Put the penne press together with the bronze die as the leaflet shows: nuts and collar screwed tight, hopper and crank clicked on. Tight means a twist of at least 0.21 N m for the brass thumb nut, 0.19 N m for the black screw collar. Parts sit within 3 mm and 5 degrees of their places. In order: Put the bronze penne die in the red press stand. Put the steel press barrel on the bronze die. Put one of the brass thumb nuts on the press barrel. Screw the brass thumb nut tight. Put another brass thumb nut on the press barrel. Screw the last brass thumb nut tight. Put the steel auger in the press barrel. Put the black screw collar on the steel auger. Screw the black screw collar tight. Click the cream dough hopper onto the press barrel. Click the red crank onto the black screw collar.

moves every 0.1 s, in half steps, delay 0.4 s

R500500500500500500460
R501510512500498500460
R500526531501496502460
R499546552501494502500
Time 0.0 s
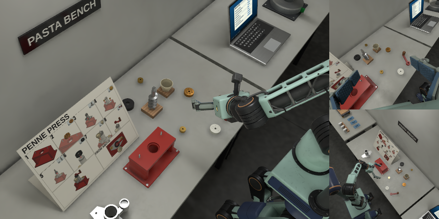C552 R562713428487568572596491526138e644620393

R500564570501492502500
R501572581501490504500
R502572584501488504460
R504574584501488504460
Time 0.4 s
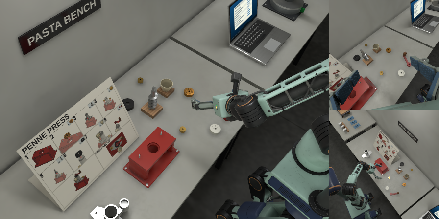C552 R561717433485568572596492528138e644620394

R504574584499490504464
R504574584499490504500
R503574582501490504500
R501576582501490504500
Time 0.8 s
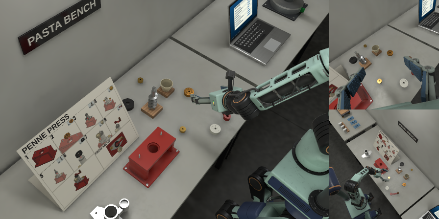C552 R562732451479567571594493535105e637621395

R501574581499488504500
R501576581499488504500
R499580581499490504500
R493580574499490504500
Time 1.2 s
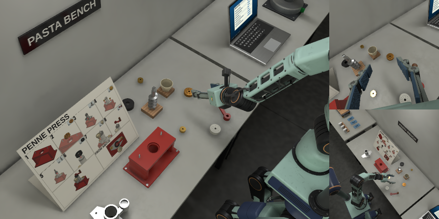C552 R562749469472566570591496541076e623625401

R492578570499490504500
R492566556501490504500
R493548537501494504500
R493528519501496504500
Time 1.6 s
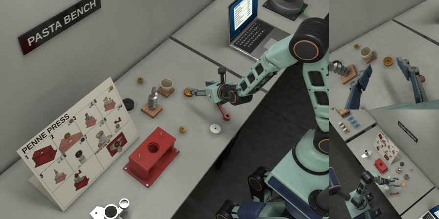C552 R561765487465565567588498548076e607635417

R496512507
hold
hold
R500502500498500501486
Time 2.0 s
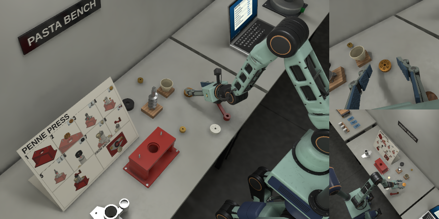C552 R560778497460564565585500553076e600647433

R494516508
R486530516
R484536517
R487532514
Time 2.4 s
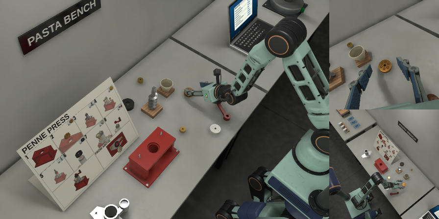C552 R560779497459564565585500553076e600649435

R491526513
R492522510
R495512505
hold
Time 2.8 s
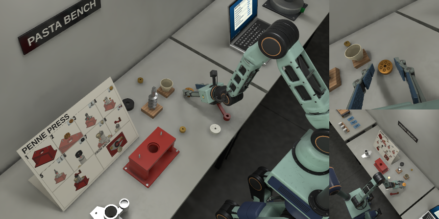C552 R557785500459564565585501553062e597654439

hold
R500500500500500500460
R500500500500500500460
R500500500502500499460
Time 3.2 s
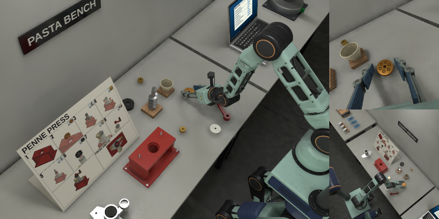C552 R556789502459564565585501553062e595658441

R500500500502500499460
R500500500500500500490
R500500500498500501490
R500500500500500500490
hold
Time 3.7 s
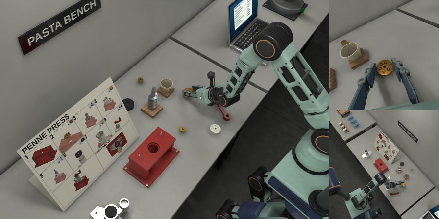C552 R556789502459564565585500553047e595659441

hold
hold
hold
R500482500
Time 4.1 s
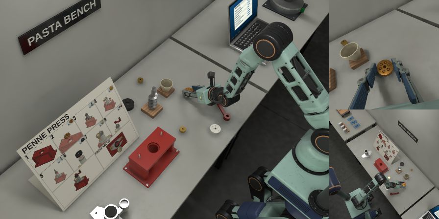C552 R556789502459564565585501553046e595659441

R500458500
R498432499500496500500
R495414497500494500500e555432475
R493406498500492500500e568430474
R493406496500492500500e568434469
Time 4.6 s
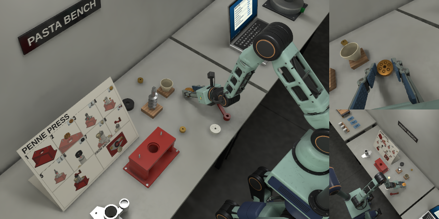C552 R556788502459564565585500553046e596657441

R493410496500492500500e564442466
R493416498500492500500e560452469
R493438498500494500500e551468480
R496456499502496501500e537480490
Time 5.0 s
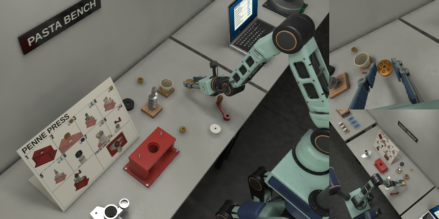C552 R555771502457564563582500557046e607644435

R498478501
R500494500
hold
hold
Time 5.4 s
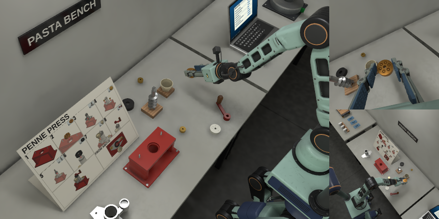C552 R553754501454565560579500561046e620633429

hold
B499502500
B498505500
B496509500
B494513500
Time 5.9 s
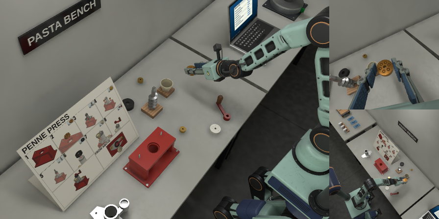C552 R553751501453564560579500562046e622632428

B493517500
B491520500
B490523500
B489525499
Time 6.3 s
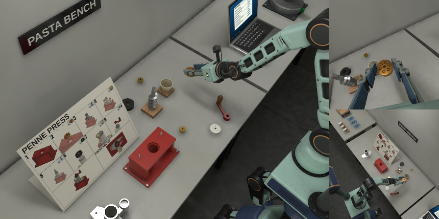C552 R552751498453564560579500562046e621632426

B488528499
B486531500
B485533500
B484535500
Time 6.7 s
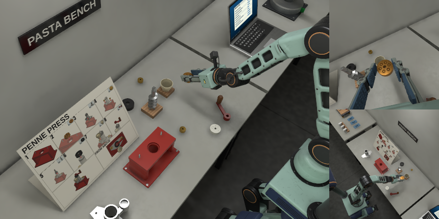C552 R548751489453564560579500562046e617632417

B484536500
B484537500
B484538499
B483538499
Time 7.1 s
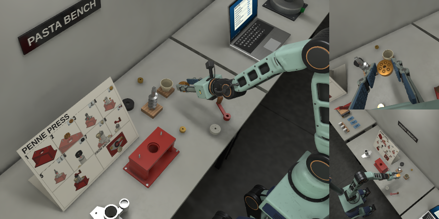C552 R543751475453564561579500562046e612632404

B483538500
B483538500
B483537500
B484536499
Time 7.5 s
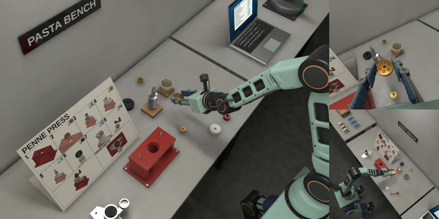C552 R536751458453564561579500561046e606632387

B485535499
B486533500
B486531500
B487528500
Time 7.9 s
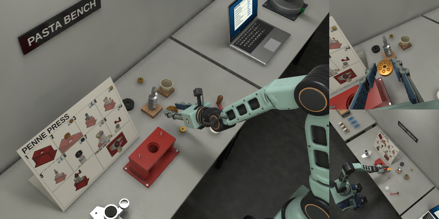C552 R530751441453564561579500561046e599632370

B489526500
B490522500
B491519499
B493516500
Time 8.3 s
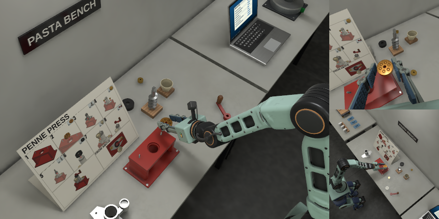C552 R525751427453564561579500561046e593632356

B495513500
B496509500
B498505500
hold
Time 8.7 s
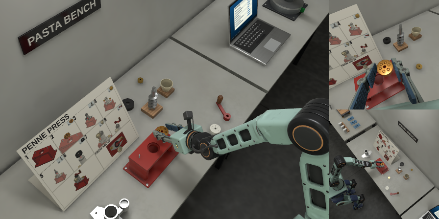C552 R521751417453564561579500561046e590632345

hold
hold
hold
R493520496500494500500e501512527
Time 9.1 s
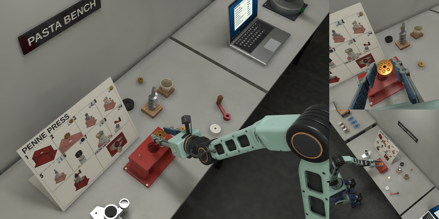C552 R519751414453564561579500561046e588632341

R486540493500486500500e513526563
R486548495500486500500e528534583
R490538494501486502500e538536581
R495520495e528524552
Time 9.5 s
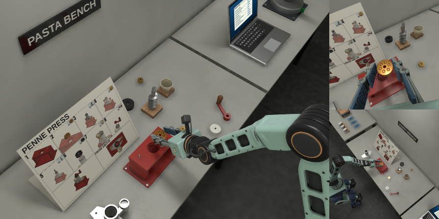C552 R519751414453564560579500562046e588632341

hold
hold
hold
R500500500
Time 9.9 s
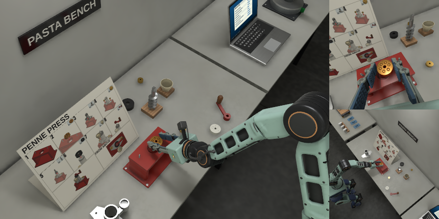C552 R517761413447564556572500569046e592638356

R498502499
R495504495e502506508
R494506493e505508511
R496506493e503508512
R496506493e503506512
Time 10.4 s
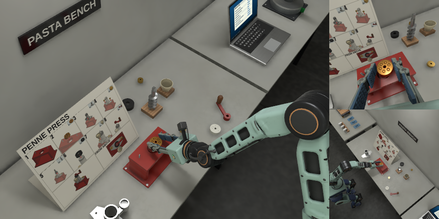C552 R516761412447564555572500569046e594639359

R497506495e503508512
R497508497e504510514
R498508499e504510515
R499510498
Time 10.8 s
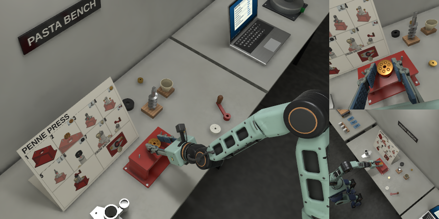C552 R515762411447564556572500569046e594641361

R500510500
R500510500
R500508500
R500500500
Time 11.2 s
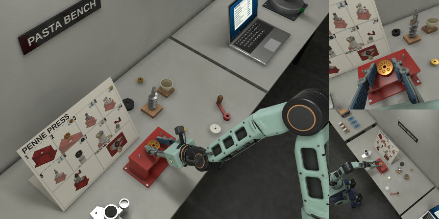C552 R514764410447564555572500569046e594643364

hold
hold
hold
hold
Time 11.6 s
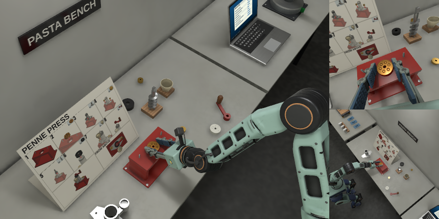C552 R514766410446564556572500569046e594645365

hold
hold
hold
R500502500500500500516
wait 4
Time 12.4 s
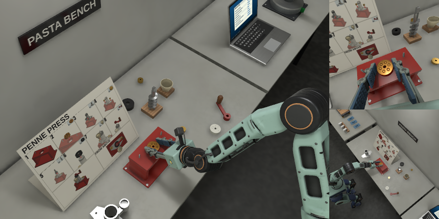C552 R514766410447564555572500569046e594644365

hold
R505480497
R508458490500500500518
R504440470500498500500
R499434451499496498500
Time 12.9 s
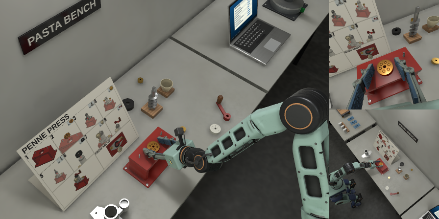C552 R514766410447564555572500569063e594645365

R489438428498494499500
R479452413498490499500
R473470406499488498500
R468480403499488498500
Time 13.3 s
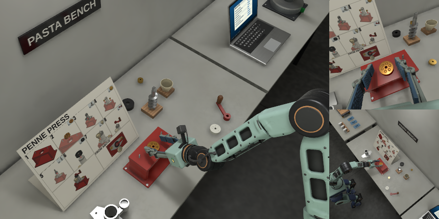C552 R516758407446564555572500570069e597638358

R465490402498488499500
R462498403498488499500
R460508403498488499500
R458514406498488499500
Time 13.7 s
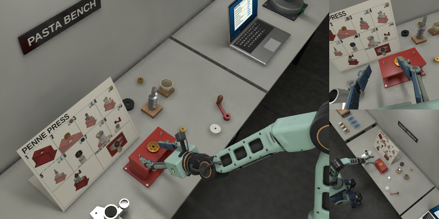C552 R512747390443565551567500574080e598629342

R454520407498486499500
R451526410499486498500
R448534423499488496500
R450540437498490499500
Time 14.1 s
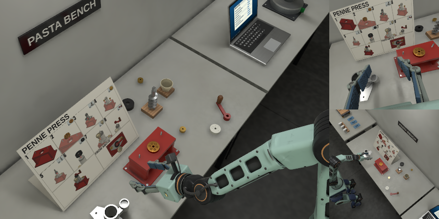C552 R504747368440566545560500580080e594627335

R460536459498492499500
R472528479498492501500
R485514492
hold
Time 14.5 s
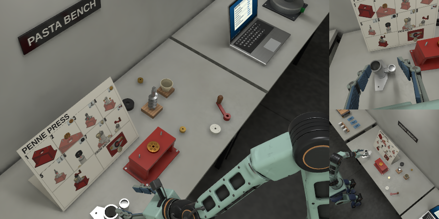C552 R494752349438568539552499585080e583631335

R500500500500500500500
hold
hold
R493516506500500500484
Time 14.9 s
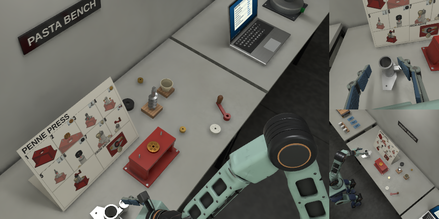C552 R487759343436568535548500588080e575637338

R485532512
R479542516
R479544514
R483538513
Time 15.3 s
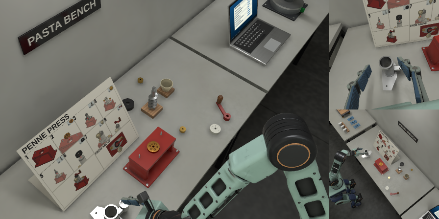C552 R487759343436568535548500588080e575637338

R484530510
R486524508
R489522507
R493512506
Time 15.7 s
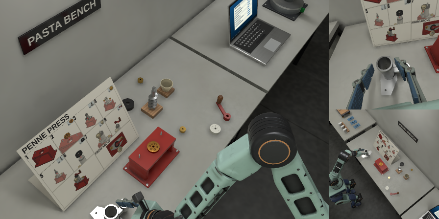C552 R483767346436568535548500588065e568644344

hold
hold
hold
R500500500500498500460
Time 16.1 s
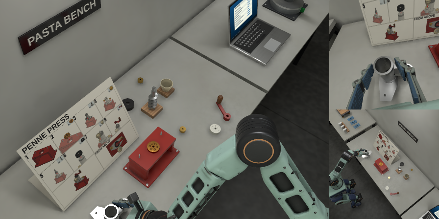C552 R480773348436568535548500588064e564650347

R500500500500498500460
R500500500500500500460
R500500500500500500460
R502500499500500500490
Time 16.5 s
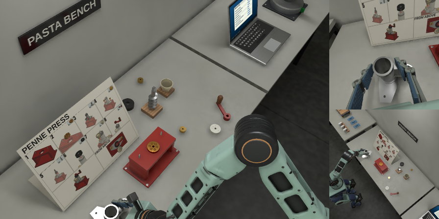C552 R479773348436568535548500588064e563651347

R502500499500500500490
R502500499500500500490
hold
hold
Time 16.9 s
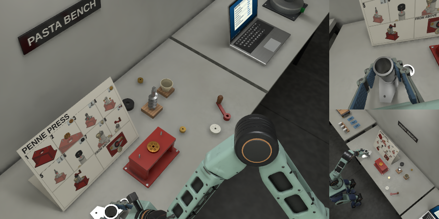C552 R479773348436568535547500588048e564651347

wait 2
R500484500
R500466500500502500500
R503442505500504500500
R511428510502508499500
R518424522502518501500
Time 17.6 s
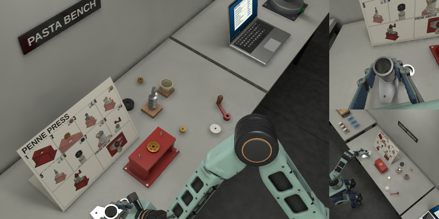C552 R479773348436568535547500588048e564651347

R527430532502530501500e538458463
R531442537502536501500e527470468
R531452537501536502500e519478470
R530460533501536502500
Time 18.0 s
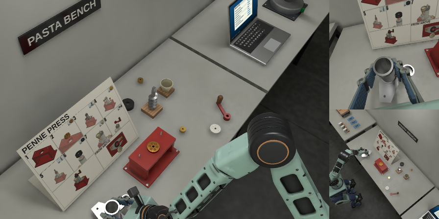C552 R481763349438569536551500586048e570642342

R531462537502538501500
R533464539502536501500
R534466541500536500500
R536468542500538500500
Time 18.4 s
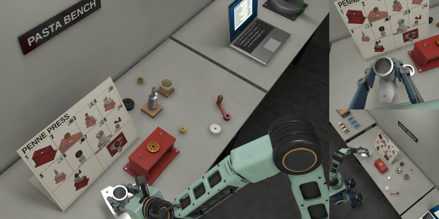C552 R487751356448569550570500572048e577634334

R536470542502538501500
R536474540502536501500
R536476542502536499500
R537478544502536499500
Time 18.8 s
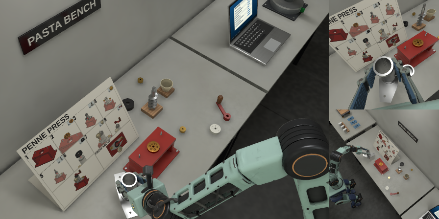C552 R494744365464569563587500549048e579632331

R537482546500536500500
R537486546500536500500
R536490548502536499500
R532494549502536499500
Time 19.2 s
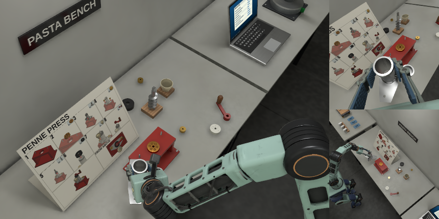C552 R502738374483569571597500523048e579632331

R530500550500536500500
R527504549501534502500
R524508545502532501500e477528531
R518510537502528499500
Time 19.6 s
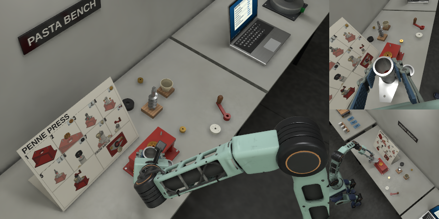C552 R510736384504569573600500495048e577634334

R510512528500520500500
R505508519500514500500
R504504514502510499500
R502502506
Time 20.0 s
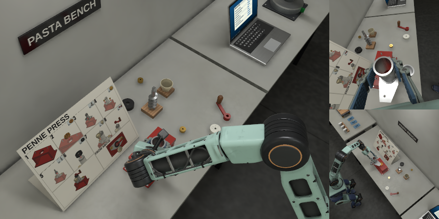C552 R516737395522569569595500469048e572639340

R500498500
hold
hold
R495498514
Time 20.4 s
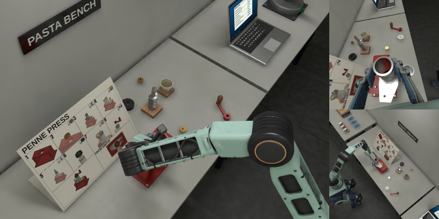C552 R518740400531568566590500457048e569644344

R489500528
R485502543
R482502548500500500500
R487506537
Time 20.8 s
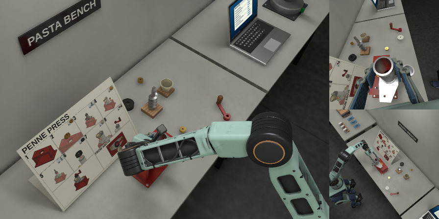C552 R518740400531568566590501457048e569644344

R491508521
R498504507
R500498500
hold
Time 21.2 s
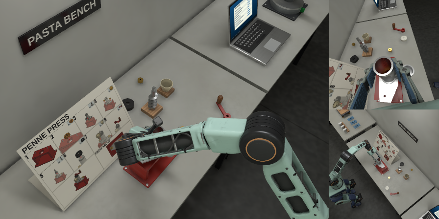C552 R515741409532568566590500456048e566648347

hold
hold
R499498498
R499502498
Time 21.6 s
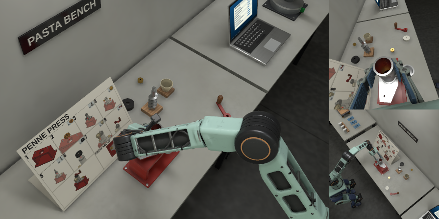C552 R513743412531568566590500457048e565650349

hold
R500502500
R500502500
R499504498
R499506498
R499506498
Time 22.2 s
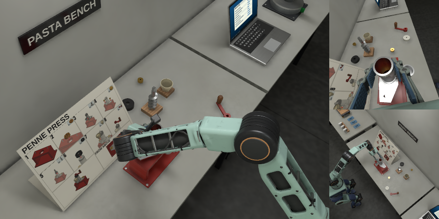C552 R513743412531568566590500457048e565650349

R502504499
R502504499
R500506500
R499506498
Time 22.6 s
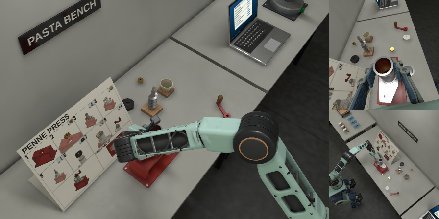C552 R513745411531568566590500457048e564651349

R499504498
R499504498
R500506500
R500506500
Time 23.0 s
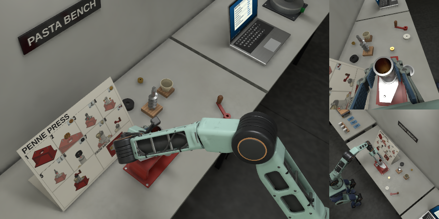C552 R513747412531568566590500457048e564652349

R502506499
R500498500
hold
hold
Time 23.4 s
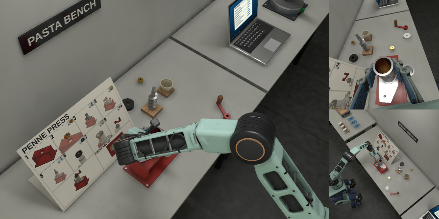C552 R513748412532568566590500457048e563652350

hold
hold
hold
R502498499500498500500
R501500498500496500500
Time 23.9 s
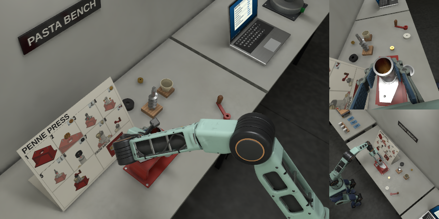C552 R513748412532568566590500457048e563652349

hold
R500502500
R500502500500504500500
R502504499500510500500
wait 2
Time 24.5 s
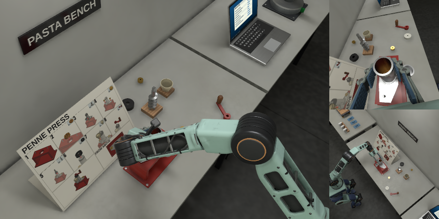C552 R513748411530568567591500458048e563652349

R500506500500500500500
R499506498500498500500
hold
hold
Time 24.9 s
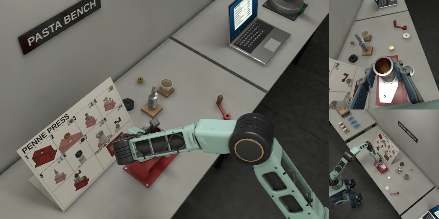C552 R513748412533568566590500456048e562653350

R500498500500500500500
hold
hold
hold
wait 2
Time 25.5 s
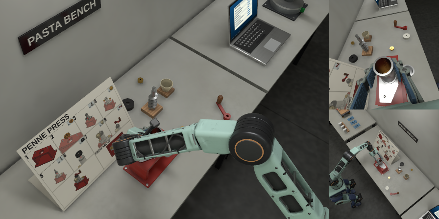C552 R513748412532568566590500456048e562653349

hold
hold
R499498498500500500518
R500500500
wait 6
R495488489498498501500
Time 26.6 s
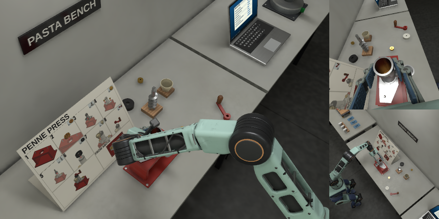C552 R513748412532568566590500456057e562653349

R490472480
R488458472
R488450472500500500490
R504438484499500502500
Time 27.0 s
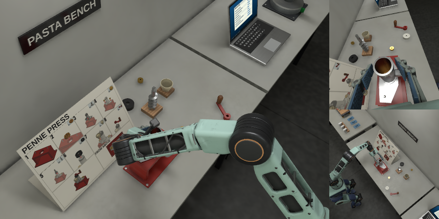C552 R513748411532568566590500456066e562653349

R523434502495496505500
R547452529490490509500
R561480550483486515500
R565512564479484516500
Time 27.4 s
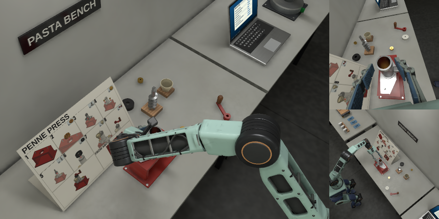C552 R511738406531569566590500457059e564649346

R559536567476482517500
R550552563473480515500
R548562562473480514500
R545570560472482510500e552526569
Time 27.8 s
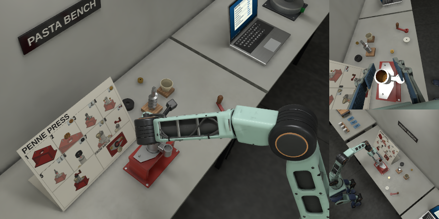C552 R522730413520577561593505464056e579637345

R540574558471482508500e549542582
R538578556470482506500e546556587
R535582553470482504500e541572591
R532586551471482499500e532586591
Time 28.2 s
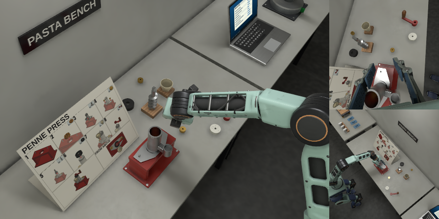C552 R533743427503589546597509477056e593635353

R530588550472482497500
R526588543474484495500
R523582533475486492500
R516564521481488493500
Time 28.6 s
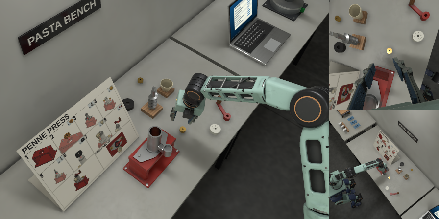C552 R541760439496597524599507488056e603648372

R509544510490492494500
R503520503
hold
R500500500500500500500
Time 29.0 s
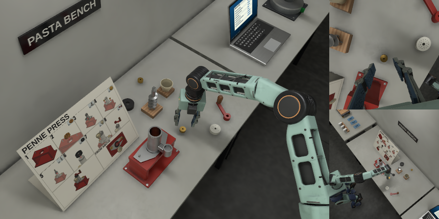C552 R546778448499600503600501499056e604670388

hold
hold
R496510499500500500485
R494524500
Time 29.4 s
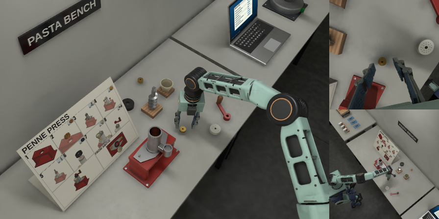C552 R547782448500600500600500501056e602677391

R494530500
R494528500
R496522501
R498520501
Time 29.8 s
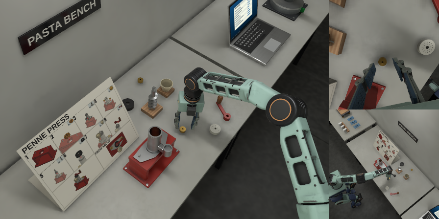C552 R546784448500600499600500502050e602678391

R500512500
hold
hold
R500498500500500500460
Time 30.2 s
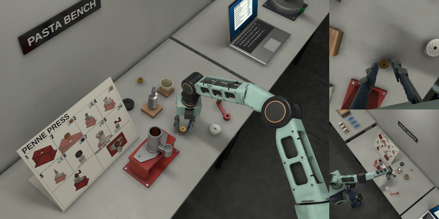C552 R545790448500600499600500502041e600682392

hold
R500500500
hold
hold
hold
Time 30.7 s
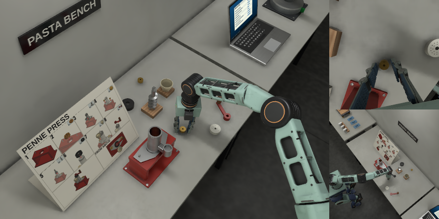C552 R545791448500600499600500501039e600683392

hold
hold
R500476500
R496450499
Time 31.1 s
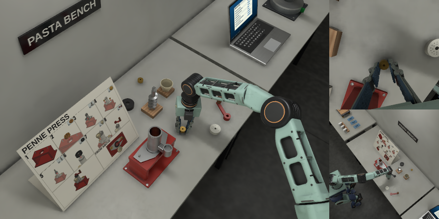C552 R545791448500600499600500502026e600683392

R478424494500496500500
R458412489500490500500
R440412485500484500500
R428420480500478500500
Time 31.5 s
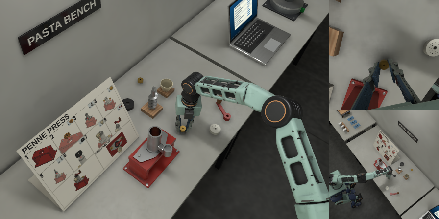C552 R545787448500600500600500502026e600681392

R421430476500476500500
R414438471500476500500
R412448465500476500500
R411456460500476500500
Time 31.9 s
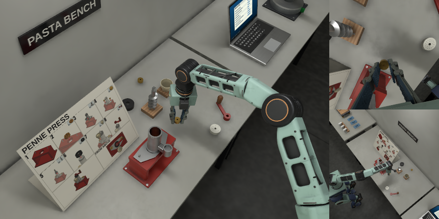C552 R535769445500600500599500511026e597674388

R410462451500476500500
R414470442500476500500
R423478429500476500500
R435484418500476500500e475486476
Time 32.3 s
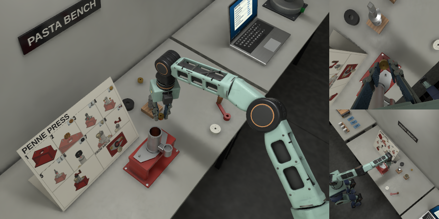C552 R516756439500600500596500529026e585674384

R456496406500476500500e503466481
R479510400501474502500e521448486
R507524409499476502500e536450495
R524536427498480501500e538464502
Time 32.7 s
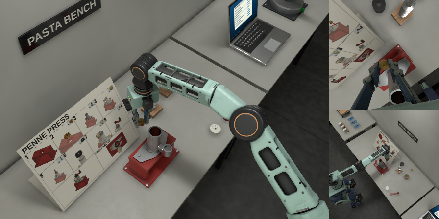C552 R498750425500600500589500546026e572676377

R525538454498486501500
R519530476498490501500
R510516491
hold
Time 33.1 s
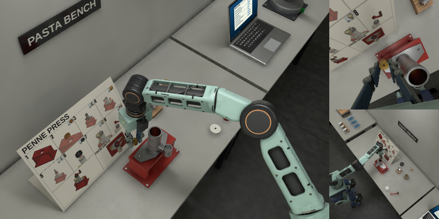C552 R496753404500600501579500562026e575666374

hold
hold
R502502501
R506504500
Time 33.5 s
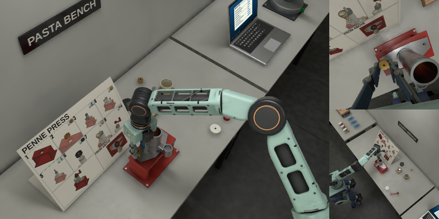C552 R499758400500600500575500566026e580663375

R507506502
R506508500
R504510501
R502510499
R500510500
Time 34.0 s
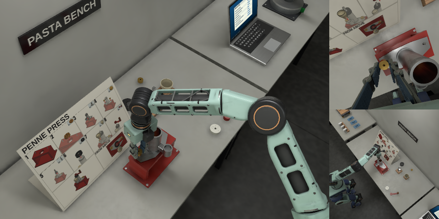C552 R500759400500600500575500566026e580663375

R500512500
R500512500
R500510500
R500508500
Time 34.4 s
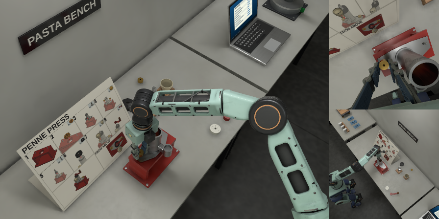C552 R501761400500600500575500566026e581663375

hold
hold
R500508500500546500500
R500508500498592501500
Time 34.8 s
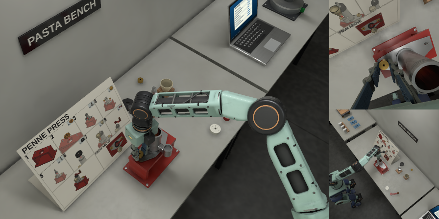C552 R501763400500600500575500566026e580664376

R500506500498608501500
R502506501498610501500
R502506501498612501500
R502506501498610501500
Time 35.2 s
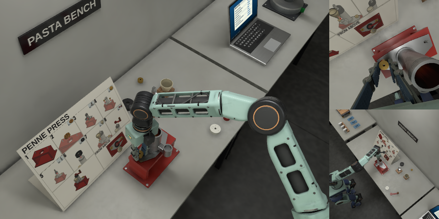C552 R501763400500600500583500556025e580664375

R504506501498610501500
R504506501498612501500
R504506501498610501500
R506506500498612499500
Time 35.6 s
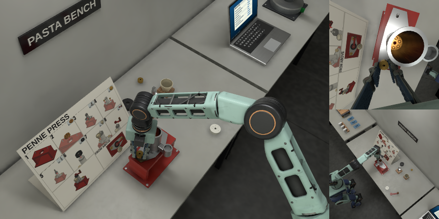C552 R500763400500600500597500477025e576660370

R506506498499610498500e485494481
R506506498499610498500
R506506498498610499500
R508506498498610499500
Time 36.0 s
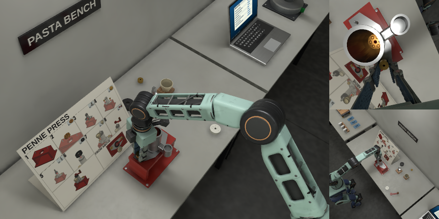C552 R500763400499600500549500413025e573657365

R507506496498610499500
R507506496498612499500
R505506497498612501500
R505506495498612501500
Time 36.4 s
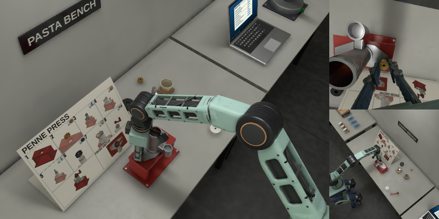C552 R500763400499600501469500405025e569655360

R505506495498610501500
R505506495498610501500
R505506495496610501500
R503506495496610501500
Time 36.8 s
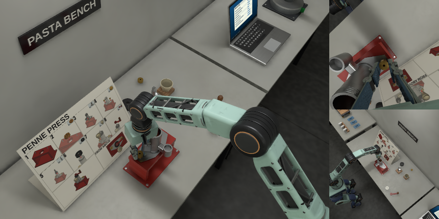C552 R500763400499600501409500459025e565654355

R503506495498612501500
R503506495500610500500
R503506495498610501500
R501506496498602501515
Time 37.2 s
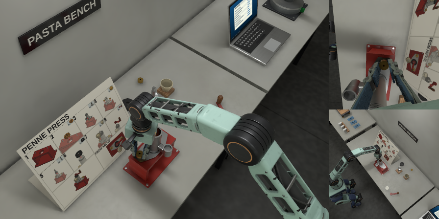C552 R501763400500600501408500539025e561654349

R501506496500566500512
hold
R500500500500504500500
hold
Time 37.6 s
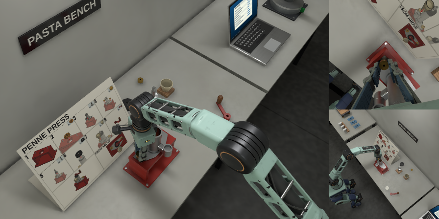C552 R501763400500600500467500594025e557655345

R500500500
hold
hold
hold
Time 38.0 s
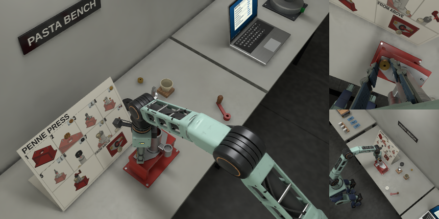C552 R501764400500600500495500600037e555656343

R500500500500456500500
R500500500500410500500
R501500502500396500500
R499500502500394500500
R498500501500394500500e524494527
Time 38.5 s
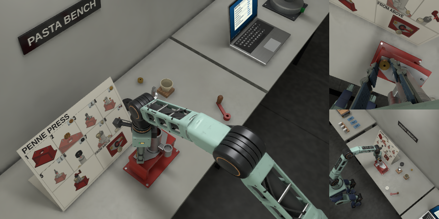C552 R501764400501600500491500600037e555656343

R500500500500394500500
R500500500500394500500
R500500500500392500500
R500500500500394500500
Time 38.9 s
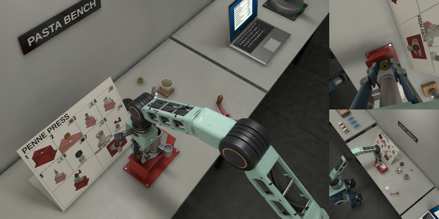C552 R501764400500600500423500564037e559655347

R500500500500394500500
R500500500502394499500
R500500500502394499500
R500500500499394498500
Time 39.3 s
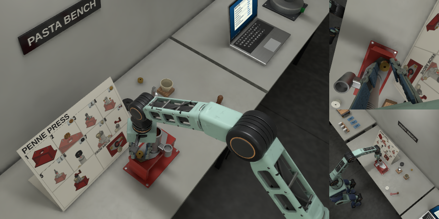C552 R501764400500600500401500488037e563654353

R500502500499396498500
R500502500500396500500
R500500500500394500500
R500498500500394500500
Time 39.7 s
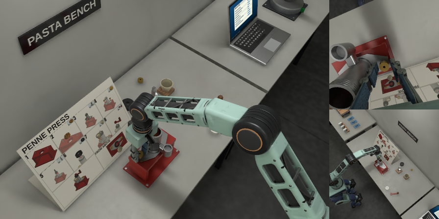C552 R501764400499600501440500420037e567655357

R498500501500394500500
R500500500502394499500e518514528
R500500500502394499500
R500500500500396500500
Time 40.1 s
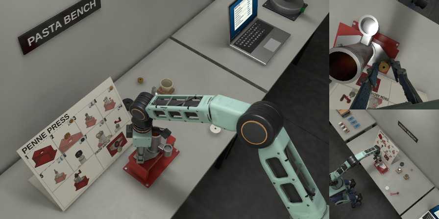C552 R501764400500600500516500401037e571656362

R500502500500394500500
R499502502500392500500
R500500500502394499500
R499500498502394499500
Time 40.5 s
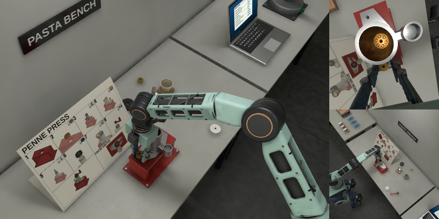C552 R501764400500600500582500443037e575659368

R500500500500402500500
R500500500500438500500
hold
hold
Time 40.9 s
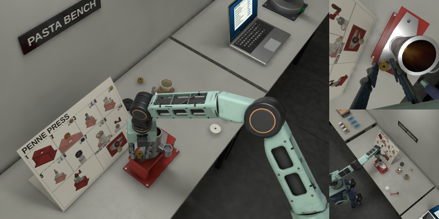C552 R501764400500600500598500520037e578662372

R498500501500500500463
hold
R500500500
hold
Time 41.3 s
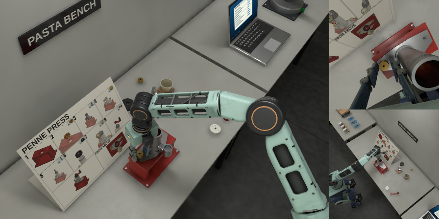C552 R501764400500600500584500555037e579664375

hold
hold
hold
hold
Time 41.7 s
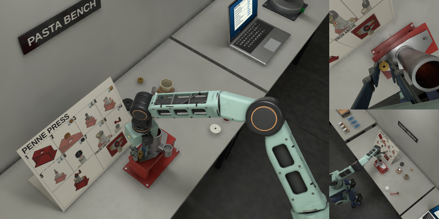C552 R501764400500600500583500555027e579664375

R500500500500546500500
R500500500498590501500
R500500500498606501500
R500500500498606501500
R500500500500608500500e489488482
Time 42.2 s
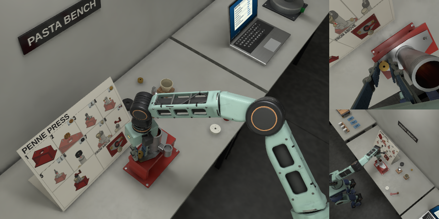C552 R501764400500600500583500555026e579664375

R500500500500606500500
R500500500500606500500
R500500500500606500500
R502500499500606500500
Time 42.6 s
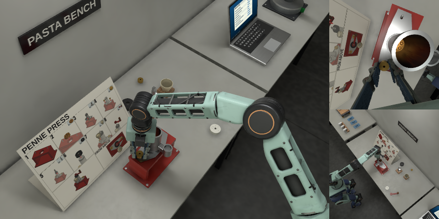C552 R500764400500600499599500485026e576661371

R502500499500606500500
R502500499500606500500
R502500499500608500500
R502500499500606500500
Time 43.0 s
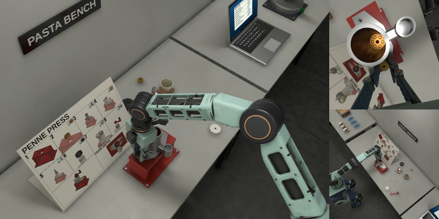C552 R500764400500600500557500418026e573658366

R502500499501604502500
R502500499501606502500
R502500499498606501500
R502500499498608501500
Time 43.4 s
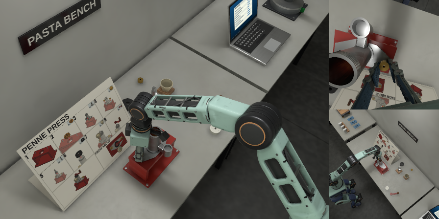C552 R500764400500600500479500402026e569656361

R502500499498608501500
R502500499500606500500
R502500499500604500500
R502500499501606502500e487500483
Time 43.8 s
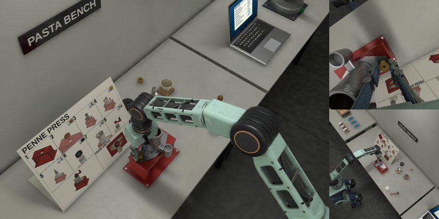C552 R500764400500600500415500447026e565655356

R502500499501606502500
R502500499501606502500
R502500499500608500500
R502500499500606500500
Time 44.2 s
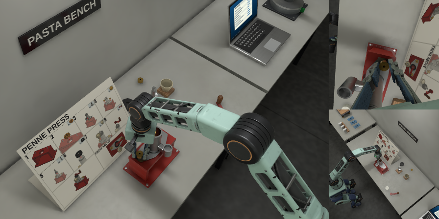C552 R500764400500600500403500525026e561655350

R502500499500600500515
R502500499500560500511
R499500498502520499500
hold
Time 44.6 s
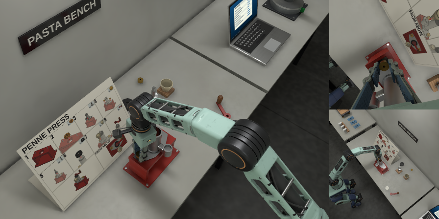C552 R500764400500600500451500587026e558656346

R500500500500500500500
hold
hold
hold
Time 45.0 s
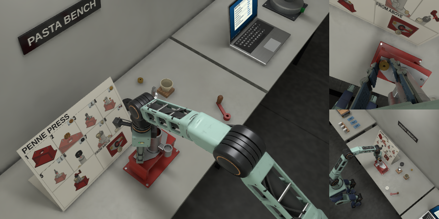C552 R501764400500600500497500600038e555656343

R500500500500454500500
R500500500500410500500
R500500500500394500500
R498500501500394500500
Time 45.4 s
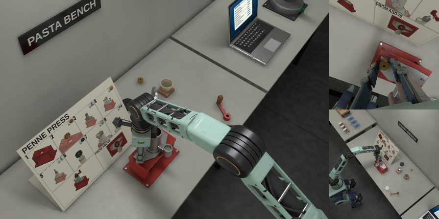C552 R501764400500600500497500600037e555656343

R498500501500394500500
R500500500500392500500
R502500499500394500500
R500500500500394500500
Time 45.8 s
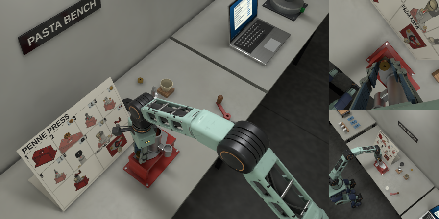C552 R501764400500600500446500584037e558656346

R500500500502394499500
R500500500502392499500
R500498500499394498500
R500500500499394498500
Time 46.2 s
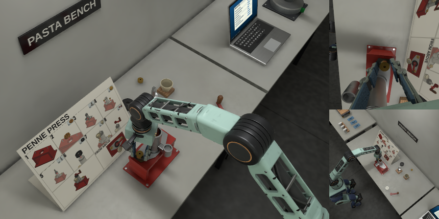C552 R501764400500600500402500519037e562655351

R500502500500394500500e520506530
R500500500500394500500
R501500502500392500500
R498500501500394500500
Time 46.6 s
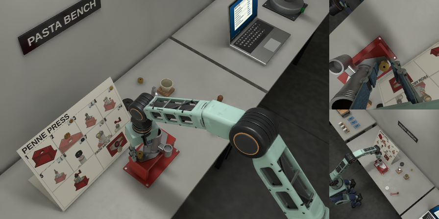C552 R501764400500600500418500442037e566655356

R500500500500394500500
R500500500502394499500
R500500500502394499500
R499500498499394498500
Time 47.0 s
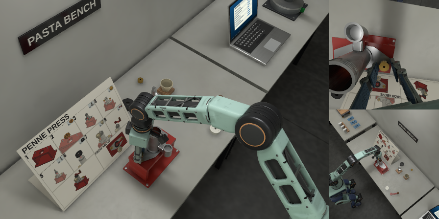C552 R501764400500600500486500401037e570656362

R500500500500396500500
R500502500500394500500
R500500500500392500500
R500500500502394499500e517516524
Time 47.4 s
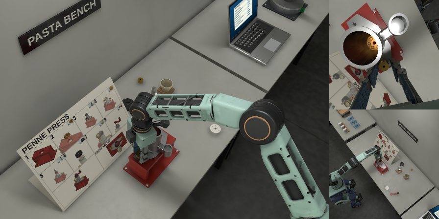C552 R501764400500600500563500422037e573658366

R502500499502396499500
R500500500500402500500
R500500500500440500500
R498500501500478500500
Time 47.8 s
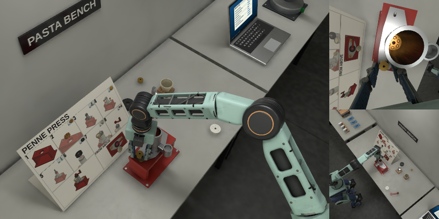C552 R500764400500600499600500492037e576661371

hold
R500502500500500500463
hold
hold
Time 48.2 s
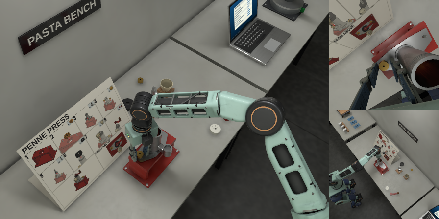C552 R501764400500600500584500554037e579664375

hold
hold
hold
hold
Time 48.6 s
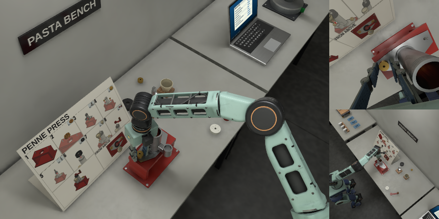C552 R501764400500600500583500556030e579664375

hold
R500500500500546500500
R500500500500590500500
R500500500498604501500
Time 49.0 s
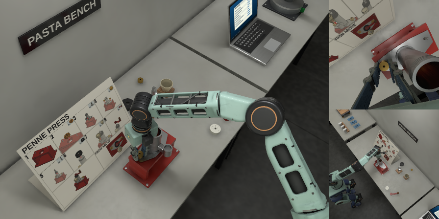C552 R501764400500600500583500556025e579664375

R500500500498606501500
R500500500500606500500
R500500500500606500500
R500500500500606500500
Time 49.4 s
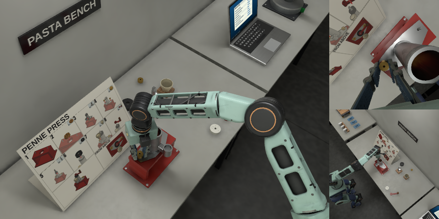C552 R501764400500600500597500526025e578663373

R502500499500608500500e489488482
R502500499501606502500
R502500499501606502500
R502500499500608500500
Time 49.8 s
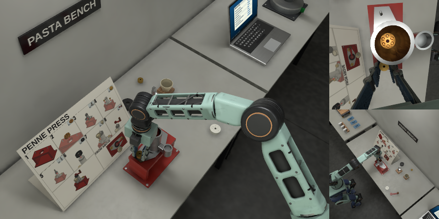C552 R500764400500600500585500448025e574660368

R502500499500608500500
R502500499498606501500
R502500499498606501500
R502500499500606500500
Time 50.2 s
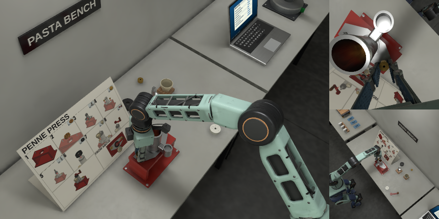C552 R500764400500600500521500402025e571657364

R501500498500606500500
R501500498498606501500
R501500498499606502500
R501500498501606502500
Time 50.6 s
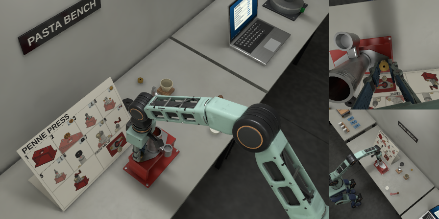C552 R500764400500600500443500418024e567655359

R501500498500606500500
R501500498501606502500
R501500498501608502500
R501500498501608502500
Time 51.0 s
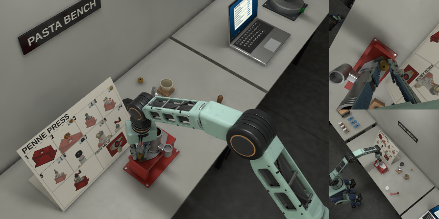C552 R500764400500600500401500484025e563655353

R501500498501606502500e487502483
R501500498500604500500
R501500498500600500514
R501500498501562502512
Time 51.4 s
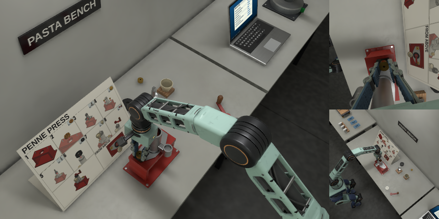C552 R500764400500600500421500561024e559655348

hold
R501500502500502500500
R499500502
hold
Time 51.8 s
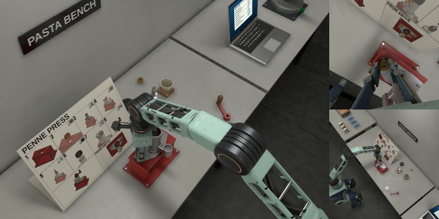C552 R500764400501600500488500599027e556656344

hold
hold
R500500500500454500500
R500500500500410500500
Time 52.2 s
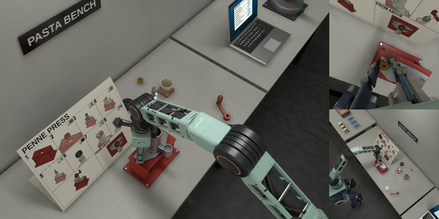C552 R501764400500600500497500600037e555656343

R500500500500394500500
R500500500502394499500
R500500500502394499500
R500498500499394498500
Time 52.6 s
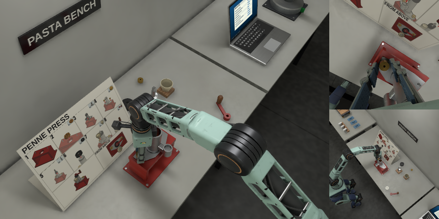C552 R500765400500600500473500596037e556656344

R500500500499394498500
R500500500500394500500
R500500500500394500500
R500500500500392500500
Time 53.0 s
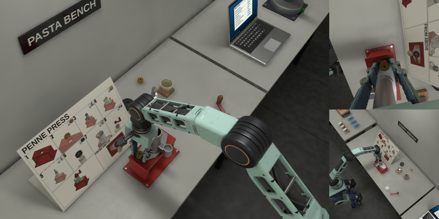C552 R501764400500600501412500547037e560655349

R500500500499394498500
R500500500499394498500
R500500500500392500500
R500500500500394500500
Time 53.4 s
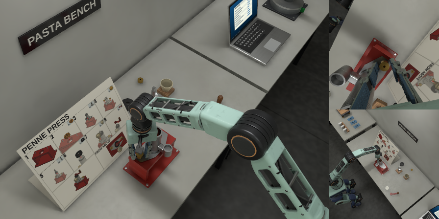C552 R501764400500600501405500469037e564655354

R500500500500394500500
R500500500500394500500e520510530
R500500500502394499500
R500500500502394499500
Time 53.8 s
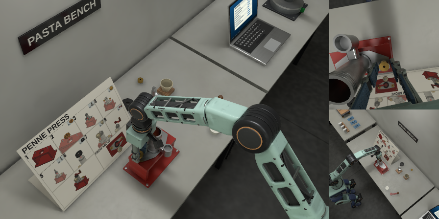C552 R501764400500600500457500410037e568655359

R499502498499394498500
R500500500500394500500
R500500500500394500500
R500500500500394500500
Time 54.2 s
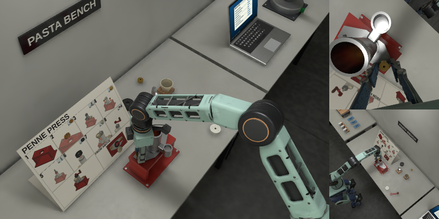C552 R501764400500600500536500407037e572657364

R499500502500394500500
R501500502502394499500
R502502499502394499500
R499500498500402500500e516520523
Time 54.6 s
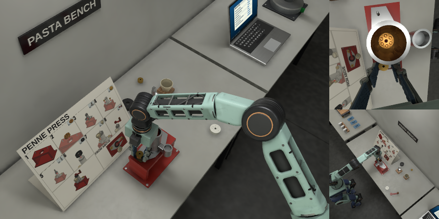C552 R501764400500600500593500462037e575660369

R500500500500438500500
R501500502500480500500
hold
R499500498500500500463
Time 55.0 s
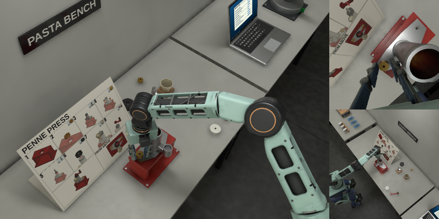C552 R501764400500600500591500540037e578663373

R500500500
hold
hold
hold
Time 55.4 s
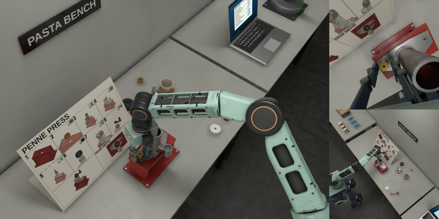C552 R501764400500600500583500556037e579665375

hold
hold
hold
R500502500500546500500
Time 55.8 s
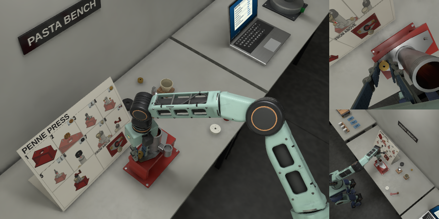C552 R501764400500600500583500556027e579665375

R500502500500592500500
R500502500498606501500
R500502500498606501500
R500502500500606500500
R500502500500606500500
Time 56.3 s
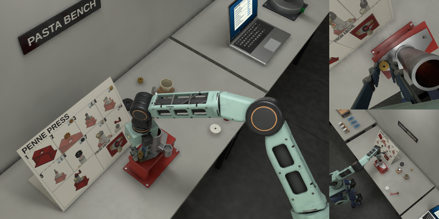C552 R501764400500600500589500545026e579664375

R500502500500606500500
R502502499500606500500
R502502499500608500500
R502502499500608500500
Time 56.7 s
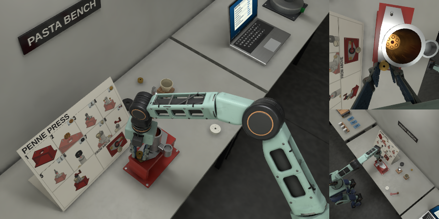C552 R500764400500600499594500466026e575661370

R502502499500606500500e487490483
R502502499500606500500
R502502499500606500500
R502502499500606500500
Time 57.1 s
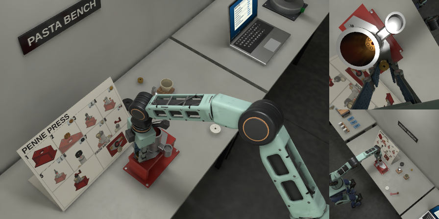C552 R500764400500600500540500408026e572658365

R502502499500606500500
R501502498498606501500
R501502498498608501500
R501502498500606500500
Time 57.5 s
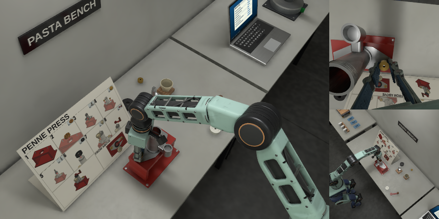C552 R500764400500600500461500408026e569656360

R501502498500606500500
R501502498498606501500
R501502498501606502500
R501502498501606502500
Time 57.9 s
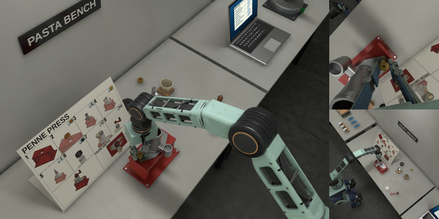C552 R500764400500600500406500465026e564655355

R501502498500606500500
R501502498500606500500
R501502498500606500500
R501502498500600500514
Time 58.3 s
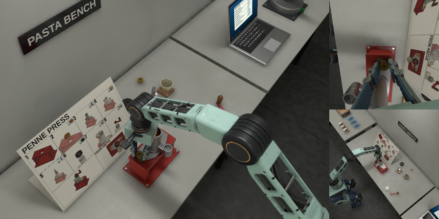C552 R500764400500600500410500544026e560655350

R499502498500562500511
R499500498500522500500
hold
hold
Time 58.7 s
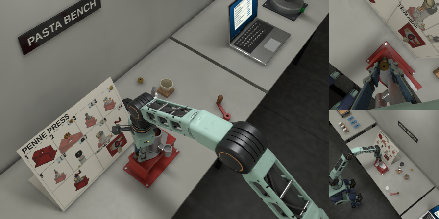C552 R500764400500600500469500595026e556656345

hold
R500500500500454500500
R500500500500410500500e521494523
R501500502500394500500
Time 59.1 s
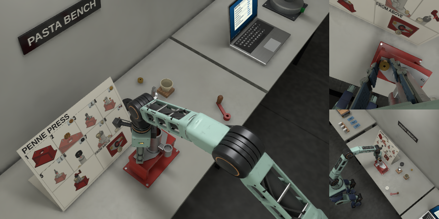C552 R501764400500600500497500600038e555657343

R501500502500394500500
R500500500502394499500
R500500500500394500500
R500500500500394500500
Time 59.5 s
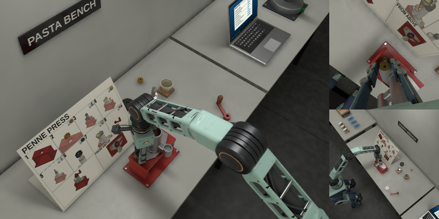C552 R501765400500600500455500589037e557656345

R501500502500394500500
R500500500499394498500
R500500500499394498500
R500500500500394500500
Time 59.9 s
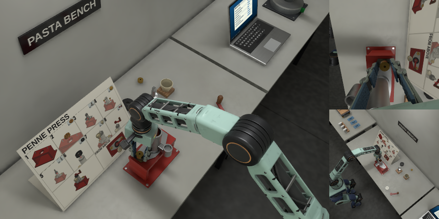C552 R501765400500600500404500529038e561655350

R500500500500394500500
R500500500500394500500
R500502500500394500500
R500500500500392500500
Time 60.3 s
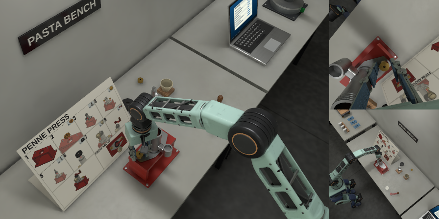C552 R501765400500600500413500451037e565655355

R500500500502394499500e520510528
R498500501502396499500
R500500500500394500500
R500500500499394498500
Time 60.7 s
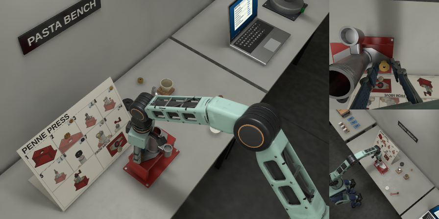C552 R501765400500600500476500403038e569656360

R500500500500394500500
R499500498500394500500
R502500499502394499500
R501500502502394499500
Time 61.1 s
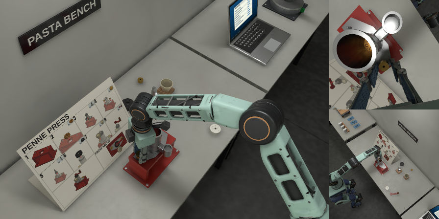C552 R501765400500600500554500416038e573658366

R500500500500394500500
R500502500500394500500
R498500501500402500500
R499500498500440500500
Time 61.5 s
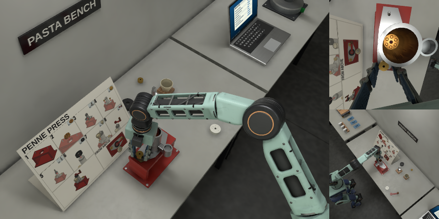C552 R501764400500600500598500481037e576661370

R500500500500480500500
hold
R498500501500500500463
hold
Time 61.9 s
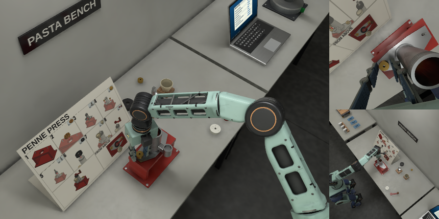C552 R500765400500600500585500552038e579664374

hold
hold
hold
hold
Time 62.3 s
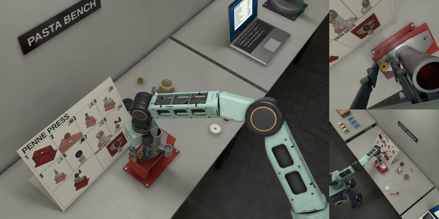C552 R500765400500600500583500555033e579665375

hold
hold
R500500500500544500500
R500500500500590500500e493488488
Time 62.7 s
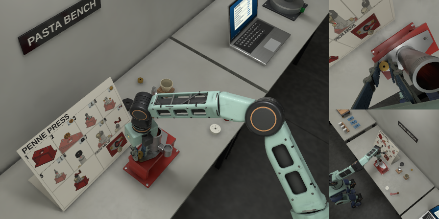C552 R500765400500600500583500555025e579665375

R500500500500606500500
R500500500498606501500
R500500500498604501500
R500500500500604500500
R500500500500606500500
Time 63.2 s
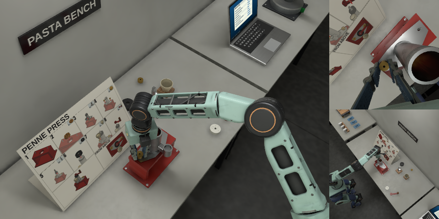C552 R500765400500600500597500526025e578663373

R500500500501606502500
R500500500501606502500
R500500500500606500500
R500500500500606500500
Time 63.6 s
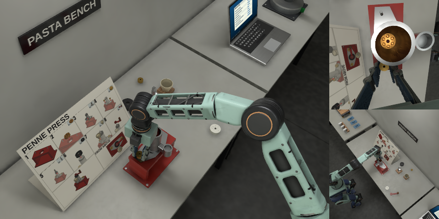C552 R500765400500600500586500449025e575660369

R500500500501604502500
R502500499501604502500
R502500499500606500500
R500500500500606500500
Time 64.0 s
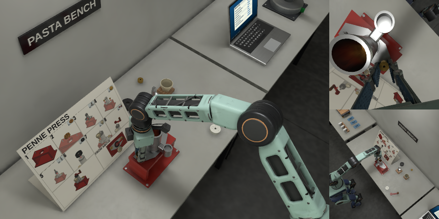C552 R500765400500600500522500403025e571658364

R500500500500604500500e487496483
R502500499500604500500
R502502499501604502500
R502502499501606502500
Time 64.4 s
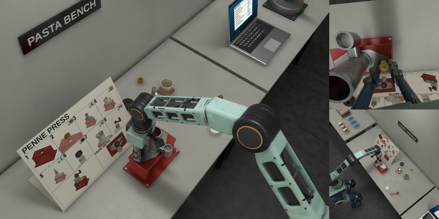C552 R500765400500600500446500416025e567656358

R502500499499606502500
R502502499499606502500
R502502499501602502500
R502500499500594500500
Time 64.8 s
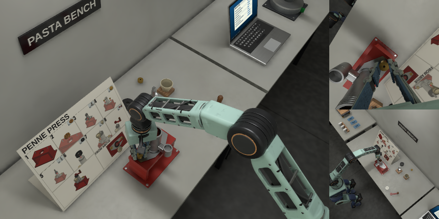C552 R500765400500600501402500480025e564655354

R502500499500584500500
R502500499500570500500
R502500499500558500500
R502500499500534500500
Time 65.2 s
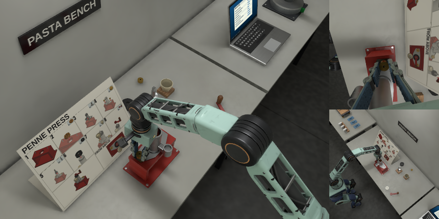C552 R500765400500600500417500556025e560655349

hold
hold
R502500499500528500500
R502500499501556502500
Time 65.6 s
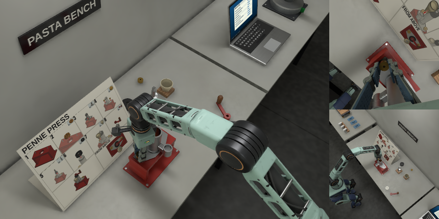C552 R500765400500600500458500591025e557656346

R502500499501564502500
R502500499500562500500
R502500499500540500500
hold
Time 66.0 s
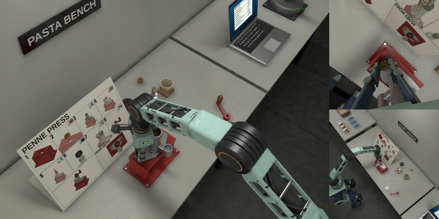C552 R500765400501600500471500596025e556656345

hold
R502500499499504498515
R502500499499504498512
hold
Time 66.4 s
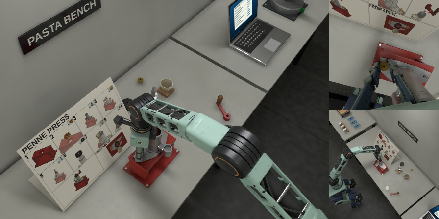C552 R500765400500600500510500600025e555657343

hold
hold
hold
R500478500500496500500
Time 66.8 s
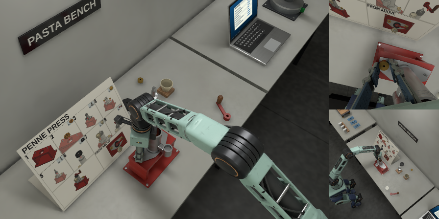C552 R501765400500600500512500599034e554657343

R499456498500490500500
R499448498502468499500
R499454498500444500519
R500458500500432500500
R502462501500430500500
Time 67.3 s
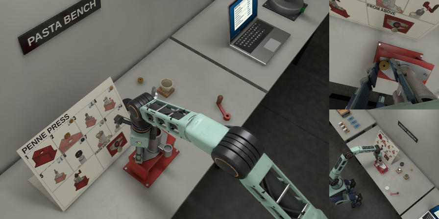C552 R501763400501600499511501599037e555656342

R499464498500428500500
R500464500499428498500
R501464498499430498500
R502466499500430500500
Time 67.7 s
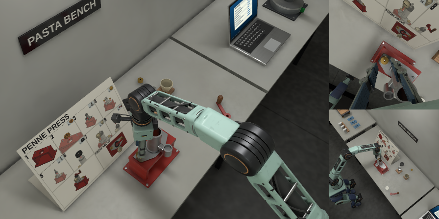C552 R501753400500600500475500597044e559651342

R502468499500432500500
R501468502500436500500
R501470502500442500500
R502476501499448498500
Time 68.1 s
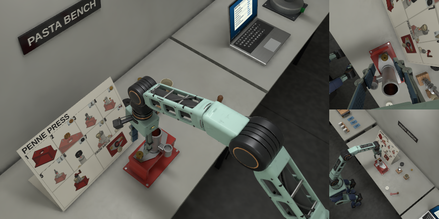C552 R501745399500600500428500569056e563648344

R501480502499456498500
R501482504500462500500
R501484504500466500500
R503486503500472500500
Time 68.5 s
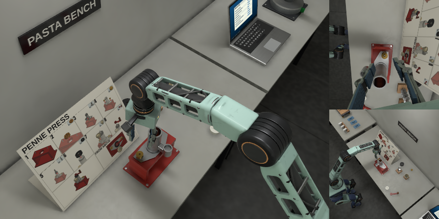C552 R501738400500600501404499527056e567646345

R501490504500478500500
R501492502500484500500
R500496500500492500500
R500498500
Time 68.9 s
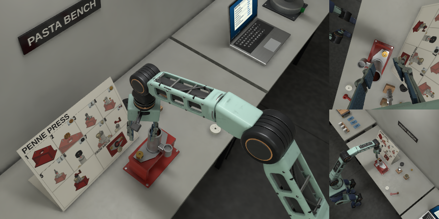C552 R501733400500600501400500497056e569645346

hold
hold
B501499500
B503496500
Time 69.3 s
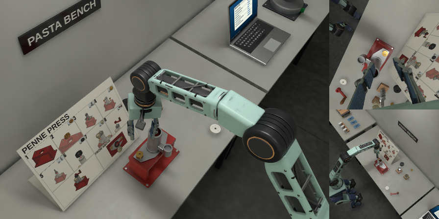C552 R502732401500600500401500484056e570645347

B506492500
B510488500
B513485500
B516481500
B519477500
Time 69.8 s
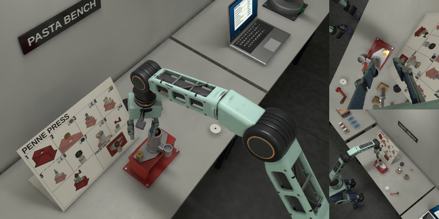C552 R502732401500600501401500484056e570645348

B522473501
B524471501
B526469500
B528467500
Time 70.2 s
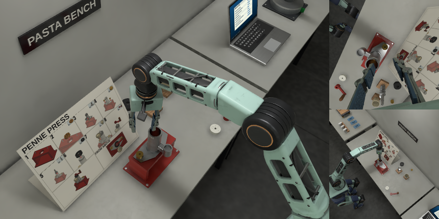C552 R503732410500600501401500484056e571645356

B529465500
B531463501
B531463501
B532462500
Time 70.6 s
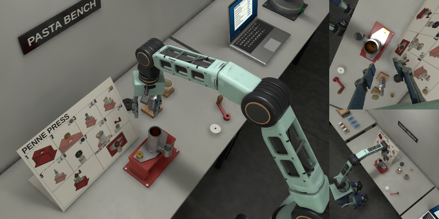C552 R504732426500600501401500484056e572645372

B532462500
B531463500
B530464501
B529465501
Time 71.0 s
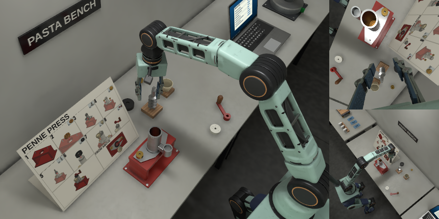C552 R506732446500600501401500484056e574645393

B528466500
B526468500
B524471500
B521475500
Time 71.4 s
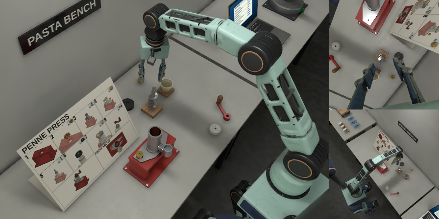C552 R508732468500600500401500484056e576645414

B519478500
B516481501
B513484501
B510488500
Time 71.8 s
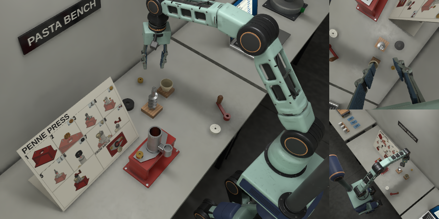C552 R509732486500600500401500484056e578645432

B506492500
B503496500
hold
hold
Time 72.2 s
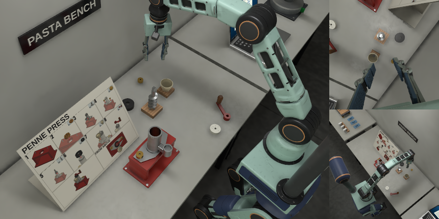C552 R510732497500600500401500484056e578645444

hold
hold
R493520506500492500500
R487544514500484500500
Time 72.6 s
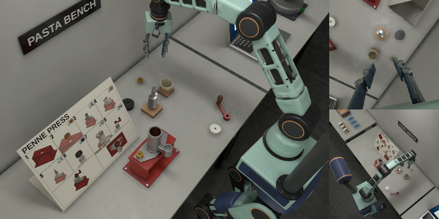C552 R511732500500600500401500484056e579645446

R479570522500476500500
R474586528500470500500
R471594531500468500500
R470594529500468500500
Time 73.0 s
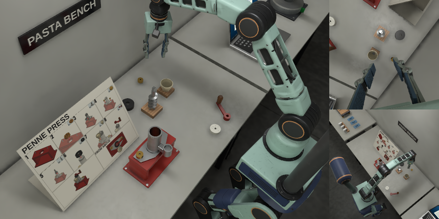C552 R510733500499600501402500482056e578646447

R472594526501466502500
R474594526502466501500
R477592523502468501500
R480586520501470502500
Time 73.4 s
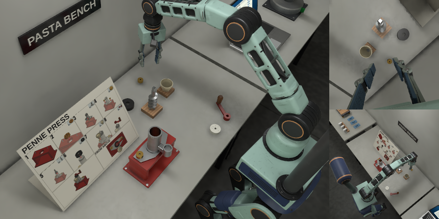C552 R505751506500600500408500461056e572657454

R486568516501478502500
R492546508501486502500
R496520501502492501500
R498504501
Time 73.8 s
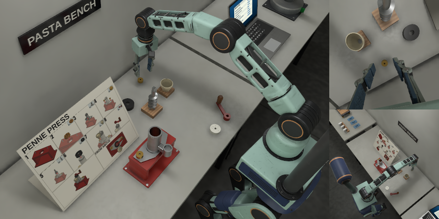C552 R499771511500600500420500439056e565673461

hold
hold
R501512510500500500485
R499524519
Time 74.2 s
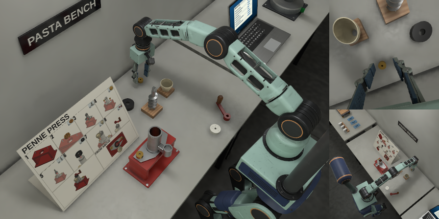C552 R497782513499600500429500430056e563682464

R499530519
R499528511
R500524506
R499520504
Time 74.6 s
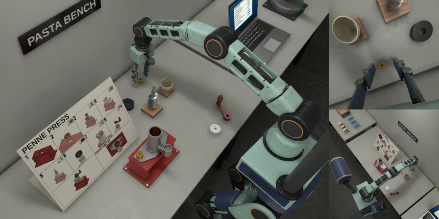C552 R497783514499600501429500430056e563683464

R499512502
R500504500
hold
hold
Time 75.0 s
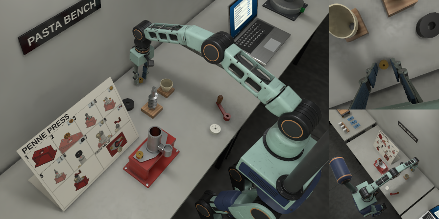C552 R496789517499600500429500430041e562690466

R500500500500500500460
hold
hold
hold
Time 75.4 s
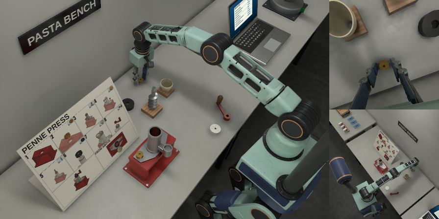C552 R496790517499600500429500430041e562691466

hold
hold
hold
hold
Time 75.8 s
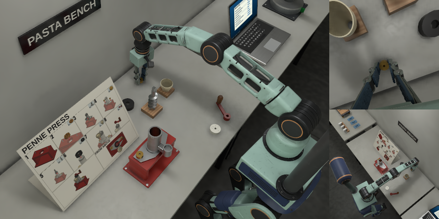C552 R496790517499600500429500430026e562691466

R499476498500498500500
R501452496500492500500
R502436485500470500500
R501434473499446498500
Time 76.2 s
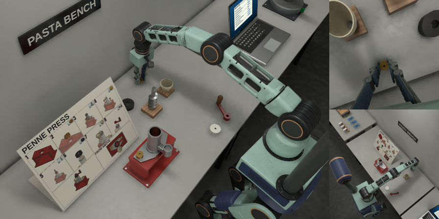C552 R496790517499600500429500430025e562691466

R500442469499434498500
R500452469499428498500
R498458469499428498500
R498458468499428498500
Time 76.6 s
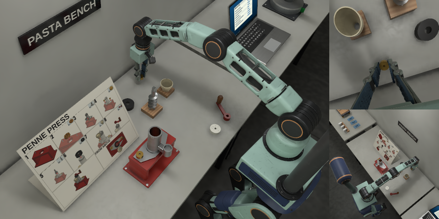C552 R496782515499600500437500423025e564684465

R497460466499428498500
R495460466498428501500
R493460467498426501500
R493462467500426500500
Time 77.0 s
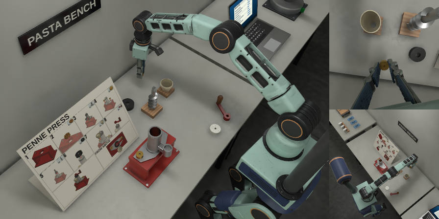C552 R496770509499600500484500401025e567674463

R491462465500428500500
R491462465499428498500
R491462467499428498500
R491464467500430500500
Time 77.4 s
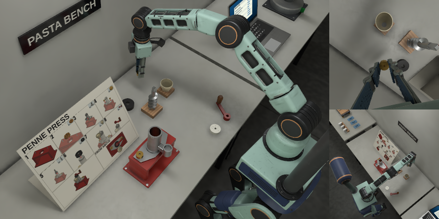C552 R495762501499600499539500408025e570667461

R492466469500434500500
R492468471500440500500
R491474475500450500500
R493478481500460500500
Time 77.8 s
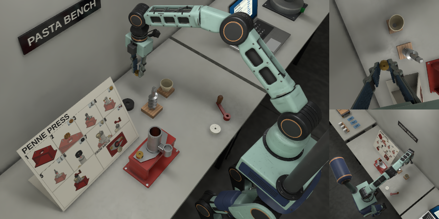C552 R494753494500600499582499442025e571663459

R496484486500470500500
R497488488500476500500
R497490490500480500500
R496492493500486500500
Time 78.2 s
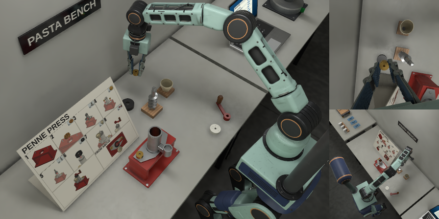C552 R492746487500600499599500484025e573660458

R499496496500492500500
hold
hold
hold
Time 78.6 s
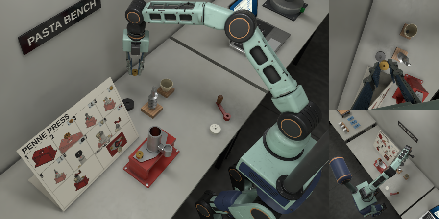C552 R491743485500600500600500504025e573659457

B497501500
B488503500
B475505500
B462507501
B451509501
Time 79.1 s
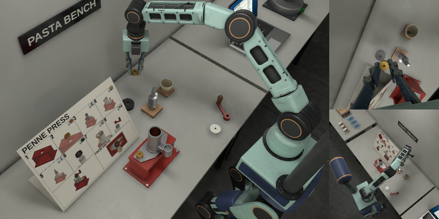C552 R491743484500600500600500508025e573658457

B444510501
B440511501
B439512501
B442511501
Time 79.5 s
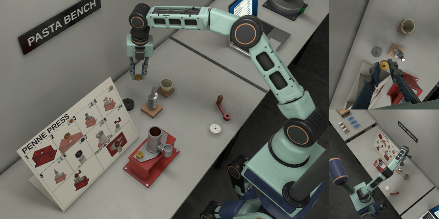C552 R496743476500600499600500508025e579659449

B446510501
B453509501
B464507501
B476505500
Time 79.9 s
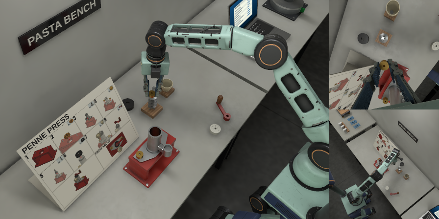C552 R511743454500600500600500508025e593658427

B490502500
hold
hold
hold
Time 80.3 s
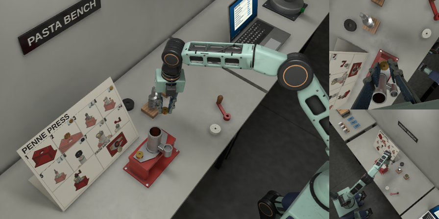C552 R523743436500600500600500509025e605658409

hold
hold
hold
R499508496500486500500
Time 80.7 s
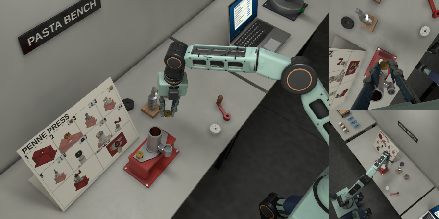C552 R524743434500600500600500508025e607658407

R497518490500472500500
R495532483500456500500
R494538479500442500500
R494540479500438500500
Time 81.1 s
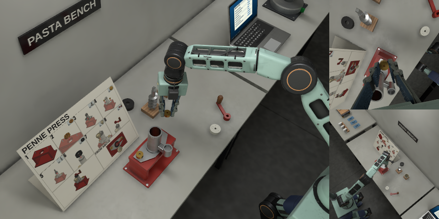C552 R524743434500600500600500510025e606658407

R493536481500444500500
R496532485500452500500
R497526488501460502500
R497520490501470502500
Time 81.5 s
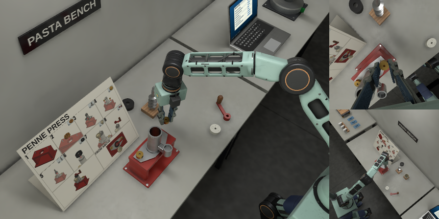C552 R523750430501600500589500545025e606660409

R498516494500478500500
R497508497500488500500
hold
hold
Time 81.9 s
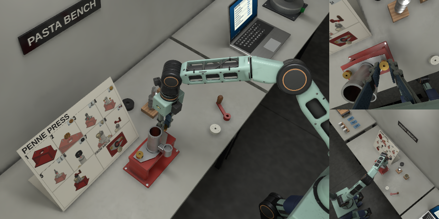C552 R522757427500600500569500573025e605663410

hold
hold
hold
hold
hold
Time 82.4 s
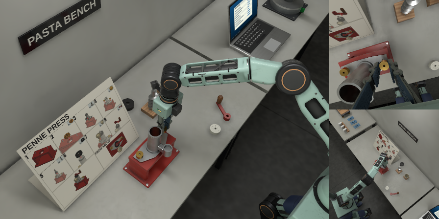C552 R522758426500600500563500578025e605664411

R496500501
R494504502
R492508502
R494508502
R496510501
R498510501
R500510500
R500510500
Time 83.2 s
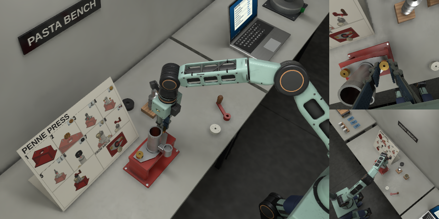C552 R521759426500600500563500578025e604665411

R501512502
R500512500
R500508500
hold
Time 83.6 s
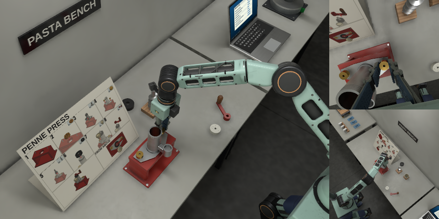C552 R520761426500600500563500578025e603666411

hold
R500506500500546500500
R500506500498592501500
R500506500498608501500
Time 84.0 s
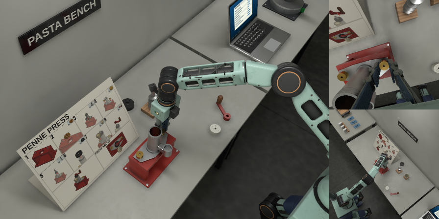C552 R520763427500600500563500578025e603667411

R498506501498610501500
R498506501500612500500
R498506501500610500500
R498506501500612500500
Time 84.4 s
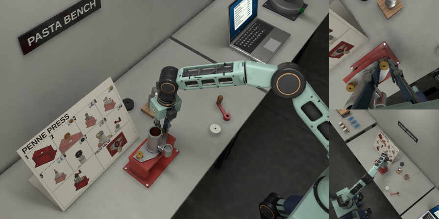C552 R520763427500600500590500544025e602666409

R498506501500610500500
R498506501499610502500
R498506501499610502500
R498506501500610500500
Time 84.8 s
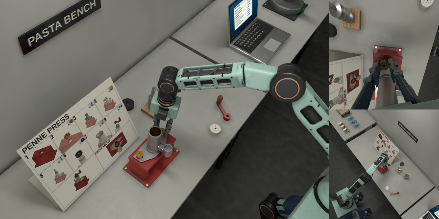C552 R521763427500600500593500463025e600664405

R498506501500610500500
R498506501500612500500
R498506501500612500500
R498506501499610502500
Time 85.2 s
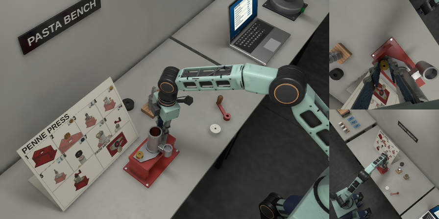C552 R521763427499600500535500406025e598662400

R498506501499610502500
R498506501500610500500
R498506501500612500500
R499506502501610502500
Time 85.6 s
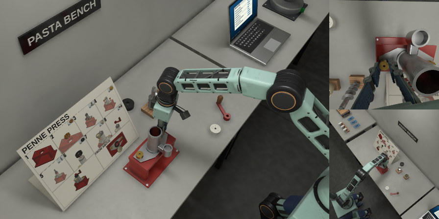C552 R521763426500600500454500411025e595661394

R499506502501612502500
R499506502501612502500
R501506502501612502500
R501506502501610502500
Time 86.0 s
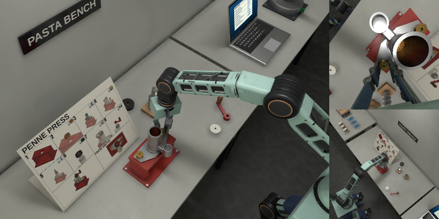C552 R520763426500600500403500474025e593661389

R501508502501612502500
R501508502501612502500
R501508502500602500514
R500508500500564500512
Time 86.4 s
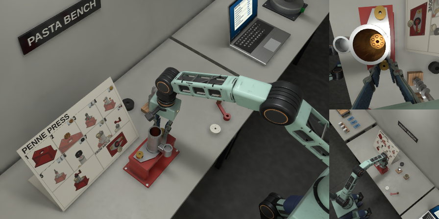C552 R520763426501600500416500554025e590662384

R500506500502524499500
hold
hold
hold
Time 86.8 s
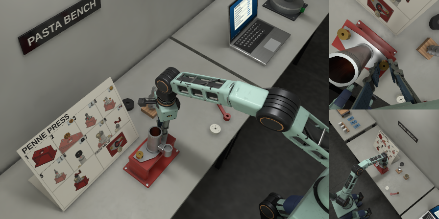C552 R520763427501600499476501597029e588664380

R500500500500454500500
R500500500500410500500
R501500502500394500500
R500500500500394500500
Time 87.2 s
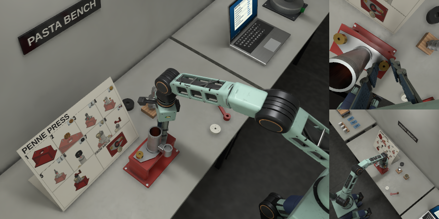C552 R520764427501600500481500598037e587664379

R500500500500392500500
R500500500499394498500
R500500500499394498500
R500500500500394500500
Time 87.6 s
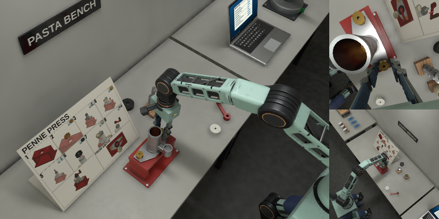C552 R520764427500600501426500567037e589662382

R502500501500392500500
R500500500500394500500
R498500501500394500500
R500498500500392500500
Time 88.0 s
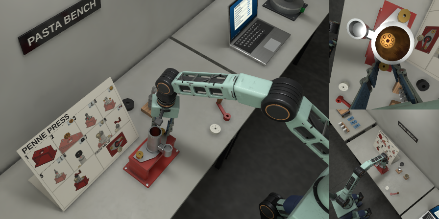C552 R520764427500600500400500493037e591661387

R500500500502392499500
R500500500502394499500
R500500500499394498500
R501500502499394498500
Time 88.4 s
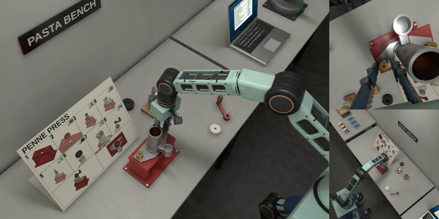C552 R520764427500600500437500422037e594661392

R501500502500392500500
R502502499500394500500
R502502499500394500500
R500500500500392500500
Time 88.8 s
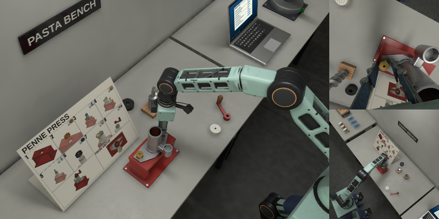C552 R520764427500600500513500401037e597661397

R500500500502394499500
R500500500502392499500
R500500500500394500500
R500500500500394500500
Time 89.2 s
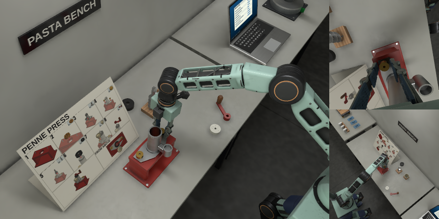C552 R521764427500600499581500441037e599663402

R500500500500394500500
R500500500500400500500e511516524
R500502500500440500500
R500500500500480500500
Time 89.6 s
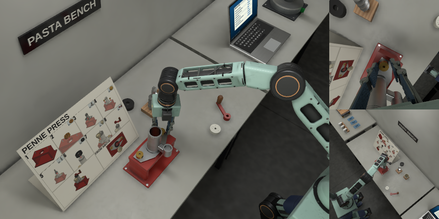C552 R521764427500600499598500519037e601665407

hold
R500500500500500500463
hold
hold
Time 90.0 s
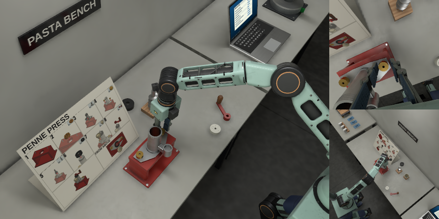C552 R521764427500600499572500570037e603667411

hold
hold
hold
hold
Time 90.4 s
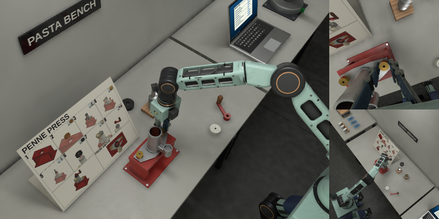C552 R520764427500600499571500570027e603667411

hold
R502500501500546500500
R502500501500592500500
R502500501500608500500
R502500501500610500500
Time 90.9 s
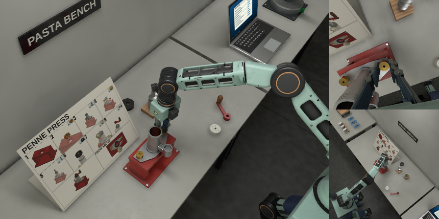C552 R520764427500600499571500570026e603667411

R502500501500610500500
R502500501500610500500
R502500501500610500500
R502500501498610501500
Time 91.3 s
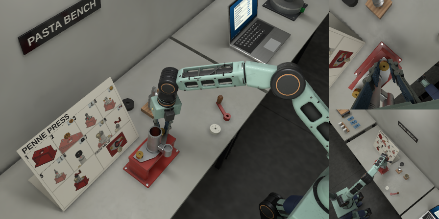C552 R520764427500600499597500523026e602665408

R502500501498610501500
R501500502500610500500
R501500502499610498500
R501500502500610500500
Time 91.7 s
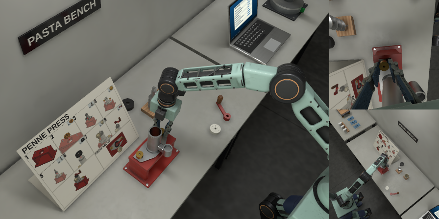C552 R521764427500600500583500445026e600663403

R501500502500608500500
R501500502500608500500
R501500502500610500500
R501500504500608500500
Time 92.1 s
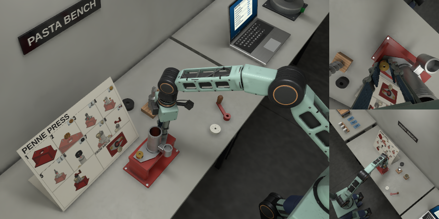C552 R521764427499600499515500401026e597661398

R503500503500608500500
R503500503500608500500
R503500503500608500500
R503500503500610500500
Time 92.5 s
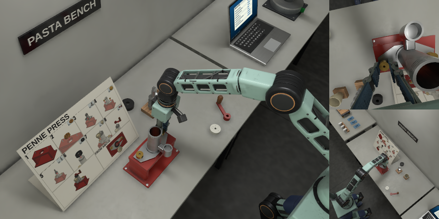C552 R521764426500600500438500422026e595661393

R503500503500610500500
R503500503500608500500
R503500503502608499500
R503500503502608499500
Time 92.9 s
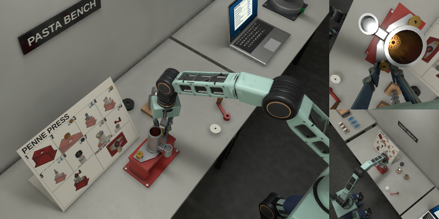C552 R520764426500600500400500492026e592661388

R503500503502608499500
R505500503502602499514
R505500503502564499511
hold
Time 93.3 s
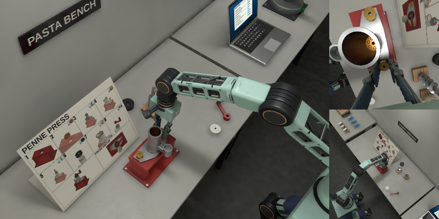C552 R520764426500600500426500568026e589663383

R499500498500502500500
hold
hold
hold
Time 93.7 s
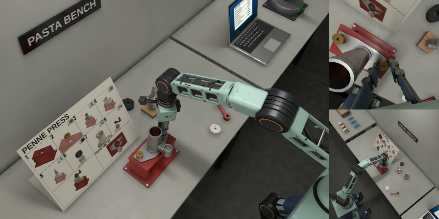C552 R521764427500600500486500599036e587664379

R500502500500454500500
R500502500500408500500
R500500500500394500500
R498498501500392500500
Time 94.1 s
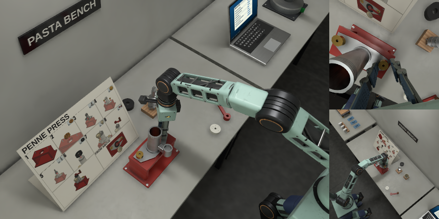C552 R521764427500600500487500599037e587664379

R498498501502392499500
R500500500502392499500
R500500500499394498500
R501500502499392498500
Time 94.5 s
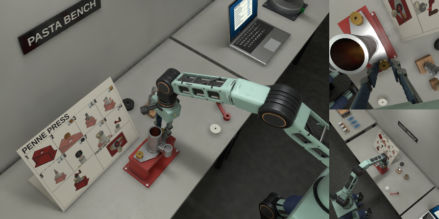C552 R521764427500600500430500571037e589662382

R500500500500392500500
R499500498500392500500
R500498500500394500500
R500500500500392500500
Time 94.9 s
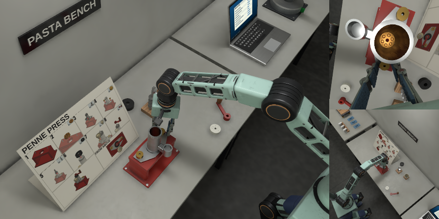C552 R521764427500600501400500497037e592661387

R500500500500392500500
R500500500501392498500
R500500500501392498500
R498500501500394500500
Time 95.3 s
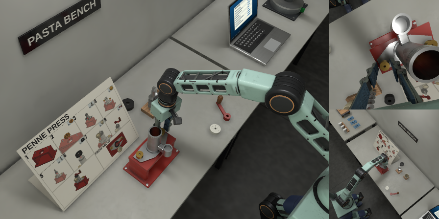C552 R521764427499600500434500425038e594661392

R501500502500394500500
R500500500500392500500
R499500498500392500500
R500502500500392500500
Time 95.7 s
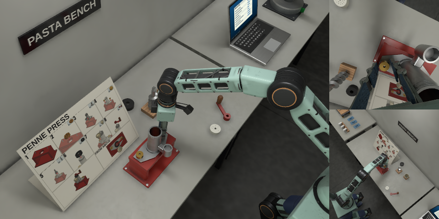C552 R521764427500600500511500401038e597661397

R500500500502392499500
R500500500502392499500
R500500500499392498500
R501502502499392498500
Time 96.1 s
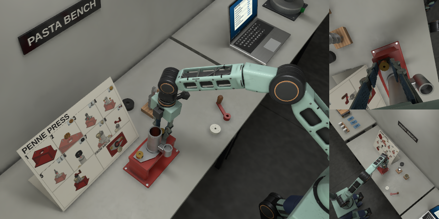C552 R521764427499600500580500440037e599663402

R500500500500394500500
R502500499500402500500
R500500500500438500500
R498500501501478502500
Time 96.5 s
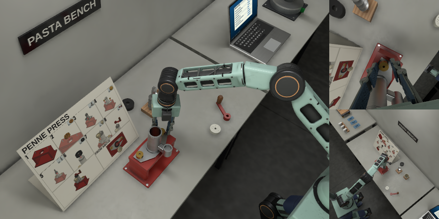C552 R521764427501600499598500518038e601665407

hold
R502500499500500500463
hold
hold
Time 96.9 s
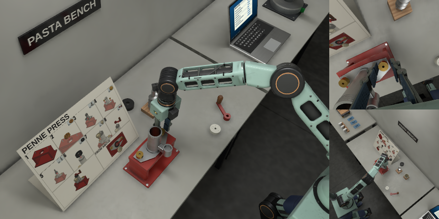C552 R521764427501600499572500569038e602667410

R500500500
hold
hold
hold
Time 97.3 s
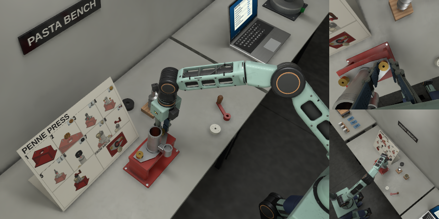C552 R521764426500600499572500570027e603667411

hold
R502500501500546500500
R502500501500592500500
R501500504500608500500e492492486
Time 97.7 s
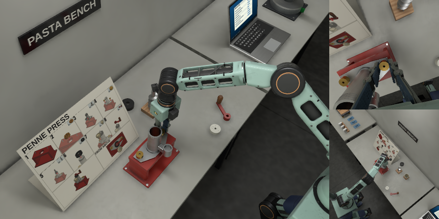C552 R521764426500600499572500569026e603667411

R501498504500610500500
R501498504500612500500
R501500504500610500500
R503500503498608501500
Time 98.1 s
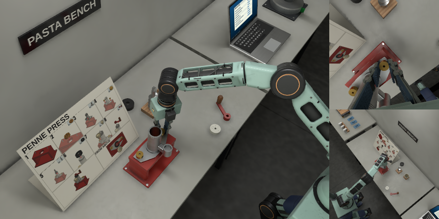C552 R521764426500600499594500533025e602666409

R503500503498610501500
R503500503500610500500
R503500503500610500500
R503500503500608500500
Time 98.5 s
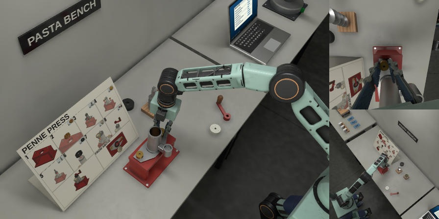C552 R520764426500600500588500453025e600664405

R503500503500610500500
R503500503500610500500
R502500501500610500500
R502500501500608500500
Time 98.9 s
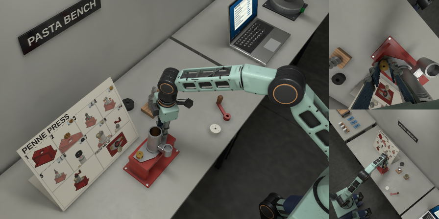C552 R520764426499600499525500403025e598662400

R502500501500610500500
R502500501498612501500
R502500501498612501500
R502500501498608501500
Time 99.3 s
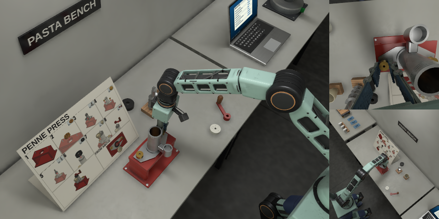C552 R520764427499600500447500415025e595661394

R502500501500610500500
R502500501500610500500
R502500501501610502500
R502500501501610502500
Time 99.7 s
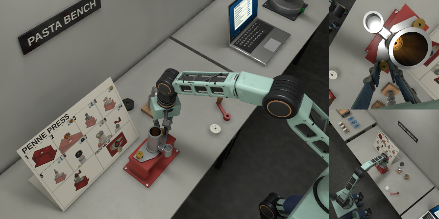C552 R520764427500600500402500482025e593661389

R502500501501610502500
R502500501500608500500
R502500501500602500515
R502500501500564500512
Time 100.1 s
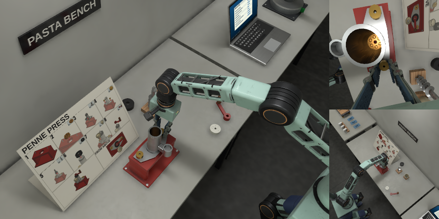C552 R520764427500600500420500560025e590662384

hold
R500500500500504500500
hold
hold
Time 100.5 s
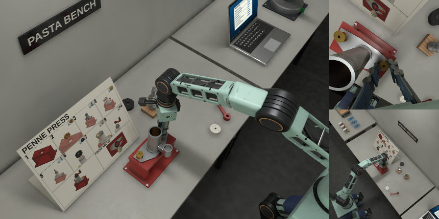C552 R521764427500600500484500599031e588664380

R500500500502452499500
R500500500502408499500
R500500500500392500500
R500500500500392500500
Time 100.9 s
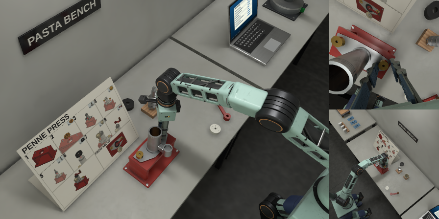C552 R521764427500600500488500599037e587664379

R500500500500394500500
R500500500499392498500
R498500501499392498500
R498500501500392500500
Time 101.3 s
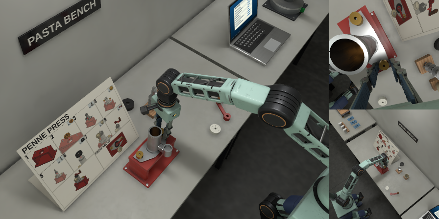C552 R521764427500600500430500571037e589662382

R500498500500392500500
R500498500500392500500
R500500500500392500500
R500500500500392500500
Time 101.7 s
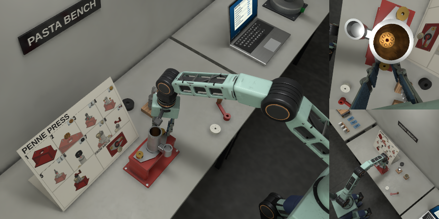C552 R521764427500600500400500498037e591662387

R500500500500392500500
R500500500502392499500
R500500500502392499500
R500500500500392500500
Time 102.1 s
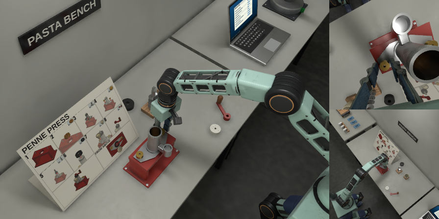C552 R521764427500600500434500425037e594661392

R500500500499392498500
R500500500499394498500
R500502500500392500500
R500502500500392500500
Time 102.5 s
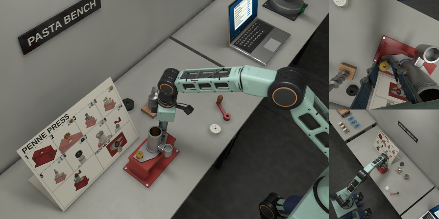C552 R521764427499600500511500401037e597661397

R500500500502392499500
R500500500502392499500
R502500499500392500500
R500500500500392500500
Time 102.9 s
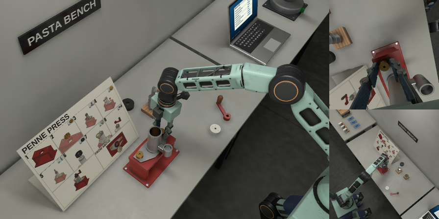C552 R521764427500600499580500440037e599663402

R500500500500392500500
R500500500500400500500
R500500500500438500500
R500500500500480500500
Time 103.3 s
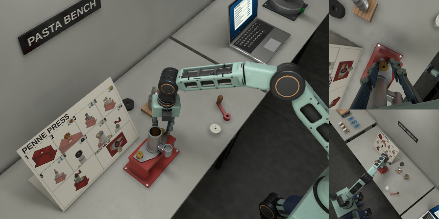C552 R521764427500600500598500518037e601665407

hold
R500500500500500500463
hold
hold
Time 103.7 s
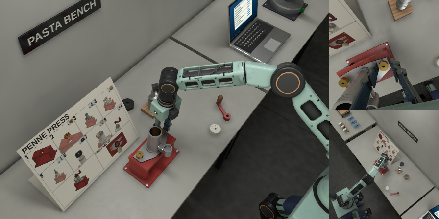C552 R521764427500600500572500570037e603667411

hold
hold
hold
hold
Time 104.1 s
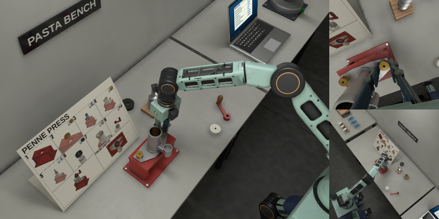C552 R520764426500600499571500570027e602667411

hold
R502500501500546500500
R502500501500592500500
R502500501500608500500
R502500501500610500500
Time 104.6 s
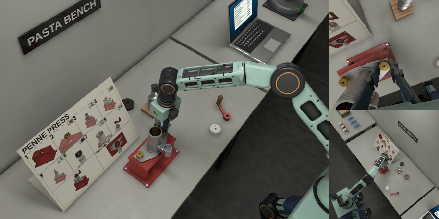C552 R520764426500600499571500570026e602667411

R502500501500612500500e494492485
R502500501500610500500
R502500501498610501500
R502500501498610501500
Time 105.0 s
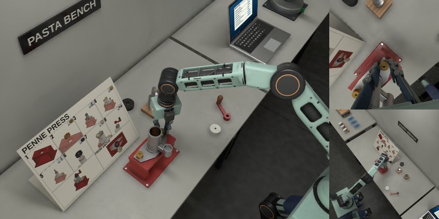C552 R520764426500600500597500524026e601665408

R502500501500610500500
R502500501500610500500
R502500501500608500500
R502500501499608498500
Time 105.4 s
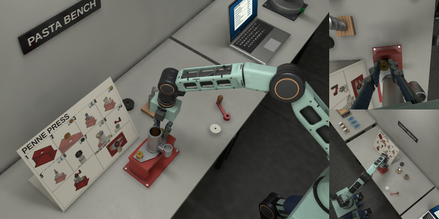C552 R520764427499600499583500444026e600663404

R502500501499610498500
R502500501500608500500
R502500501500608500500
R502500501500608500500
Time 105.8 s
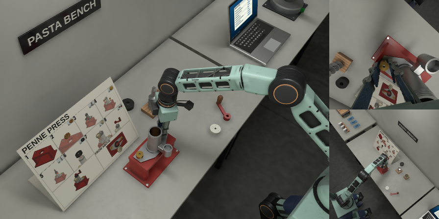C552 R520764427499600500515500401026e598661399

R502500501500610500500
R503500503500610500500
R503500503500610500500
R502500501500608500500
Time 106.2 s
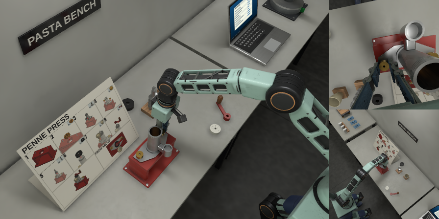C552 R520764427499600500438500422026e595661393

R502500501500608500500
R502500501501610502500
R503500503501610502500
R503500503500610500500
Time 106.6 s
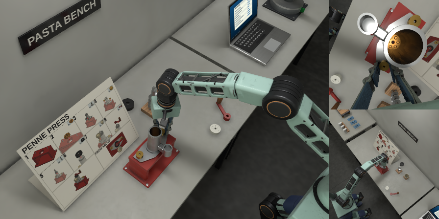C552 R520764427500600500400500493026e592661388

R502500501500608500500
R502500501502602499515
R502500501502564499511
R502500501500524500500
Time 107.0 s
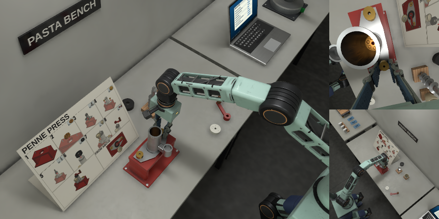C552 R520764427500600500427500568026e590662383

R501500502500504500500
hold
hold
hold
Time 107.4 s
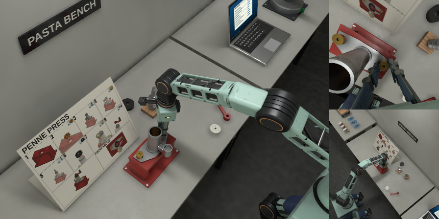C552 R521764427500600500486500599033e588664379

hold
R499500498500454500500
R499500498500408500500
R501500502500392500500
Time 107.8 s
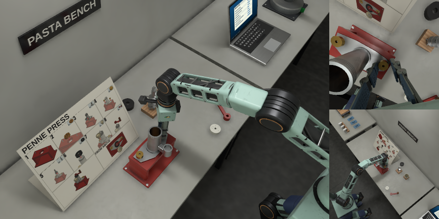C552 R521764427500600500488500599037e587664379

R500500500499392498500
R500500500501392498500
R500500500500392500500
R500500500500392500500
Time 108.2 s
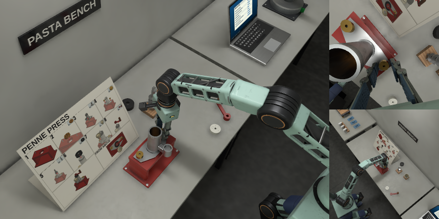C552 R521764427500600500446500584037e589663381

R500500500500392500500
R499498498500392500500
R500498500500390500500
R501500502500392500500
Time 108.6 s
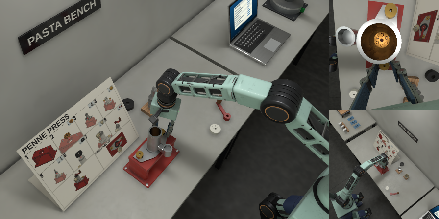C552 R521764427500600500402500518037e591662386

R500500500499394498500
R500500500501392498500
R498500501500392500500
R500500500500392500500
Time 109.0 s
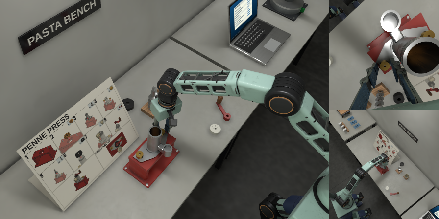C552 R521764427499600500420500439037e594661391

R500500500500392500500
R499500498500392500500
R500500500500394500500
R500502500502392499500
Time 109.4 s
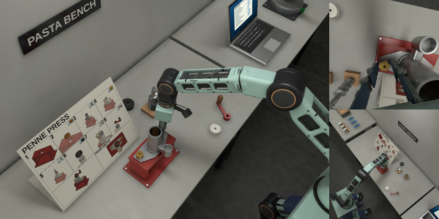C552 R521764427500600500490500401037e596661396

R500502500502392499500
R500500500500392500500
R501498502500392500500
R500500500500394500500
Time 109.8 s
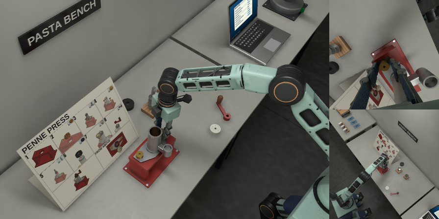C552 R521764427500600500566500425037e599663401

R500500500502392499500
R500500500502392499500
R499500498499400498500
R500502500500438500500
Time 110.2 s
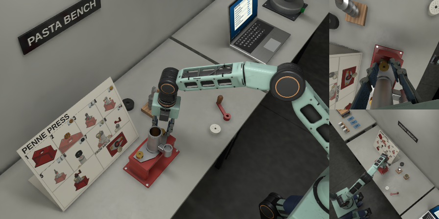C552 R521764427500600500600500498037e601664406

R500502500500478500500
hold
R500500500500500500463
hold
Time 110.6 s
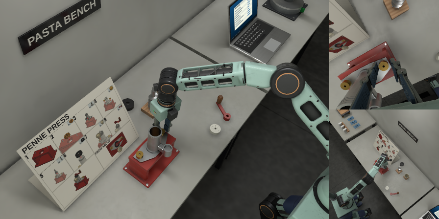C552 R521764427501600500574500567037e602667410

hold
hold
hold
hold
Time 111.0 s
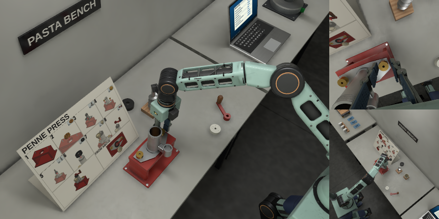C552 R521764427501600500571500570035e602668411

hold
hold
R502500501500548500500
R502500501500594500500
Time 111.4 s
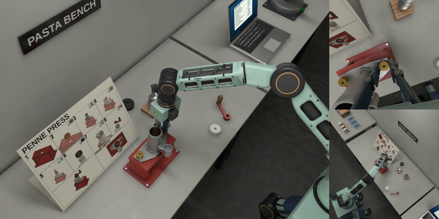C552 R520764426500600500571500570026e602668411

R502500501500608500500
R503500503500608500500
R503500503498610501500
R503500503498612501500
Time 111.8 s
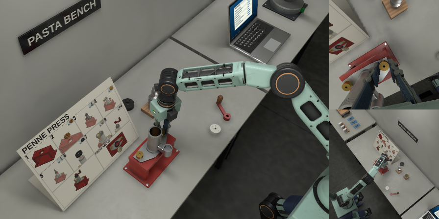C552 R520764426500600500586500551026e602667410

R502500501500612500500
R502500501502610499500
R502500501500612500500
R503500503500612500500
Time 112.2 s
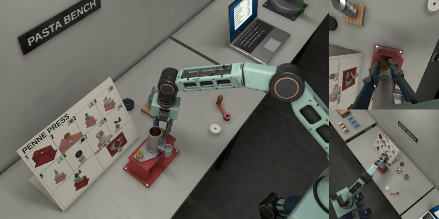C552 R520764426500600499596500472026e600665406

R502500501500610500500
R502500501499610498500
R502500501499610498500
R502500501500612500500
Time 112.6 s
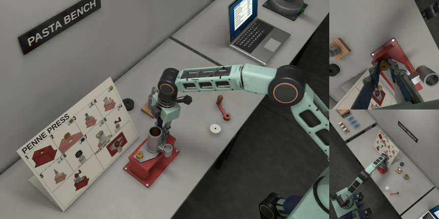C552 R520765427499600499544500410026e598662401

R502500501500610500500
R502500501500610500500
R502500501500610500500
R503500503500610500500
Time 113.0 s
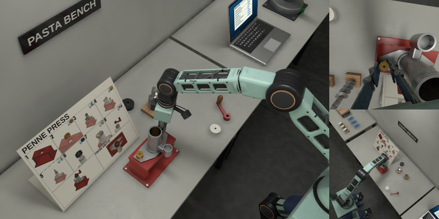C552 R520765427499600500464500407026e596661395

R503500503500610500500
R503500503500608500500e492502486
R502500501500596500500
R503500503500584500500
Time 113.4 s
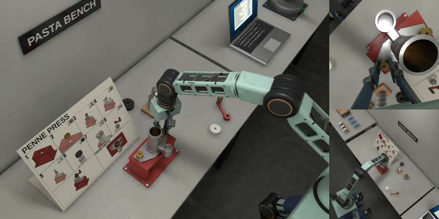C552 R520765426500600500407500463026e593661390

R503500503500572500500
R502500501500560500500
R502500499501534502500
hold
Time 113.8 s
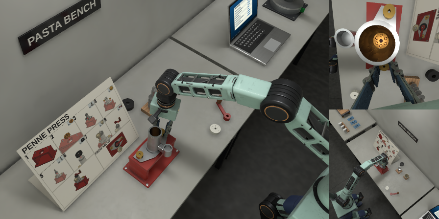C552 R520765427500600500407500537026e591662386

hold
R500500500502532499500
R500500500500562500500
R500500500500572500500
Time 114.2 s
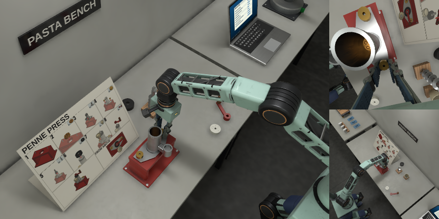C552 R521765427500600500426500567025e590662384

R500500500500568500500
R500500500502542499500
hold
R500498500501506502500
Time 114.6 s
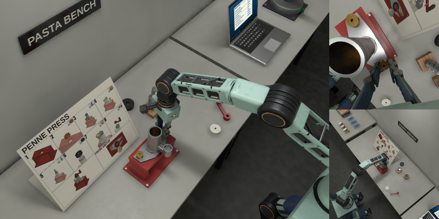C552 R521765427500600500449501586025e589663382

hold
hold
hold
hold
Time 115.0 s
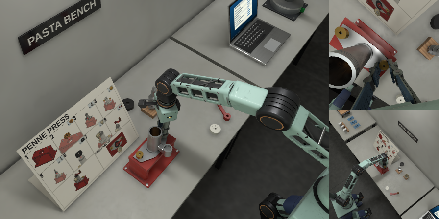C552 R521765427501600500470500596025e588664380

hold
hold
hold
R498498501500502500515
R498498501500502500512
R500498500
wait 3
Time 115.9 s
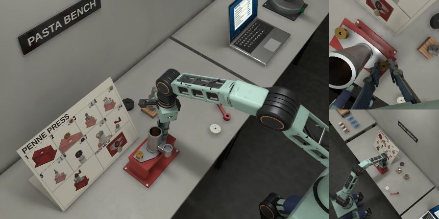C552 R521765427500600500471500596026e588663380

hold
hold
R500502500
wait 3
R501478502
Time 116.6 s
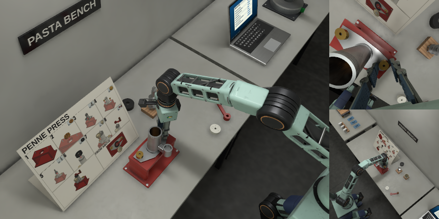C552 R521764427500600500472500596037e588663380

R500456506502504501513
R501434527506516515500
R503430549511530526500
R504436569514542538500
R501452574514548544500
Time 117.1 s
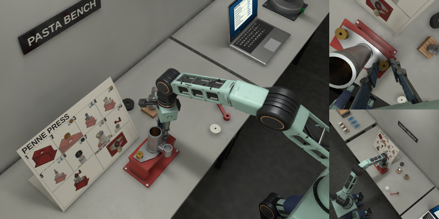C552 R521763427500600500472500596037e588663380

R499464581513550548500
R498472587511548549500
R498482587509546549500
R497490588508544552500
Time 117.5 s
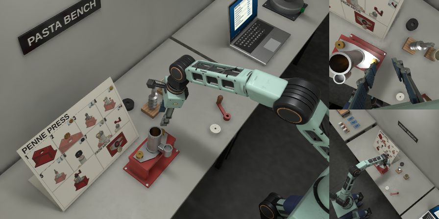C552 R521749437483598509494490599050e597651378

R495498574507536544500
R495508559505528536500
R490512542503520528500
R492512533502516522500
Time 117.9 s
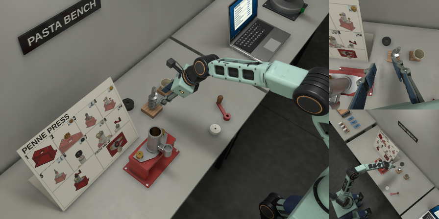C552 R520743455456585528535488593050e606643380

R493508519500510516500
R494500510501504510500
hold
hold
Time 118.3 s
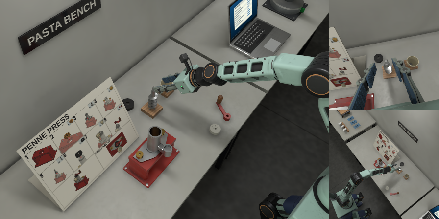C552 R519744469442569543557497582050e615642395

hold
R493514504500500500477
R483528507502500499500
R477536508
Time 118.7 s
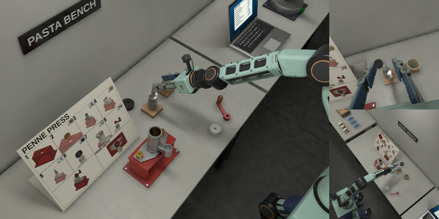C552 R518745471439565546561501579050e620645405

R477536508502498499500
R482530509
R488526507
R489520505
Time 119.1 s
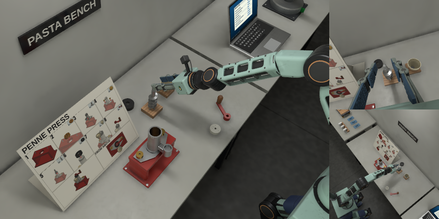C552 R517748472439564546561501579040e619647407

R491518506
R495510503
hold
hold
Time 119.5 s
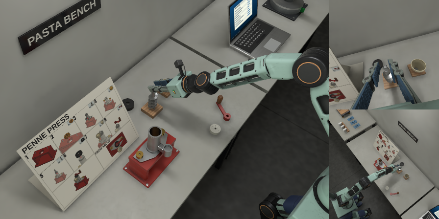C552 R512755474439564546561500580027e615653411

hold
R500500500499500498473
hold
hold
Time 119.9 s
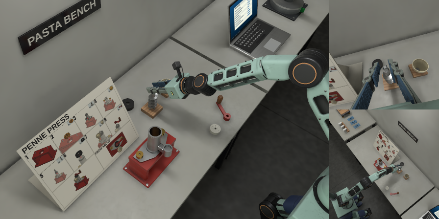C552 R511757475439564546561500580027e614656412

hold
hold
hold
hold
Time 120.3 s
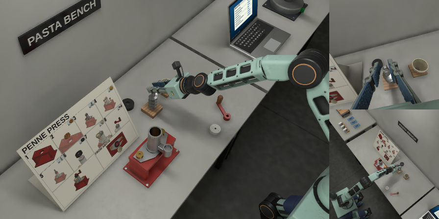C552 R511757474439565546560500580021e613655411

hold
R500488500
R500476500
R500464500
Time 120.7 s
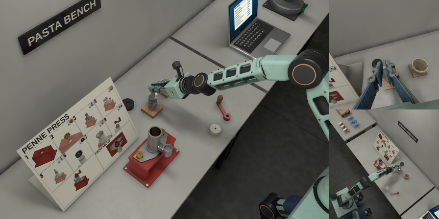C552 R511757474439565546561500580010e613655411

R499460496
R501446489
R502432475
R504420460
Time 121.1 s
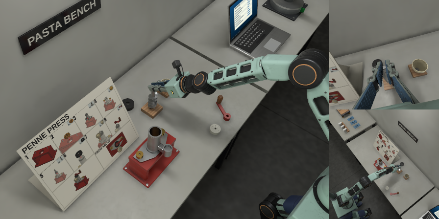C552 R511755475440565546561500580010e613654410

R503416448
R503414441
R501414435
R503420433
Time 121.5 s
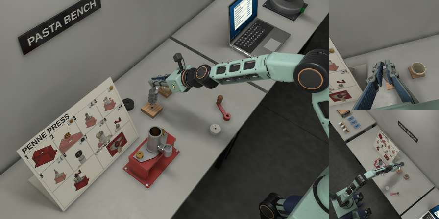C552 R512744472439565546560500580010e612647400

R501424427
R503428425502500501500
R502432423
R501438419
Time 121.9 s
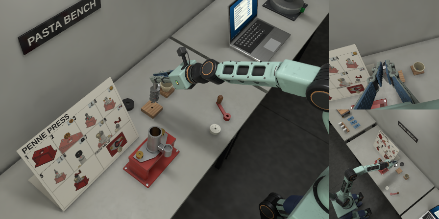C552 R512726459439565546560500580010e611637376

R500444413e521498407
R500456409e514510397
R502468406e508522392
R501486411e506528399
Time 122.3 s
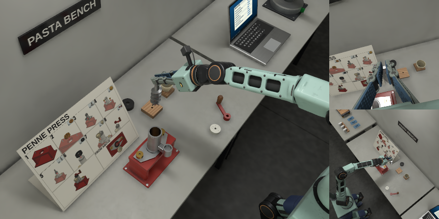C552 R513710443439564546560500580010e615632355

R502504423e505528418
R500516446502500499500e501524442
R500520469e494522462
R501512487e495514481
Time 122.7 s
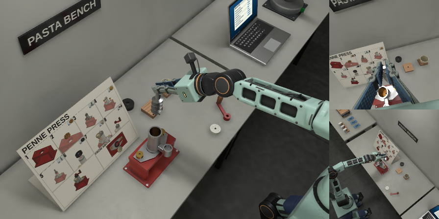C552 R514701424439565546560500580010e619634334

hold
hold
R500498500
hold
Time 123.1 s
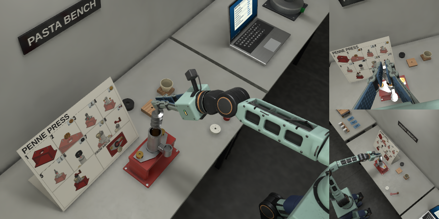C552 R514703411439564546560500580010e620639321

R498504501
R498508501499500498500
R498510499
R498508499499500498500
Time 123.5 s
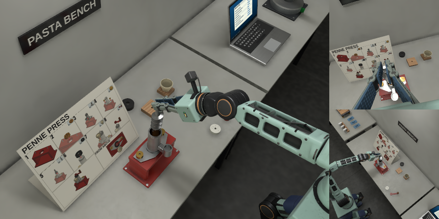C552 R514704411439564546560500580010e619640320

R498508501
R500510500
R500510500
R502508499
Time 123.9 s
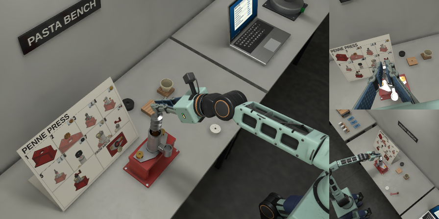C552 R513706410440565546560499580010e618640320

R502508499
R502510499
R500510500
R500510500
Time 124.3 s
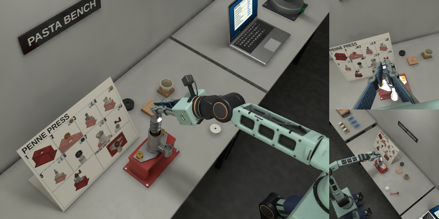C552 R513708411440565546560499580010e617641320

R500508500
R500508500
hold
hold
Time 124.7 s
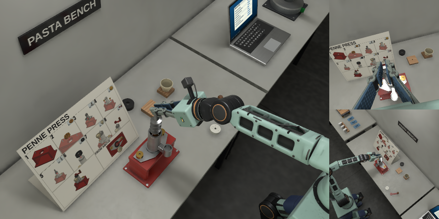C552 R513710411440566546560499580010e617640321

hold
R502514499
R502532499
R500544500
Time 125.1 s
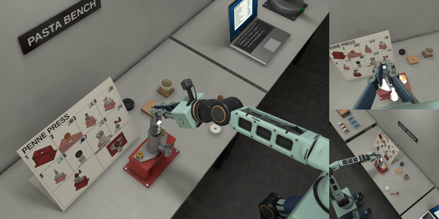C552 R513712411440566546560499580010e616640322

R500548500
R500550500
R502548499
R501540498
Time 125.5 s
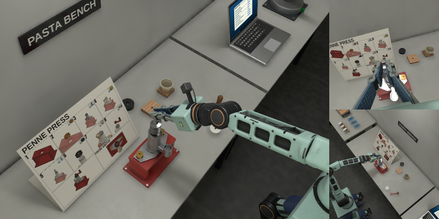C552 R513717411440565546560499580010e616640323

R502534499
R500528500
R500522500
R499510498
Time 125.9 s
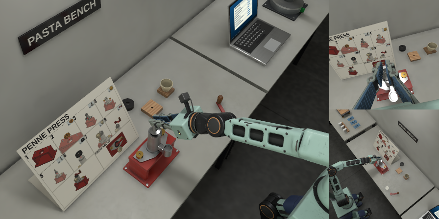C552 R513728411440565546560499580010e614638330

hold
hold
R499502498
R499506498
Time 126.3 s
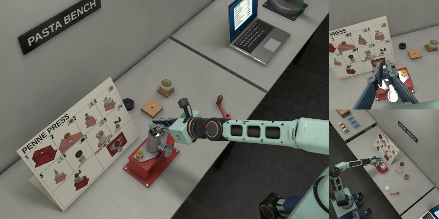C552 R513733411440565546560499580010e614635339

R499510498
R499510498
R499510498
R500500500500500500500
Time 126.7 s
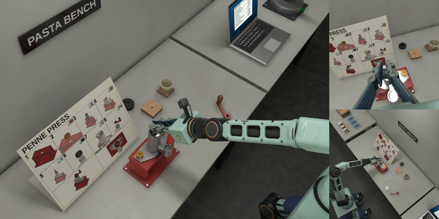C552 R513733411440565546560499580010e614635339

hold
hold
hold
hold
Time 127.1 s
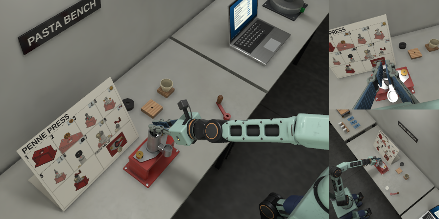C552 R513735411440565546560499580010e614635343

hold
R498500501498500499500
R498502501498500499518
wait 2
R500502500
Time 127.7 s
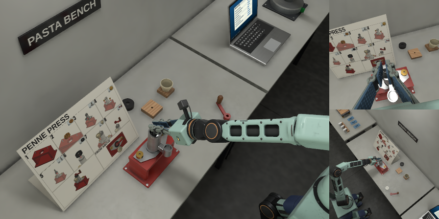C552 R513735411440565546560499580010e614635342

hold
hold
hold
hold
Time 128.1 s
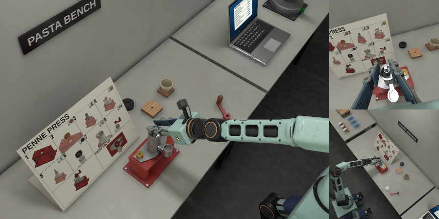C552 R513735411440566546560499580028e613636341

R507482496
R514464492
R527454491499498496500
R540458504499494490540
R559484526497486474540
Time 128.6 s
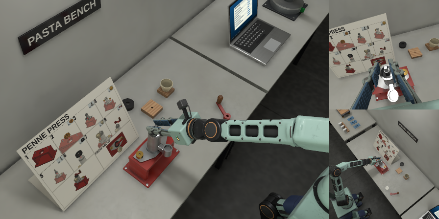C552 R513735411440566546561499580028e613635341

R574516551493478456540
R572550570489470445540
R563570574487464443533
R548576572484464448500
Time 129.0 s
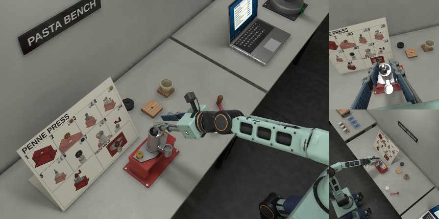C552 R520726410442570543557497582036e617637328

R535570563484468455500
R523552546487476468500
R515534531490484480500
R508514514495492491500
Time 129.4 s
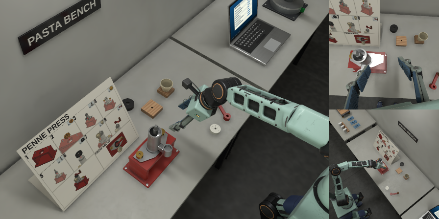C552 R535737424466591525532486594089e609639339

R502504506
hold
hold
B501500500
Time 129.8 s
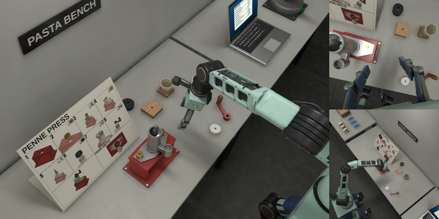C552 R539747434484598512513490599088e595649355

B507502500
B519505500
B532509499
B544513499
R498502501 B552515499
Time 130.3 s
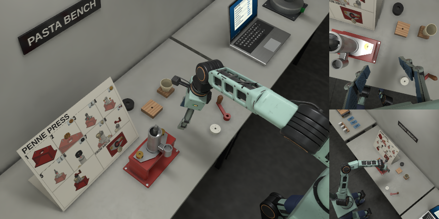C552 R539747434484598512513490599088e595649356

B557516499
B558516499
B557516499
B552515499
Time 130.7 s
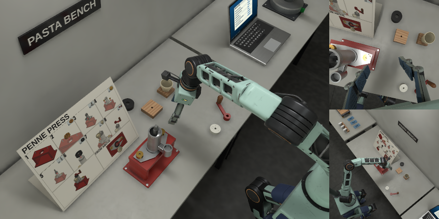C552 R528747440484598512513490599088e583649362

B545513499
B533509499
B521506499
B509502500
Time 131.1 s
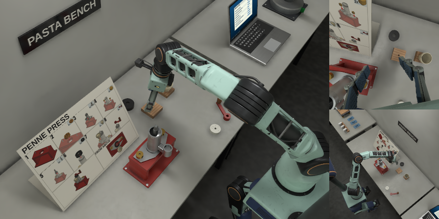C552 R505747454484598512513490599088e560649375

hold
hold
hold
hold
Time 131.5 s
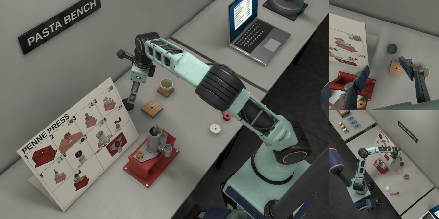C552 R491747462484598512514490599088e546649383

hold
hold
R514512515499498496500
R525526533496494493500
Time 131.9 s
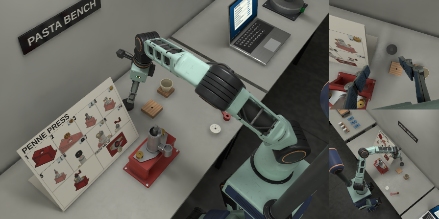C552 R491747462484598512514490599088e546649383

R517550549494492491500
R502570555493490489500
R484588550493488488500
R472592541493488488500
R467592532493488489500
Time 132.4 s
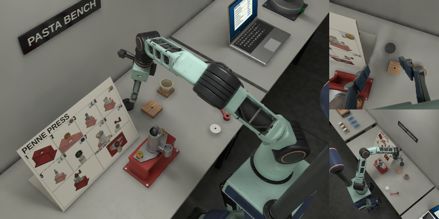C552 R493750465486598511511491599088e545651387

R467586525494490491500
R476568517496492493500
R484544510497494497500
R493520504
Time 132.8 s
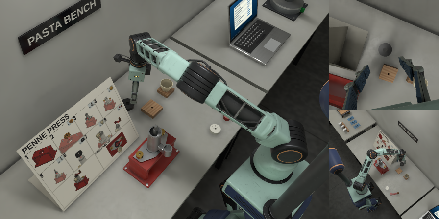C552 R491767476495600504502496600088e536667402

R499506502
hold
hold
hold
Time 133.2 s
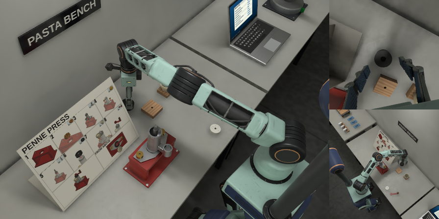C552 R485782480502600500495500600088e532683413

hold
hold
hold
R497512497500500500484
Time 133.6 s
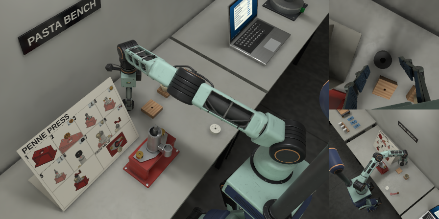C552 R485783480501600500495500600088e532683413

R495524495
R493528496
R495526497e493520498
R498524499
R498520499
hold
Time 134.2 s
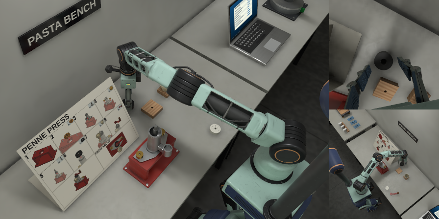C552 R485786480501600500495500600076e531684413

R500502500
hold
hold
R500500500500500500460
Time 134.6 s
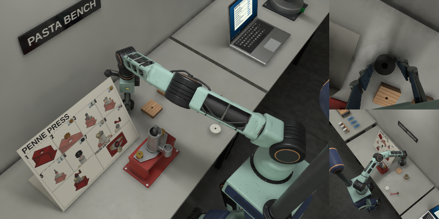C552 R484791479501600500495500600072e530688413

R500500500500500500460
R500500500500500500460
R500500500500500500460
R500500500500500500490
R500500500500500500490
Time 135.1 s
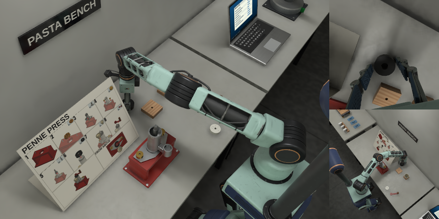C552 R484791479501600500495500600067e530688413

R500500500500500500490
hold
hold
hold
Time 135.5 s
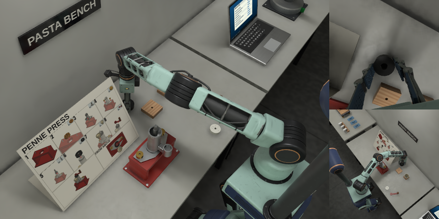C552 R484791479501600500495500600058e530688413

hold
R502476499
R501450498500496500500
R503424495500486500500
R502412493499474498500
R504412491499468498500
R502418491499464498500
R501424489500464500500
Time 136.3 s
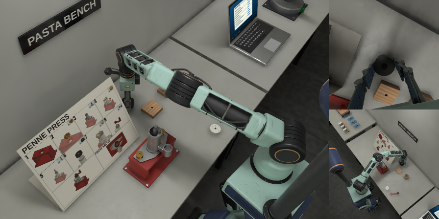C552 R484786479501600500494500600058e531685412

R499424488500464500500e513464486
R502424483499462498500
R503426479499462498500
R507430471499464498500
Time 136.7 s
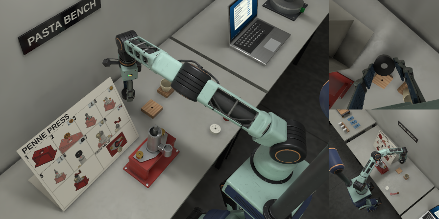C552 R485767477501600500472500596058e534673409

R510432466500464500500
R515434465500464500500
R517434464499464498500
R516442469499468498500
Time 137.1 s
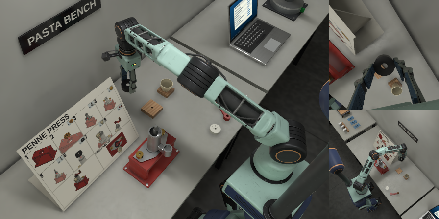C552 R485751474501600501446500584058e538664406

R514454474498474499500
R511468480498482499500
R507478486499488498500
R502488493
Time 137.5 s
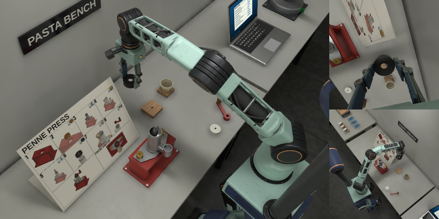C552 R488736466500600501425499566058e545653400

R501496498500498500500
R501500502
hold
B499500500
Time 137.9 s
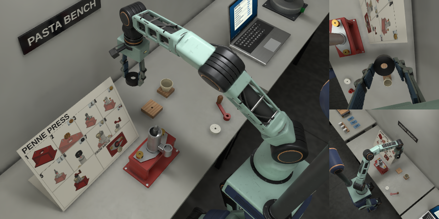C552 R490728461501600501416500554058e549647397

B492499500
B481497500
B468495500
B456494501
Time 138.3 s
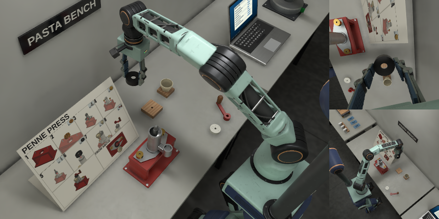C552 R490728461501600501415500553058e549647397

B448493501
B441492501
B439492500
B440492500
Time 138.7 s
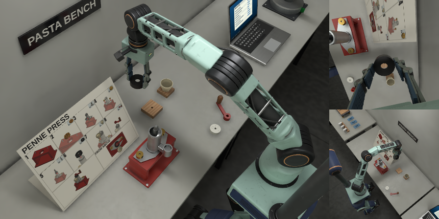C552 R496728457501600500415501553058e555647392

B442492500
B450493501
B458494501
B470496500
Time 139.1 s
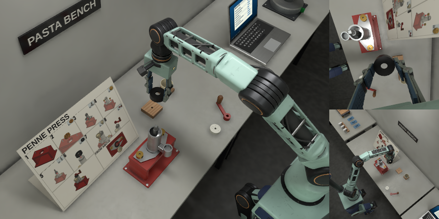C552 R516728441501600501415500553058e575647377

B483498500
hold
hold
hold
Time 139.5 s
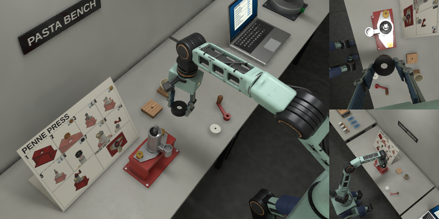C552 R535727427500600501415500553058e594647363

hold
hold
hold
R495498497500486500500
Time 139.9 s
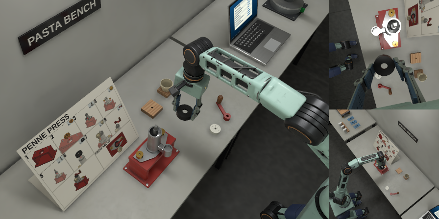C552 R538728425501600501415500553058e597647360

R490498494500470500500
R485496490500454500500
R480494487500442500500
R477492483500434500500
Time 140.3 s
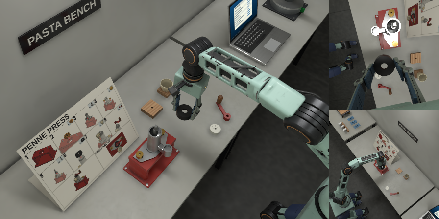C552 R538728425501600501415500553058e597647361

R475492484500430500500
R477492485500430500500
R477492485500430500500
R475492484498428501500
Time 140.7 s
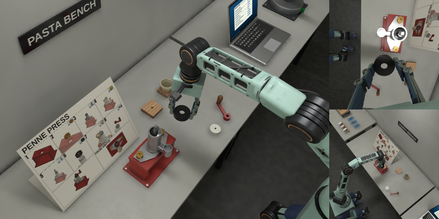C552 R535727423500600501403500522058e597647362

R475492484500428500500
R476494486499430498500
R476494486499430498500e489514507
R475496484500428500500
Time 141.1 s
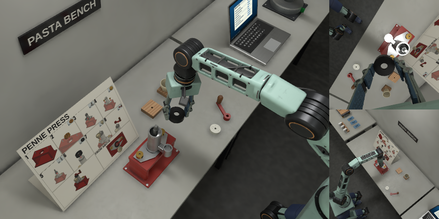C552 R530725419500600501405500470058e598647364

R475496484500430500500
R476494486500430500500
R476498486500430500500
R477500483500432500500
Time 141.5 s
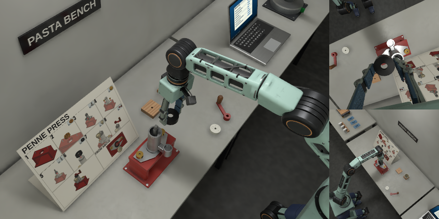C552 R524724416500600500434500425058e596649366

R477502485500434500500
R478504489500440500500
R481506491500446500500
R483506490500452500500
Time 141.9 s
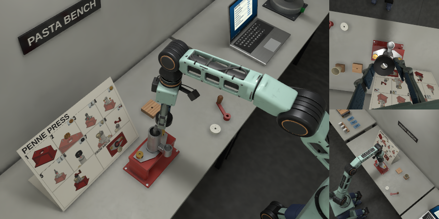C552 R519723413500600500483500401058e595651368

R486506493500456500500
R488508493500462500500
R488508495500466500500
R491506496500470500500
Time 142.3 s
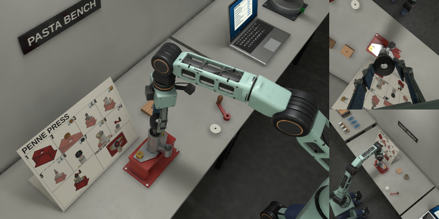C552 R514724410500600500529500404058e593654370

R493508498500472500500
R495508497500478500500
R498506499500484500500
R498502501500492500500
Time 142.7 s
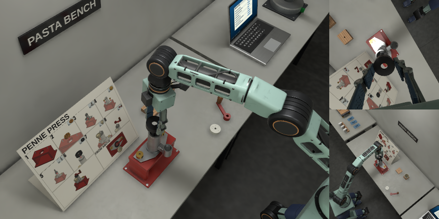C552 R511725408500600500556500417058e591657372

hold
R500500500
hold
R502500501
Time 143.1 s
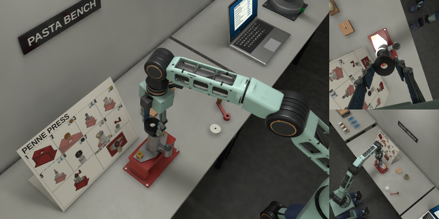C552 R510727408500600500570500429058e591658372

R511508511500498500500
R522516519
R517524516500500500500
R508530506e498498492
R501530502
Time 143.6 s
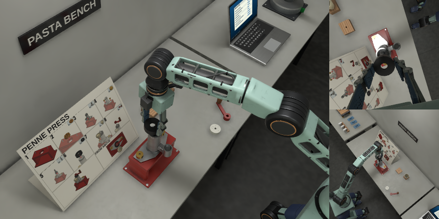C552 R510727408500600500571500429058e591658373

R500526500
R502514501
hold
hold
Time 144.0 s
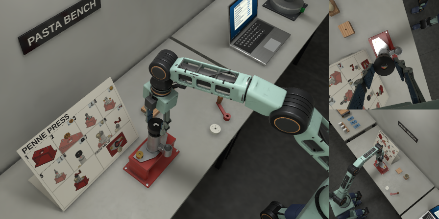C552 R513732411500600500571500430058e592656373

hold
hold
hold
R498500501
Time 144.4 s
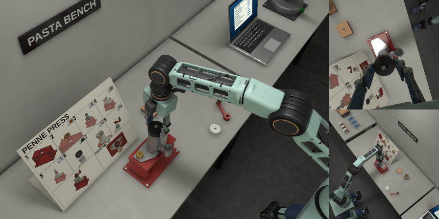C552 R514736411500600500571500430058e592656372

hold
R499500502
hold
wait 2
R499502498
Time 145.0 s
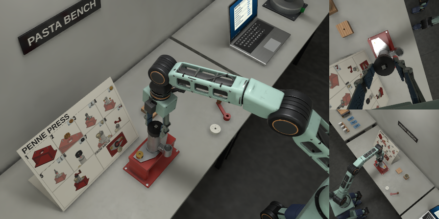C552 R513736411500600500571500430058e591657372

R501506498
R501508498
R500508500
R500508500
R500508500
R500508500
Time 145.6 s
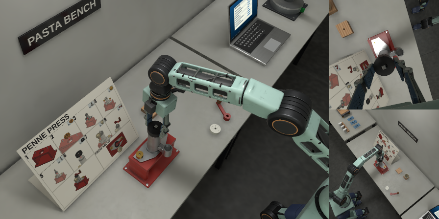C552 R513736411500600500571500430058e591657372

R500510500
hold
R500500500
hold
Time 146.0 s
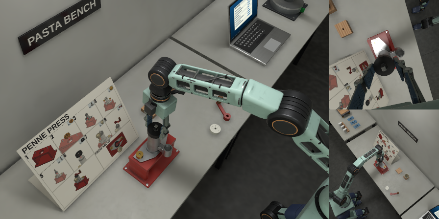C552 R513738411500600500571500430058e591657372

hold
hold
hold
hold
R500500500500546500500
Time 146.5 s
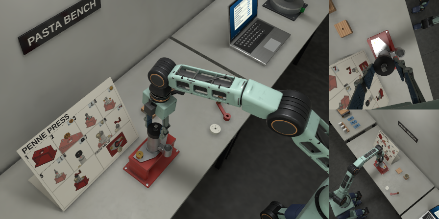C552 R513739411500600500571500430058e591657372

R499500498500590500500
R499500498500606500500
R500500500500608500500
R500500500500608500500
R500500500500606500500
R500500500501606502500
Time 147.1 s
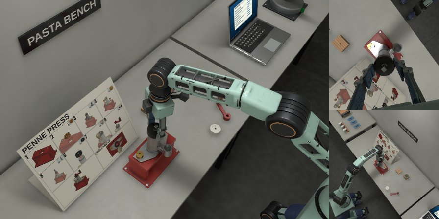C552 R513739411500600500534500406058e590658371

R500500500501606502500e490506480
R500500500500606500500
R500500500500608500500
R502500499501608502500
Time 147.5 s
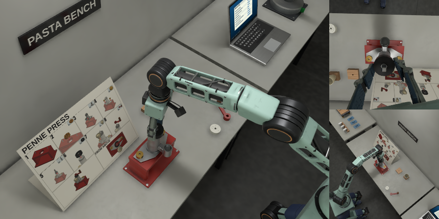C552 R513739411500600500455500411058e589659368

R502500499501608502500
R502500499501608502500
R502500499499606502500
R502500499501608502500e491508482
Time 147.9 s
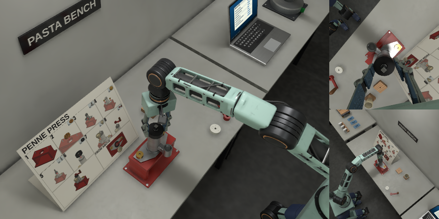C552 R513739411501600500404501471058e587661365

R502500499501608502500
R502500499501608502500
R502500499502606501500
R502500499502606501500
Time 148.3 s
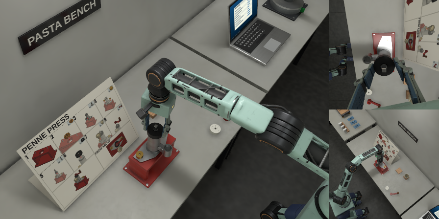C552 R513739411501600499414501550058e585663362

R502502499502602499515
R502500499502564499510
hold
hold
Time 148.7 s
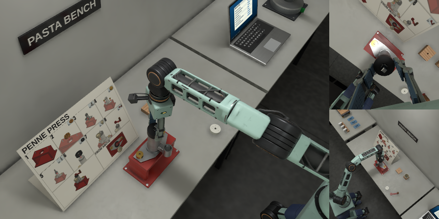C552 R513739411500600499477501597058e583665360

R500502500
R500502500500500500500
hold
hold
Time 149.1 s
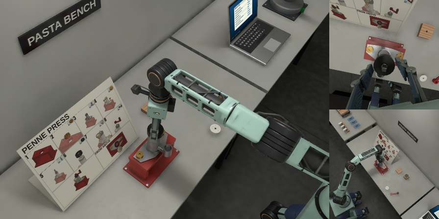C552 R513739411500600499516501599068e583666358

hold
Re498504492
R502500499
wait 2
R500500500
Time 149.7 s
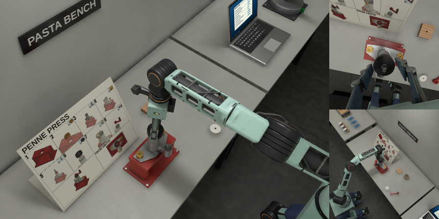C552 R513739411500600499516501599068e583666358

hold
R500500500500492500500
R500500500500454500500
R500500500500414500500
R500498500500394500500
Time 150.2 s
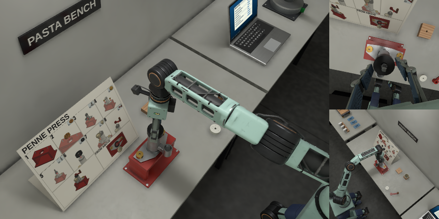C552 R513739411500600499516501599068e582666357

R500498500500390500500
R500500500500390500500
R500500500500392500500
R500500500502392499500e506494507
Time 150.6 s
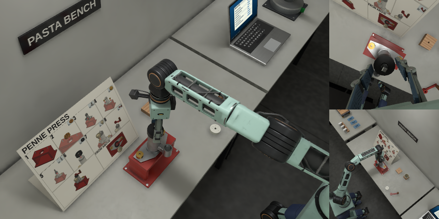C552 R513739411500600499482501598068e583665358

R500500500502390499500
R499500498500390500500
R500498500499392498500
R500500500499392498500
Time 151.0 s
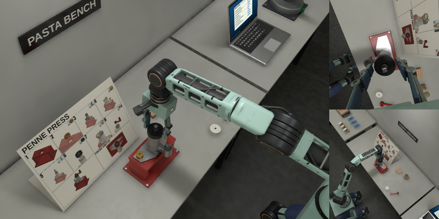C552 R513739411500600499415500553068e585662361

R498500499500390500500
R500500500500392500500
R500500500500392500500e506494509
R500500500500392500500
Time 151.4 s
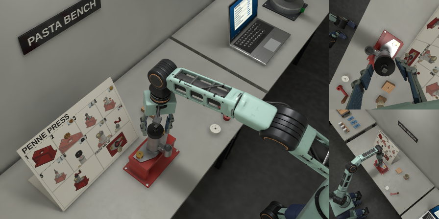C552 R513739411500600500404500473068e587660364

R500500500502390499500
R501500502502390499500
R500500500499392498500
R500500500499392498500
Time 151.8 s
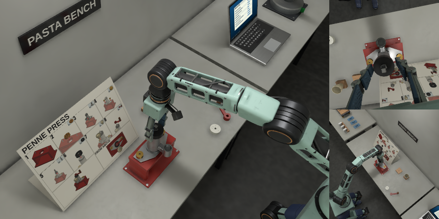C552 R513739411500600500455500410068e589659367

R500500500500390500500
R499498498500390500500
R500500500500392500500e507496511
R500500500500392500500
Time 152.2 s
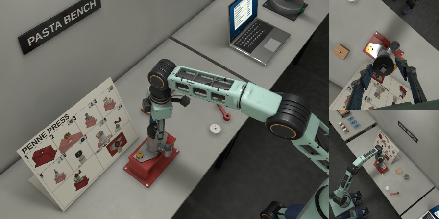C552 R513739411500600500536500407068e590658371

R500500500500390500500
R500500500500390500500
R500500500502398499500
R499500498500438500500
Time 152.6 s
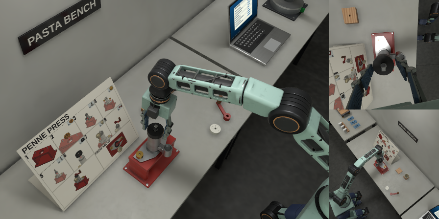C552 R513739411500600500593500464068e592657374

R499500498500480500500
hold
R500500500500500500460
R501498502500500500460
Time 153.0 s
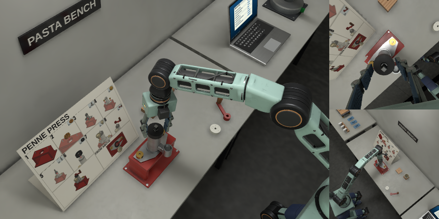C552 R513739411500600500590500543068e594656378

R500500500500500500460
R500500500500500500460
R498502499500500500490
R498502499500500500490
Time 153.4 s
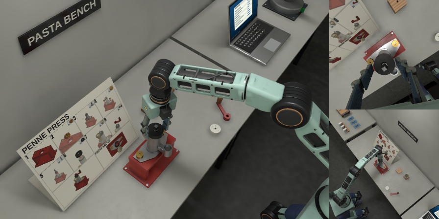C552 R513739410500600500586500551068e594656378

R498502499500500500490
hold
hold
hold
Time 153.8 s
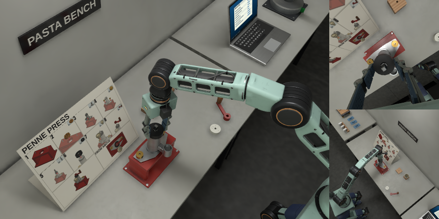C552 R513739411500600500586500551058e594657378

hold
R498502499499546502500
R498502499499592502500
R499502498499606502500
R500502500499608502500
R500502500501610502500e492502477
R502502499501608502500
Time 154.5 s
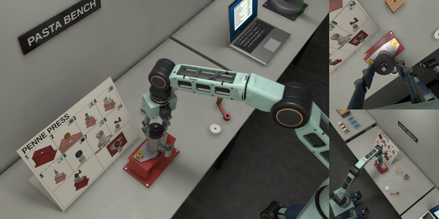C552 R513739411500600500592500539058e594656378

R502502499501608502500
R504502499501610502500
R504502499501608502500
R505502497501610502500
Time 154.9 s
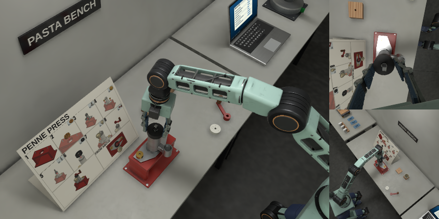C552 R513739411501600500591499459058e591658374

R505502497500610500500e491500473
R505502497500608500500
R505502495499606498500
R505502495499608498500
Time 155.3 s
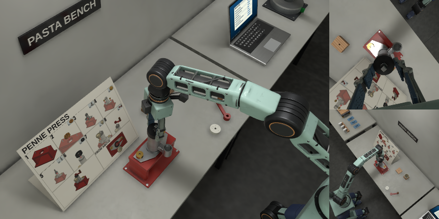C552 R513739411500600499533499405058e590658371

R504502493499608498500
R504502493498608499500
R504502493498608499500
R504502491498610501500
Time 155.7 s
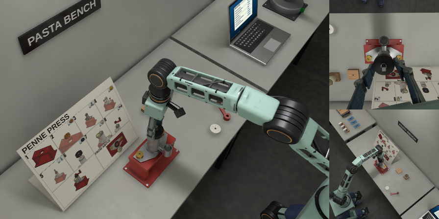C552 R513739411499600500452500412058e588659367

R504502491498608501500
R502502491498606501500e490512480
R502502491499608502500e490510478
R500502492499608502500
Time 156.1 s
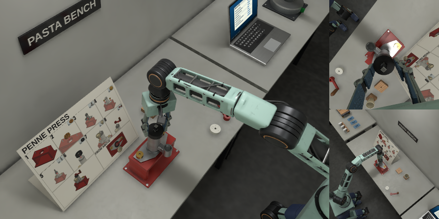C552 R513739412500600501403500475058e587661364

R500502492499608502500
R500502492499608502500
R498502492501610502500
R498502492501600502515
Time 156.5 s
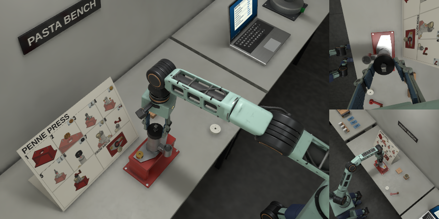C552 R513739412501600500416501554058e584663361

R498502494501562502510
R498502494501522502500
hold
hold
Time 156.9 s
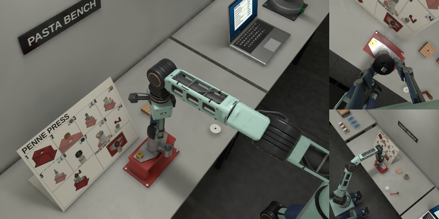C552 R514740411501600499483501599058e583665359

hold
hold
hold
hold
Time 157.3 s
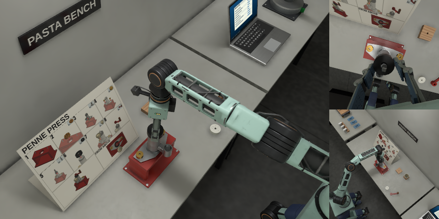C552 R514740411500600499511501599058e583665358

hold
R500500500500454500500e498502501
R500500500500408500500
R500500500502392499500
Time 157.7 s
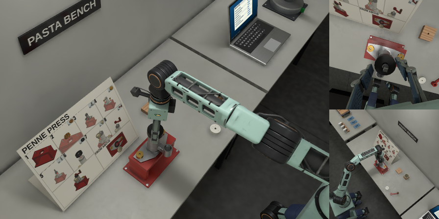C552 R513740410500600499510501599068e583665357

R501500502502390499500
R500500500499390498500
R498500501499390498500
R500500500500390500500
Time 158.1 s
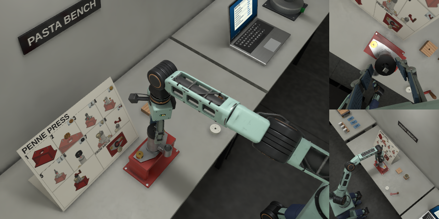C552 R513740410500600499467501594068e583665357

R500500500500392500500
R500498500500390500500
R500500500500390500500e505494509
R500500500500392500500
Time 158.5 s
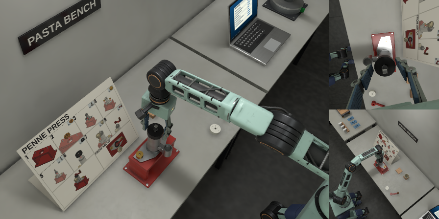C552 R513740411500600500408500539068e585663361

R500500500500392500500
R501500502502392499500
R500500500502390499500
R499500498499390498500
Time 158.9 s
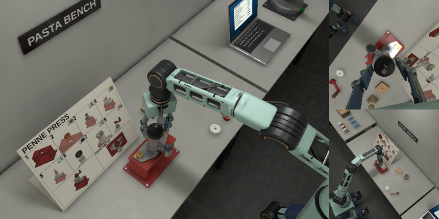C552 R513740410500600500409500458068e587660364

R500500500499392498500
R501500502500392500500
R500498500500392500500
R500498500500392500500e505496511
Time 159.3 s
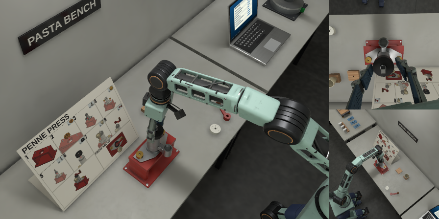C552 R513740410500600500471500404068e589658367

R500500500500392500500
R499502498500392500500
R501500502502392499500
R500500500502390499500
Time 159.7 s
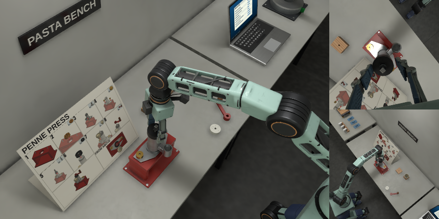C552 R513740411500600500551500414068e591657371

R500500500500390500500
R500500500500390500500
R500500500500398500500
R500500500500438500500
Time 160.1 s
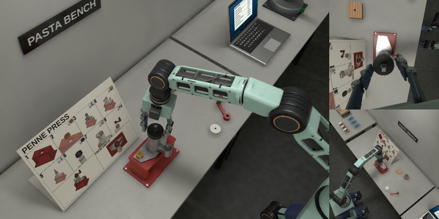C552 R513740411500600500598500479068e592657374

R500500500500480500500
hold
R500500500500500500460
R500500500500500500460
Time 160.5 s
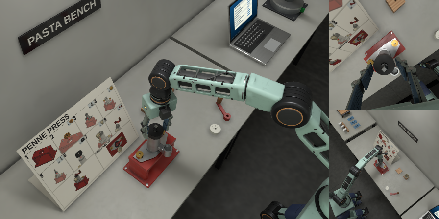C552 R513740410500600500585500553068e594656379

R500500500500500500460
R499500498500500500460
R498500499500500500490
R498500499500500500490
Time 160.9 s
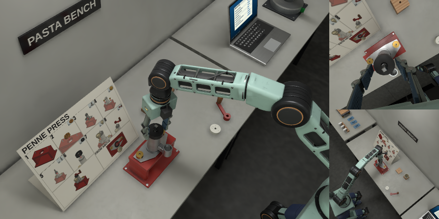C552 R513740411500600500583500556064e594656379

R498500499500500500490
hold
hold
hold
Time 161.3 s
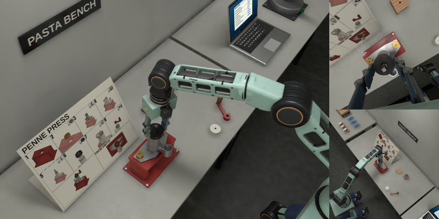C552 R513740411500600500583500556057e594657379

hold
R498500499500546500500e494502487
R498500499498592501500
R499500498500610500500
R499500498501608502500
R500502500501610502500
R502502499501608502500
R502502499501608502500e492500477
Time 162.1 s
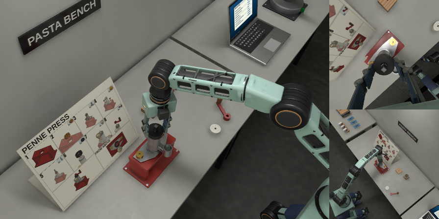C552 R513740411500600500597500525057e593657377

R504502499501610502500
R503502497500610500500
R503502497500608500500
R505502497500610500500
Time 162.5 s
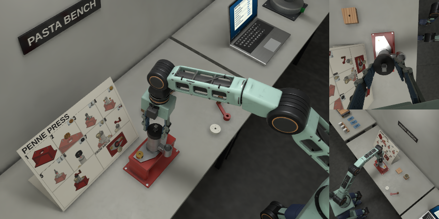C552 R513740411500600500584500445057e591658374

R505502497500610500500
R505502495499610498500
R505502495498608499500e488510478
R504502493498610499500
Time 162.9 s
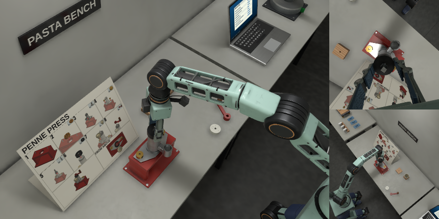C552 R513740411500600500516500401057e590658370

R504502493498610501500
R504502493498608501500
R504502493498608501500
R502502491496610501500
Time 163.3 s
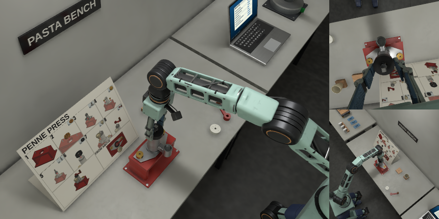C552 R513740411500600500438500421057e588659366

R502502491497610503500
R502502491499608502500
R502502491501610502500e492508477
R500502492501610502500e491510475
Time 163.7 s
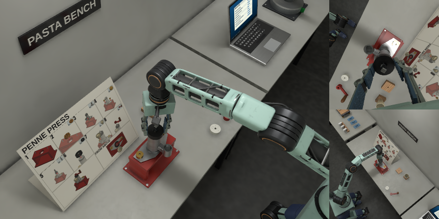C552 R513740412501600501400501493057e586662363

R500502492501608502500e492508477
R500502492501608502500
R498502492501602502515
R498502494500562500511
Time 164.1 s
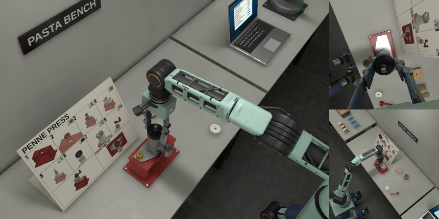C552 R513740412501600500428501569057e584664361

R498502494502522499500
hold
R502500501500500500500
hold
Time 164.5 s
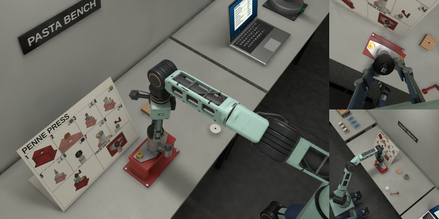C552 R513740411500600499500501600058e582666358

R501500502
hold
hold
R500500500500456500500
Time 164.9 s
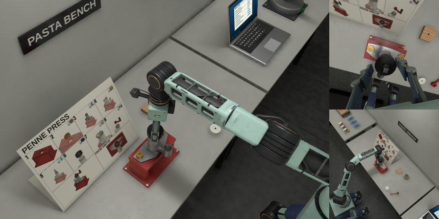C552 R513741410500600500510500600068e582666357

R500500500500414500500
R500498500500398500500
R500500500500398500500e506492507
R500500500500398500500
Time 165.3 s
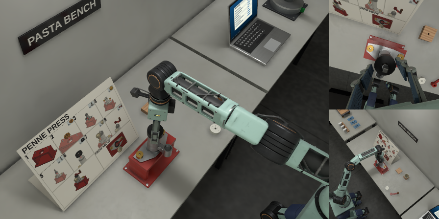C552 R513741410500600499506501600068e582666357

R500500500500398500500
R500498500500400500500
R500500500500398500500
R498500501500398500500
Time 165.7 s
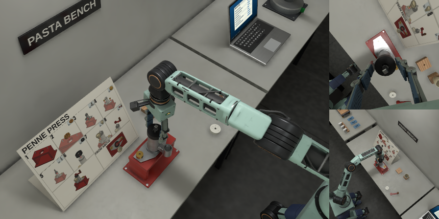C552 R513741410500600500435500576068e584664359

R500500500500400500500
R500500500502398499500
R500500500502398499500e504496507
R500500500499398498500
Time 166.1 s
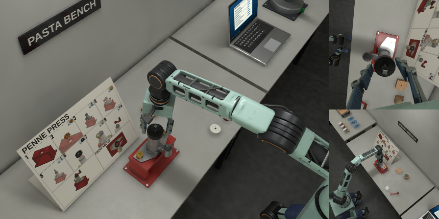C552 R513741410500600499400500508068e586662362

R500500500499398498500
R500498500500398500500
R500498500500398500500
R500500500500398500500
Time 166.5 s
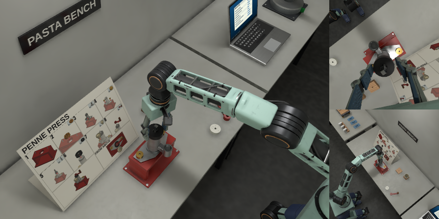C552 R513741410500600500423500437068e587660364

R500502500500400500500
R500500500500398500500
R500498500500398500500e505496509
R500500500502398499500
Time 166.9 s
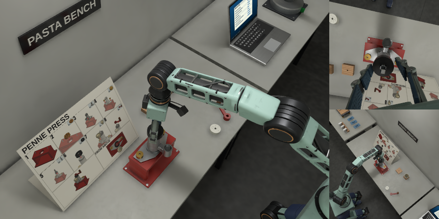C552 R513740410500600500490500401068e589659368

R499502498502398499500
R500500500500398500500
R501500502500398500500
R500500500500398500500
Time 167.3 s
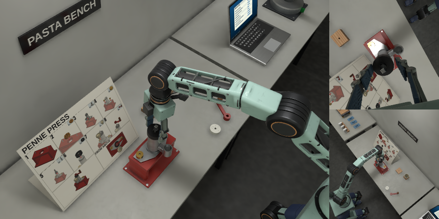C552 R513740411500600500562500422068e591658371

R500500500500406500500
R500500500500442500500
R500500500500480500500
hold
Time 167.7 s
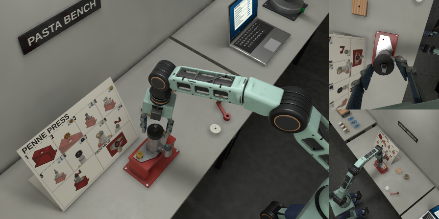C552 R513741411500600500599500488068e592657375

R500500500500502500460
R500500500500502500460
R500500500500500500460
R500500500500500500460
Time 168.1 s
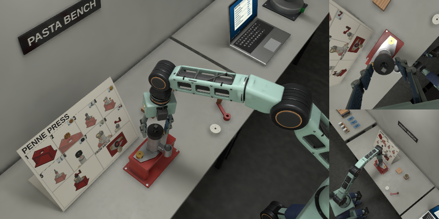C552 R513740410500600500597500524068e593657377

R498500501500500500490
R498500501500500500490
R500500500500500500490
hold
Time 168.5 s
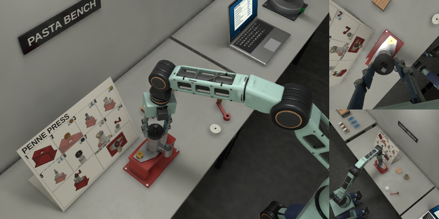C552 R513740410500600500597500524058e593657377

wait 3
R498500501500542500500
R500500500500584500500
R500500500500598500500
R500500500500600500500e490502478
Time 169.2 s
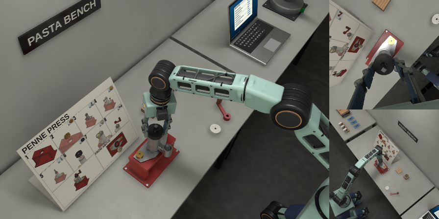C552 R513740410500600500597500524057e593657377

R502500499500600500500
R502500499500598500500
R504500499500600500500
R504500499500600500500
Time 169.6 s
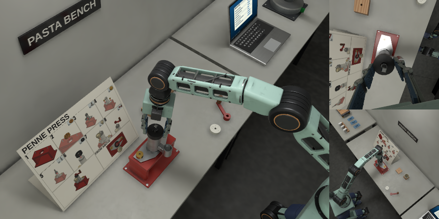C552 R513741410500600500597500475057e592657375

R506500498500600500500
R505500497500598500500
R507500496500600500500e492504477
R507500494500600500500e491504475
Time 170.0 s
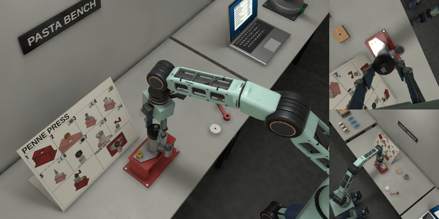C552 R513741411500600500553500415057e590658372

R507502494499598498500e491506482
R507502494498598499500e490506484
R506502492498600499500e491508484
R506502492498598499500
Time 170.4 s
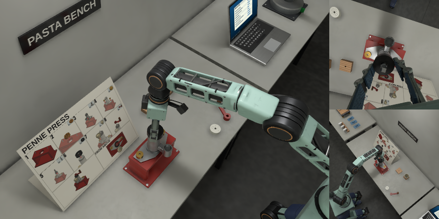C552 R512741411499600500480500402057e589659368

R504502491498600501500
R504502491498598501500
R504502491496598501500
R501502489496598501500
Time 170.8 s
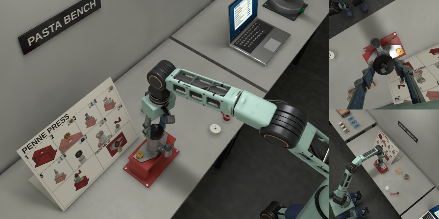C552 R513741412500600501418500442057e587660365

R501502489499590502500
R499502490499580502500
R499502490499570502500
R500500492499558502500
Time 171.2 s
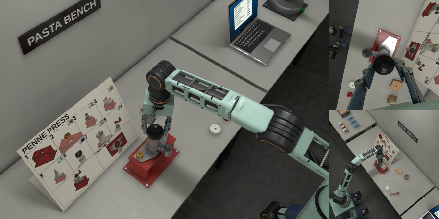C552 R513741412501600501401500514057e585662362

R500500494498536501500e495506489
hold
hold
hold
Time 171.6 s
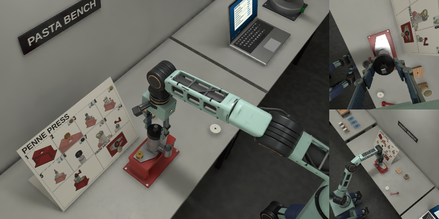C552 R513741411500600500428500569057e584663360

R502500499500500500500
hold
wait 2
R500500500
hold
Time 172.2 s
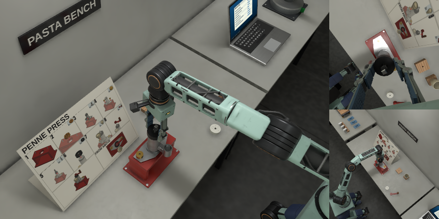C552 R513741411500600500439500579056e583664359

hold
hold
R500500500500500500514
R500500500500500500512
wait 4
R501480498
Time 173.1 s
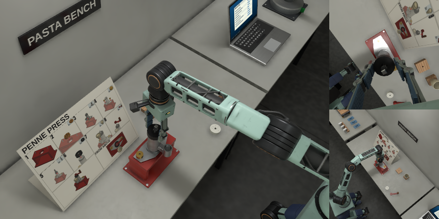C552 R513741411500600500439500579065e583665359

R503458497
R502442501500502500500
R505438511500502500520
R513438540501508504500
R523446572503516510500
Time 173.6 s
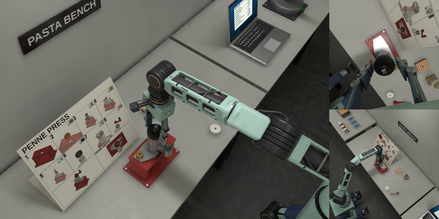C552 R513740411500600500439500579068e584664359

R530470598505526519500
R533502607507534525500
R536522611508540529500e522472506
R535536609508542529500
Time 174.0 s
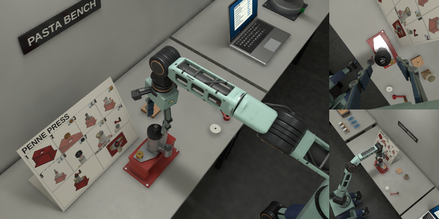C552 R514726414499600501441499581079e586661362

R532548605506542531500
R532554603505542534500
R531560601505542534500
R528564598503540534500
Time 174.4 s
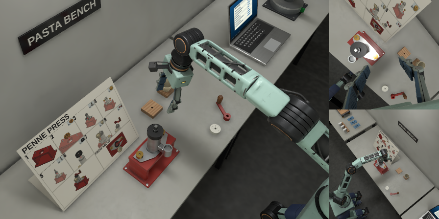C552 R521725437483598507464487592088e592654367

R528568596501540535500
R527572594500540537500e512518559
R522576591500538537500e512526569
R519576588498536538500e517534578
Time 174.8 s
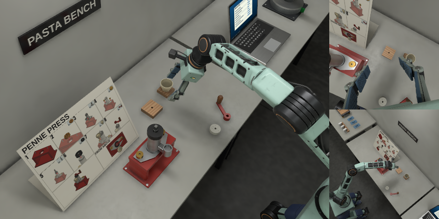C552 R528736460463591518499480598088e595652372

R515576581497532536500e517544578
R508570570498528532500e512552567
R501554549498522525500e505546548
R497538528498514517500e499534529
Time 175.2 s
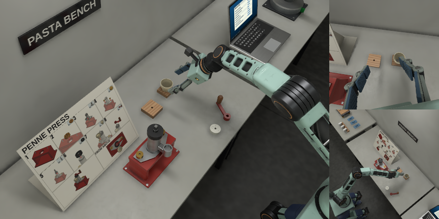C552 R533751481447579531532485593088e598656386

R497520511501506510500
hold
R499500498500500500500
hold
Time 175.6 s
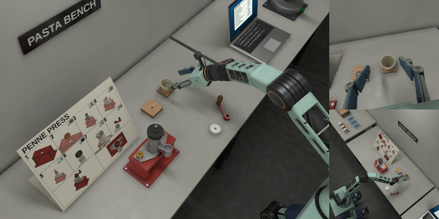C552 R535765496438567541553498585088e600666400

R498500501
R497504503500500500484
R490514509
R481526515
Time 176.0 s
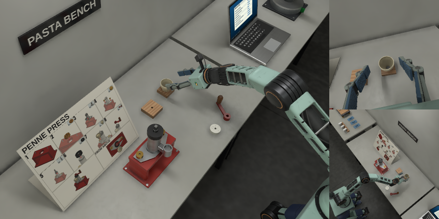C552 R535768498436564543556500583088e600669402

R478532518
R480534518
R483530515
R484528510
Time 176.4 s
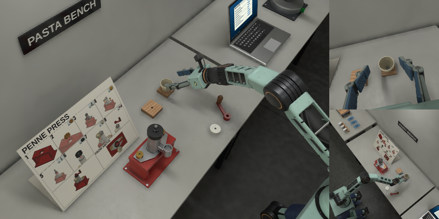C552 R534769498436564542556500583088e600670403

R488524507
R491522506
hold
R499504502
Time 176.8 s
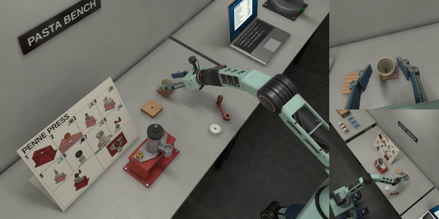C552 R529776502436565542555500583072e598679407

hold
R500500500
R500500500500500500460
R499500498500500500460
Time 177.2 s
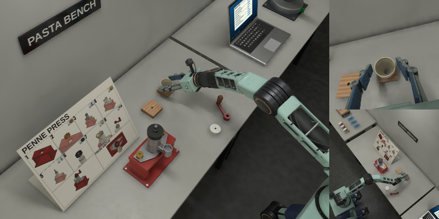C552 R527781504436564542556500583072e598683408

R500500500500500500460
R500500500500500500460
R500500500500500500490
R500500500500500500490
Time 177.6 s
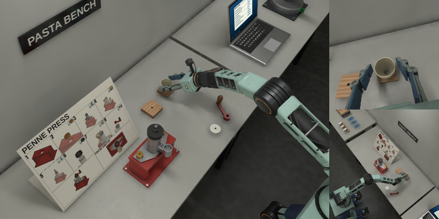C552 R527781504436564542556500583069e598684408

R500500500500500500490
hold
hold
hold
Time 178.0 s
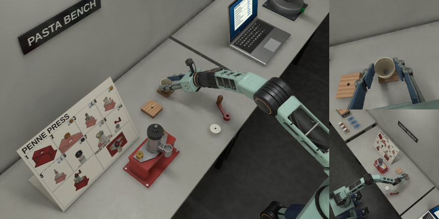C552 R527781504436564542556500583056e598684408

hold
R500486500
R500472500
R499458496e498474486
R502450491
R504438470500498500500
R506428447500496500500
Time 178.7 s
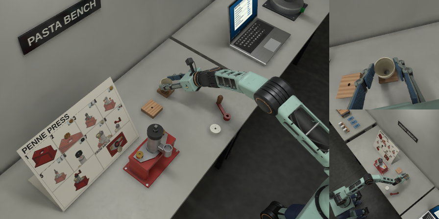C552 R527779504436564543556500583056e598683408

R508430428500494500500
R509438417499492498500e511422441
R510448413498490499500
R511450408498490499500
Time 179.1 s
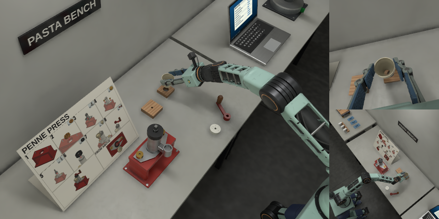C552 R528767499436564542555500584056e599674404

R512454406500490500500
R512458404500490500500
R510462404498490499500
R509462402498488499500
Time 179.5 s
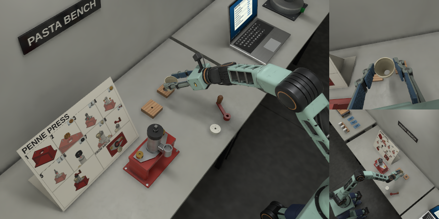C552 R530753481434564539550500586056e602656392

R509464400498488499500
R509468400499490498500
R507470401500490500500e542460447
R504472400500488500500
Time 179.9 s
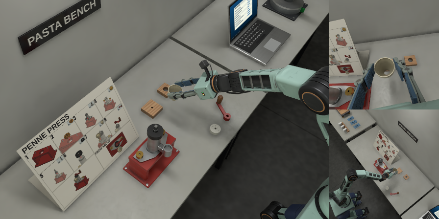C552 R533744460431564534544500590056e609642379

R502476398498488499500
R501480396498490499500
R497488395500490500500
R489496397500490500500
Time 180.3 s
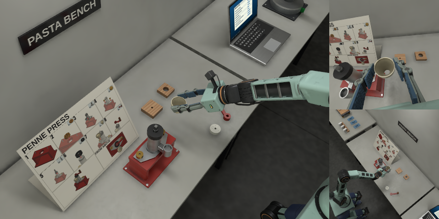C552 R535736438429564529537500593056e619632368

R479510404499490498500
R471522415499490498500
R470528442500492500500
R477526469
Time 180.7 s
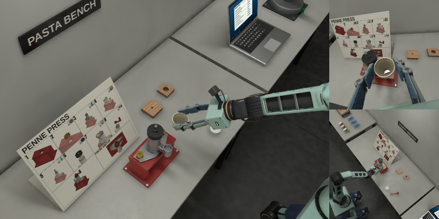C552 R535733416427564523530500595056e629625359

R486516487498496501500
hold
hold
hold
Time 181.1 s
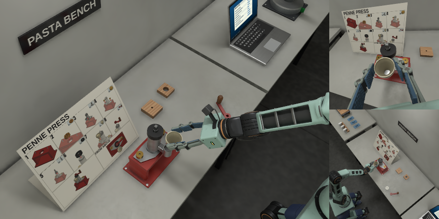C552 R529737401426564519525499597056e628625353

R499500502
R497502505
R494504508
R492502510
R494504508
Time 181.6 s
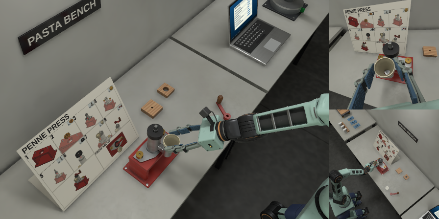C552 R528738399426564518523500597056e626626353

R497506505
R499508502
R498510501
R500512500
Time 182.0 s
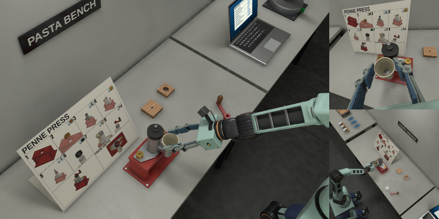C552 R527739401426565518523500597056e624627354

R500512500
R500510500
R500510500
R502512499
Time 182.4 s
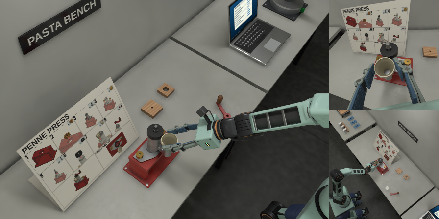C552 R526741402425564518523500597056e622628354

R502512499
R502514499
R500500500500500500500
R500500500499500498500
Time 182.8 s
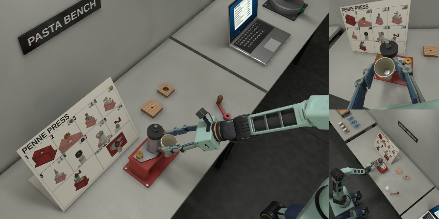C552 R526743402426564518523500597056e620629354

hold
hold
hold
hold
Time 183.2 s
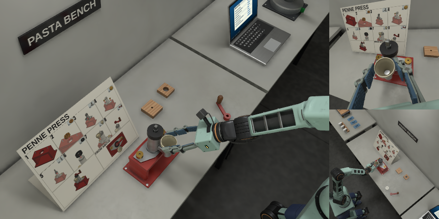C552 R526743402425564518523500597056e619629354

R502500499500500500514
hold
hold
hold
hold
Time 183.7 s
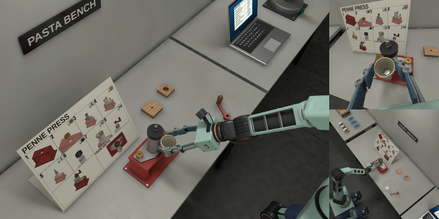C552 R526743402425564518523500597056e619629354

hold
R510484497
R522464496
R535452499
R547450506500500500490
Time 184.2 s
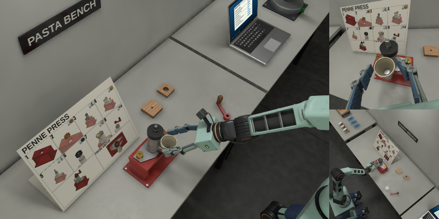C552 R527743402425564518523500597070e619629354

R564458522500498500500
R579470541499496498500
R583490554499492498500
R583508563500490500500
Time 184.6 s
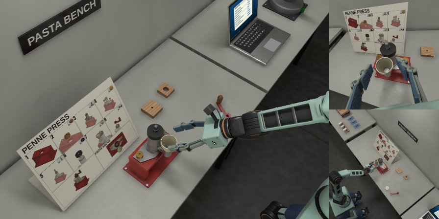C552 R532735401425564518523500597070e628625354

R579524564500488500500
R573530565499488498500
R569534566499488498500
R570538568499488498500
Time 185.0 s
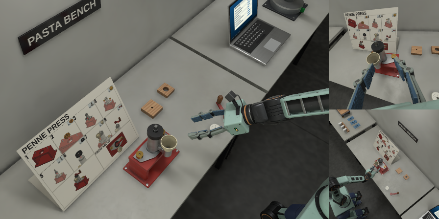C552 R549730411425564515519500598060e643621357

R568544569500488500500e441534567
R566546567500488500500
R561546566500488500500
R562546568500490500500
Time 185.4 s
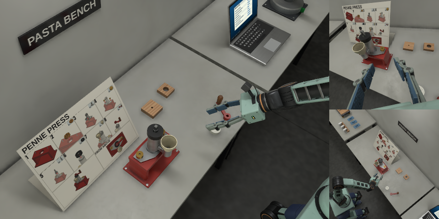C552 R565737425424564508510500600060e638623365

R562550568499490498500
R561550566499488498500
R561552566500488500500e495568588
R559554567502490499500e502572586
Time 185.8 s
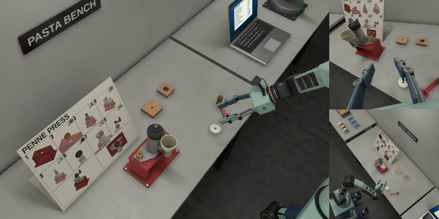C552 R580746440423564500501500600060e627632382

R555558566502490499500e511574580
R549560561500490500500e516578576
R541564553500490500500e518578568
R525562541502492499500e514568552
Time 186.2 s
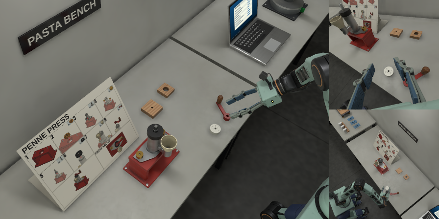C552 R593758455424564493491500600060e624646402

R511550526502494499500
R502532514
R500516506502500499500
hold
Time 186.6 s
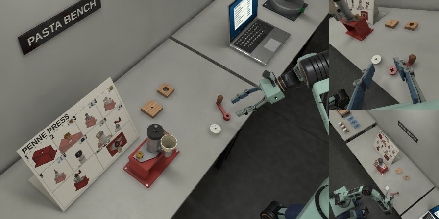C552 R603771468425564486482501598060e627663419

hold
hold
hold
R489520499500500500486
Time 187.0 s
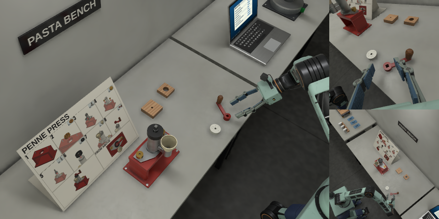C552 R604777471425564485480500598060e628672424

R477538500500502500500
R473542501
R479538499
R483532498
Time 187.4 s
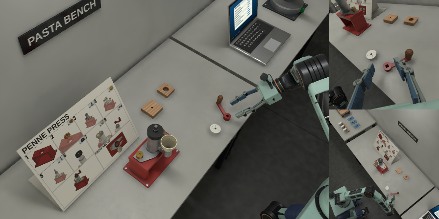C552 R603777471425565485480500598060e628671424

R487528497
R493514498
hold
hold
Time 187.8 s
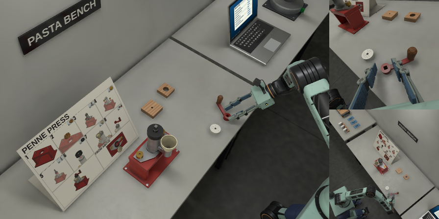C552 R598786470425564485481500598046e626677426

R500500500500502500460
R500500500500500500460
R500500500500500500460
R501500502500500500462
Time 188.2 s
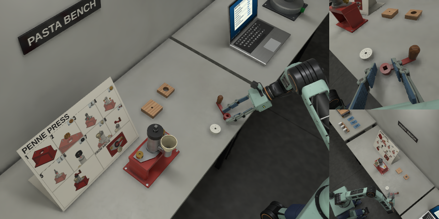C552 R597789470425564486481500598046e626679426

hold
hold
hold
hold
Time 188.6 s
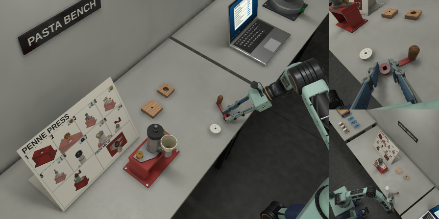C552 R597789470425564486482500598031e626679426

R499478498e493484489
R495452497e490466480
R482428488500504500500e486440464
R467414476500506500500e483422451
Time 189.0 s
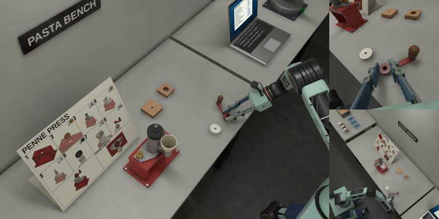C552 R597789470425564486481500598030e626679426

R454414467500512500500e479416437
R446420461500516500500
R439424456500520500500
R437426457500524500500
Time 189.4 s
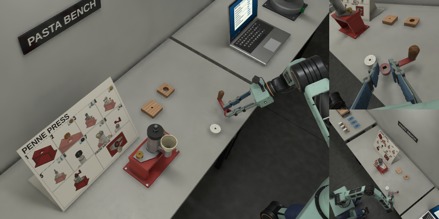C552 R594777468425565488484500599030e624671422

R436430455501524502500
R436432453501524502500
R434434454498524501500
R431434452500524500500
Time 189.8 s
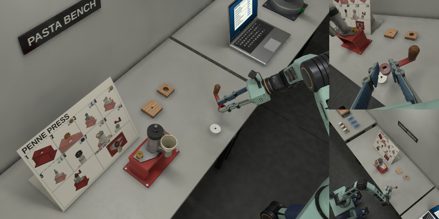C552 R582760459424565499498499600030e620652406

R431434452500524500500e532448404
R433434452501524502500
R431436452501526502500
R431436452501526502500
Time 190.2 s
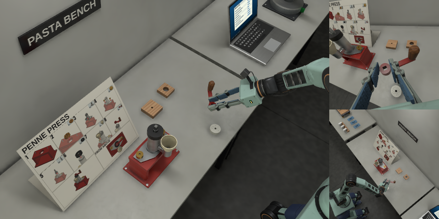C552 R568745449425565513517500598030e622636385

R428438449502526499500
R427440451502524499500
R424444450501524502500
R424448450501526502500
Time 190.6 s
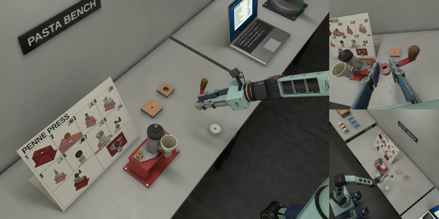C552 R553731438429564528536500593030e631626366

R423456446500526500500
R420466443502526499500
R422484446502524501500
R424502448501522502500
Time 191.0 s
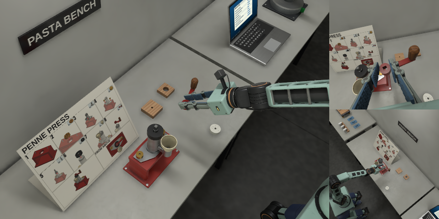C552 R537719427435564541553500584030e638622356

R445516463501516502500
R467520476502510501500
R487512491
R495504497500502500500
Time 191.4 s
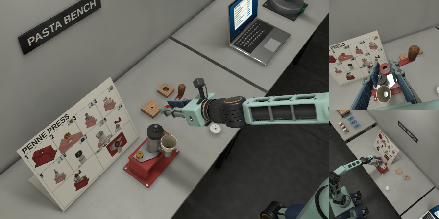C552 R520714415445565552569500573030e631624350

R501500502
hold
R502502499
R500514500
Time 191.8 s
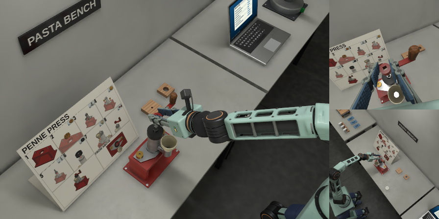C552 R514717410448564557574500567030e621628345

R500526500
R500530500500498500500
R501526502
R500522500e483510484
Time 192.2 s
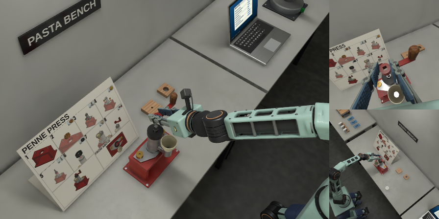C552 R514718410449564557574500567030e621628345

R500520500
hold
hold
R502500499
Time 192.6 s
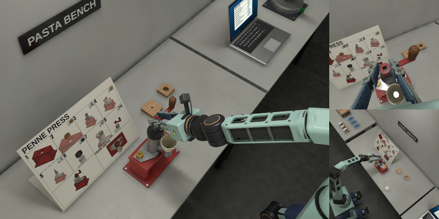C552 R514724411448564556574500568030e618630343

hold
hold
hold
R498504501
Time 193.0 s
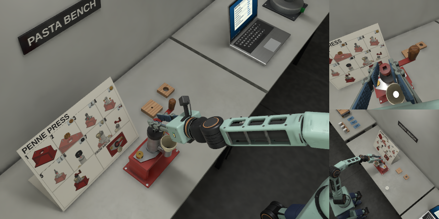C552 R514726410448565556574500568030e616631341

R498508501
R500510500502500499500
R499510498
R499510498
R500510500
R500510500
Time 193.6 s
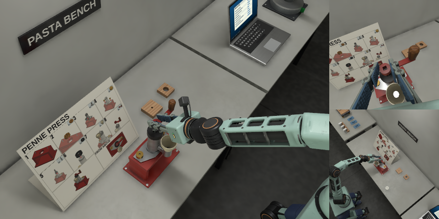C552 R513727411448565556574500568030e615632341

R500510500
R500512500
R500512500
R499510498
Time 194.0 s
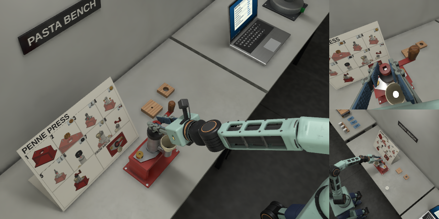C552 R514729411448564557574500568030e613633339

R500510500
hold
R500500500
R499498498
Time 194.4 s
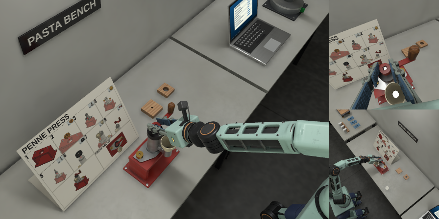C552 R513732411448564556574500568030e611635337

hold
hold
hold
hold
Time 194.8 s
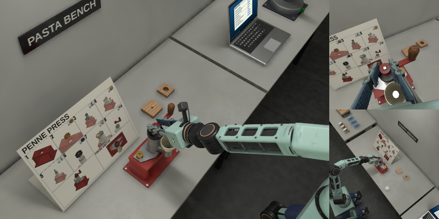C552 R513733411448564557574500568030e611635336

R500500500500500500515
hold
hold
R502500499
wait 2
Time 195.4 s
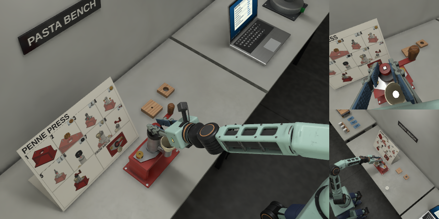C552 R513733411448564557574499568032e611635337

hold
R503480497
R508462492500498500500
R519454485498490501500
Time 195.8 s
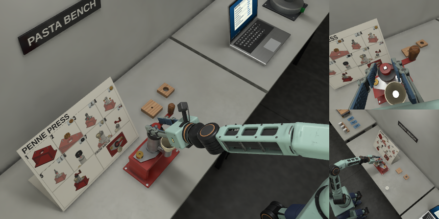C552 R514732410448564557574499568046e611635337

R527458478498480501500
R532462471500472500500
R535472470500468500500
R536482472500468500500
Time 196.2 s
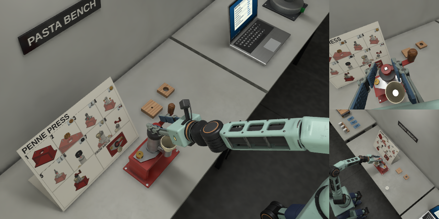C552 R515727409447564556573500569046e615632339

R536490472499470498500e564478539
R529492476498476501500e558482549
R523490486498482501500e547488537
R517494485500484500500e536492528
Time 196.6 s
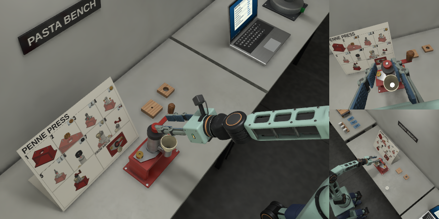C552 R522719403436564543556500583046e630625343

R511496489500486500500e527496522
R511498493498490501500e519498518
R507496494500492500500e518498514
R505494495500494500500e515498510
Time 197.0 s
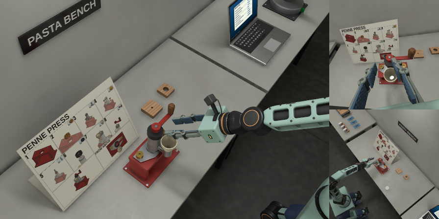C552 R528717398430565531541501591046e642621351

R503496495
hold
hold
hold
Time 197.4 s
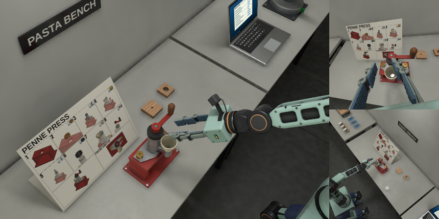C552 R530717396428564526535500594046e647620355

hold
hold
hold
hold
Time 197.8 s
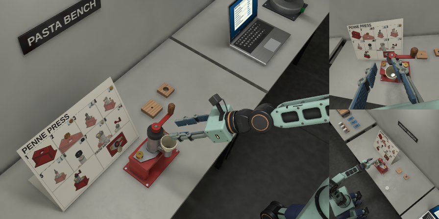C552 R531716396428564526534501594046e649620355

hold
hold
hold
hold
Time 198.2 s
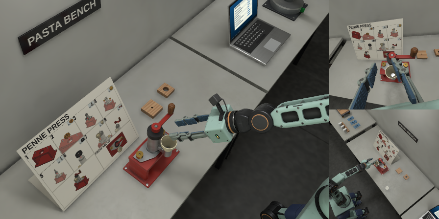C552 R531716396428564526534501594046e648620355

hold
hold
hold
hold
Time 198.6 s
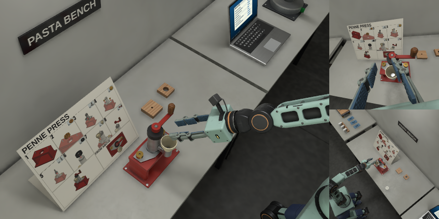C552 R531716396428564526534501594046e648620355

done
